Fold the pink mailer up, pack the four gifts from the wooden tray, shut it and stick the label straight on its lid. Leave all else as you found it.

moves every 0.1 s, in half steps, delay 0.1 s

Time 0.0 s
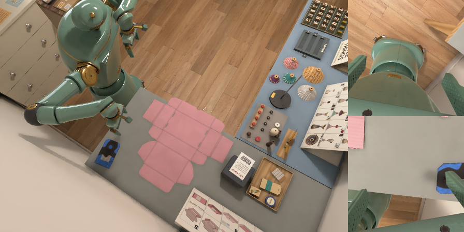C569 R416757336500600500481500402110e343699328 L429741442499600500481500402110e447682511

hold
R497496501e498490504 L497496501
R497486501e497466512 L497486501e488480503
R497474501e497446518 L497474501e479466504
R497462501499500497500e497436518 L496464500499500497500e474456504
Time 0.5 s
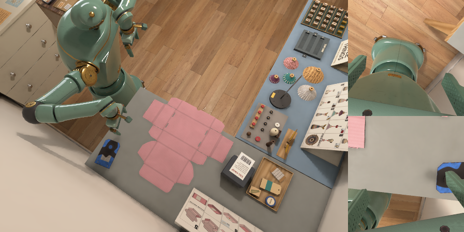C569 R415754336500600500481500402110e343692330 L428738442500600500482500402110e444678511

R497454501e497432516 L496454500e474450504
R496444500e497428516 L497446501e472446505
R497446501e499434513 L497448501e476450505
R500450500e501440509 L499450502e479452504
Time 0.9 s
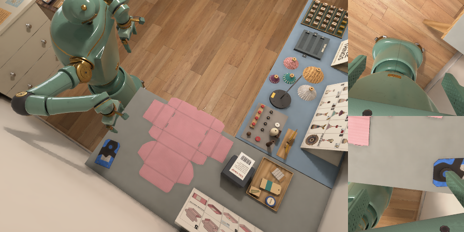C569 R415744337501600500481500402110e343678333 L428728442501600500482500402110e439667512

R500456500e499444506 L500454500e481454503
R498456499e500448504 L500456500e481454503
R497456501e500448504 L499456502e482456501
R500456500e501450503 L499458502e484456502
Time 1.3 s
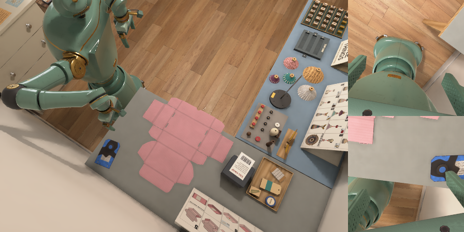C569 R415734336500600500481500402110e343666335 L428718442500600500482500402110e435658513

R500456500e501450503 L499456502e484458502
R500456500e500450504 L500456500e485458500
R500456500e500450504 L500456500e485458500
R499456502e501452503 L500456500e485458500
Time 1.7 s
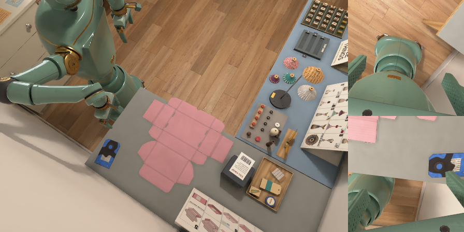C569 R415725336500600500481500402110e343656336 L428709442500600500481500402110e432649513

R499456502e501452503 L500456500e487458501
R500460500e501452503 L500460500e489460500
R500456500e503450503 L500458500e487458499
R500456500e503452503 L500456500e487458499
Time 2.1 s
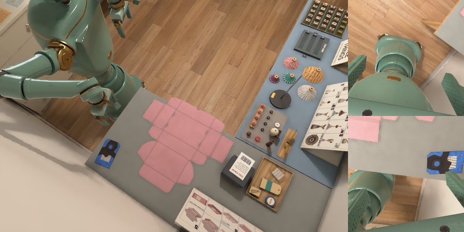C569 R415716336500600500481500402110e344646336 L428701442500600500481500402110e429640513

R500456500500500500500e503452503 L500456500e487458499
R500460500e506454502 L500460500e489460500
R502468501e506456501 L502468501e494464499
R502476501500500500500e506464501 L502476501499500502500e496470498
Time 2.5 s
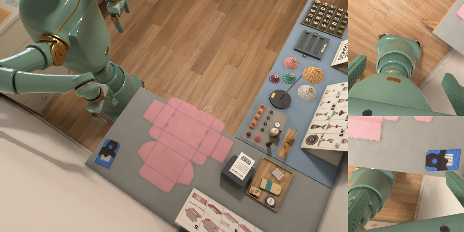C569 R415708336500600500481500402110e345636337 L428692442500600500481500402110e427632513

hold
R500496500
hold
hold
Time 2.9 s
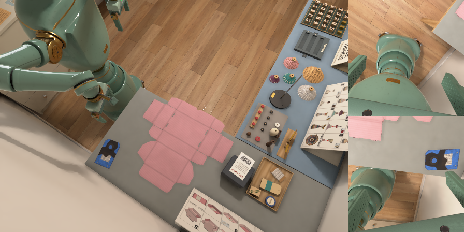C569 R416707336500600500481500402110e345634337 L429691442499600500481500402110e427630513

hold
hold
B501502498
B504505492
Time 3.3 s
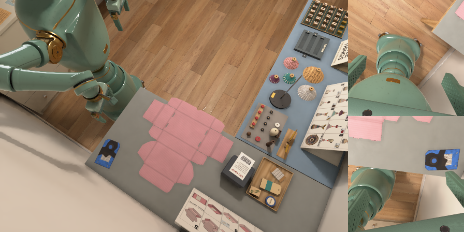C569 R415707336500600500480500402110e345634337 L429691442500600500481500402110e427630514

B507510484
B510515476
B514519468
B517524461
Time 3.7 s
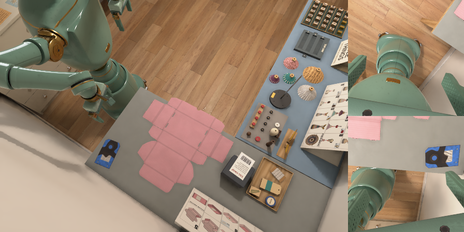C569 R412707337500600500474500403110e342634342 L432691441500600500475500403110e436630513

B520528455
B523531449
B526534444
B529537439
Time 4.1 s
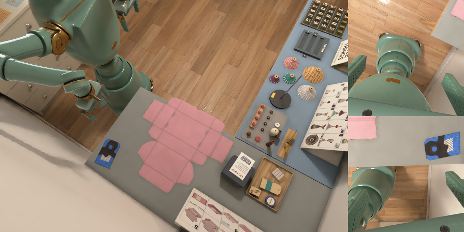C569 R406707339500600500460500408110e337634354 L441691439500600500461500408110e454630509

B531540435
B532542432
B532543430
B533543429
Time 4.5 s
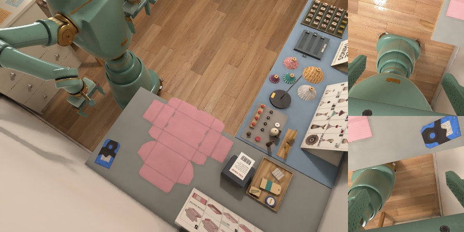C569 R398707343500600500443500418110e333634371 L452691434499600500444500417110e479630500

B533543429
B534543428
B533543429
B532542431
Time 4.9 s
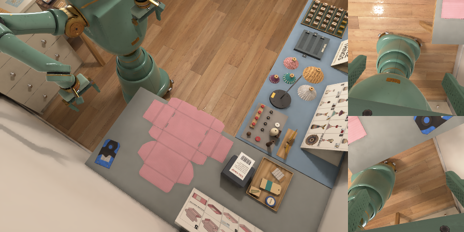C569 R390707348500600500427500432110e333634390 L462691426499600500428500431110e502630486

B530539436
B528537440
B525534445
B523531449
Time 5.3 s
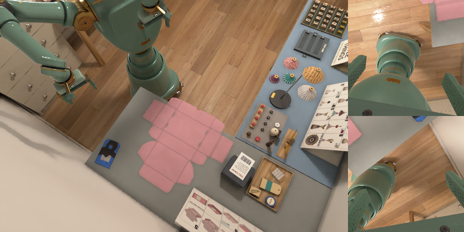C569 R385707354500600500416500446110e336634405 L469691418499600500417500445110e519630470

B520527456
B517523463
B514518470
B510514477
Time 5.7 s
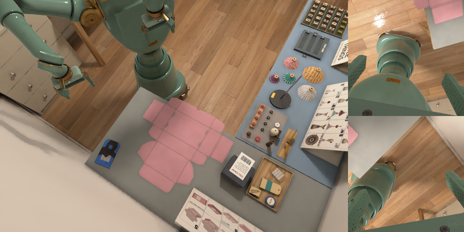C569 R382707359500600500410500455110e339634415 L473691413499600500411500455110e529630458

L497498501501500498500 B506509485
L499498502 B503505493
B502504495
B504508489
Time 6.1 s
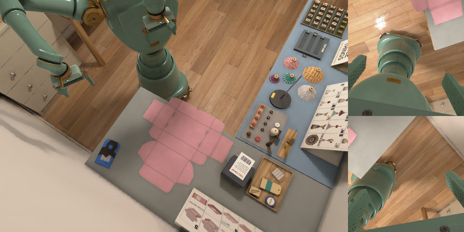C569 R381707360500600500409500458110e340634418 L474691411500600501409500458110e531630455

B508514479
B512521469
B516527460
B520533451
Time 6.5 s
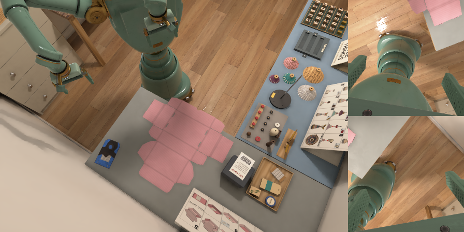C569 R379707365500600500406500466110e344634425 L476691407500600501406501465110e537630446

B524538443
B527542436
B528545432
B531549426
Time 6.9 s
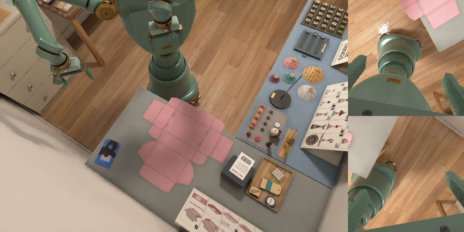C569 R378707374500600500401500484110e354634440 L481691399500600500401501483110e547630426

B532550425
L500500500 B533552422
B533551423
B533551422
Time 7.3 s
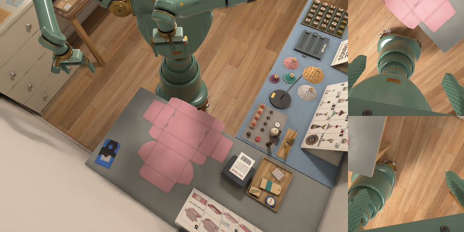C569 R378707386500600500400500506110e369634456 L485691387500600500400500505110e555630399

B531548426
B529546431
B527543436
B524539442
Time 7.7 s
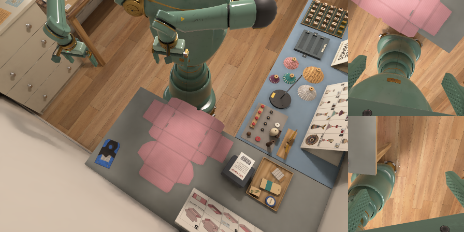C569 R381707397500600500404500527110e387634467 L485691376501600500403500526110e556630373

B520534450
B517529458
B513522467
B509516476
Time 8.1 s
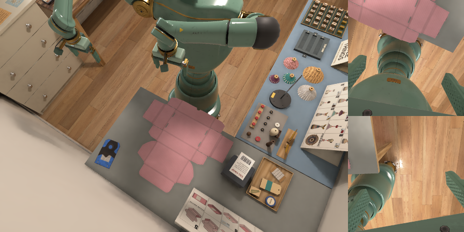C569 R384707403500600500408500539110e398634472 L485691369500600500407500538110e555630357

B505509487
hold
hold
hold
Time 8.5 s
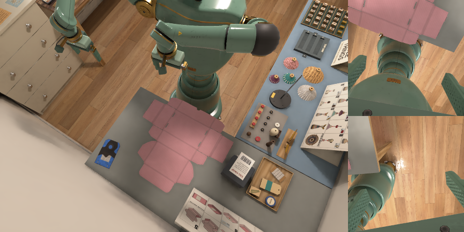C569 R384707404500600500409500541110e401634473 L484691368501600500408500540110e554630354

hold
R497500503498502499500
R490502509496508498500e493514517
R482506516494514498500e487526529
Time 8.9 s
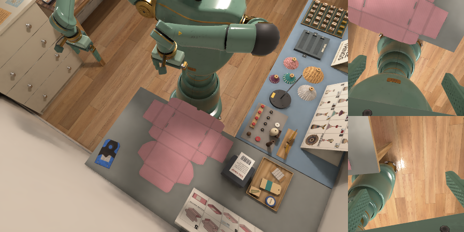C569 R383707405500600499410501543110e400635474 L484691368501600500408500540110e554630354

R477512523493520497500e482540538
R472520525492524494500e478552545
R473528523489526491500e474566545
R474540519490528489500e470582544
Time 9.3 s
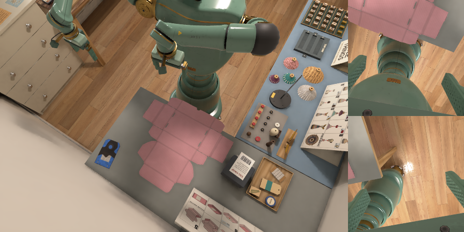C569 R378711409504600492418508557110e395645483 L484691368500600500408500540110e554630354

R481550509490528487500e466598533
R492560494491528485500e465608520
R503568473492524483500e464616502
R516570452494520484500e465622481
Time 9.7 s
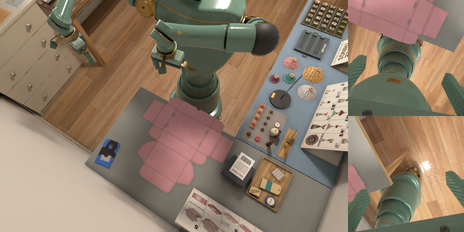C569 R375723408513598483432521570110e388667488 L484691368500600500408500540110e554630354

R530574435497512486500e467620451
R546586424504504486500e471612431
R561596419507498488500e480604411
R573590412510492491500e489594395
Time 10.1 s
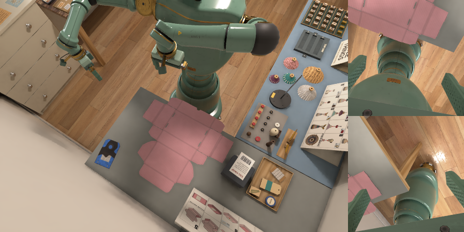C569 R384741393522596484438527574110e382692474 L484691368501600500408500540110e554630354

R586584411512488497500e499582386
R592568409510486502500e509566382
R594556412510484507500e518554382
R596544417509482510500e526540385
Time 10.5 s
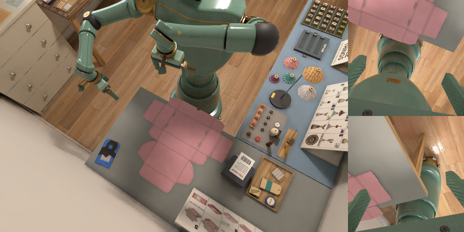C569 R403757374524597495431520570110e384707449 L484691368501600500408500540110e554630354

R594532423504482515500e532528390
R586522431504482517500e535518398
R578514440501482518500e537510409
R568506449499484517500e536502422
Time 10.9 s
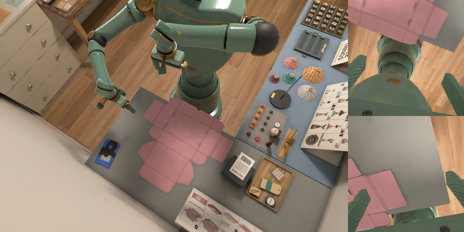C569 R421762359512599501421509560110e391711427 L484691368501600500408501540110e554630354

R558502457497488516500
R547500466498490514500
R534498476497492512500
R522498485497496507500
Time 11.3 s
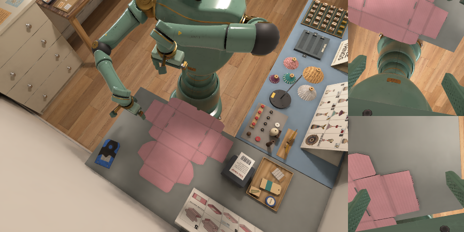C569 R431762351501600501416501554110e397711415 L484691368501600500408500540110e554630354

R511498496
hold
R500498500500498500500
R500500500
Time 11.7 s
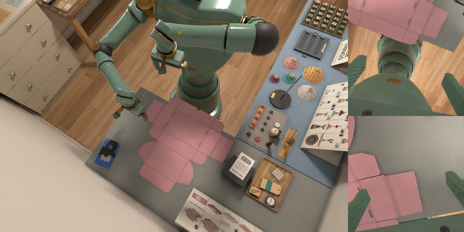C569 R432762350500600500415500553110e398711414 L484691368501600500408500540110e554630354

R502500501500500500460 L502500501500500500460
R503504499500500500460 L512520481500502500460
R503512497500500500460 L531554448500502500460
R504520495500500500470 L546578424500504500475
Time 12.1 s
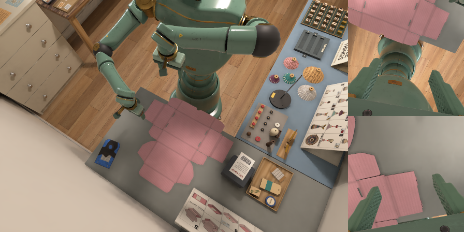C569 R433763350500600500415500553066e399711414 L487696363501600500409501541070e557633350

R507522494 L550584419
R504520495 L549584421500504500500
R505518498 L549584421500504500500
R506520496 L550584419500506500500
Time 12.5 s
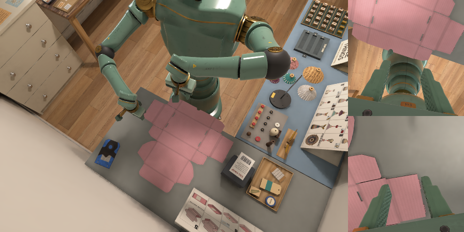C569 R434768349500600500415500553045e400714413 L497714346500600501410500543045e567646340

R507520494 L548584418
R505520493 L548582418497504501500
R504520495 L548584418497504501500
R506520496 L548584418498504499500
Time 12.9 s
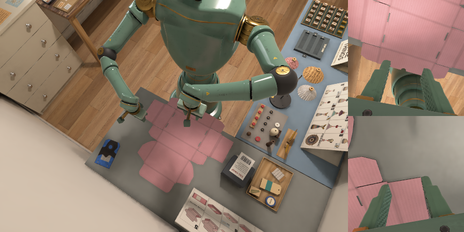C569 R435773347500600500415500553045e402716412 L507732329500600501411500547045e577661334

R506520496 L546584418498504499500
R504520495 L546584418498504499500
R504520495 L547584420499504502500
R504520495 L549584421499504502500
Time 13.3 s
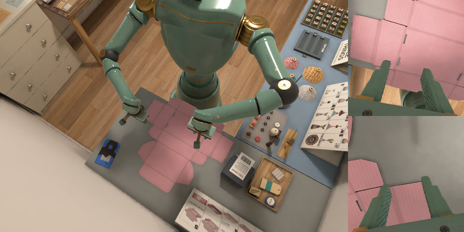C569 R436777346500600500415500553045e404719412 L517750312500600501413500549045e583675332

R504520495 L548582418497504501500
R504520495 L548584418497504501500
R504520495 L545586421497504501500
R504520495 L536594433
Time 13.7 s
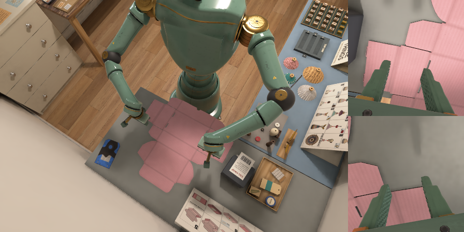C569 R437782345500600500415500553045e407721411 L527769295500600501415499552045e584688332

R507520494 L521606446
R506514496 L510582467
R501506498 L502538486
L498504495497500501500
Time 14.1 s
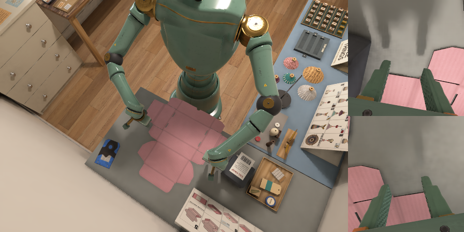C569 R438785344500600500415500553045e408722410 L531785288500600501415500552045e578699332

hold
hold
R502512501 L496512500
R502532501 L495532502
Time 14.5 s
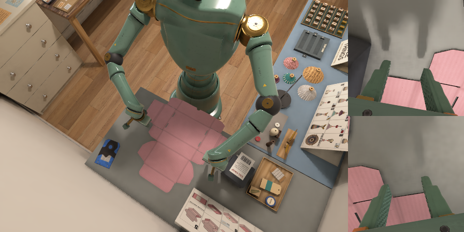C569 R438786344500600500415500553045e409723410 L531786287500600501415500552045e578699332

R503538499 L495540502
R503530499 L495532502
R505516498 L492516503
R510508498 L491504505
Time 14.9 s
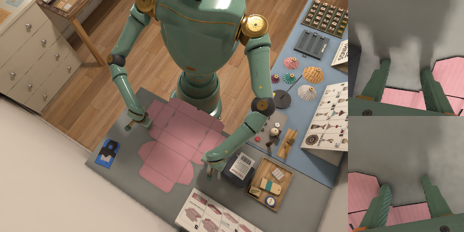C569 R438792344500600500415500553045e411726410 L529792288500600500415500552046e575704333

R511502494 L491502507
R509500495 L491502507
R507496494 L491498505
R506490496 L493492506e499488497
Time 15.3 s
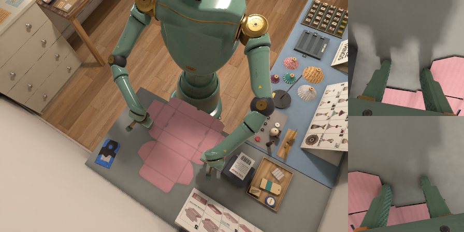C569 R439792343499600501415499553043e412726409 L528792288501600500415501552043e574704333

R508480497 L493482506
R510472498 L490474509
R513466495 L487468510
R517462490 L482462512
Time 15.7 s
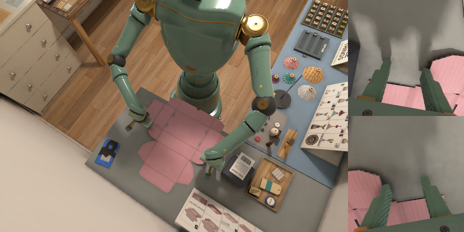C569 R440788343499600501415499553043e411723408 L528788289501600500415501552043e575700332

R527458483 L473458517
R538458477 L461458525
R550468469 L449468533
R561486465 L440486539
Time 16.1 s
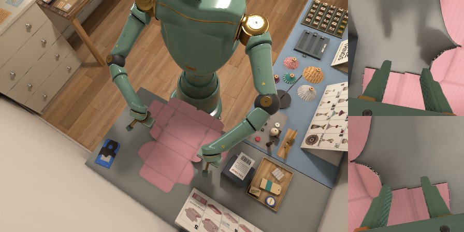C569 R446779339500600500415500553044e414720403 L522778293501600500415500552044e575695331

R564502462 L435504540
R561510463 L438512539
R557522468 L442524538
R549532473 L452534530
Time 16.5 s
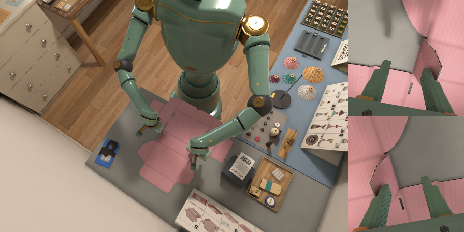C569 R459781331500600501415500553044e426720395 L509781301500600500415500552045e567696331

R537536479 L465538520e463518506
R523534486 L478534515
R511524494 L488522508
R504512500 L496512505
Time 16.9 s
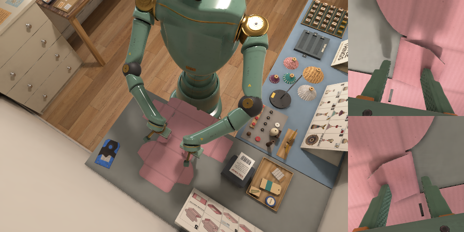C569 R464788328500600501415500553044e434722393 L503788304500600501415500552045e561700333

R494490504 L505490498
R483464510 L519464491
R465454520 L535454480
R452460531 L549460471
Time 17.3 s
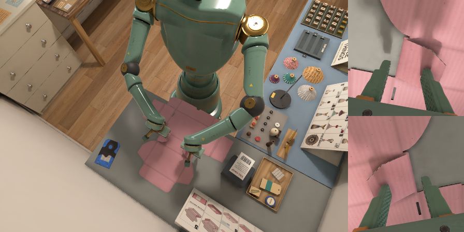C569 R461783330500600500415500553045e428721395 L507783302500600500415500552045e565697332

R453476554 L569476482
R466490579 L585488506
R486500598 L592500533
R506504603 L587506551
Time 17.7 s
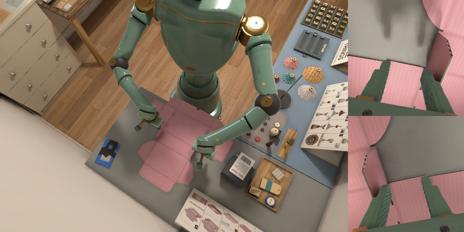C569 R454780344500600499415501553045e413722405 L523780302500600500415500552045e581693332

R517508601 L581510559
R522512601 L579510564e580488521
R523512599 L576510565
R523512599 L576508567
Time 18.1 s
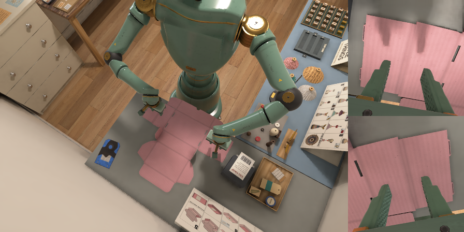C569 R457782365500600499415500553045e405724416 L540782315500600500415500552045e599691336

R524514602 L577510568
R524514602 L578510566
R520510576 L557508549
R510504537 L525504524
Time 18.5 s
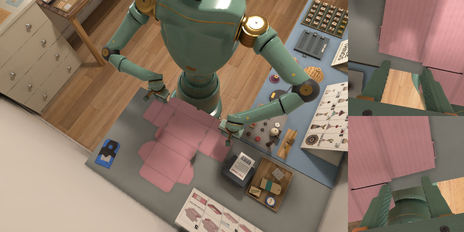C569 R462784384500600499415501553045e401727424 L555784328500600500415500552045e614691345

hold
L498500499
hold
R502512501 L499512502
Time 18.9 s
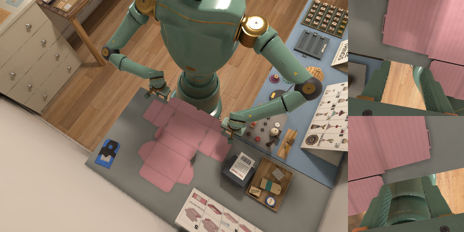C569 R462785385500600500415500553045e401727424 L555784328500600500415500552045e614691345

R504532502 L497534501
R503540503 L497542503
R502532501 L497532503
R505516498 L495516507
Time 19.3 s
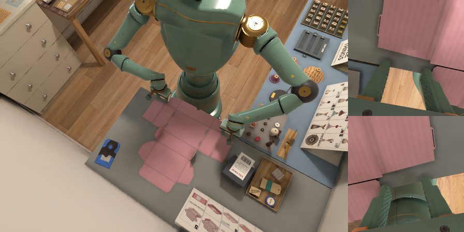C569 R463791385500600500415500553045e403730426 L555792329500600501415500552045e612695344

R511506496 L492506508
R511502494 L490502509500502500500
R509500495 L491502507
R506496496 L491498505
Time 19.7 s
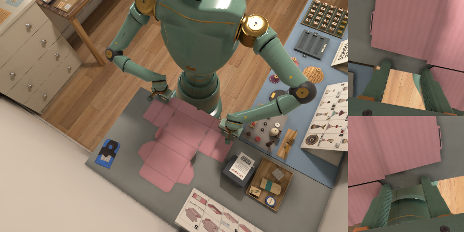C569 R464792384500600500415500553043e405731425 L554792330501600500415501553043e611695343

R506490496 L491492505
R506480496e502498496 L491484505
R508474497 L491476507
R513468495 L487468510
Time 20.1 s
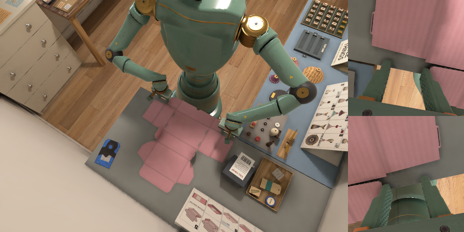C569 R464789384499600501415499553043e404730424 L553789330501600500415501553043e611694343

R517462492499502497500 L484462513
R526458485 L473458517e494478493
R538458477 L462458523
R550466469 L449468533
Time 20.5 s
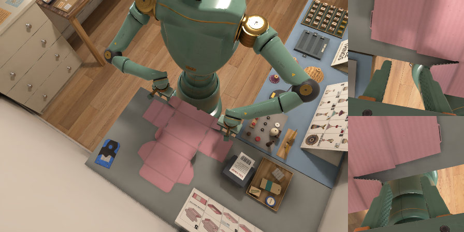C569 R468780382499600501416499554042e406726417 L549780332501600500415501553042e610690342

R559484464 L439486537
R562502461 L436504538
R562510461 L437512540
R557524468e559524473 L442524538
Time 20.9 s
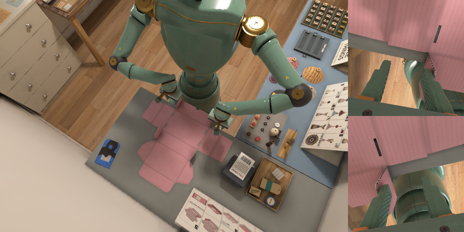C569 R481780374500600501416500554044e416726406 L537780340501600500415500553045e600691337

R549534473 L452534531
R535536480 L466538523
R523534488 L478536515
R511526494 L488526508
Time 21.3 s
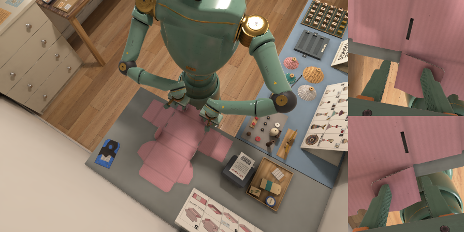C569 R489787369500600501416500554044e425732404 L529788345501600500415500553045e590697334

hold
R494488504 L506488496
R482464512 L517464490
R467454521 L533454479
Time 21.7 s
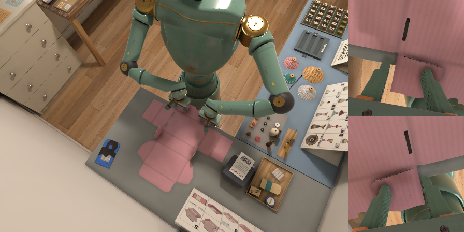C569 R488786370500600500416500554045e424731404 L530786344500600500415500553045e592696335

R452460530 L549458471
R454450526500494500500 L547450472500504500500
R467424512498486499500e460456498 L533428479500512500500
R484428491492472499500 L517432492501528498500
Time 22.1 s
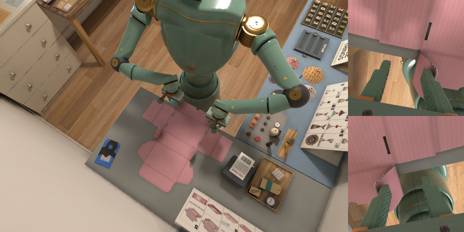C569 R479774374501600499413502550045e413723406 L538774339499600500417499556045e604688338

R502464470487456499500 L504462500501546498500
R512490457486446498500 L496488505501556498500
R513500454485442496500 L493498506500558500500
R513500454483442495500 L492502508500560500500e487498494
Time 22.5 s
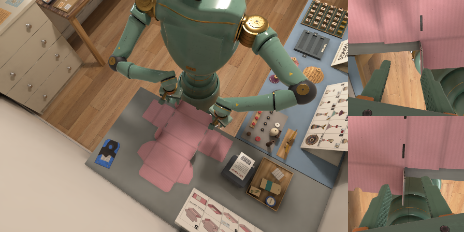C569 R481769367505599490401507516045e414724406 L538769339500600501443500582045e604686339

R515500454482442497500 L490504509498560499500
R517502455482442497500 L491504507498558499500
R517502455482442497500e515526511 L492504508500558500500
R516502457483444495500 L492502508500556500500
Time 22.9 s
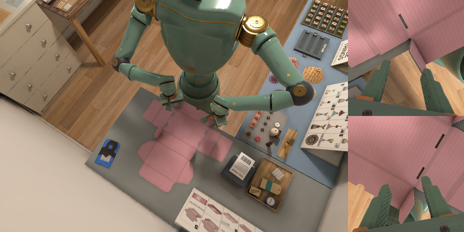C569 R484770357514597482404509473045e417729407 L536770340501600500483500599045e602687338

R516502457483444495500 L492502508500556500500
R517500455480442496500 L492502508500558500500
R518502458480442496500 L492504508500558500500
R518502458483442495500 L492504508500558500500
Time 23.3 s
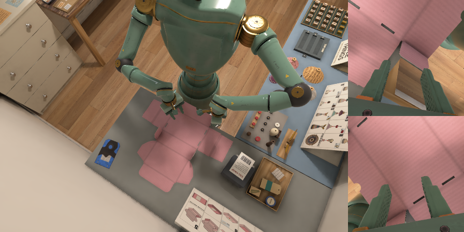C569 R488770348526594478424506435045e420731407 L534771342501600500525500597045e600688337

R518500458483444495500 L492504508500558500500
R513498469486458496500 L495502507500542500500
R506498487492480499500 L498500504500520500500
L499498502
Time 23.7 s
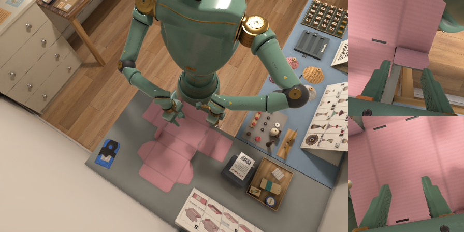C569 R491770342534592479447501415045e423731405 L533772343501600500553500585045e599689337

hold
R502500501500500500540 L499500502500498500540
R502500501500500500540 L500500500500500500540
R500498500500500500540 L500500500500500500540
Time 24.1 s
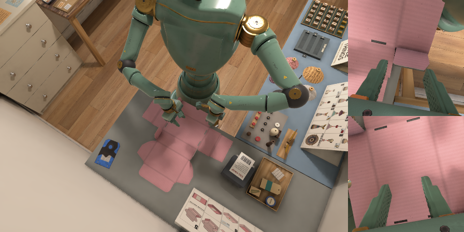C569 R491770342534592479447500415045e423731406 L533772343501600500553500585083e599689336

R499498502500500500540 L500498500500500500527
R500500500500500500540
R500500500500500500520
hold
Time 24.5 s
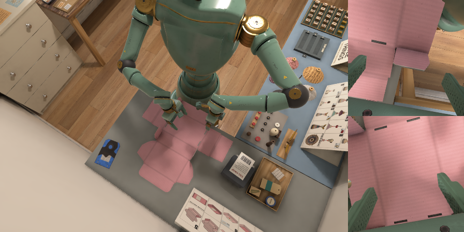C569 R491770341534592479447500415100e423731406 L533772343501600500553500585110e599689336

hold
hold
R498526504 L498520504500498500500
R498568506500498500500 L497550507500496500500
R497594503 L496568505
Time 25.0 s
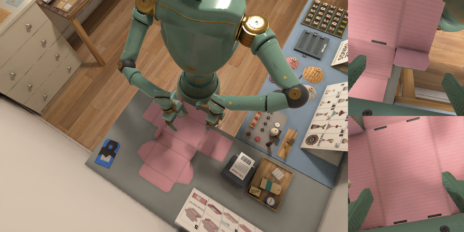C569 R490774342534592479447500415100e424734408 L532775343501600500552500585110e598692336

R497590501 L497564501
R497570501 L497546497
R500542500 L496520494
R500520500 L494494489
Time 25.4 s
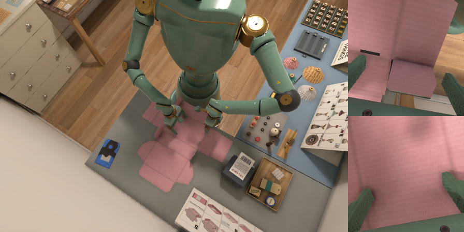C569 R490790342535591479448501415100e427739411 L532786343501600500551500586110e595698336

R499520502 L491478485
L489470480
R499520502 L487466479
L485464474
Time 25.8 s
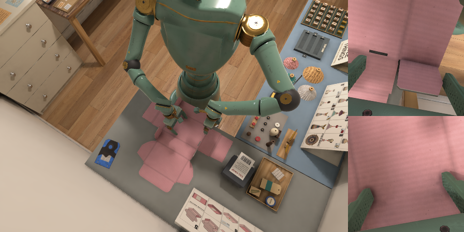C569 R490790342535591479448500415100e427739411 L530782340501600500551500586110e594694335

L479460463
L472462449
L467470440
L464488432
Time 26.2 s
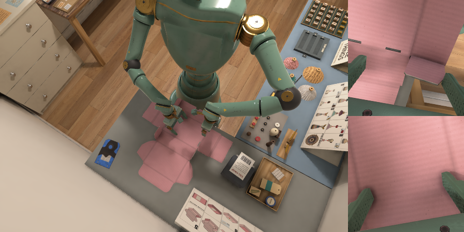C569 R490790342535591479447500415100e427739411 L526773333501600501551498586110e591690334

L459500428
L479502467e483496495
L513494530
L530500578499500508500
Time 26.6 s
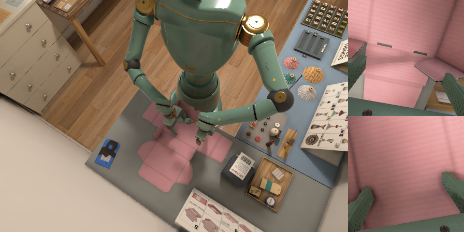C569 R490790342535591479447500415100e427739411 L520772325502600501551498586110e588688333

L524520597503500514500
L504548597510500517500
L479566585513500521500
L457570564514500523500
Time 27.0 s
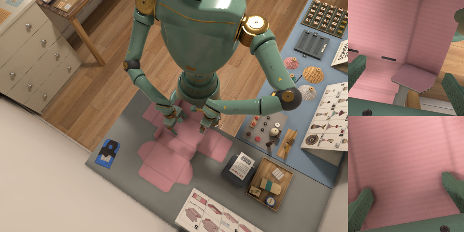C569 R490790342535591479447500415100e427739411 L523778344492600505551500586110e594696335

L441562542514500523500
L436536516511500520500
L440506498507500514500
L452482486505500509500
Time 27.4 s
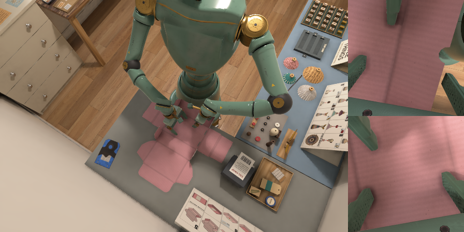C569 R490790342535591479447500415100e427739411 L512788352478597513551500586110e589705336

L462466473
L463466460
L464478452
L469502452497498501500
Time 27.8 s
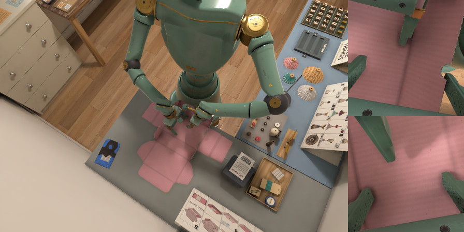C569 R490790342535591479448500415100e427739411 L505782348476596517552498585110e585701334

L477532457501498498500
L485548470505500498500
L493550482506500496500
L496542489503500497500
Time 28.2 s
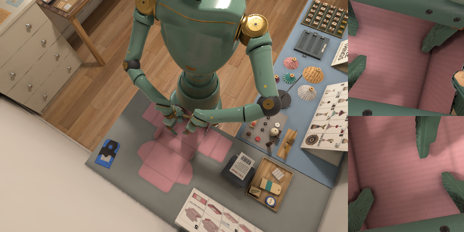C569 R490790342535591479448500415100e427739411 L501787342478596520552495585110e579706334

L498532495
L499528497
hold
hold
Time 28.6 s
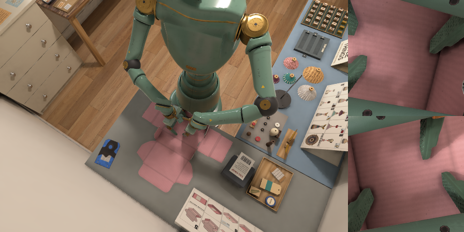C569 R490790342535591479448500415099e427739411 L501790341477596518552497585108e579707334

hold
hold
R501476503502498501481 L499524497509500495495
R501430503
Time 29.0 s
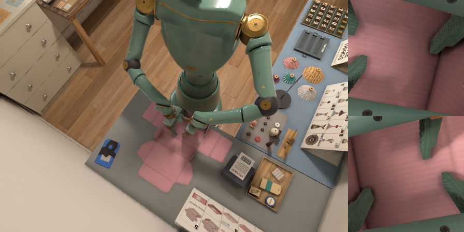C569 R490790342535591479448501415100e426739411 L501790341476596517552498586107e579707334

R497394497499500502500
R487396494502500505500
R454428480511500516500
R417464464517500527500
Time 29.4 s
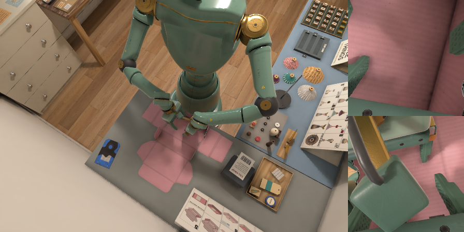C569 R488771342533592480448500414080e421729404 L500790340476596517551498586102e579707334

R395488455521500533500e498442458 L504522502509502493500
R391498455522500535500e509448458
R400512459521500533500e520460463 Le483504499
R415524464518500529500
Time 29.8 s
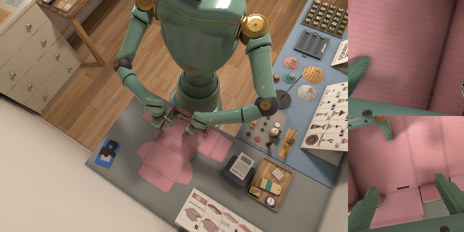C569 R467769334510599494448500415080e422718396 L500790340476596517552498586102e579707334

R447522477
R481508489503500508500
hold
hold
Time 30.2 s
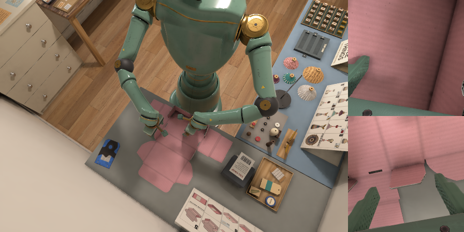C569 R458772330500600500448500415080e425716394 L500790340476596517552498586102e579706334

hold
hold
R498504495
R496506494
hold
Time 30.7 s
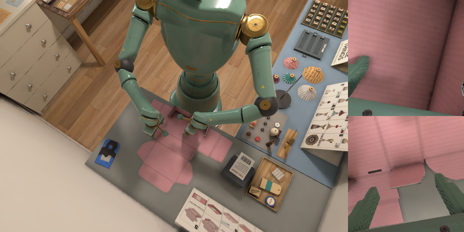C569 R458772330499600500448500415080e425717394 L500790340476596517552498586102e579706334

hold
hold
R499536497501502498500
R497568497501504498500
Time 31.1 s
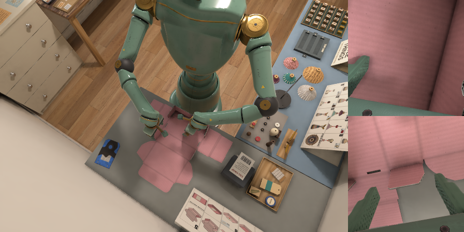C569 R458774330500600500448500415080e426718394 L500790340476596517552498586102e579706334

R497576497
R498558499
R504526506
R508498512
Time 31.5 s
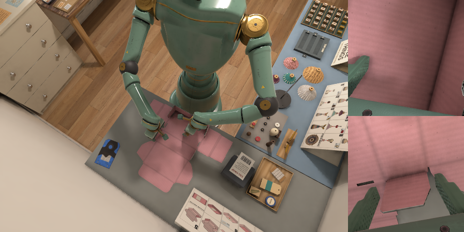C569 R458786330500600501447501416080e429723396 L500790340476596517552498586102e579706334

R508484512
R506480511
R510478513
R513476516
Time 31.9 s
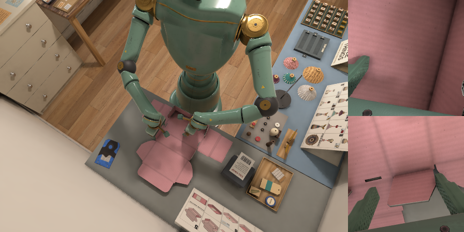C569 R460781333500600500446499416082e425722397 L500790340476596517552498586102e579706334

R517478522
R519480528
R523484532
R524488536
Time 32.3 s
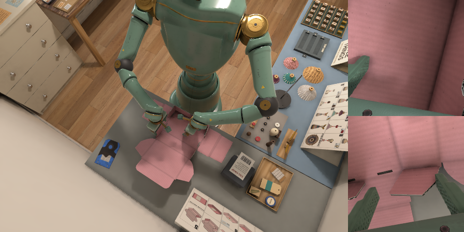C569 R462776338499600498446498416082e422721398 L500790340476596517552498586102e579706334

R526492540
R526498540509500495500
R525504539511500494500
R524508536514500493500
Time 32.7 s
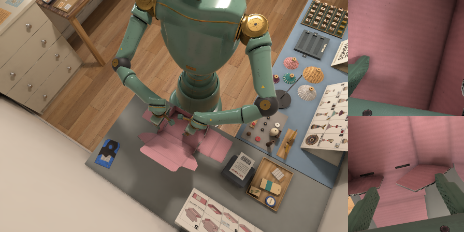C569 R467773345500600500446500416081e419720399 L500790340476596517552498585102e579706334

R522514535512500492500
R518518529511498494500
R513522521
R508522512505500498500
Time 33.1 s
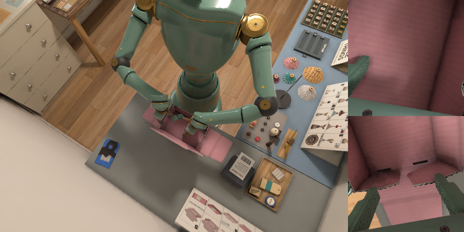C569 R471773351502600504447505415080e419721400 L500790340476596517552498585103e579706334

R504526506499500502500
R499528502494500504500
R498526499497500503500
hold
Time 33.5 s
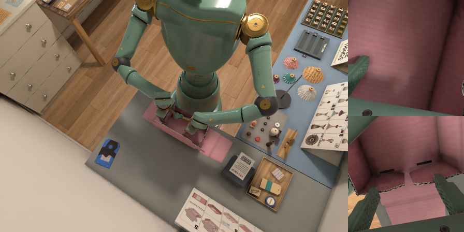C569 R472775352499600498447498416079e418722401 L500790340476596517552498585103e578706334

hold
L513480499
L525438493509500493500
R494520498 L530406487507494494500
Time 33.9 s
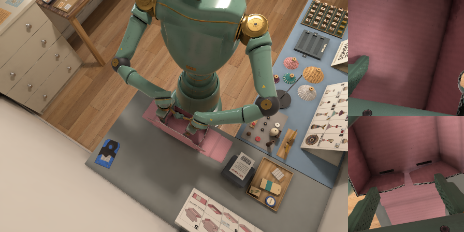C569 R472775352499600498447498416079e418722401 L503785340478596519552495585103e581703333

L537406485505486493500
L543436477504470491500
L548470470503454488500
L549488467503446488500
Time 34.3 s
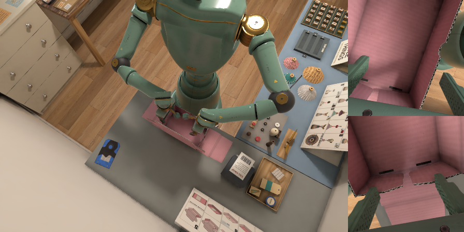C569 R472775352499600498447498415079e418722401 L512771335479597515532492594103e591693334

L547494466501446487500
L547496466501444487500
L549498467501446487500
L552498466501446487500e527478509
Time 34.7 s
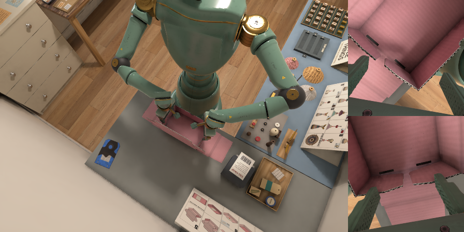C569 R472775352499600498447498415079e418722401 L523770329482598508492490599103e598689336

L549498467501446487500
L548496469501446487500
L550496469501446487500
L551496467501444487500
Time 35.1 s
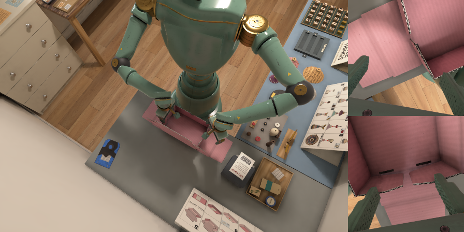C569 R472775352499600499447498415079e418722401 L534769323489599503453492588103e604686338

L552498466499444487500
L552500466499446487500
L548506469501450487500
L537538475502460490500
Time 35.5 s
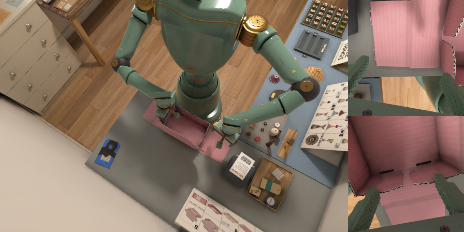C569 R472775352499600499447498415079e418722401 L545769316497600500422497563103e607684340

L524566484501472492500
L510554491500486496500
hold
hold
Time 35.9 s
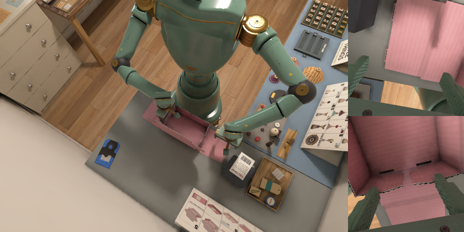C569 R472775352499600499447498415079e418722401 L548778314500600500415500552103e605688339

hold
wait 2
L497502497
L496502494
hold
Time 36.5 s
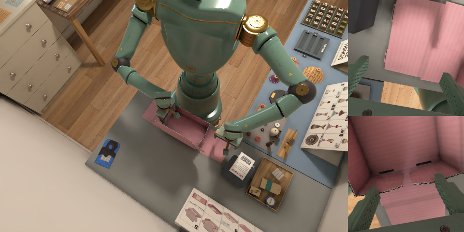C569 R472775352499600499447498415079e418722401 L548778314500600500415500552103e605688339

hold
hold
L499502497500500500460
L499502497500500500460
L499502497500500500460
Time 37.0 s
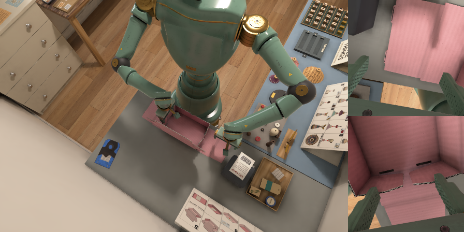C569 R472775352499600499447498415079e418722401 L548778314500600500415500552080e605688339

L498502499500500500460
L498500499500500500460
L499500497500500500481
hold
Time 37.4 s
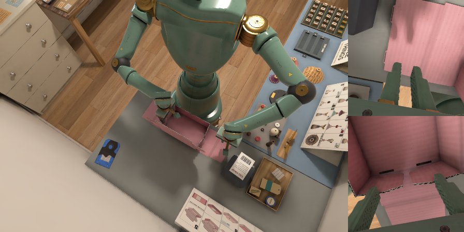C569 R472775352499600499447498415079e418722401 L548778314500600500415500552005e605688339

L499502497
L513504490
L546510470
L566518457e523502512
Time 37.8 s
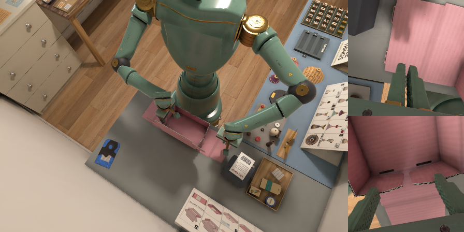C569 R472775352499600499447498415079e418722401 L550778313500600500415500552005e607688340

L555532463e514508508
L529542478
L508552491
L499550497
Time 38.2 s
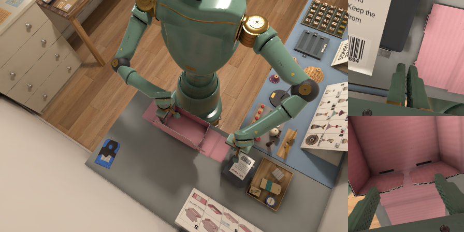C569 R472775352499600499447498415079e418722401 L560785306500600500415500552005e608691341

L496538500
L496522500
L492510503
L488504503
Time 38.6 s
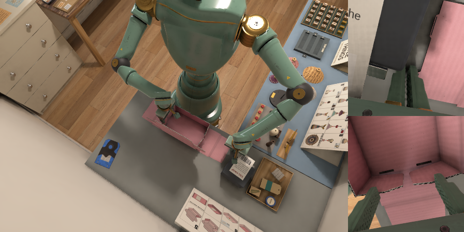C569 R472775352499600499447498415079e418722401 L559792307500600500415500552005e606694340

L487504505
L489500504
L489494504
L488484503502500501500
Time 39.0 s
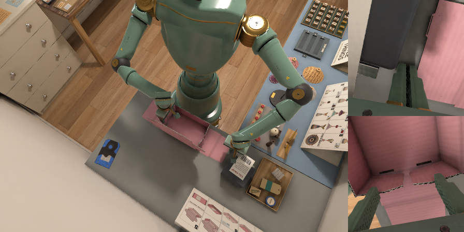C569 R472775352499600499447499415079e418722401 L558792307501600500415501552003e606694340

L488474503
L485464504
L479456508
L468450514
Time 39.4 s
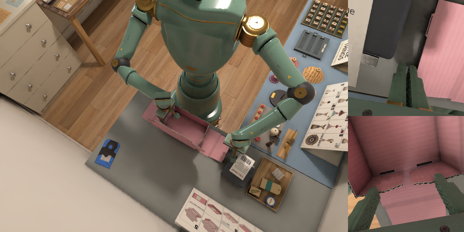C569 R472775352499600499447499415079e418722401 L557786308501600500415501553003e607691340

L458450521
L456460522
L470480515
hold
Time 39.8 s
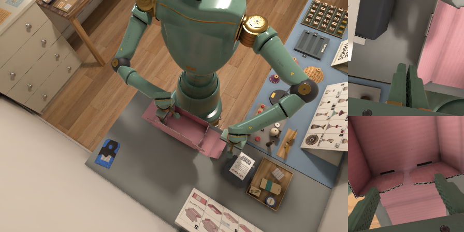C569 R472775352499600499447499415079e418722401 L551776312501600500415501553004e607687340

hold
hold
L498500499500500500500
hold
hold
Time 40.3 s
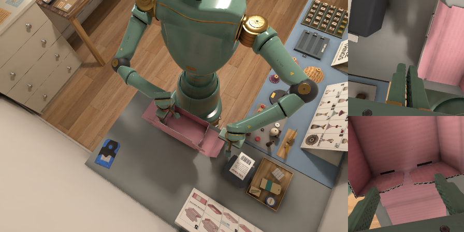C569 R472775352499600499447499415079e418722401 L550776312501600500415501552004e607687340

hold
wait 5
L499502497500500500540
L499502497500500500540
L498502499500500500526
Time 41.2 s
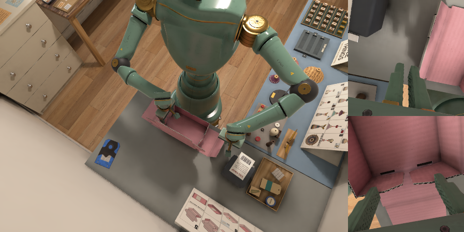C569 R472775352499600499447499415079e418722401 L550776312501600500415501552040e607687340

hold
L486506507502500501500
L461518525
L453528528
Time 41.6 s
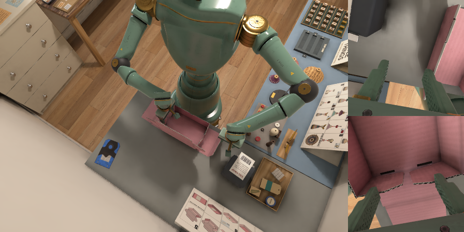C569 R472775352499600499447499415079e418722401 L549777313500600500415500552050e605688339

L472536514
L502538496
L521542487
L525540482
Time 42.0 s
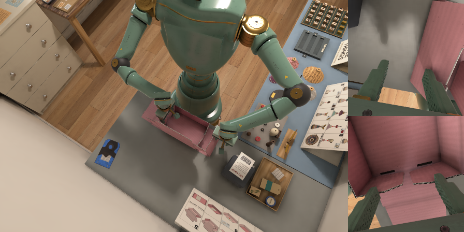C569 R472775352499600499447499415079e418722401 L545784316500600500415500552050e602691338

L522540483
L516534489
L504524495
L496512500
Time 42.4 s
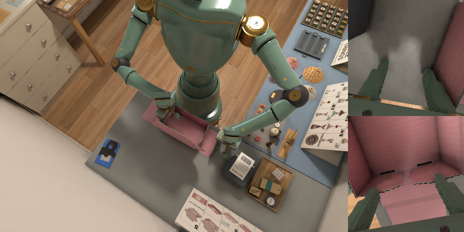C569 R472775352499600499447499415079e418722401 L549791313500600501415500552050e602695338

L490506502
L489504506
L489504506
L492500503
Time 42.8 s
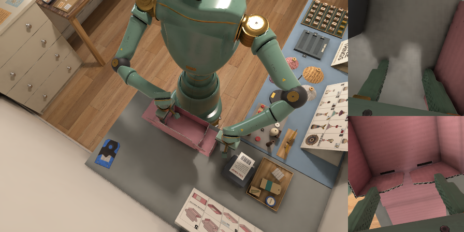C569 R472775352499600499447499415079e418722401 L548792314500600500415500552049e601695338

L492490503
L490478502
L487464505
L482454507
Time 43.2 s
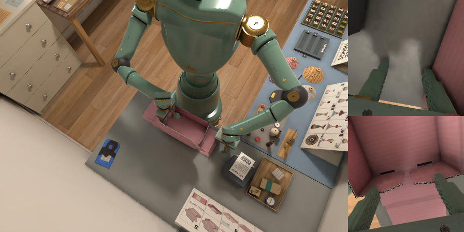C569 R472775352499600499447499415079e418722401 L547789314501600500415501552049e602693338

L476452511
L470450515504500506500e501472498
L465450515509500515500
L464456517514500523500
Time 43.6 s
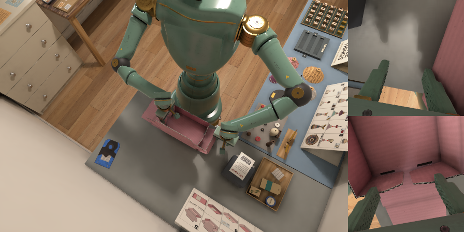C569 R472775352499600499447499415079e418722401 L543779317498600502415498552050e603688338

L463464519518500529500
L457472523521500533500
L451484527522500535500
L447496532520500530500
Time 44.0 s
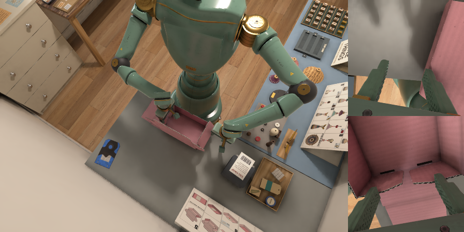C569 R472775352499600499447499416079e418722401 L535772322478596514418473551050e607689340

L445504531513500521500
L444512530508500512500
L445520531501500503500
L457526529497500486500
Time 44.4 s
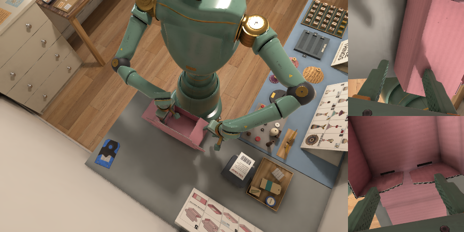C569 R472775352500600499447499415079e418722401 L524773328465591522422459548050e603693339

L479530524493502466500e423484467
L498534514490504452500
L508536506490504448500
L510530502492502457500
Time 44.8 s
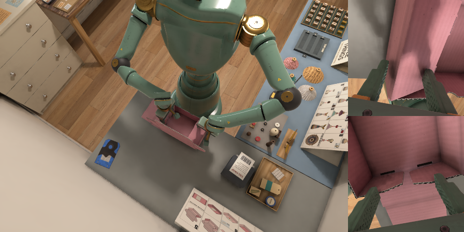C569 R472775352500600499447499415079e418722401 L520779333489598517416482551050e585690332

L507516499495502476500
hold
L501502498
hold
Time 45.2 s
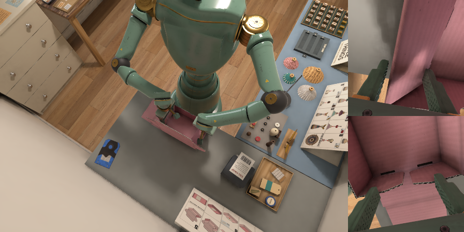C569 R472775352500600499447499415079e418722401 L522782333504599514415496552051e580689331

L504504495499500497496
L515510491496500494500
L519516491497498492496
L513522495501498494500
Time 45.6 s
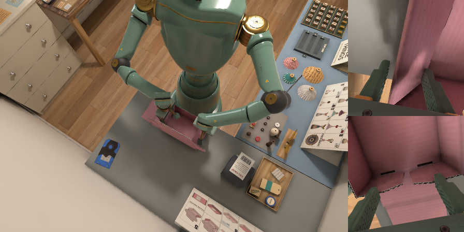C569 R472775352500600499447499415079e418722401 L523783332506599513415499552043e580689331

L504524500507500494496
L504526502515500491500
L504524502521500487496
L506520502524500484500
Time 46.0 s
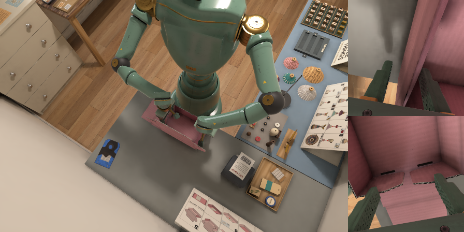C569 R472775352500600499447499415079e418722401 L524787333511597520414499551037e576693331

L507518505525500482496
L508516508525500482500
L507518509524502484496
L505520504521500487500
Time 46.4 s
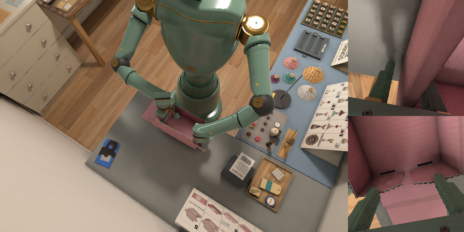C569 R472775352500600499447499415079e418722401 L525789334521591535414500551029e569697331

L504522502518500488496
L504520502
L504520502513500490496
hold
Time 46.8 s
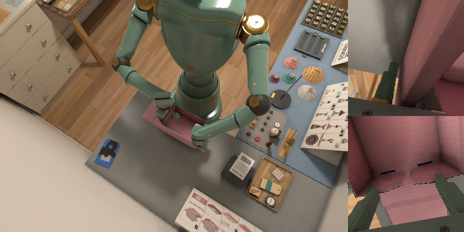C569 R472775352500600500446500416080e418722401 L525789334522590538414499551022e568698332

L506520501513502490496
hold
L509520499514502488496
hold
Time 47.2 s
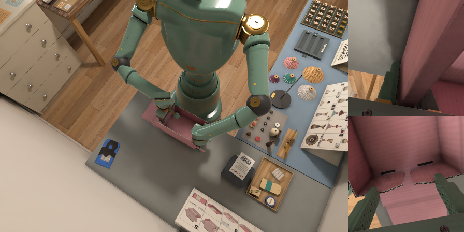C569 R472775352500600500446500416080e418722401 L525789334521590539414498551019e569698331

L509520499512502488496
hold
hold
L509510499
L509502499509502489500
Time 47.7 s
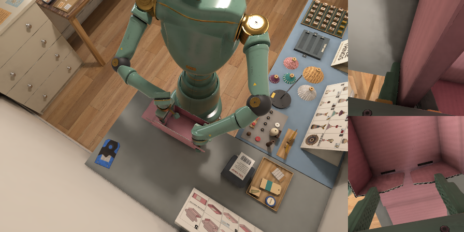C569 R472775352500600500446500416080e418722401 L525789334521590539414498551018e569698331

L509502499
L506504501508502491497
hold
L504506502509500495497
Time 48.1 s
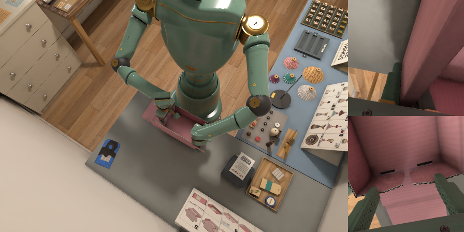C569 R472775352500600499446499416080e418722401 L525788334523589539414500552014e568697331

hold
hold
L504506502507500494497
hold
L504506502507498494497
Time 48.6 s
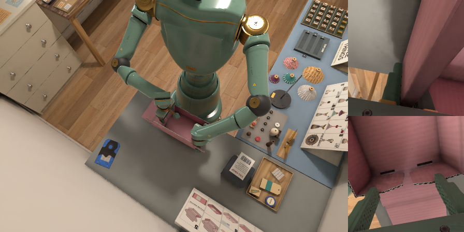C569 R472775352500600499446499416080e418722401 L526788334524589539415500552012e568697331

L504512502
L502518501509498495497
L502522501
L504526502509498493500
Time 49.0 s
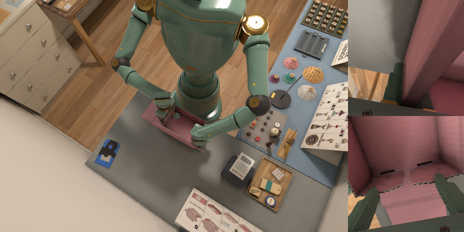C569 R472775352500600499446499416080e418722401 L526788334524589539415500552011e568698332

L504526502
hold
hold
L503524503
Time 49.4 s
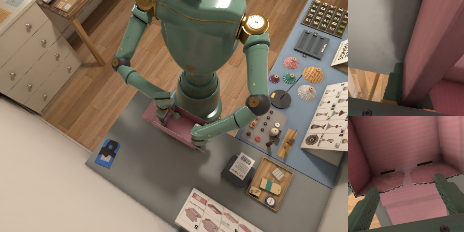C569 R472775352500600499446499416080e418722401 L526789334523589539415500552011e568698332

hold
hold
L503524503512498492495
hold
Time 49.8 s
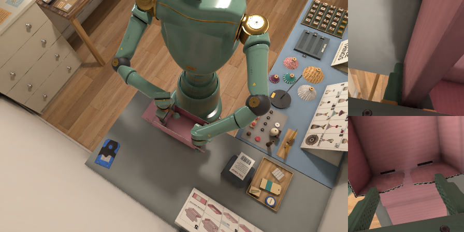C569 R472775352500600499446499416080e418722401 L526789334523589538415500552011e568698331

hold
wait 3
L503512503511498494506
L503502503
L502498505509498493500
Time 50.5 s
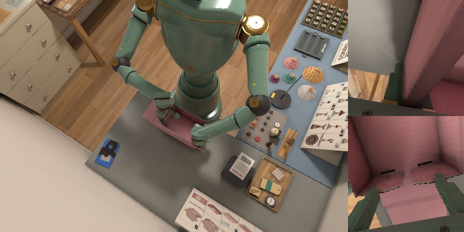C569 R472775352500600500446499416079e418722401 L526789334523589538415499553010e568698331

L500494504
hold
hold
hold
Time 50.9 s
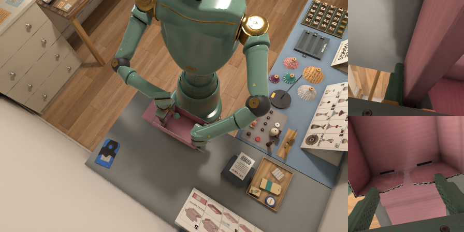C569 R472775352499600499447499416080e418722401 L526788334525588540415500552009e567697331

L498510504
L499518506
L501524507507498499500
L501530507508498497500
hold
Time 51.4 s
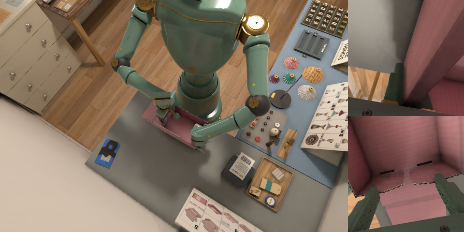C569 R472775352499600499447499415080e418722401 L526789334524589539415500552010e567698332

hold
hold
hold
R498520499503500499488 L503522508513498495515
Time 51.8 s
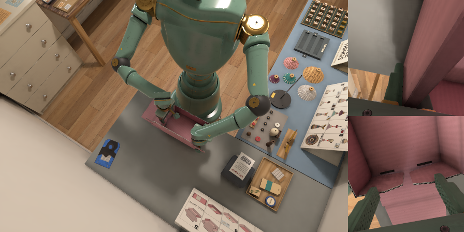C569 R472775352499600499447499415080e418722401 L526789334524589538415500552010e568698331

L503522508513498495503
hold
L505522509
R498506499 L506518507509500493500
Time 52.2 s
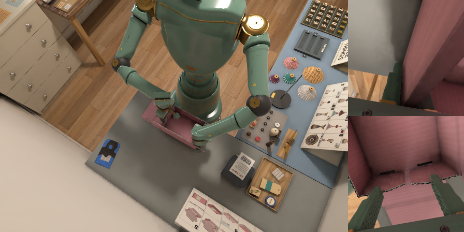C569 R472775352500600499447499415069e418722401 L525789334522590538414499551013e568698332

R500488500 L503512503504500495500
R483470514 L504504502496500500500
R455460539500504500500 L503496503486500507500
R437464556500518500500 L502490505481500509500
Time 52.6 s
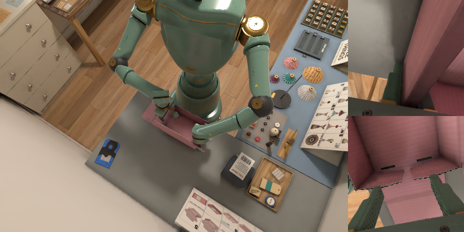C569 R467770356500600500446500416068e412719403 L525789334519593531414500551013e572696331

R442480554503536499500 L500486504480500511500
R454492541503552499500 L502490501485500509500
R464500528502556501500 L502496501
R469502526502558501500e474494530 L500500500499500502500
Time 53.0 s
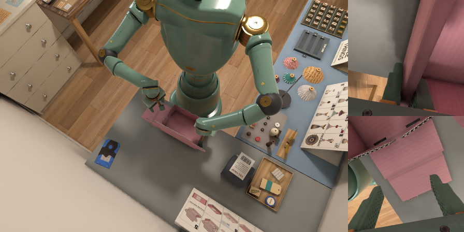C569 R457767364500600500422500438068e402714411 L526787334513597521414500551013e577693331

R469502526500558500500
R470502524500556500500
R470502524500556500500
R472502525502556501500
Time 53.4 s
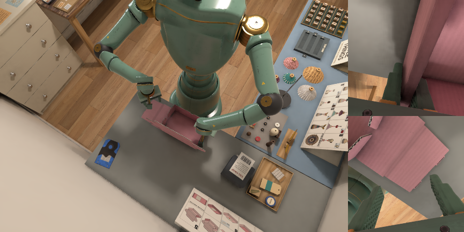C569 R451768369500600500403500475068e396713418 L526787334513597521414500551013e577693331

R472502525502556501500
R472502525501556498500
R470502524500556500500
R469504526500556500500
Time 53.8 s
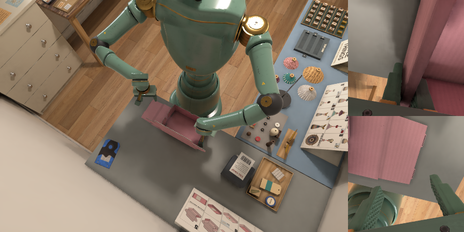C569 R445768374500600500401500516068e392710424 L526787334513597521414500551013e577693331

R472506525500556500500e482498536
R475526522500550500500
R482556516500536500500
R489560510500522500500
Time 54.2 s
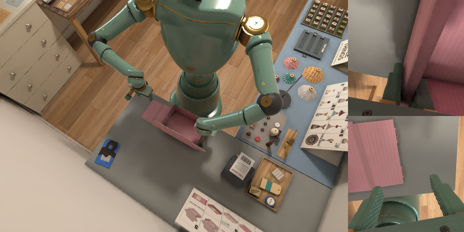C569 R439774379500600500413500549068e390712431 L526787334513597521414500551013e577693331

R495534507
hold
R502500501
hold
hold
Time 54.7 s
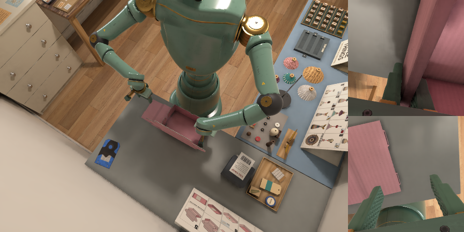C569 R439778379500600500415500552068e390714432 L526787334513597521414500551013e577693331

hold
R501498503 L503498503
R502498505 L502498505
R501498503
hold
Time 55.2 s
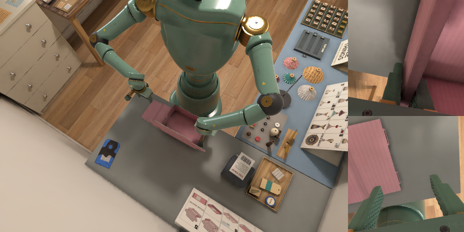C569 R439778380500600500415500552068e390714433 L526787335513597521414500551013e578693331

hold
R502500501500500500460 L502500501500500500487
R501498503500500500460
R499498502500500500460
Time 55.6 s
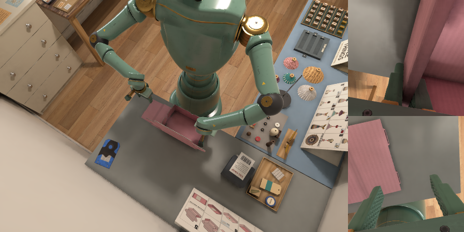C569 R439778380500600500415500552038e390714433 L526787335513597521414500551009e578693331

R500500500500500500468
hold
hold
hold
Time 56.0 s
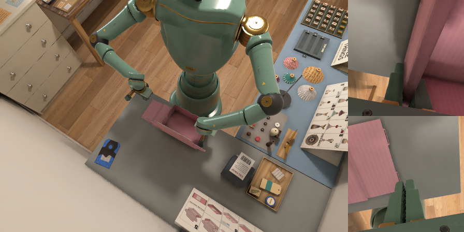C569 R439778380500600500415500552003e390714433 L526787335513597521414500551009e578693331

R497514501
R496538500
R496552498
R500556500500498500500
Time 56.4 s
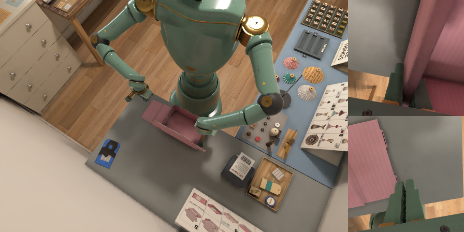C569 R438785380500600500415500552003e391717433 L526787335513597521414500551009e578693331

R502546501
R503532499
R505518498
R508506497
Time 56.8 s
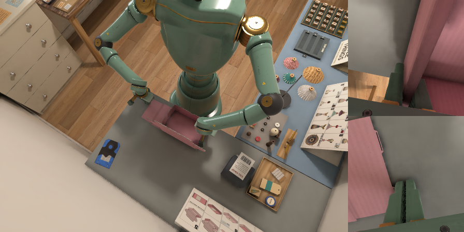C569 R439792379500600500414500552003e393721433 L526787335513597521414500551009e578693331

R511502496
R511500494
R509496495
R508488497
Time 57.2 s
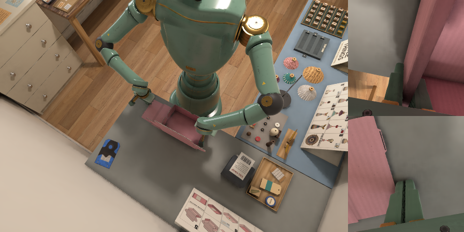C569 R440792379500600501414499552002e394722432 L526787334513597521414500551009e578693331

R508478497
R509468495
R514460493
R520452489
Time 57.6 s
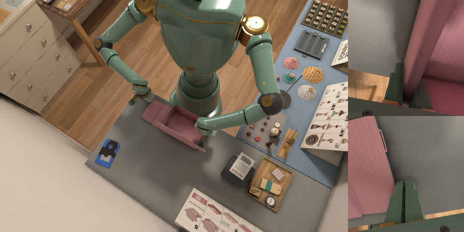C569 R441786378500600501414499552001e393719430 L526787334513597521414500551009e578693331

R530450480
R542452474
R537466479
R522486490
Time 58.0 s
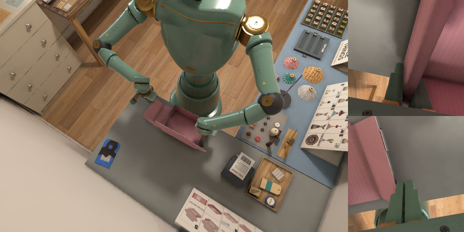C569 R447777374500600501414499552002e395715423 L527787334513597521414500551009e578693331

hold
hold
R503504499498500499540
R503504499500500500540
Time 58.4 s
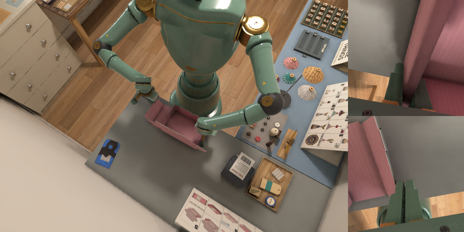C569 R448776374500600500414500552016e395715423 L527787334513597521414501551009e578693331

R504504500501500498534
R502500501
R505502498
R526510485
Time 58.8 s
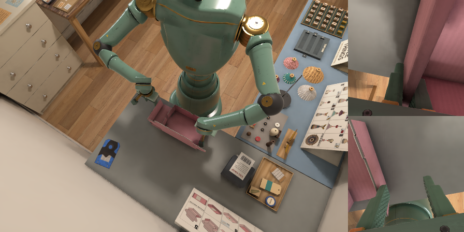C569 R448777373501600500414500552050e395716422 L526787335513597521414500551009e578693331

R541520476
R529528484
R503534499
R481538514
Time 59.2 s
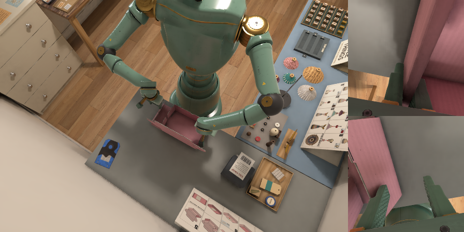C569 R453782370500600501414500552050e400719419 L526787335513597521414500551009e578693331

R473538517
R476536516
R484534513
R493524506
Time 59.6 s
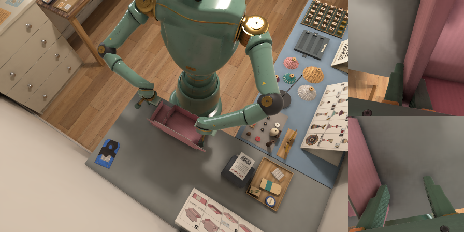C569 R449790373501600500414500552050e398722424 L526787335513597521414500551009e578693331

R502516501
R508508497
R509502495
R511500494
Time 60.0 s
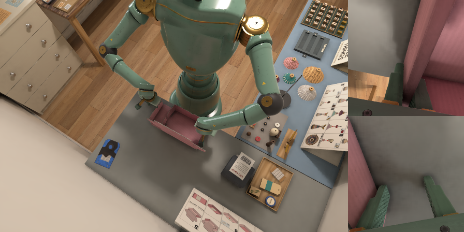C569 R449792373500600500414500552050e399724424 L526787335513597521414500551009e578693331

R509498495
R506490496
R505480498
R508466497
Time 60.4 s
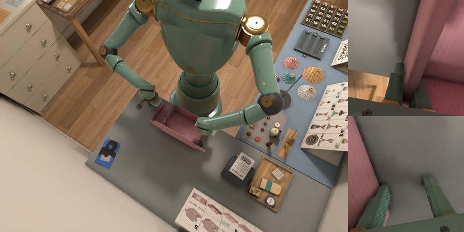C569 R450790373500600501414500552049e399723423 L526787335513597521414500551009e578693331

R513456495
R520450489
R525450487499500497500
R529448484492500488500e499490493
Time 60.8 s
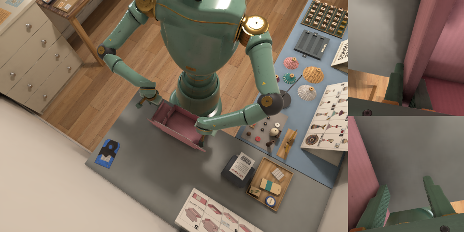C569 R454781371501600500414500552050e399719419 L526787335513597521414500551009e578693331

R531448483487500479500
R534456482483500473500
R538468477481500468500
R546482474480500465500
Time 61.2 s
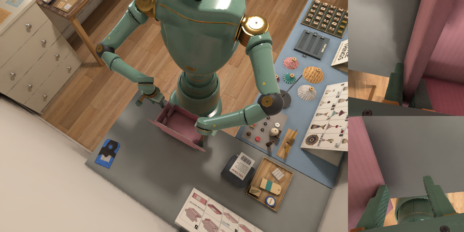C569 R461772367518598490416521551050e397719422 L526787335512597522414500551009e578693331

R552492470481500468500
R555502469484500476500
R555508469489500484500
R555516469497500497500
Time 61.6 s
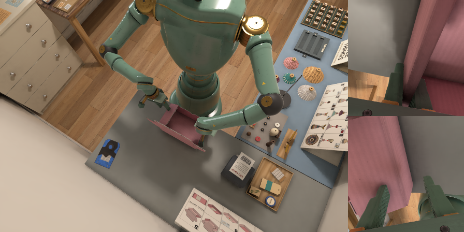C569 R471772360535591480422541547050e401725423 L526787335513597521414500552009e578693331

R550522474506500507500
R535528489521498518500
R518532503536498528500
R503534512541496535500
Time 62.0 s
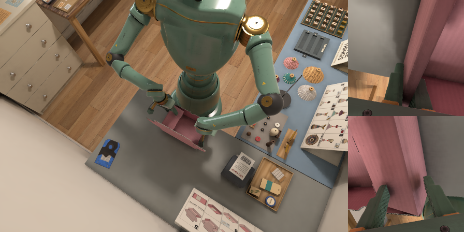C569 R479778357525597493418525551050e411725409 L526787335513597521414500551009e578693331

R499532513537496531500
R499520508523498518500
hold
hold
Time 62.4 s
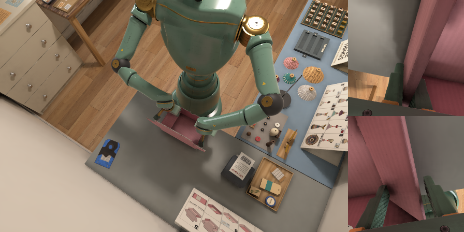C569 R479782359511599511415504552051e418722400 L526787335513597522414500551009e578693331

hold
R490504509503500503460
R483510514504498506460
R486518512505498504465
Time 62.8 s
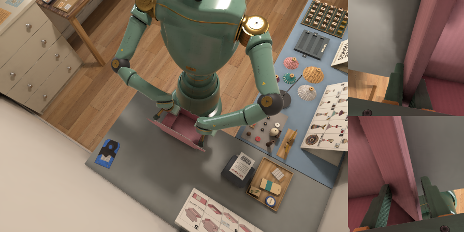C569 R478783360509599512414502552020e418722401 L526787335513597522414500552009e577693331

R491522505506500501500
R498526504511500496500
R502530505517500490500
R505528509523500486500
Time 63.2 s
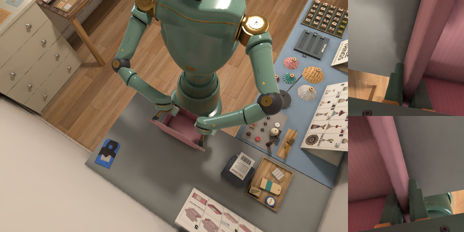C569 R477786361512597519415500552010e419723401 L526787335513597522414500551009e577693331

R506524511527500483500
R506520511527500483500
R506518511526500485500
R506518511520500489500
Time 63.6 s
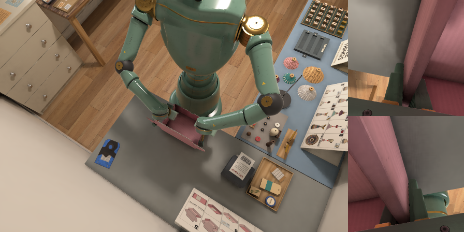C569 R477789362522591536415500552009e423724399 L526787335513597522414500552009e577693331

R504520511516500489500
R502520510513500490500
R503520508511500494500
hold
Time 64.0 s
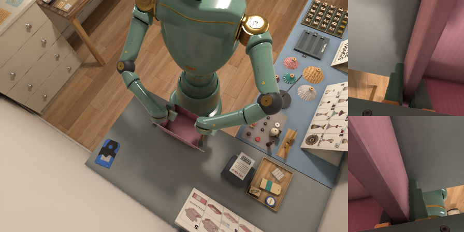C569 R478789363524589539414500552010e424725399 L526787335513597521414500552009e577693331

hold
hold
R503520508511500494508
hold
hold
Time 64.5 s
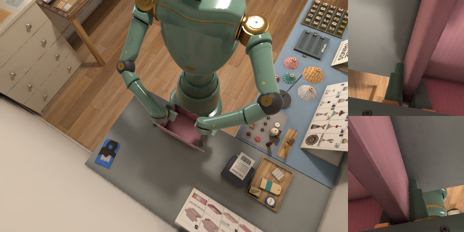C569 R478789362523589538414500552017e424725399 L526787335513597521414500552009e577693331

R502518510
R501502509511500496500
R499470506506500501500
R497430503494498504500e473468497
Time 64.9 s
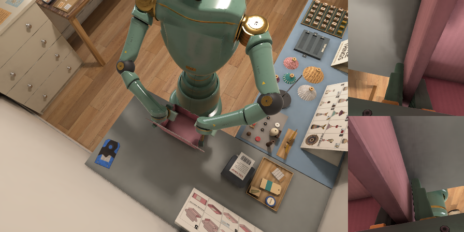C569 R478789363523589538415500552018e423724399 L526787335513597521414500552009e578693331

R492392499476492511500e455444498
R479400493465478511500e453446504
R461440483461458505500
R445476476461444499500
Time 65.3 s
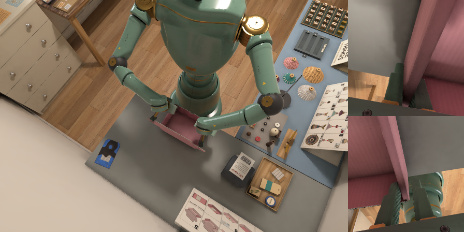C569 R475770362514597522409504542017e413715400 L526787335512597522414499551009e578693331

R439490474462438497500
R440492472462438497500
R442492473461438499500
R442492473460438498500
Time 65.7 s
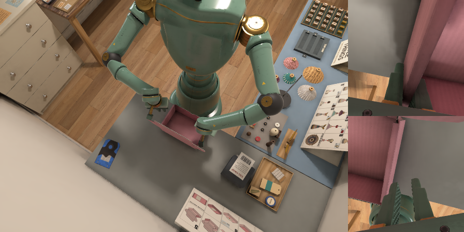C569 R462768356512599500401512497018e405718410 L526787335513597521414500551009e578693331

R444492474460438498500
R445492472460436498500
R446490473461436499500e478524562
R444488458464442498500
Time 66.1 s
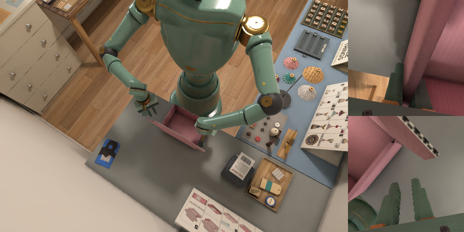C569 R451766350519596478413506450018e399723423 L526787335513597521414500551009e578693331

R439486435468450497500
R463486414477466499500
R515490409487484499500
R549490443
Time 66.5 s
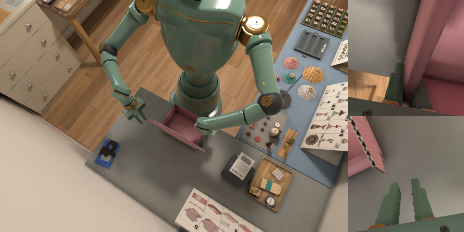C569 R441763336529590467433495426018e402724419 L526787335513597521414500551009e578693331

R547490507497504501500
R537490555495514502500
R536492568488528502500
R549494558485536500500
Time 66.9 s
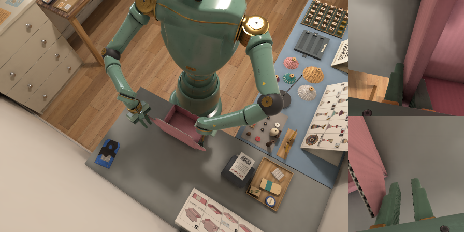C569 R450762338526589463428492431017e401726423 L526787335513597521415500552009e578693331

R562496542481540498500
R571498522479542498500
R576498500478542495500e560560491
R572498479477538492500e574560480
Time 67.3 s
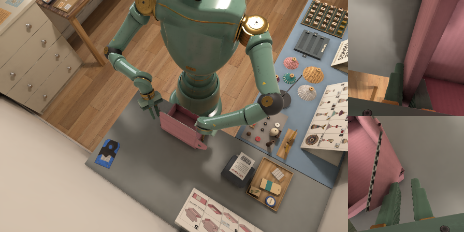C569 R462761345513582444411485457017e408735425 L526787335513597521415500553009e578693331

R563500460475536492500
R546502448477534492500
R529502452479530493500
R512502457485520496500
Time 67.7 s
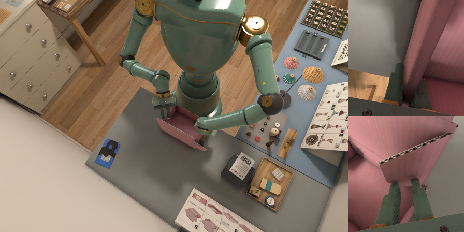C569 R473761336501571430402485484017e422744421 L526787335513597522414500551009e578693331

R498504458
R490502458
R488502467
R491502476
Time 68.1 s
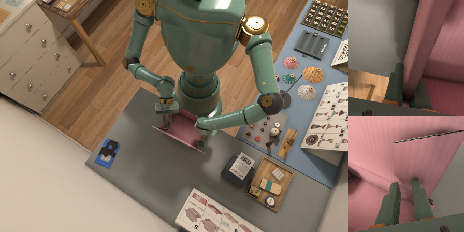C569 R473761328497568427401486491017e424743418 L526787334512597522413500550009e578693331

R494500484
hold
R497498497
R503496512e496500505
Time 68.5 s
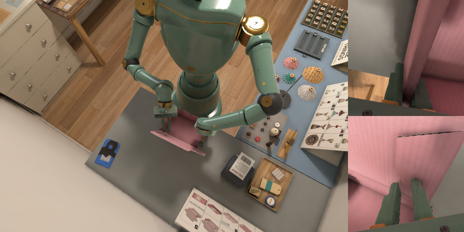C569 R472762326498568427401486490017e424742417 L526787334512597522413499549009e578693331

R514494539e499510517
R514494558504496502500e492512525
R504496563511484505500
R480498566520470509500
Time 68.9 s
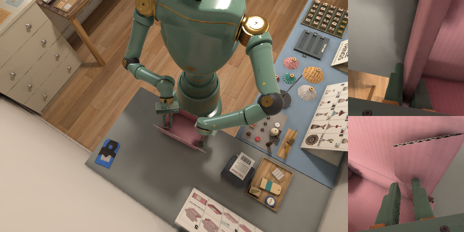C569 R474761334499569428402486488018e422743421 L526787335512597521414500551009e578693331

R455498579527460509500
R439498585525462507500
R438498578522468505500
R457500554514478504500
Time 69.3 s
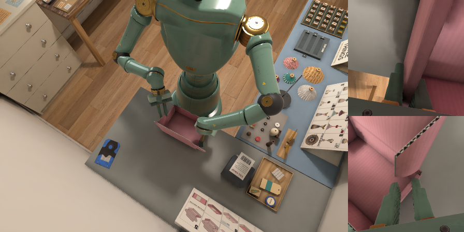C569 R465760350512580441409485461018e405735431 L526787335513597521414500551009e578693331

R479500528
hold
hold
hold
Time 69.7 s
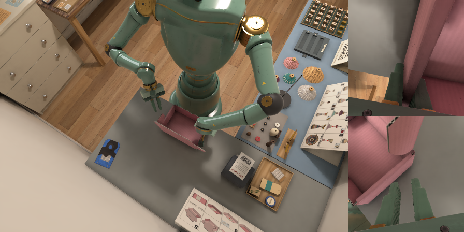C569 R461760355515582445412485454018e402733433 L526787335513597521414500551009e578693331

R499500502502500501512 L500500500500500500540
L500500500500500500540
L500498500500500500536
hold
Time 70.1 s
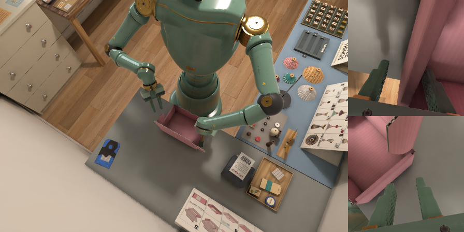C569 R461760355514583446412485454030e402733433 L526787335512597521414500551056e578693331

hold
hold
R499500508506506492500 L500472500497500501500
R493504525518516477500 L499420502491500505500
R490506539527524468500 L511390500488506508500
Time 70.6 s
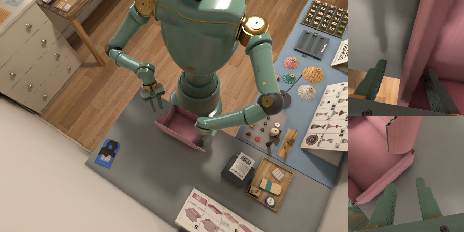C569 R460761356516584448410490457030e401732434 L526783334512597520414500551056e580688331

R490506544528526464500 L534398497488518508500
R495506541529526462500 L565432491492532508500
R494504539531528463500 L591466485497546507500
R494504539531528463500 L607490483500554504500
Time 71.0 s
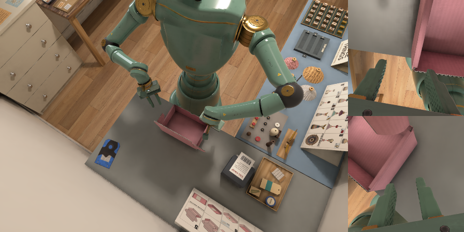C569 R458762364530587462406522476030e396730441 L535765333508599511424499565056e598679336

R493504541530526465500 L611500485500556504500
R493502541530526465500 L612500483498558504500
R493502541531526463500 L612500483498558504500
R494502539529526462500 L610500482499556502500
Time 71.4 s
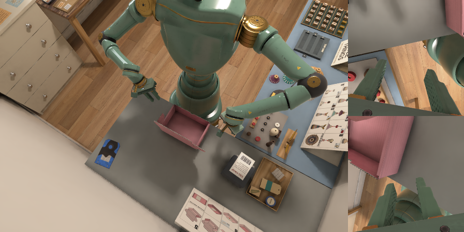C569 R457763373546585473413549502030e393726449 L557764329507600507456497590056e619682349

R492502538528526464500 L610502482499556502500
R494500530523520473500 L612502483498558504500
R498500514513510486500 L611500480498558504500
L609500479498556504500
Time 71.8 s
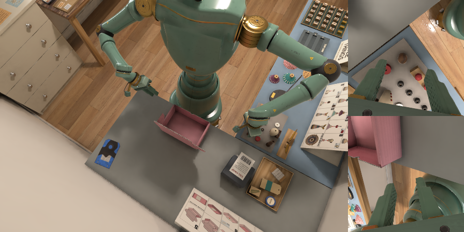C569 R456763379561577479428564526030e391724456 L580765325506600503496497600056e634686365

R500500500500500500500 L611502480501556503500
L608500481500556504500
L607498483498556504500
L610498482497556503500e518514554
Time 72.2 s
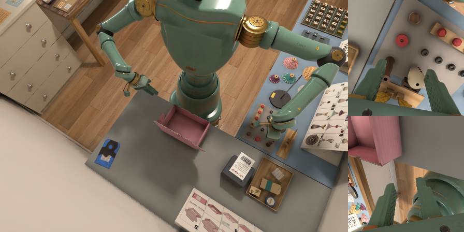C569 R456763379561576479428564526030e391724456 L602765321503600501536498593056e641687378

L610498482498558504500e515516546
L584498486498546504500
L544498495
hold
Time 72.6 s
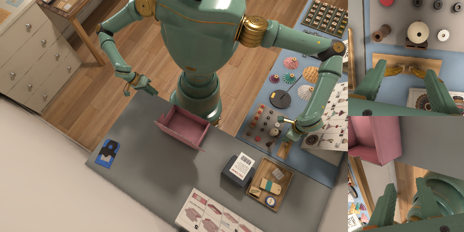C569 R456763379561577479428564526030e391724456 L622764318500600500566500575056e644690385

hold
L500500500
B502503496
L500500500500502500500 B507513486
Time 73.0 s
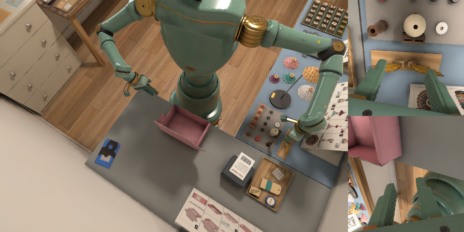C569 R456763379561577479428564526030e391724456 L622764318501600499566500575056e644690384

B515526473
B522538461
B526543455
B526543455
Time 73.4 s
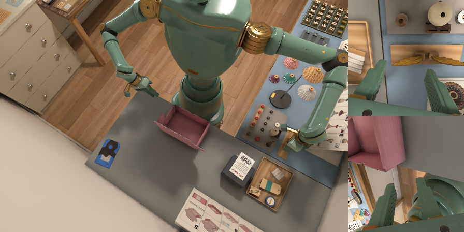C569 R458763374559577474431564533030e402724456 L619765298500600499573500568056e646690359

B524539459
B518531468
B510517482
hold
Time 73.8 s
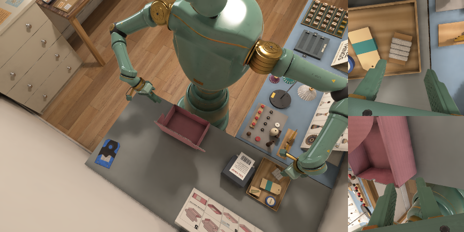C569 R461763366556577468434564540030e412724455 L612765274500600500580500560056e646690335

hold
hold
hold
hold
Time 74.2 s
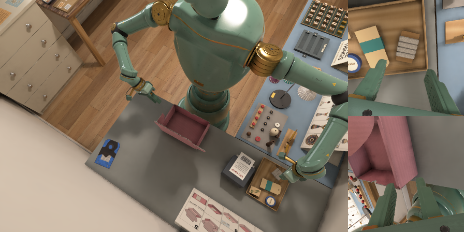C569 R460763367556577467435564540030e412724455 L611764274500600499580500560056e646690335

hold
L499502502
L501528498
L504556495
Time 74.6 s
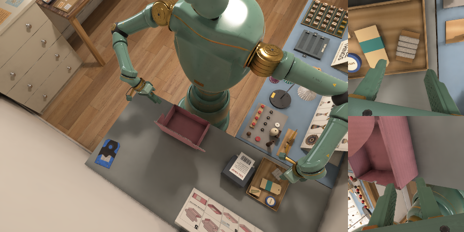C569 R460763367556577468435564540030e412724455 L611765274500600499580500560056e645689334

L504570495
L504564495
L503540499
L502514501
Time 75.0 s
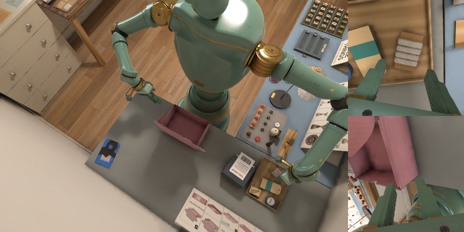C569 R460763367556577468435564540030e412724455 L612779273501600500580500560056e642689329

hold
L500500500
hold
hold
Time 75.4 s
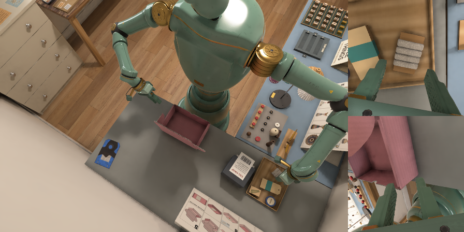C569 R460763367556577468435564540030e412724455 L612780273500600499580500560056e642689328

L501514503
L503530503
L503534503
L502528501
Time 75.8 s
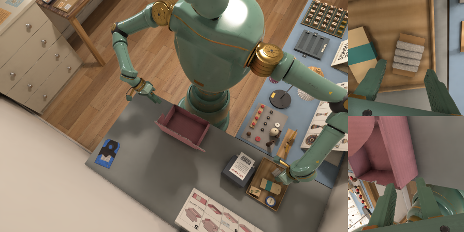C569 R460763367556577468435564540030e412724455 L612784273500600500580500560056e640689326

L502528501
L500530500
L500520500
hold
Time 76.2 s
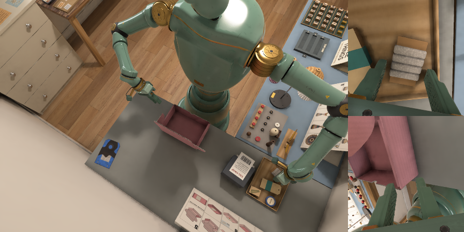C569 R460763367556577468435564540030e412724455 L612790273500600500580500560056e637689323

hold
hold
hold
hold
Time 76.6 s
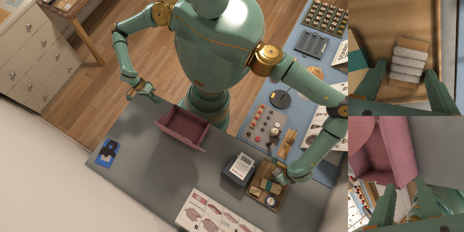C569 R460763367556577468435564540030e412724455 L612790273500600499580500560056e637689323

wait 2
L500500500500498500481
hold
L500498500500500500500
hold
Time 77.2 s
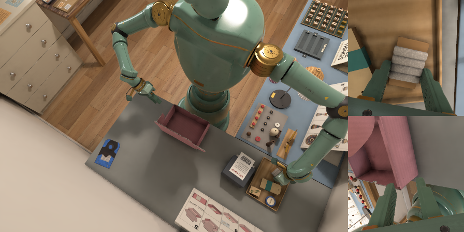C569 R460763367556577468435564540030e412724455 L612790273500600499580500561044e637689323

L500470500
L500420500
L486390507
L464394524
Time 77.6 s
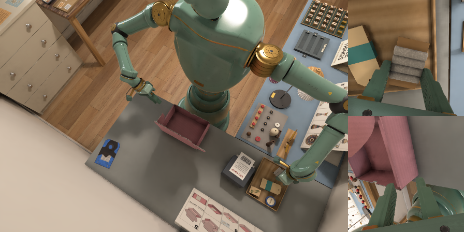C569 R460763367556577468435564540030e412724455 L611776273500600499580501561044e643688330

L432426541
L404464557
L386490567
L385500570
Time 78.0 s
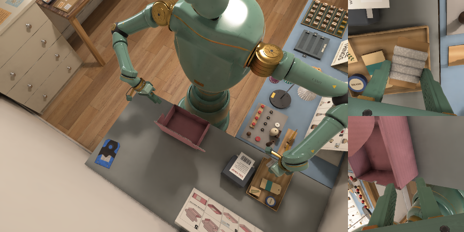C569 R460763367556577468435564540030e412724455 L593767284501600499580500561044e643688331

L383500574
L381500575
L379498574
L380498572502498501500e425498422
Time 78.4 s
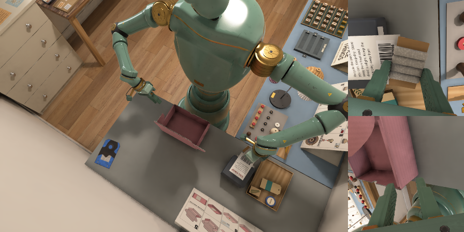C569 R460763367555577468435564540030e412724455 L569767298501600499580500561044e634687319

L380498572502494501500e406492416
L381498569501490503500
L380498570501488503500
L380500572502484501500
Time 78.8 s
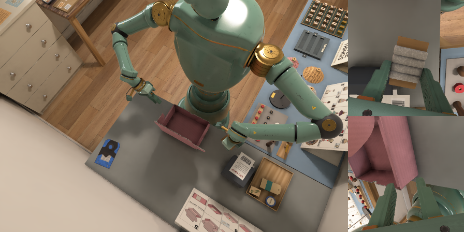C569 R460763367555577468435564540030e412724455 L544767313501600499575500566044e611686302

L384500572502482501500
L383498574500482500500
L381498573499482502500
L380500570501480503500
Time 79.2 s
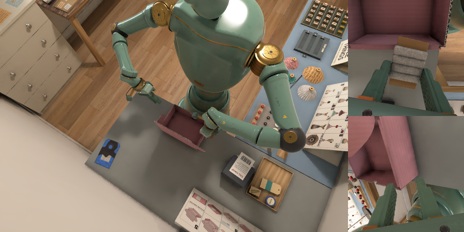C569 R460763367555577468435564540030e412724455 L520766328501600499566500575044e579686295

L382500571501480503500
L384500572501482503500
L389510570501482503500
L400530561502484501500
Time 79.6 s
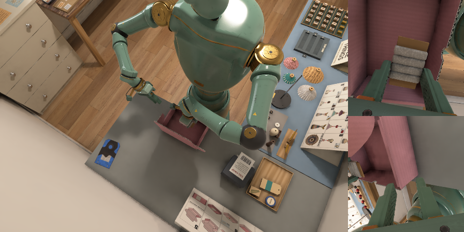C569 R460763367556577468435564540030e412724455 L496767342501600499555500583044e549688300

L429564544499488502500
L465602522
L491602505
L501570498
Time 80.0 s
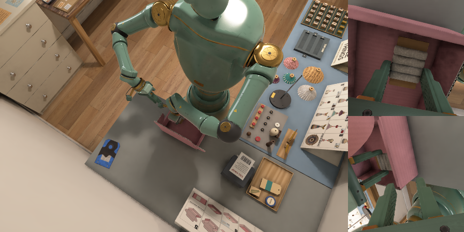C569 R460763367556577468435564540030e412724455 L487785348501600499551500586044e538701307

L501536498
L500518500
L502510501
hold
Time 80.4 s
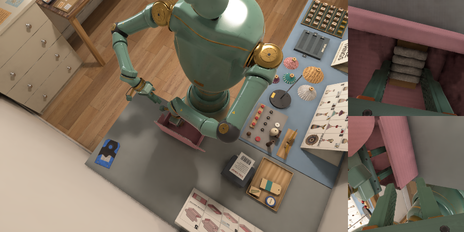C569 R460763367556577468435564540030e412724455 L487790348500600499551500586044e539705308

hold
L502502501501500498515
L502502501501500498508
hold
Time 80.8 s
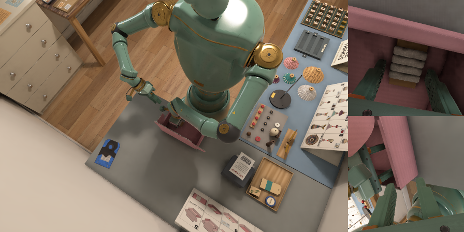C569 R460763367556577468435564540030e412724455 L487790348501600500551500586054e539705308

hold
L501468498
L501416498
L515388491500498500500
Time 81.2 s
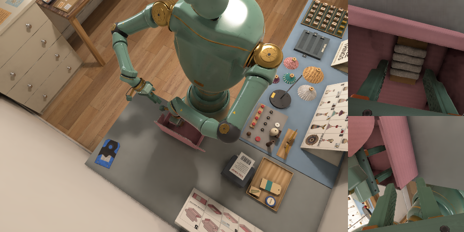C569 R460763367556577468435564540030e412724455 L487783347500600500551500586052e539699306

L541398476500494500500
L573430457500488500500
L599468442500482500500
L615492434501478498500
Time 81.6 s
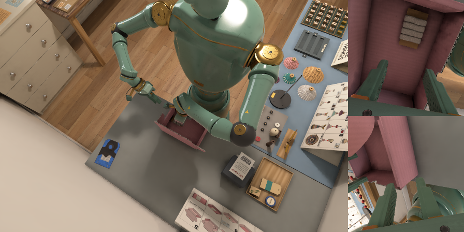C569 R460763367556576468435564540030e412724455 L500768339499600500544501590052e554687298

L624498429501476498500
L624500429499478497500
L622500428499478497500
L622500428501478498500
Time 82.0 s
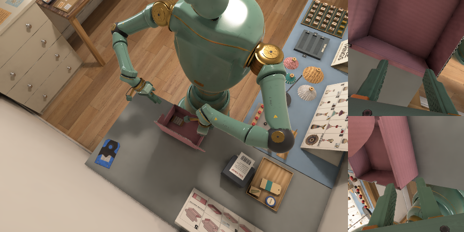C569 R460763367556576467435564540030e412724455 L525767324500600500529500596052e586685295

L621500430501476498500
L620498428499472497500
L618498422499466497500
L616500417499456497500
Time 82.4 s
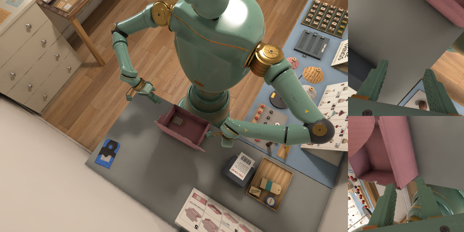C569 R460763367556576467435564540030e412724455 L550767309500600500509500600052e617685306

L609500414499448497500
L597498416500444500500
L587498420500442500500
L582500420499438497500
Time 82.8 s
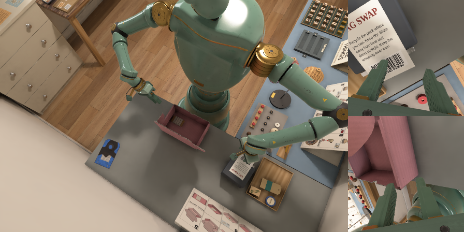C569 R460763367556576468435564540030e412724455 L571767292500600501470499595052e633686318

L576500424499440497500
L574498423498440499500
L574498425498440499500
L574500423500440500500
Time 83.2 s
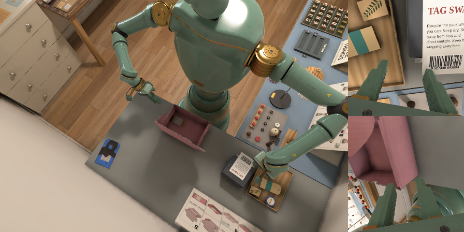C569 R460763367556577468435564540030e412724455 L586767276500600501432500574052e637687322

L577502422500440500500
L565528434499450497500
L544570454499464497500
L524578474498482499500
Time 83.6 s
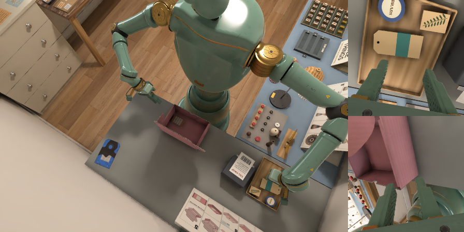C569 R460763367555577468435564540030e412724455 L600774262500600501410499545052e633687318

L511544490498494499500
L503512499
hold
hold
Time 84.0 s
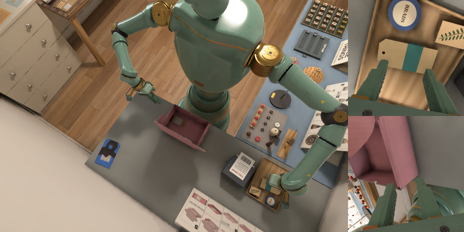C569 R460763367556577468435564540030e412724455 L601779261500600501409500542052e631689316

hold
L500500500500500500540
L499498502500500500540
L499498502500500500540
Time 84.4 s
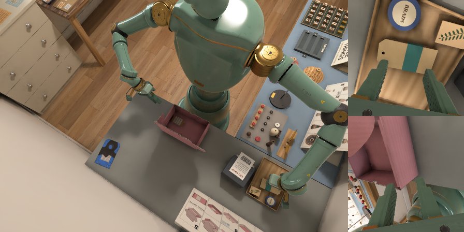C569 R460763367556577468435564540030e412724455 L601779261500600501409500542081e631689316

L500498500498500499528
L500500500
hold
L499502502e497494497
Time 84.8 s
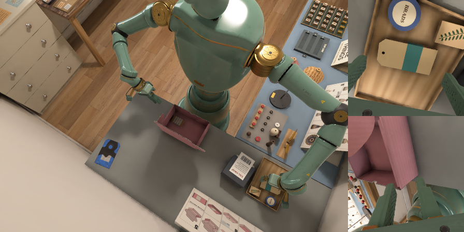C569 R460763367556577468435564540030e412724455 L601779261501600500409501542109e631689316

L497516501
L496532498
L500536500
L500530500
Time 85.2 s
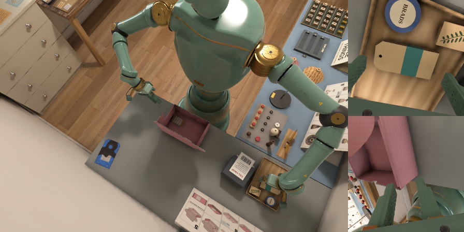C569 R460763367556577468435564540030e412724455 L600785261501600500409501542109e628689314

L502528501
L499528502
L500518500
hold
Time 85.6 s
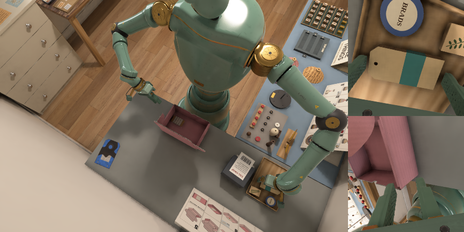C569 R460763367556577468435564540030e412724455 L600790261501600500409501542109e626691312

hold
hold
L500498500500500500480
hold
hold
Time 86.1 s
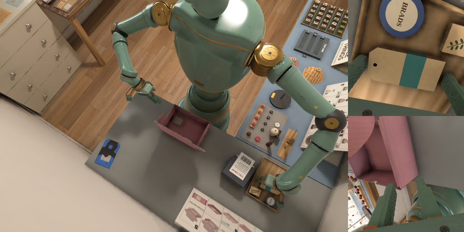C569 R460763367556577468435564540030e412724455 L600790261501600500409501542095e626691312

hold
L499470502
L498416504
L485386515
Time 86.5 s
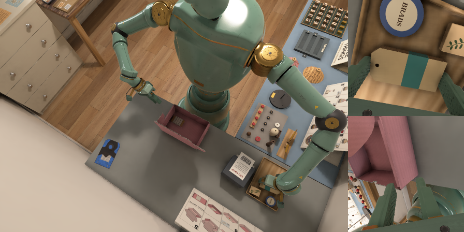C569 R460763367556577468435564540030e412724455 L600786261501600500409501542095e630689315

L464394533502500501500
L437428551
L412468569
L395492581
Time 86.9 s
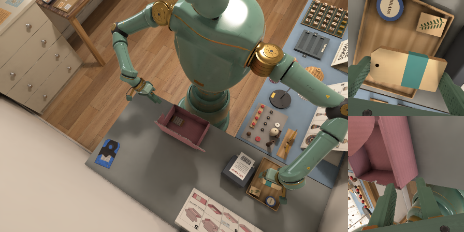C569 R460763367556577468435564540030e412724455 L591767269501600500409501542095e635686320

L389496587
L389498587
L388500589e450494455
L387500584e436488446
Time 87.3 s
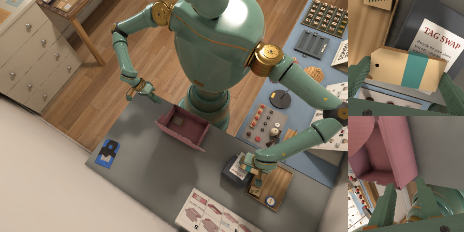C569 R460763367556577468435564540030e412724455 L568767286501600500409501542095e627686313

L386498582
L385498579502504501500
L383498576
L381500573501504503500
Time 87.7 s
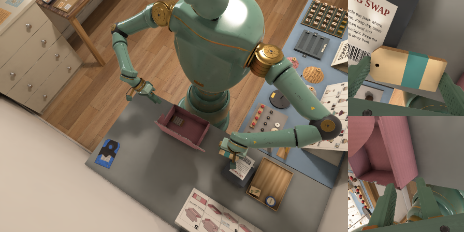C569 R460763367555577468435564540030e412724455 L544767302501600500410501543095e607684300

L381500569501506503500
L379498568502506501500
L379498568500506500500
L378498567499506502500
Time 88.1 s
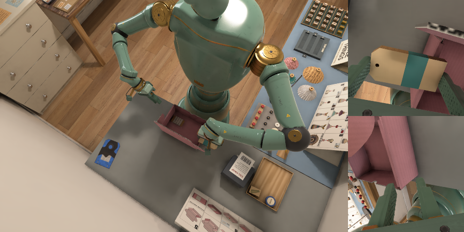C569 R460763367555577468435564540030e412724455 L520767316501600500411501546095e578684294

L378500567501506503500
L381510564501506503500
L395530557
L423564543499504502500
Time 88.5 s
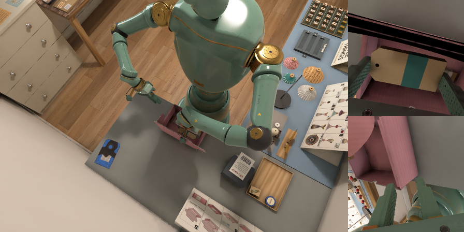C569 R460763367555577468435564540030e412724455 L495768329501600500413501550095e551687299

L460606522
L489608506
L502572501501500503500
L502536501
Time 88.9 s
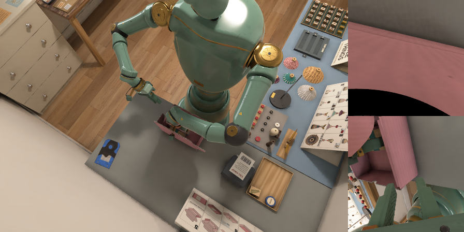C569 R460763367556577468435564540030e412724455 L487787333501600500414501551095e544701304

L501518503
L499510502
hold
hold
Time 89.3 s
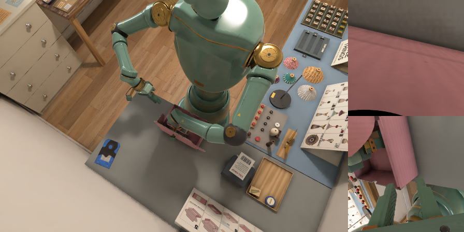C569 R460763367556577468435564540030e412724455 L487790334500600500414500551095e544703304

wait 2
L500500500500500500514
L500500500500500500509
hold
L502500501
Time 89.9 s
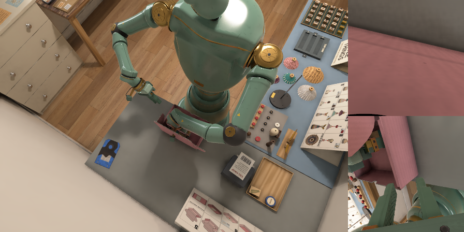C569 R460763367556577468435564540030e412724455 L487791334501600500414501551104e544703304

L502470501
L502418501
L513386495500502500500
L536396483500508500500
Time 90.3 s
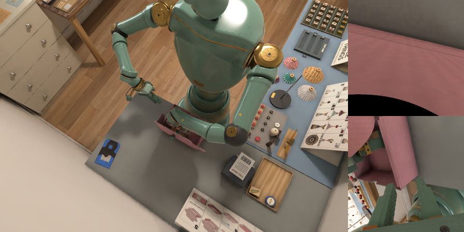C569 R460763367556577468435564540030e412724455 L488780333500600500414500551104e546693301

L565428465500514500500
L596464450501518498500
L615488441501522498500
L621496437501524498500
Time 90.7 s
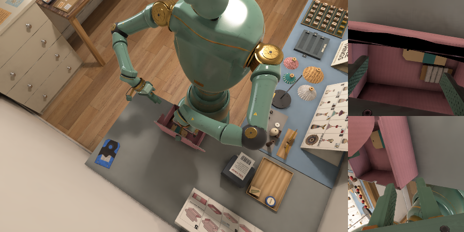C569 R460763367556576468435564540030e412724455 L503767325500600500420500560104e567686295

L621498437501524498500
L622500435501524498500
L620500434498524499500
L620500434498526499500
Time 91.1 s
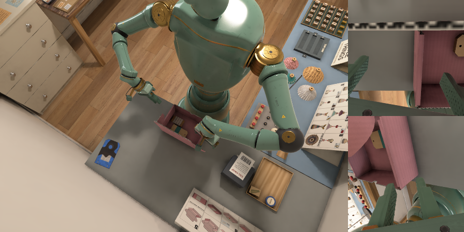C569 R460763367556576467435564540030e412724455 L527767312500600501431499573104e597686297

L615500430499532497500
L610500421501540498500
L599498416501548498500
L590498412498554499500
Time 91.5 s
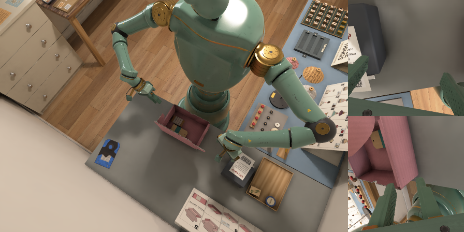C569 R460763367556576468435564540030e412724455 L551767296500600501452499588104e620687307

L576500415498556499500
L568500414498558499500
L561498415499558497500
L559498419498558499500e500494500
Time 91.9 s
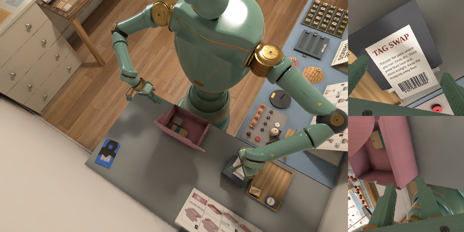C569 R460763367556577468435564540030e412724455 L566767278500600501491499600104e626687311

L559498419498558499500
L560500417498558499500
L550528430498550499500
L532572451498534499500
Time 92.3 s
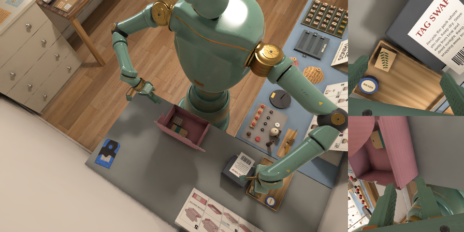C569 R460763367556577468435564540030e412724455 L578767261500600501532499595104e624687310

L516578472498518499500
L507544490
hold
hold
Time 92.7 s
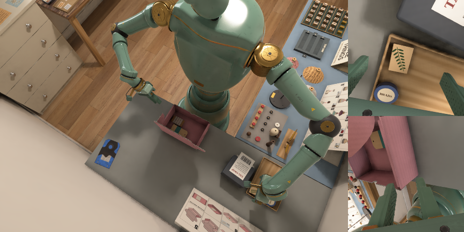C569 R460763367556577468435564540030e412724455 L581779256500600500543499590104e620691308

L500500500
hold
hold
L499514502500500500460
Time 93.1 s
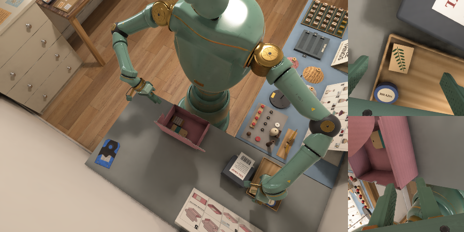C569 R460763367556577468435564540030e412724455 L581779256500600500543500590104e620691308

L500530500500502500460
L502538501500502500475
L502534501
L502522501
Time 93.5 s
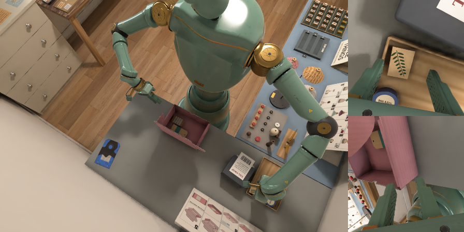C569 R460763367556577468435564540030e412724455 L581786256501600500544500590062e618693306

L500514500
hold
hold
hold
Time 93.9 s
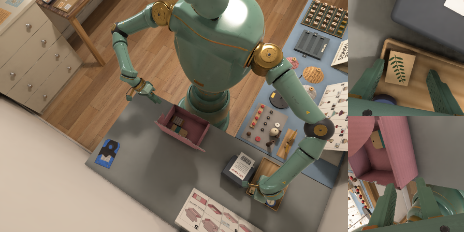C569 R460763367556577468435564540030e412724455 L581788256500600500544500590062e617694306

L500498500500498500477
hold
hold
hold
hold
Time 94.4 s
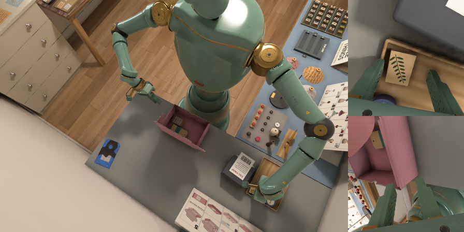C569 R460763367556577468435564540030e412724455 L581788256500600500543500590040e617694306

hold
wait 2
L501500503
L501508503
L500514500
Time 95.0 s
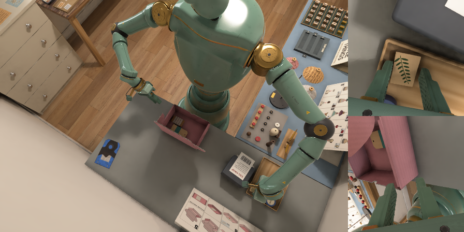C569 R460763367556577468435564540030e412724455 L581789256500600500543500590039e617695306

L500512500
hold
hold
hold
L500498500500500500488
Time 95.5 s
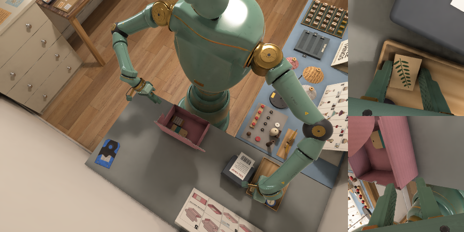C569 R460763367556577468435564540030e412724455 L581790256501600500543500590039e616695306

hold
hold
hold
L500470500
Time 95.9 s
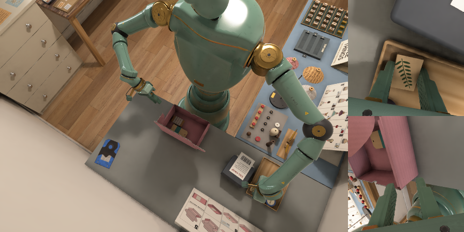C569 R460763367556577468435564540030e412724455 L581790256501600500543500590033e616695306

L500418500
L497382507497496501500
L493378521500490500500
L482410547503476499500
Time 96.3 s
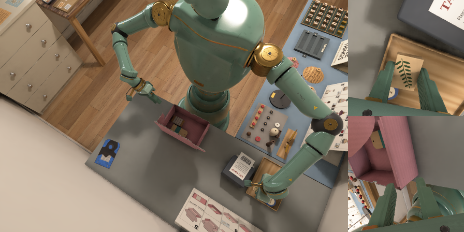C569 R460763367556577468435564540030e412724455 L580770258500600499540501592033e624688310

L466458575503458499500
L457492595502446501500
L451504603502442501500
L450506607502440501500e507496505
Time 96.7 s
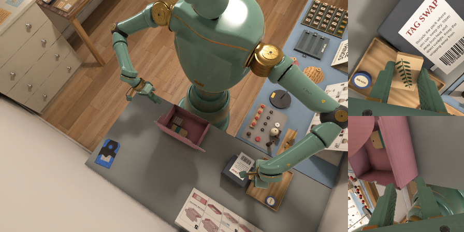C569 R460763367556577468435564540030e412724455 L572765275501600499506501600033e629687315

L450506605502440501500e500496500
L449504604502440501500e491498492
L442506610502440501500
L430504607502444501500
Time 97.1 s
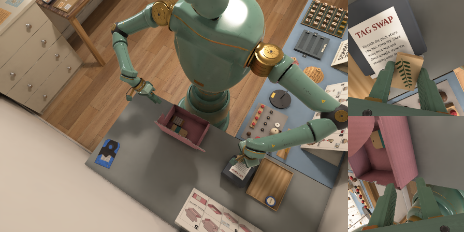C569 R460763367556577468435564540030e412724455 L561766297501600499464501593033e627687313

L416502603502448501500
L404502596502454501500
L395500588502462501500
L387500580502468501500e355500442
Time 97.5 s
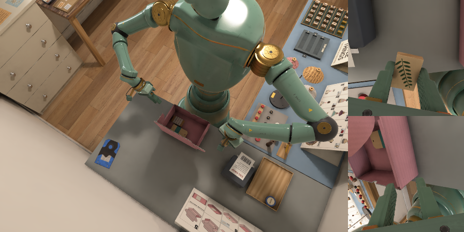C569 R460763367555577468435564540030e412724455 L542766317501600499435501576033e608688301

L383500574501472503500e342498456
L381500573501472503500
L381500573501472503500
L388510569502474501500
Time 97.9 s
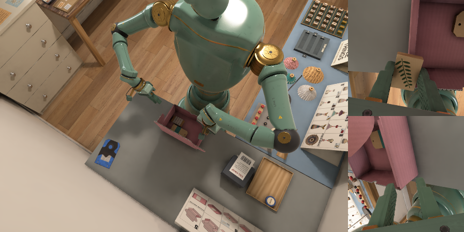C569 R460763367556577468435564540030e412724455 L518767332501600500421501561033e574688295

L399528563502476501500
L428562545501484503500
L464604524
L491608507501498503500
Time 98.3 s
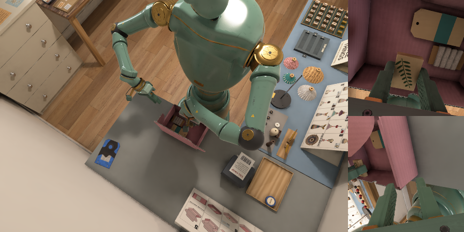C569 R460763367556577468435564540030e412724455 L503779341501600500414501551033e554697299

L502572501
L502536501
L499518502
L500510500
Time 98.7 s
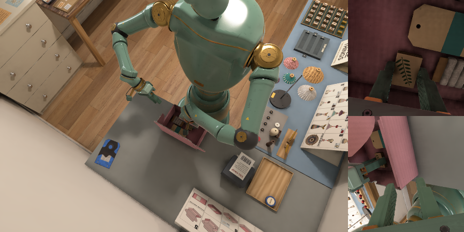C569 R460763367556577468435564540030e412724455 L503790341500600501414500551033e554705301

L500504500
hold
hold
L500500500500500500514
L500500500500500500509
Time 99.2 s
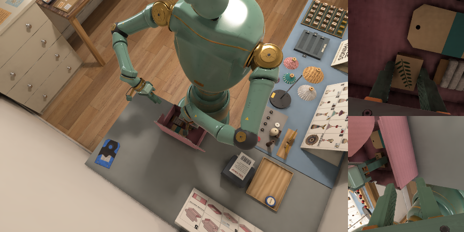C569 R460763367556577468435564540030e412724455 L503791341500600501414500551033e554705301

hold
L502498501
L502468501
L500416500
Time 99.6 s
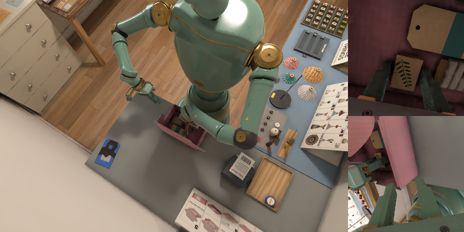C569 R460763367556577468435564540030e412724455 L503790341501600501414500551042e554704301

L512388492
L535396478
L568428459
L596466443
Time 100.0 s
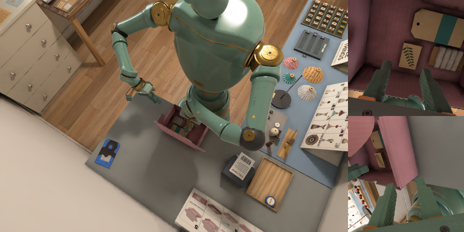C569 R460763367556576468435564540030e412724455 L508770338500600500414500551042e564689296

L615490434
L621498432
L619498431
L617498431
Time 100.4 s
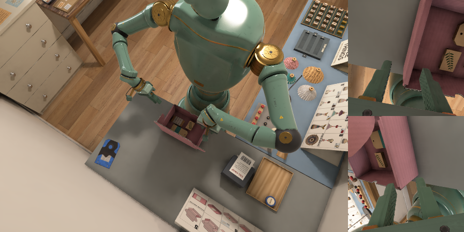C569 R460763367556576468435564540030e412724455 L531767325500600501414499551042e596687297

L615500425
L611502419
L601502411
L595500400
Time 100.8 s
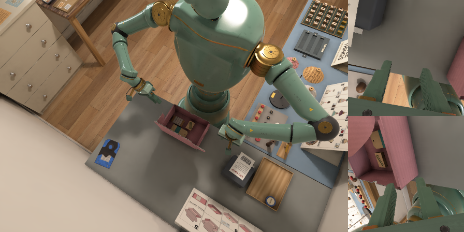C569 R460763367556576467435564540030e412724455 L554767309500600501414499551042e624687310

L588500392
L579500386
L575502382
L572500383
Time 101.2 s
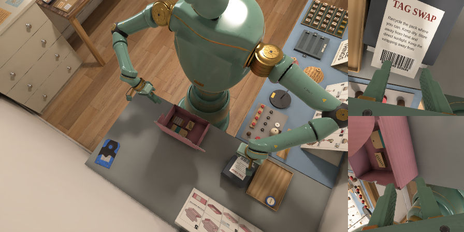C569 R460763367556577468435564540030e412724455 L571767286500600501414499551042e631687316

L574500384
L574500384
L574500384e470496474
L572500383e458496467
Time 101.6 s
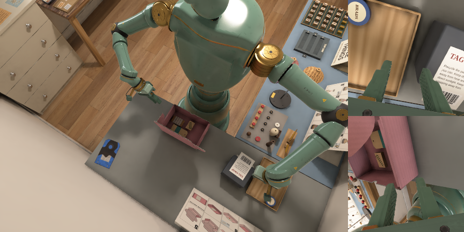C569 R460763367556577468435564540030e412724455 L586767262500600502414499551042e628687313

L561524400
L543570431
L522580464
L510546487496500498500
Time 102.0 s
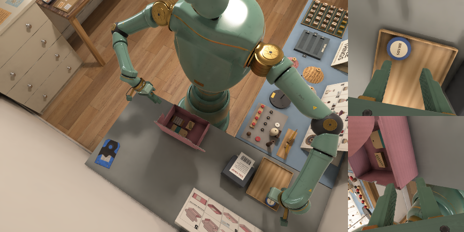C569 R460763367556577468435564540030e412724455 L597776244500600502414499551042e616691305

hold
hold
hold
L501518498500500500515
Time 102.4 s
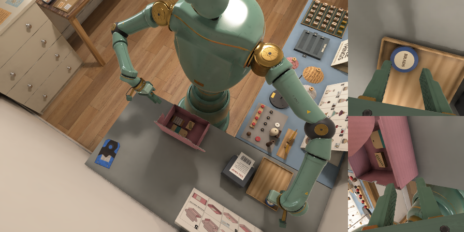C569 R460763367556577468435564540030e412724455 L597779243500600500414500551042e616692305

L501532498
L500534500
L501528503
L501530503
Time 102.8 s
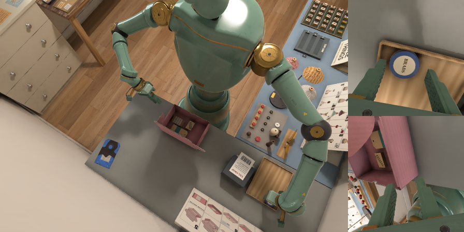C569 R460763367556577468435564540030e412724455 L597785243500600501414500551057e613696304

L502530501
L500520500
hold
L500498500
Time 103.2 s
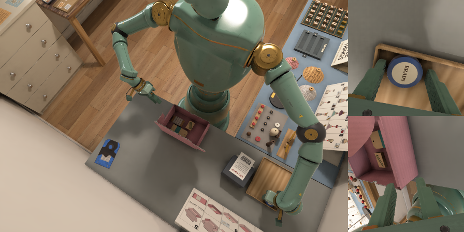C569 R460763367556577468435564540030e412724455 L597791243500600501414500551057e611698304

hold
L502498501498500499484
hold
L500500500500500500500
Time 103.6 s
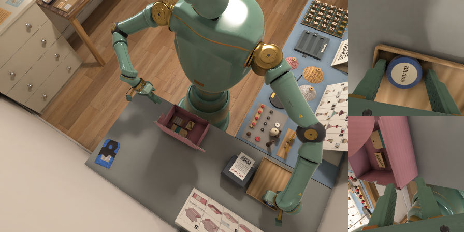C569 R460763367556577468435564540030e412724455 L598790243501600500414501551047e612698304

hold
L500490500
L500446500
L499398502
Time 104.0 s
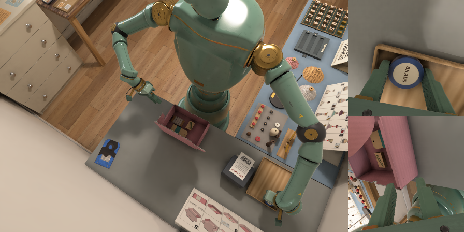C569 R460763367556577468435564540030e412724455 L598789243501600500414500551047e613696304

L493376512500506500500e550440521
L481384529502514501500
L460432563502532501500
L440476594503548499500
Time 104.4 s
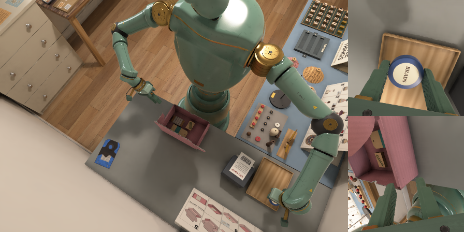C569 R460763367556577468435564540030e412724455 L594766247500600499418501557047e625686311

L428500611503556499500
L425504614502556501500
L426506616502558501500
L429504615502558501500
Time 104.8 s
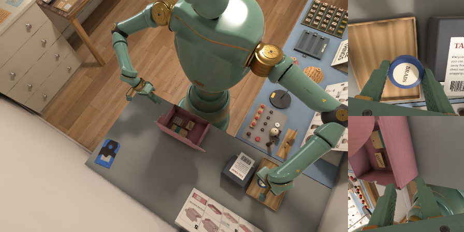C569 R460763367556577468435564540030e412724455 L580765269501600499446501584047e631686316

L427504614502558501500
L423506613502558501500
L419506607502556501500e463498469
L414504604503554499500
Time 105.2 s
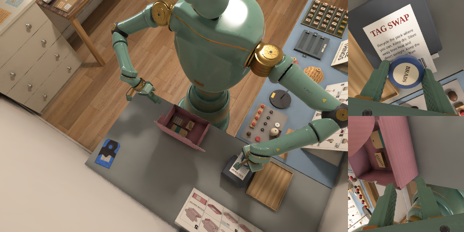C569 R460763367556577468435564540030e412724455 L564767292501600499485501599047e627687313

L408500598502550501500
L401500593502546501500
L393498582502540501500e378502439
L387496575502536501500
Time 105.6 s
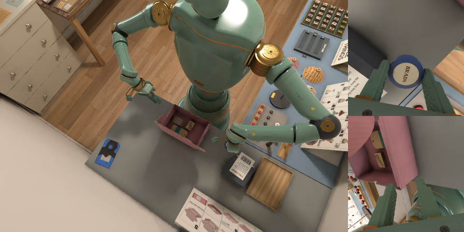C569 R460763367555577468435564540030e412724455 L544767312501600499520501598047e608687301

L385498570502534501500
L386504568502534501500
L397522562499530502500
L415546551499524502500
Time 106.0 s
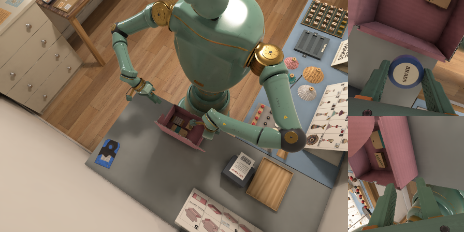C569 R460763367555577468435564540030e412724455 L520768326501600499544500590047e577690295

L451582529501514503500
L480608511
L497592503
L502552501
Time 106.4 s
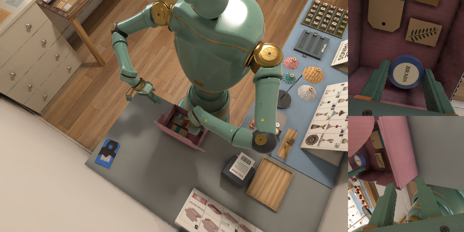C569 R460763367556577468435564540030e412724455 L511785331501600500551500586047e568703297

L502524501
L502512501
hold
hold
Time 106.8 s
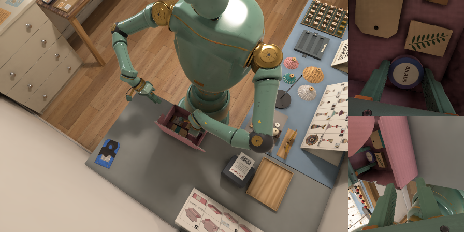C569 R460763367556577468435564540030e412724455 L511790331500600500551500586047e568705298

hold
R507504464505502519500 L500500500500500500514
R510508432508504536500 L501492498500500500509
R507504442504504530500 L503448499
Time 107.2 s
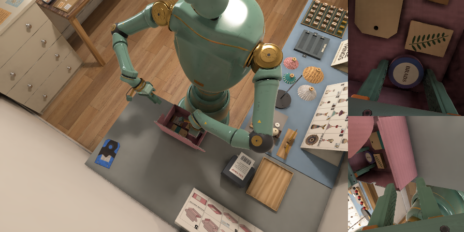C569 R461764362549582469430558542030e412726445 L511790332500600500551500586060e568705298

R503500477 L503400497
L503370493499500502500
L504368480501498503500
R500500500 L507376457504496506500
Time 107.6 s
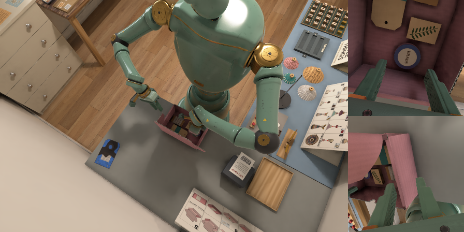C569 R461764357540586469425550543030e412727441 L512770330498600499551501586056e573689295

L511384439506496511500
L512386431505494513500
L510386430505494513500
L510394426505494513500
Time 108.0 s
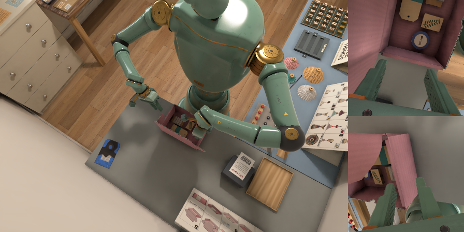C569 R462764357540586469425550543030e412727441 L514746317490600502547503588056e589677296

L511404418504494515500
L516438402505492519500
L519480391508492523500
L518534392508492521500
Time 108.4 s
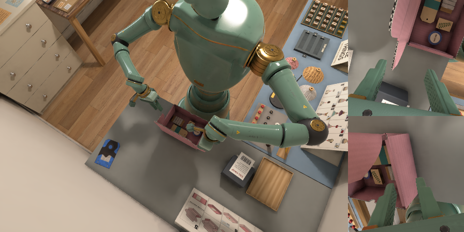C569 R461764357540586469425551543030e412727441 L516729299478597505543505590056e603676299

L515572404505492518500
L515594415504492517500
L515602419502494516500
L515606424502494516500e497546501
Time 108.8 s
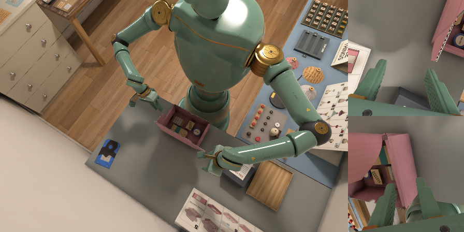C569 R461764357540586469425550543030e412727441 L519744279465593509538505593056e607687300

L513600429503494514500
L508566456501494509500
L503524484
hold
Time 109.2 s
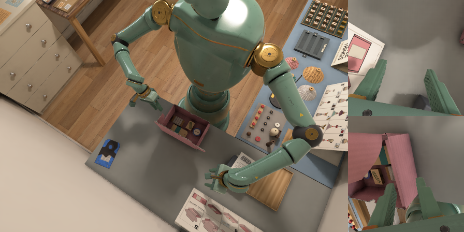C569 R461764357540586469425550543030e412727441 L522761267457590510534506594056e605693300

hold
hold
B491498500
B477493500
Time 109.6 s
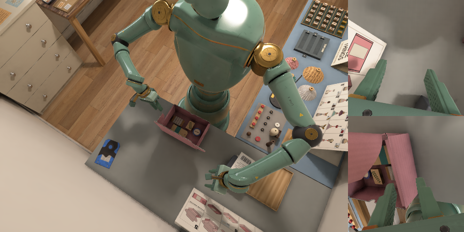C569 R461764357540586469425550543030e413727442 L522761267457590509534507594056e605693301

B463489500
B453485501
B450484501
B455486501
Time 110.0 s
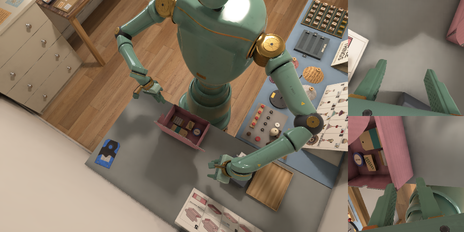C569 R467764374540586469425550543030e418727460 L527761284457590509534507594056e611693319

B465490500
B479494500
hold
hold
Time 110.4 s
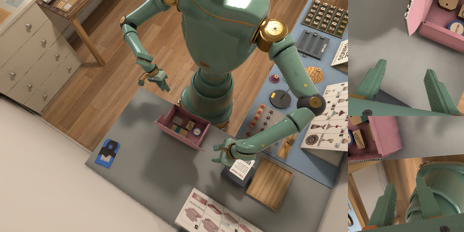C569 R471764386540586469425551543030e422727469 L532760296457590508533507594056e614693329

L499502497
hold
hold
hold
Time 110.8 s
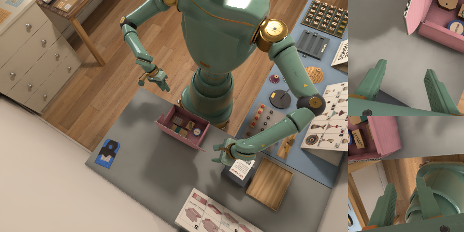C569 R471764386540586469425550543030e422727469 L531761296457590509533507594056e614693329

hold
hold
hold
R507504464505502519500
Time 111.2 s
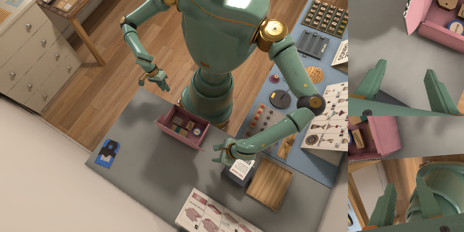C569 R471764385540586469425550543030e422727469 L531761296457590509533507594056e614693329

R512506427509504541500
R515504404508506551500
R512504405508508553500
R511502409508506551500
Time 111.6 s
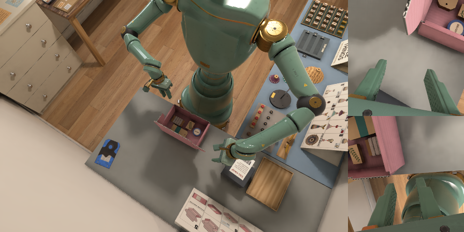C569 R473766371515595473416527548030e427726442 L531761295457590509533507594056e614693329

R511498413507506549500
R508496445504504532500
R502496479
hold
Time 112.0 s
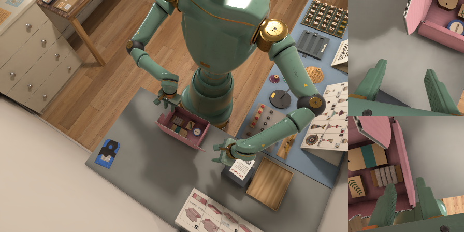C569 R475766356487597478414500551030e436721424 L531761295457590509533507594056e614693329

R499498502
L500500500500500500462
hold
hold
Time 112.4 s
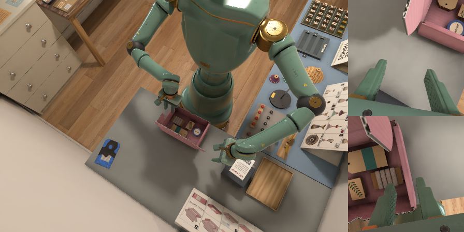C569 R475766356487597478414500551030e436721424 L531761296457590509533507594032e614693329

hold
R499504502 L496498498
R503526503 L477504477
R504550506 L453508458
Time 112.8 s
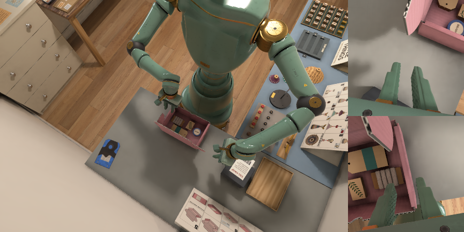C569 R475767356487597477414501551030e436722425 L531761295457590509533507594018e612694328

R502562505 L437512453
R501558503 L435510463
R501536503 L433504495
L438500523
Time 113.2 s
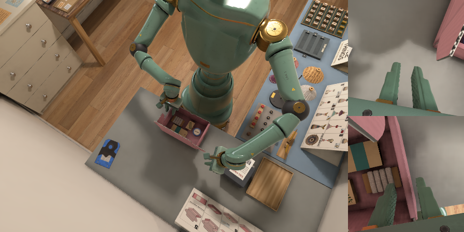C569 R475779357487597478414500551030e439728427 L518763287457590509534506594018e596697325

L459498524
hold
L499500502
hold
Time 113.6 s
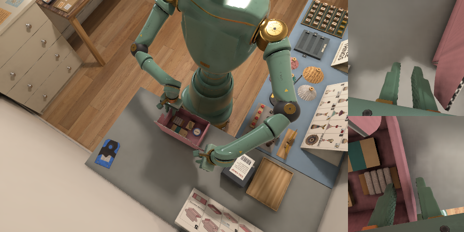C569 R475779357487597478414501551030e439728428 L511763290457590509533507594018e593697325

R500500500500500500470
L500498500
hold
hold
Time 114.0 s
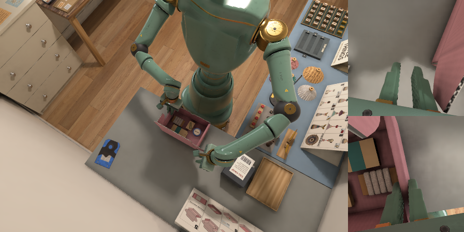C569 R475779357487597478414501551009e439728428 L511763290457590509533507594018e593697325

L505498504
L522496525499498502500e536488502
L539492545498492504500e569482508
L544488560497480507500e586478513
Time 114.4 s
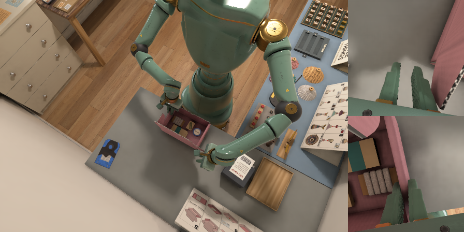C569 R475779357487597477414501551009e439728428 L514763293457590508532507594017e601695325

L534486567493468510500e587482520
L518490575494462515500
L500492576492460518500
L477496573493460521500
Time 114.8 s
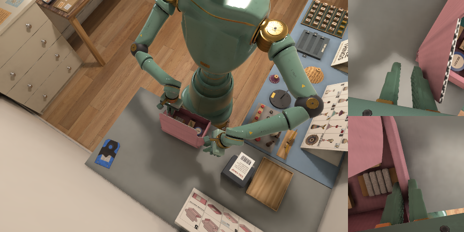C569 R475779357488596477413501550009e438728428 L520761307449586492508514599017e616693329

L457496564494460524500
L438496543495462526500
L430500522495464526500
L437502505496468524500
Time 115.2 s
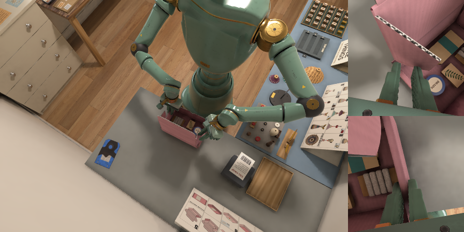C569 R475779357487597478414500551009e439728428 L511760318441575472477517596017e611701329

L450502494498474521500
L460504481499484513500
L465506474
L471504472
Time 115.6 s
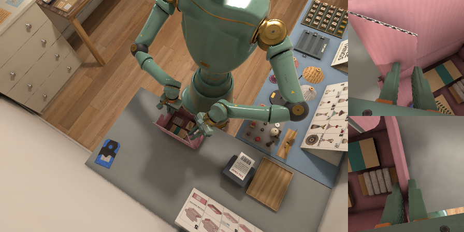C569 R475779357487597478415500552009e439728427 L501761316437568462461515591018e604708329

L480504476
L487502484
L493500491
L496500494
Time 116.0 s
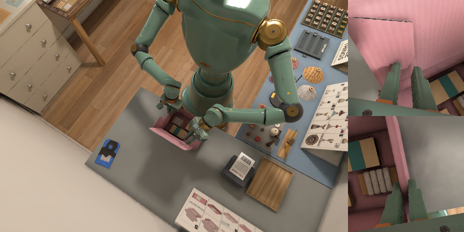C569 R475779357487597478415500553009e439728427 L497762312437568462461515591017e601708328

L502498501
L519496521e517496501
L537494540498502499500e535492504
L551494537499512491500
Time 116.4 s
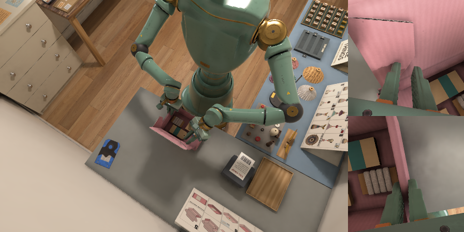C569 R475779357487597478415500553009e439728427 L499761314437568462461515591018e605707329

L558496523503524482500
L580498506505536474500
L595498497506540472500
L570496495505526483500
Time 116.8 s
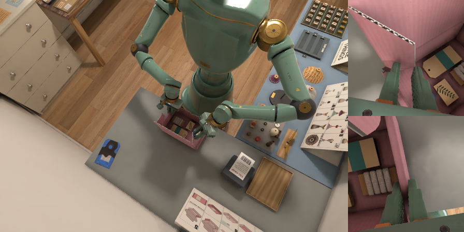C569 R475779357487597478414501551009e439728427 L513761318441577474481518597018e617696330

L527498498
L504502502501502498500
hold
hold
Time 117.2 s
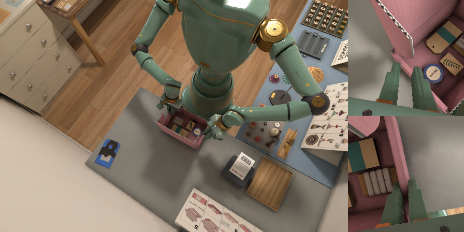C569 R475779357487597478414501551009e439728428 L519760317443580480489517598018e619695331

hold
R500498500500500500514 L502498501500500500532
R502498501500500500509
hold
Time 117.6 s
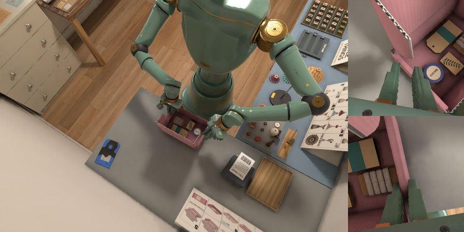C569 R475779357487597478414501551022e439728427 L519760317443580480489517598046e619695331

hold
R499500502
R499488502 L509482519498500499500
R502472501 L523454549494502498500
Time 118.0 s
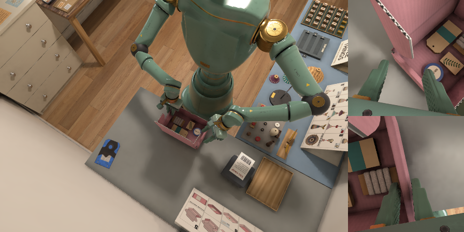C569 R475779357487597478414501551017e439728427 L520759318443580480489517598050e620694332

R500460500498500490500 L505432550479504493500
R496460498495496476500 L465426522462508488500
R486474496493494460500e473508543 L427424497451510483500
R485494496493494451500 L416426488447510482500
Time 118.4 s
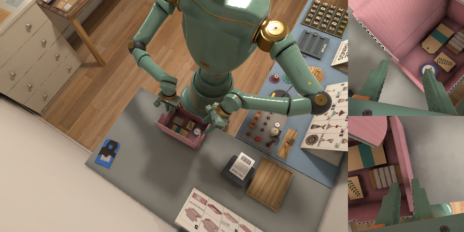C569 R475771357503597475414515549017e434727431 L515745324448578464496540592050e613691328

R485504496491494446500 L419424487444510483500e375464468
R486504496490492443500 L420420488444510484500
R485508496489494445500 L420420488444510483500
R483516493490494448500 L419422487446510483500
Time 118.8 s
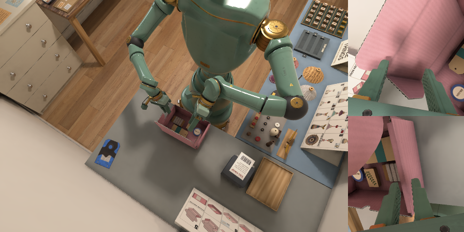C569 R471772356541586470425551543017e432732442 L498729321453565440510572569050e588683323

R489520495492496462500 L418424484446508483500
R496520500495498482500 L417428482450508485500
R502520501 L416448468464506489500
R503518499 L415478450480504496500e436494516
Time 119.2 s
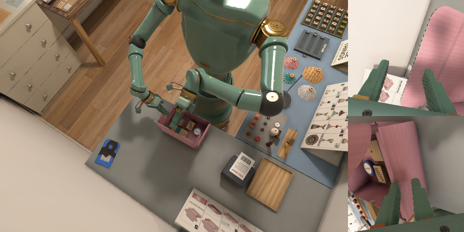C569 R470776355556576467435565539018e433735445 L480715317456546423522589541050e568677326

R503516499 L437498455
L471502477
L494502493500502500500
hold
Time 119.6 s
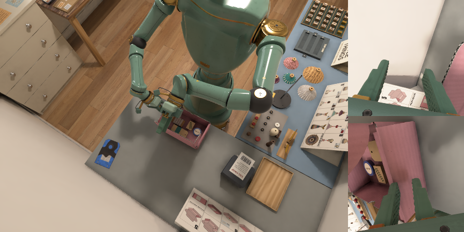C569 R470777355557575467435566539019e434736446 L471714311455544422522590538050e562677327

hold
L502504505
L507510514
L509516515
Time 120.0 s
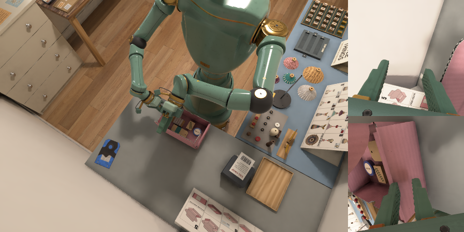C569 R470777355557575467436566538019e434736446 L472715312455544422523590537050e563678327

L507516509
L509512510
L512512518
L514512523
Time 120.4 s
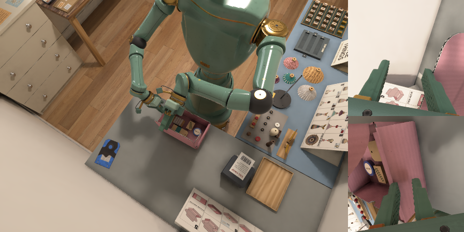C569 R470777355557575467436566539019e434736446 L474717316455543422522590537048e563679327

L516514524
L516518524
L518522525
L516528524
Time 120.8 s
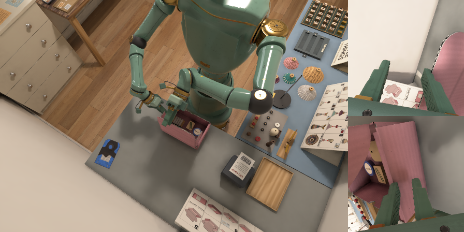C569 R470777355557575467436566539019e434736445 L477717321454542422521591536046e563680327

L515536522e495510502
L512548518512502492500
L512560514526502485500
L509556510535500478500
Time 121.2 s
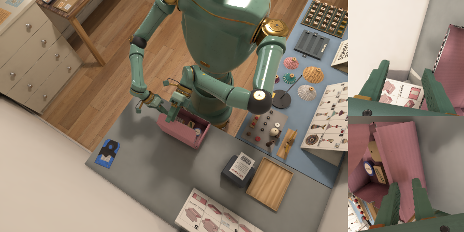C569 R470777355557575467436566539019e434736446 L480724326456550426526587543049e563681327

L512550514545500471500
L512550518550500469500
L513550516550500469500
L515550520547500472500
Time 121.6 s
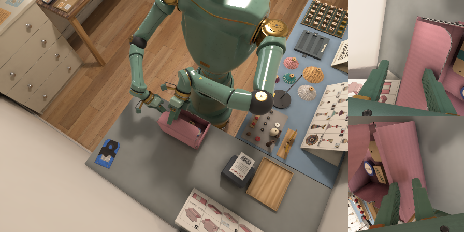C569 R470777355557575467436566539019e434736446 L482734329469579447541561568049e564681327

L518546525541500476500
L521544533532500481500
L525546539523500486500
L526548540515500491500
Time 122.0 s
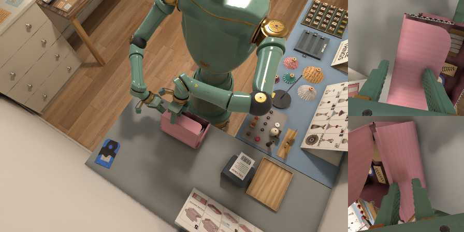C569 R470777355557575467436566539019e434736446 L486742336481593468548537579049e563683327

L525550537
L523550534
L520554530
L517556527
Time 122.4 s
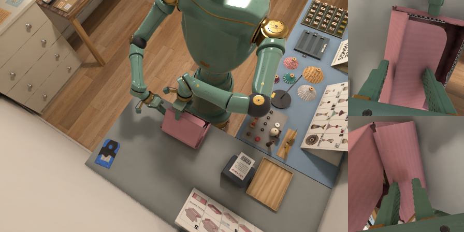C569 R470777355557575467436566539019e434736446 L491753344483594471549534581050e563689327

L513552521
L510538513
L503518503
hold
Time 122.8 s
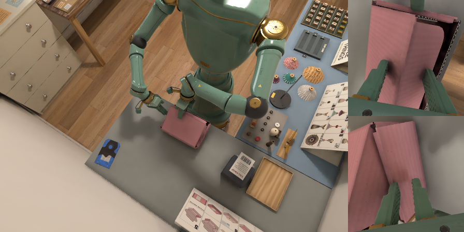C569 R470777355557575467436566539019e434736446 L493760348483594471548534581051e563693327

hold
L499506497
L502518501
L504532502
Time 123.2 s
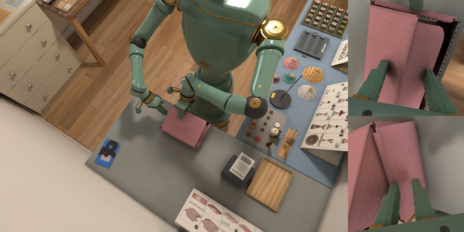C569 R470777355557575467436566539019e434736446 L493761348483594470548534580051e563694327

L505538504
L505534504503500499500
L507524509516500489500
L511514516530500480500
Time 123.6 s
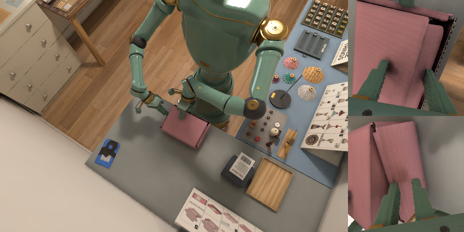C569 R470777355557575467436566539019e434736446 L494767350486596475549529582050e563698328

L510512517535500480500
L512516518531500483500
L510520517520500489500
L510522517509500493500
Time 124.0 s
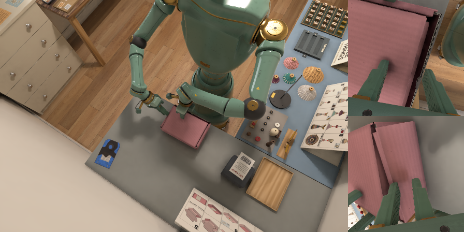C569 R470777355557575467436566539019e434736446 L496770353497600495551506586050e563699328

R500500500500500500500 L497494492495500502500
hold
hold
L501500503
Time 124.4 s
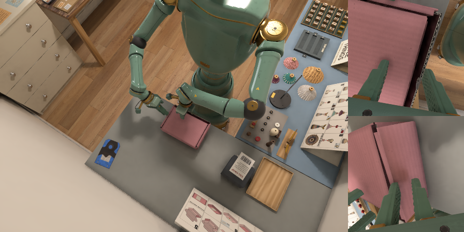C569 R470776355558574466436567538018e434736446 L496770352496600492551508585050e563698328

hold
L502504505503500499500
L507516514508500497500
L509522515504500500500
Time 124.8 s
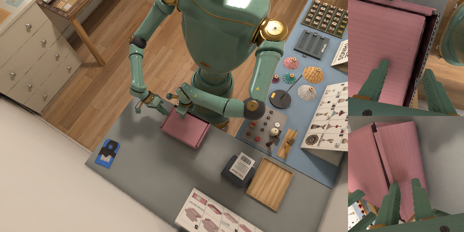C569 R470776355557575466436567538018e434736446 L496771353497600495551506586050e563699328

L507524509494500504500
L503520503489500506500
L499518502489500506500
L498512499493500506500
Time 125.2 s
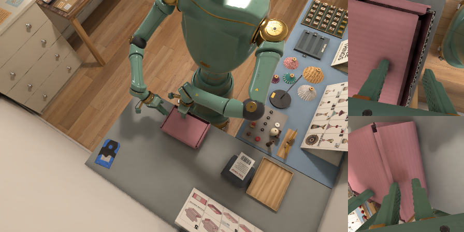C569 R470776355557575466436567538018e434736446 L497775354494599489551513585050e563702329

hold
L500504500500500500500
hold
hold
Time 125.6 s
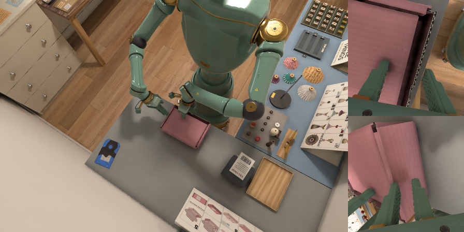C569 R470776355557575466436567538018e434736446 L497775354493599487551515585050e563702329

L500504500503500499478
hold
L501506503503500499500
hold
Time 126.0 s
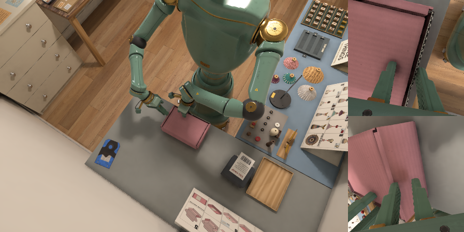C569 R470776355557575466436567538018e434736446 L497775354492599487551515585029e563702329

L503502503
L502494505
L505492504
L502492501
hold
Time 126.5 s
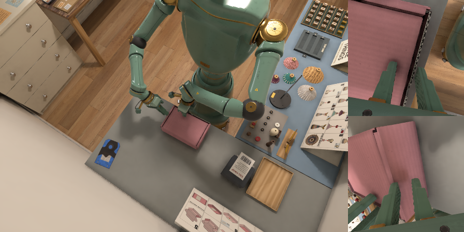C569 R470776355558575466436567538018e434736446 L497774355493599488551514585028e564701329

hold
hold
R502482501509500515500 L517474486501500498532
R502466501518500529500 L535454465503500497500
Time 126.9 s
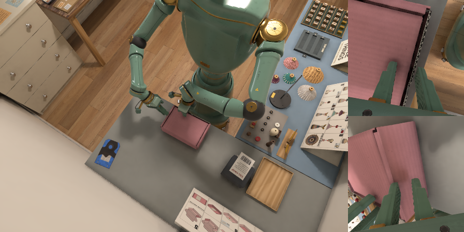C569 R470776355557575467436566539018e433735445 L497774354493599488551514585028e565700328

R505468498524500541500 L552464440508500497500
R507486499528500547500 L564488423509500493500
R504494500529500549500 L568500414509498493500
R503494499527500549500 L566504417509498493500
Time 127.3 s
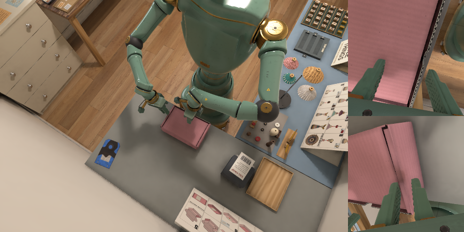C569 R471772355531593482420536548017e432724432 L509768341496600493551508586060e581696324

R503502499526500546500 L560516426509500495500
R503510499526500542500 L551528437509500495500
R502518501516500524500 L528532464
R500520500 L510526487
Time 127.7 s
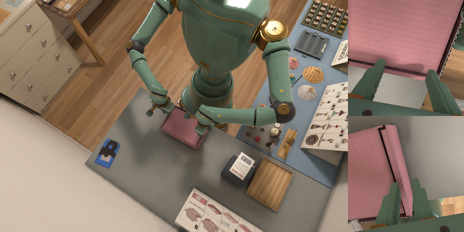C569 R471773354501600500414501551017e438717419 L520772326500600500551500586060e590698325

R498522504 L499520502
R498526504 L499524502
hold
R498526504
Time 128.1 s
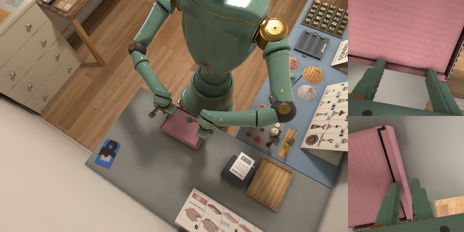C569 R471774354500600499414500552018e439718419 L520774326499600500551500586059e590699325

hold
R498524504504500502500 L502524501
hold
hold
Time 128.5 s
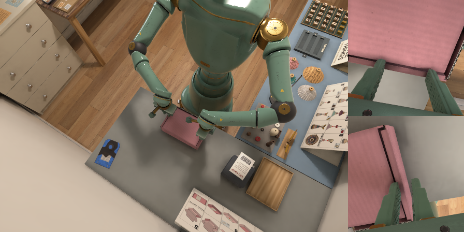C569 R471774354500600499414500552018e439718419 L520774326500600500551500586059e590699325

R495500507 L507476499496500500500
R493476506502498501500 L521436492492500503500
R495456496494494493500 L552432475477498514500
R502446486486490483500 L587460464463498521500
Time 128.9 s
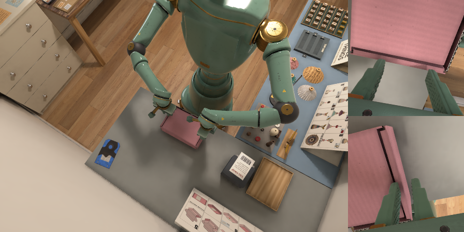C569 R470771354500600500414500551017e436716419 L523766324498600496551505586060e599694325

R511464474479486473500 L604482455457500525500
R513482464473482467500 L605488449456500527500
R513492460469480465500 L603490448457498525500
R511492459467480464500e508546527 L606492450455498524500
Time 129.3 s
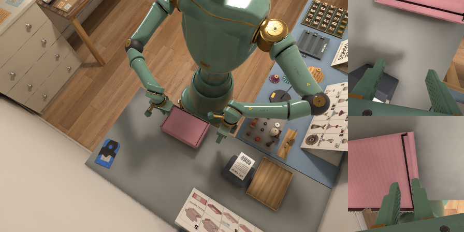C569 R472765348521597485411525539017e435720425 L544762314480592466546540580060e629693337

R513490460467482464500 L606494452455500524500
R514488458468482462500 L607498453454500526500
R512488462471482466500 L600498456457500525500
R512490468474484469500 L591498461460500522500
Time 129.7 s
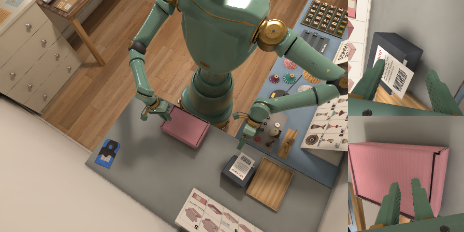C569 R475762340548583470418554518017e438727427 L567761304466571439535570562060e649687355

R509492478479488478500 L568498475471500516500
R505496489 L533500490
R501500498497500497500
hold
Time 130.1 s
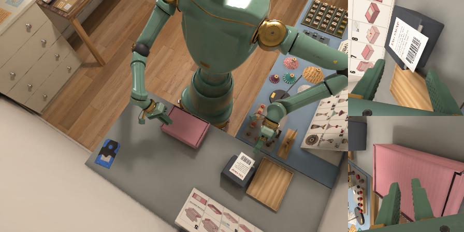C569 R477761336560572465424565505017e440729427 L578761300460557429528582550060e653684360

hold
L490508493500504500500
L477524482500508500500
L471536472500512500500
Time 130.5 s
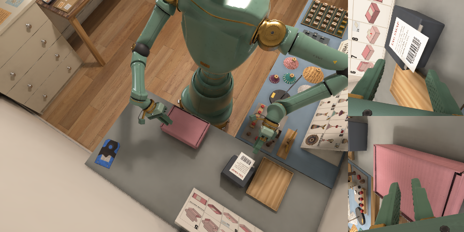C569 R477761336560572464425566506017e440730427 L577762299458557429529582549060e651686357

L470536468500514500500
L476528470500514500500
L482520477500512500500
L488512486500508500500
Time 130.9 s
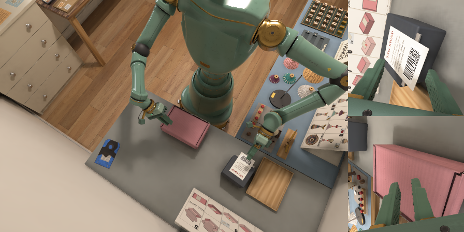C569 R477761336560572465425566506017e440730427 L571769292452557434533582546060e646690351

L496504494
hold
hold
L500500500500500500460
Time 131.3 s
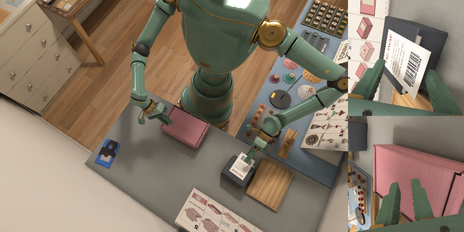C569 R477761336560572465425566506017e440730427 L570770291450557435535582545060e646691351

L500500500500500500460
L499500502500500500460
L501498503500500500479
hold
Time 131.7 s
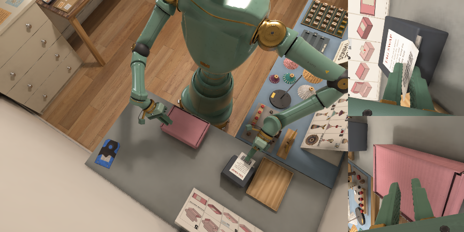C569 R477761336560572465425566506017e440730427 L570770291450557435535582545000e646691351

hold
hold
L500488500
L497472501
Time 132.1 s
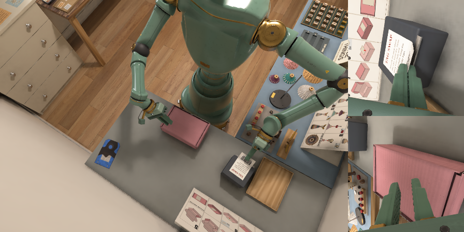C569 R476761336560572465425566506017e440730427 L570770291450557435535582545000e646691351

L496452498
L495438496
L496428494
L497428497
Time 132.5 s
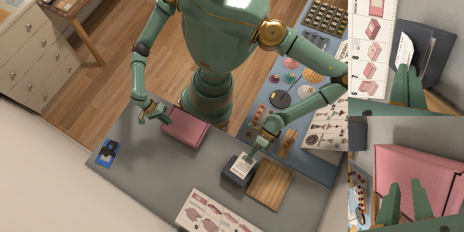C569 R477761336560572465425566506017e440730427 L569759290450557435535582545000e650687355

L499444502
L499474502
hold
hold
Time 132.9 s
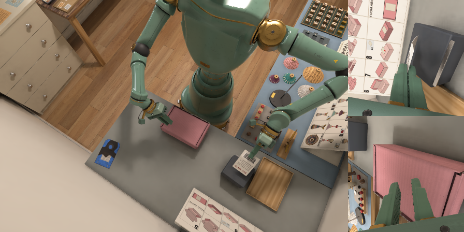C569 R477761336560572465425566506017e440730427 L569750290450557435535582545000e651684357

R500498500500500500482 L493500506
L453498528500498500500
L408498552500496500500
L382500567498494499500
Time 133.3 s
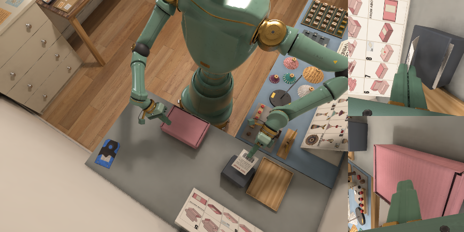C569 R477761336560572465425566506000e440730427 L562750294451557434534582546000e648687353

L379500570500494500500e415544420
L379498574500494500500
L383496574498494499500
L386500582501494498500
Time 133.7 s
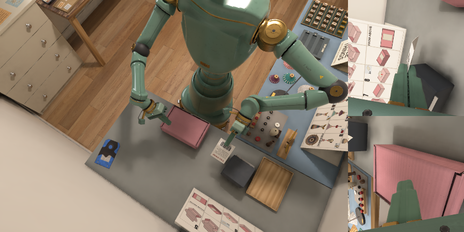C569 R477761336560572465425566506000e440729427 L537750308454557432532582547000e628698336

L389498585500494500500e355564448
L392498589498494499500e345568466
L396498590498494499500e343572489
L398498591500494500500e346576514
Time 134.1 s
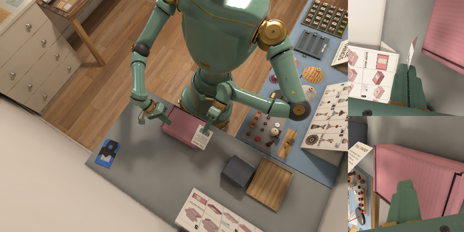C569 R476761336560572465425566506000e440729427 L514750326457557430531582548000e596712329

L403498589500494500500e357574534
L437498560e407550530
L477498523
hold
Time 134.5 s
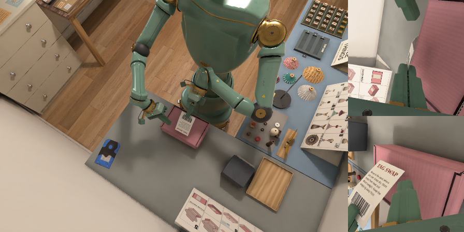C569 R476761336560572465425566506000e440730427 L497750341459558429529582550000e576722334

hold
hold
R499500502
hold
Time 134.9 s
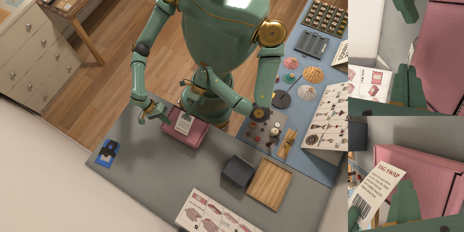C569 R476761336560572465425566506000e440730427 L498750341459557429529582550000e576722334

R499500502
hold
hold
hold
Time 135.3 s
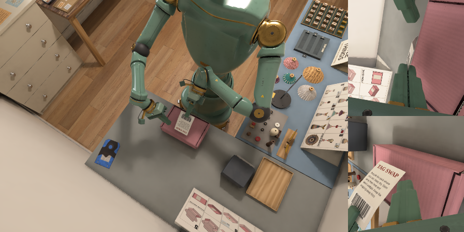C569 R476761336560572465425566506000e440730428 L498750341459557429529582549000e576722334

L500524500
L498546499
L503548508
R504500500 L508538517
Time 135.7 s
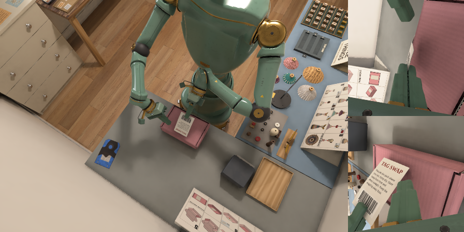C569 R476761336560572465425566506000e440730428 L498756340459557429529582549000e577724335

R522504490 L511540520
R540510478 L510544517e501512509
R544520473 L508540512
R541528476 L505532509
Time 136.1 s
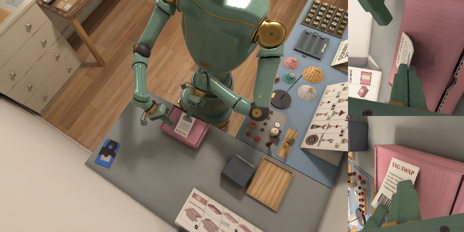C569 R482763333560572465425566506000e444730424 L499765344459557429529582549000e577727337

R528534486 L503522508
R514534493 L502514505
R505530498
R502526501
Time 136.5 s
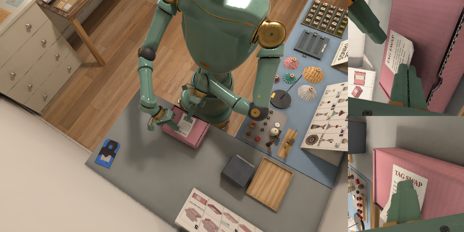C569 R486770330560572465425566506000e449732422 L500770345459557429529582549000e577729338

R501518503
R499510502
hold
hold
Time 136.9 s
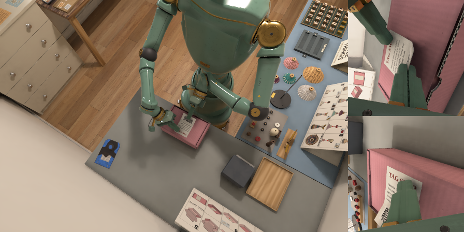C569 R487772330561571464425566505000e450733422 L500769345459557429529582549000e578728338

L500500500500500500514
L500500500500500500512
hold
hold
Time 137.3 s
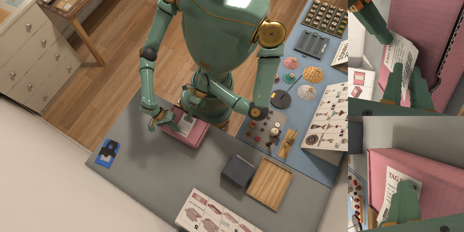C569 R487772330561571464425566506000e450733422 L500770345459557429529582549012e578728338

hold
L504496506503500497500
L507494514507500494500
L512492523515502491500
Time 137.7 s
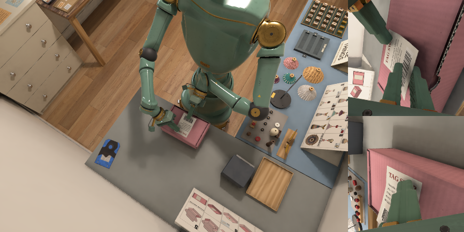C569 R487772330561571464425566506000e450733422 L501769347460560430531580551012e578729338

L514488528522500490500
L519486532526500485500e503500499
L519486532527500483500e498498499
L512482523521500487500
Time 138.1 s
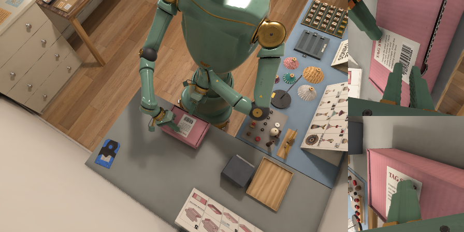C569 R487772330561571464425566506000e450733422 L504766353466574442538567564012e579729338

L503482503514498493500
L486488452500498500500
L470496407486500507500
L465508404479500513500
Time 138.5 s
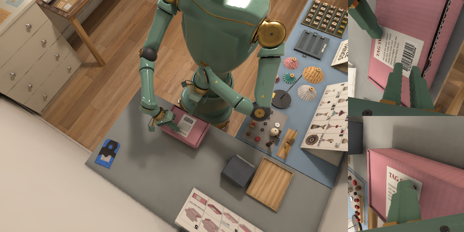C569 R487772330561571464425566506000e450733422 L502764345467576443538565565012e580725335

L468514427477502514500
L479522458480502511500
L489526480488500508500
L496528494494500504500
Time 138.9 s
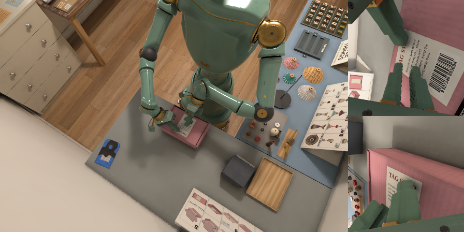C569 R487772330561571464425566506000e450733422 L497768335462565434533576556012e581725335

L498526499
L500516500
L500506500
L501492503503500499500e498492495
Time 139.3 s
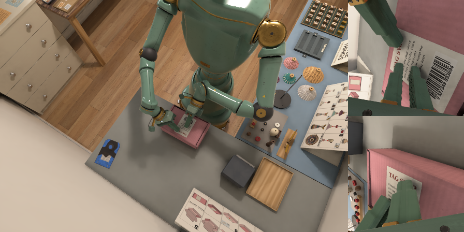C569 R487772330560571464425566505000e450733422 L497771334461564433533577555011e581726336

L505480509505500498500e499490493
L515484526509500495500e503498499
L523502538509500493500
L517518531509500495500
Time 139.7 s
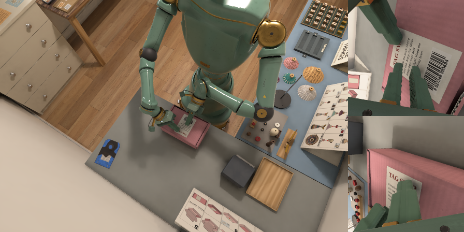C569 R487772330560571464425566506000e450733422 L500769339463568437535573559012e581726336

L509524515506500496500
L503516503
R499506502
R499494502 L501492503503500499500
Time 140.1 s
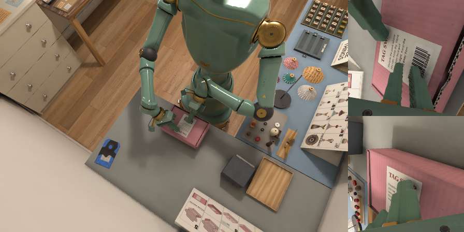C569 R487772330560571464425566505000e450733422 L501771341464570438536571560011e582727337

R498480504 L503476503505500498500
R491460505 L504462506506500496500
R485450509 L505458509506500496500
R488466508 L502472505505500498500
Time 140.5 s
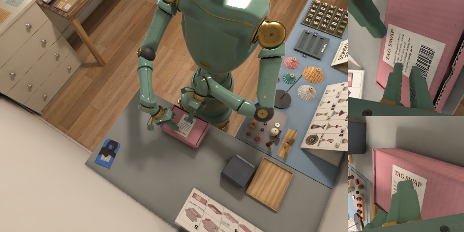C569 R485765331560572464425566506000e446731423 L502765342466573441537568563012e582726336

R497486503
hold
hold
hold
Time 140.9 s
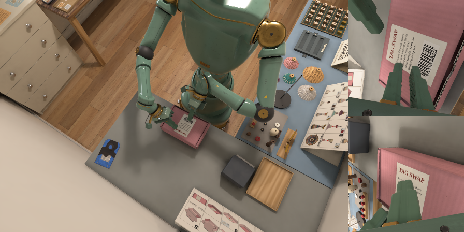C569 R484764331560572465425566506000e446730423 L502764342466574442538567564012e582725335

hold
R470464524500500500540 L518456493500500500540e508476486
R438430547500500500540 L538412482500500500540
R415422566500500500540 L557400468500500500537
R414438569500498500520 L568416459
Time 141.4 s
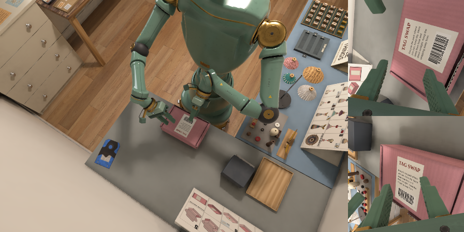C569 R474753339560572464425566506052e436727430 L508750339466574442538567564056e588718331

R443464545 L548450469
R479488517 L518482488
L503498497
hold
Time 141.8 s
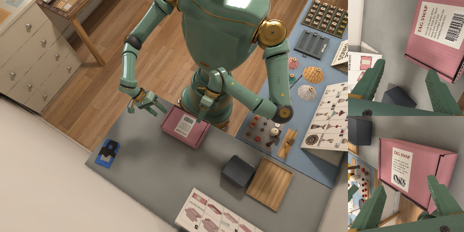C569 R466749345560572465425566505060e430725435 L514744335466574442538567564060e595713329

hold
hold
hold
hold
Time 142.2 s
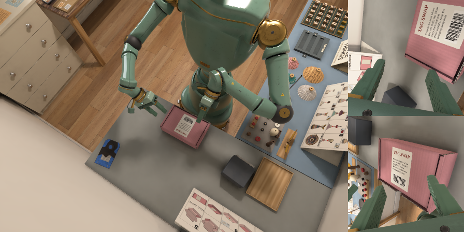C569 R466749345560572465425566505060e430725435 L514744335466574442538567564060e595713329

hold
hold
hold
hold
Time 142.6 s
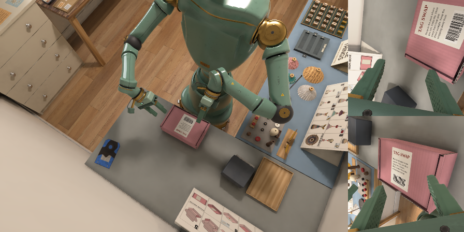C569 R466749345560572465425566505060e430725435 L514744335466574442538567564060e595713329

hold
hold
hold
hold
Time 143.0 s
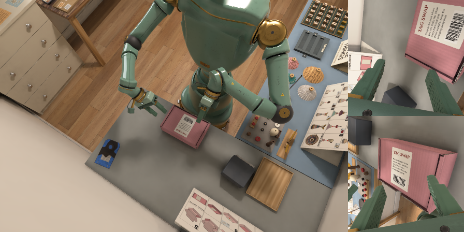C569 R466749345560572465425566505060e430725435 L514744335466574442538567564060e595713329

done
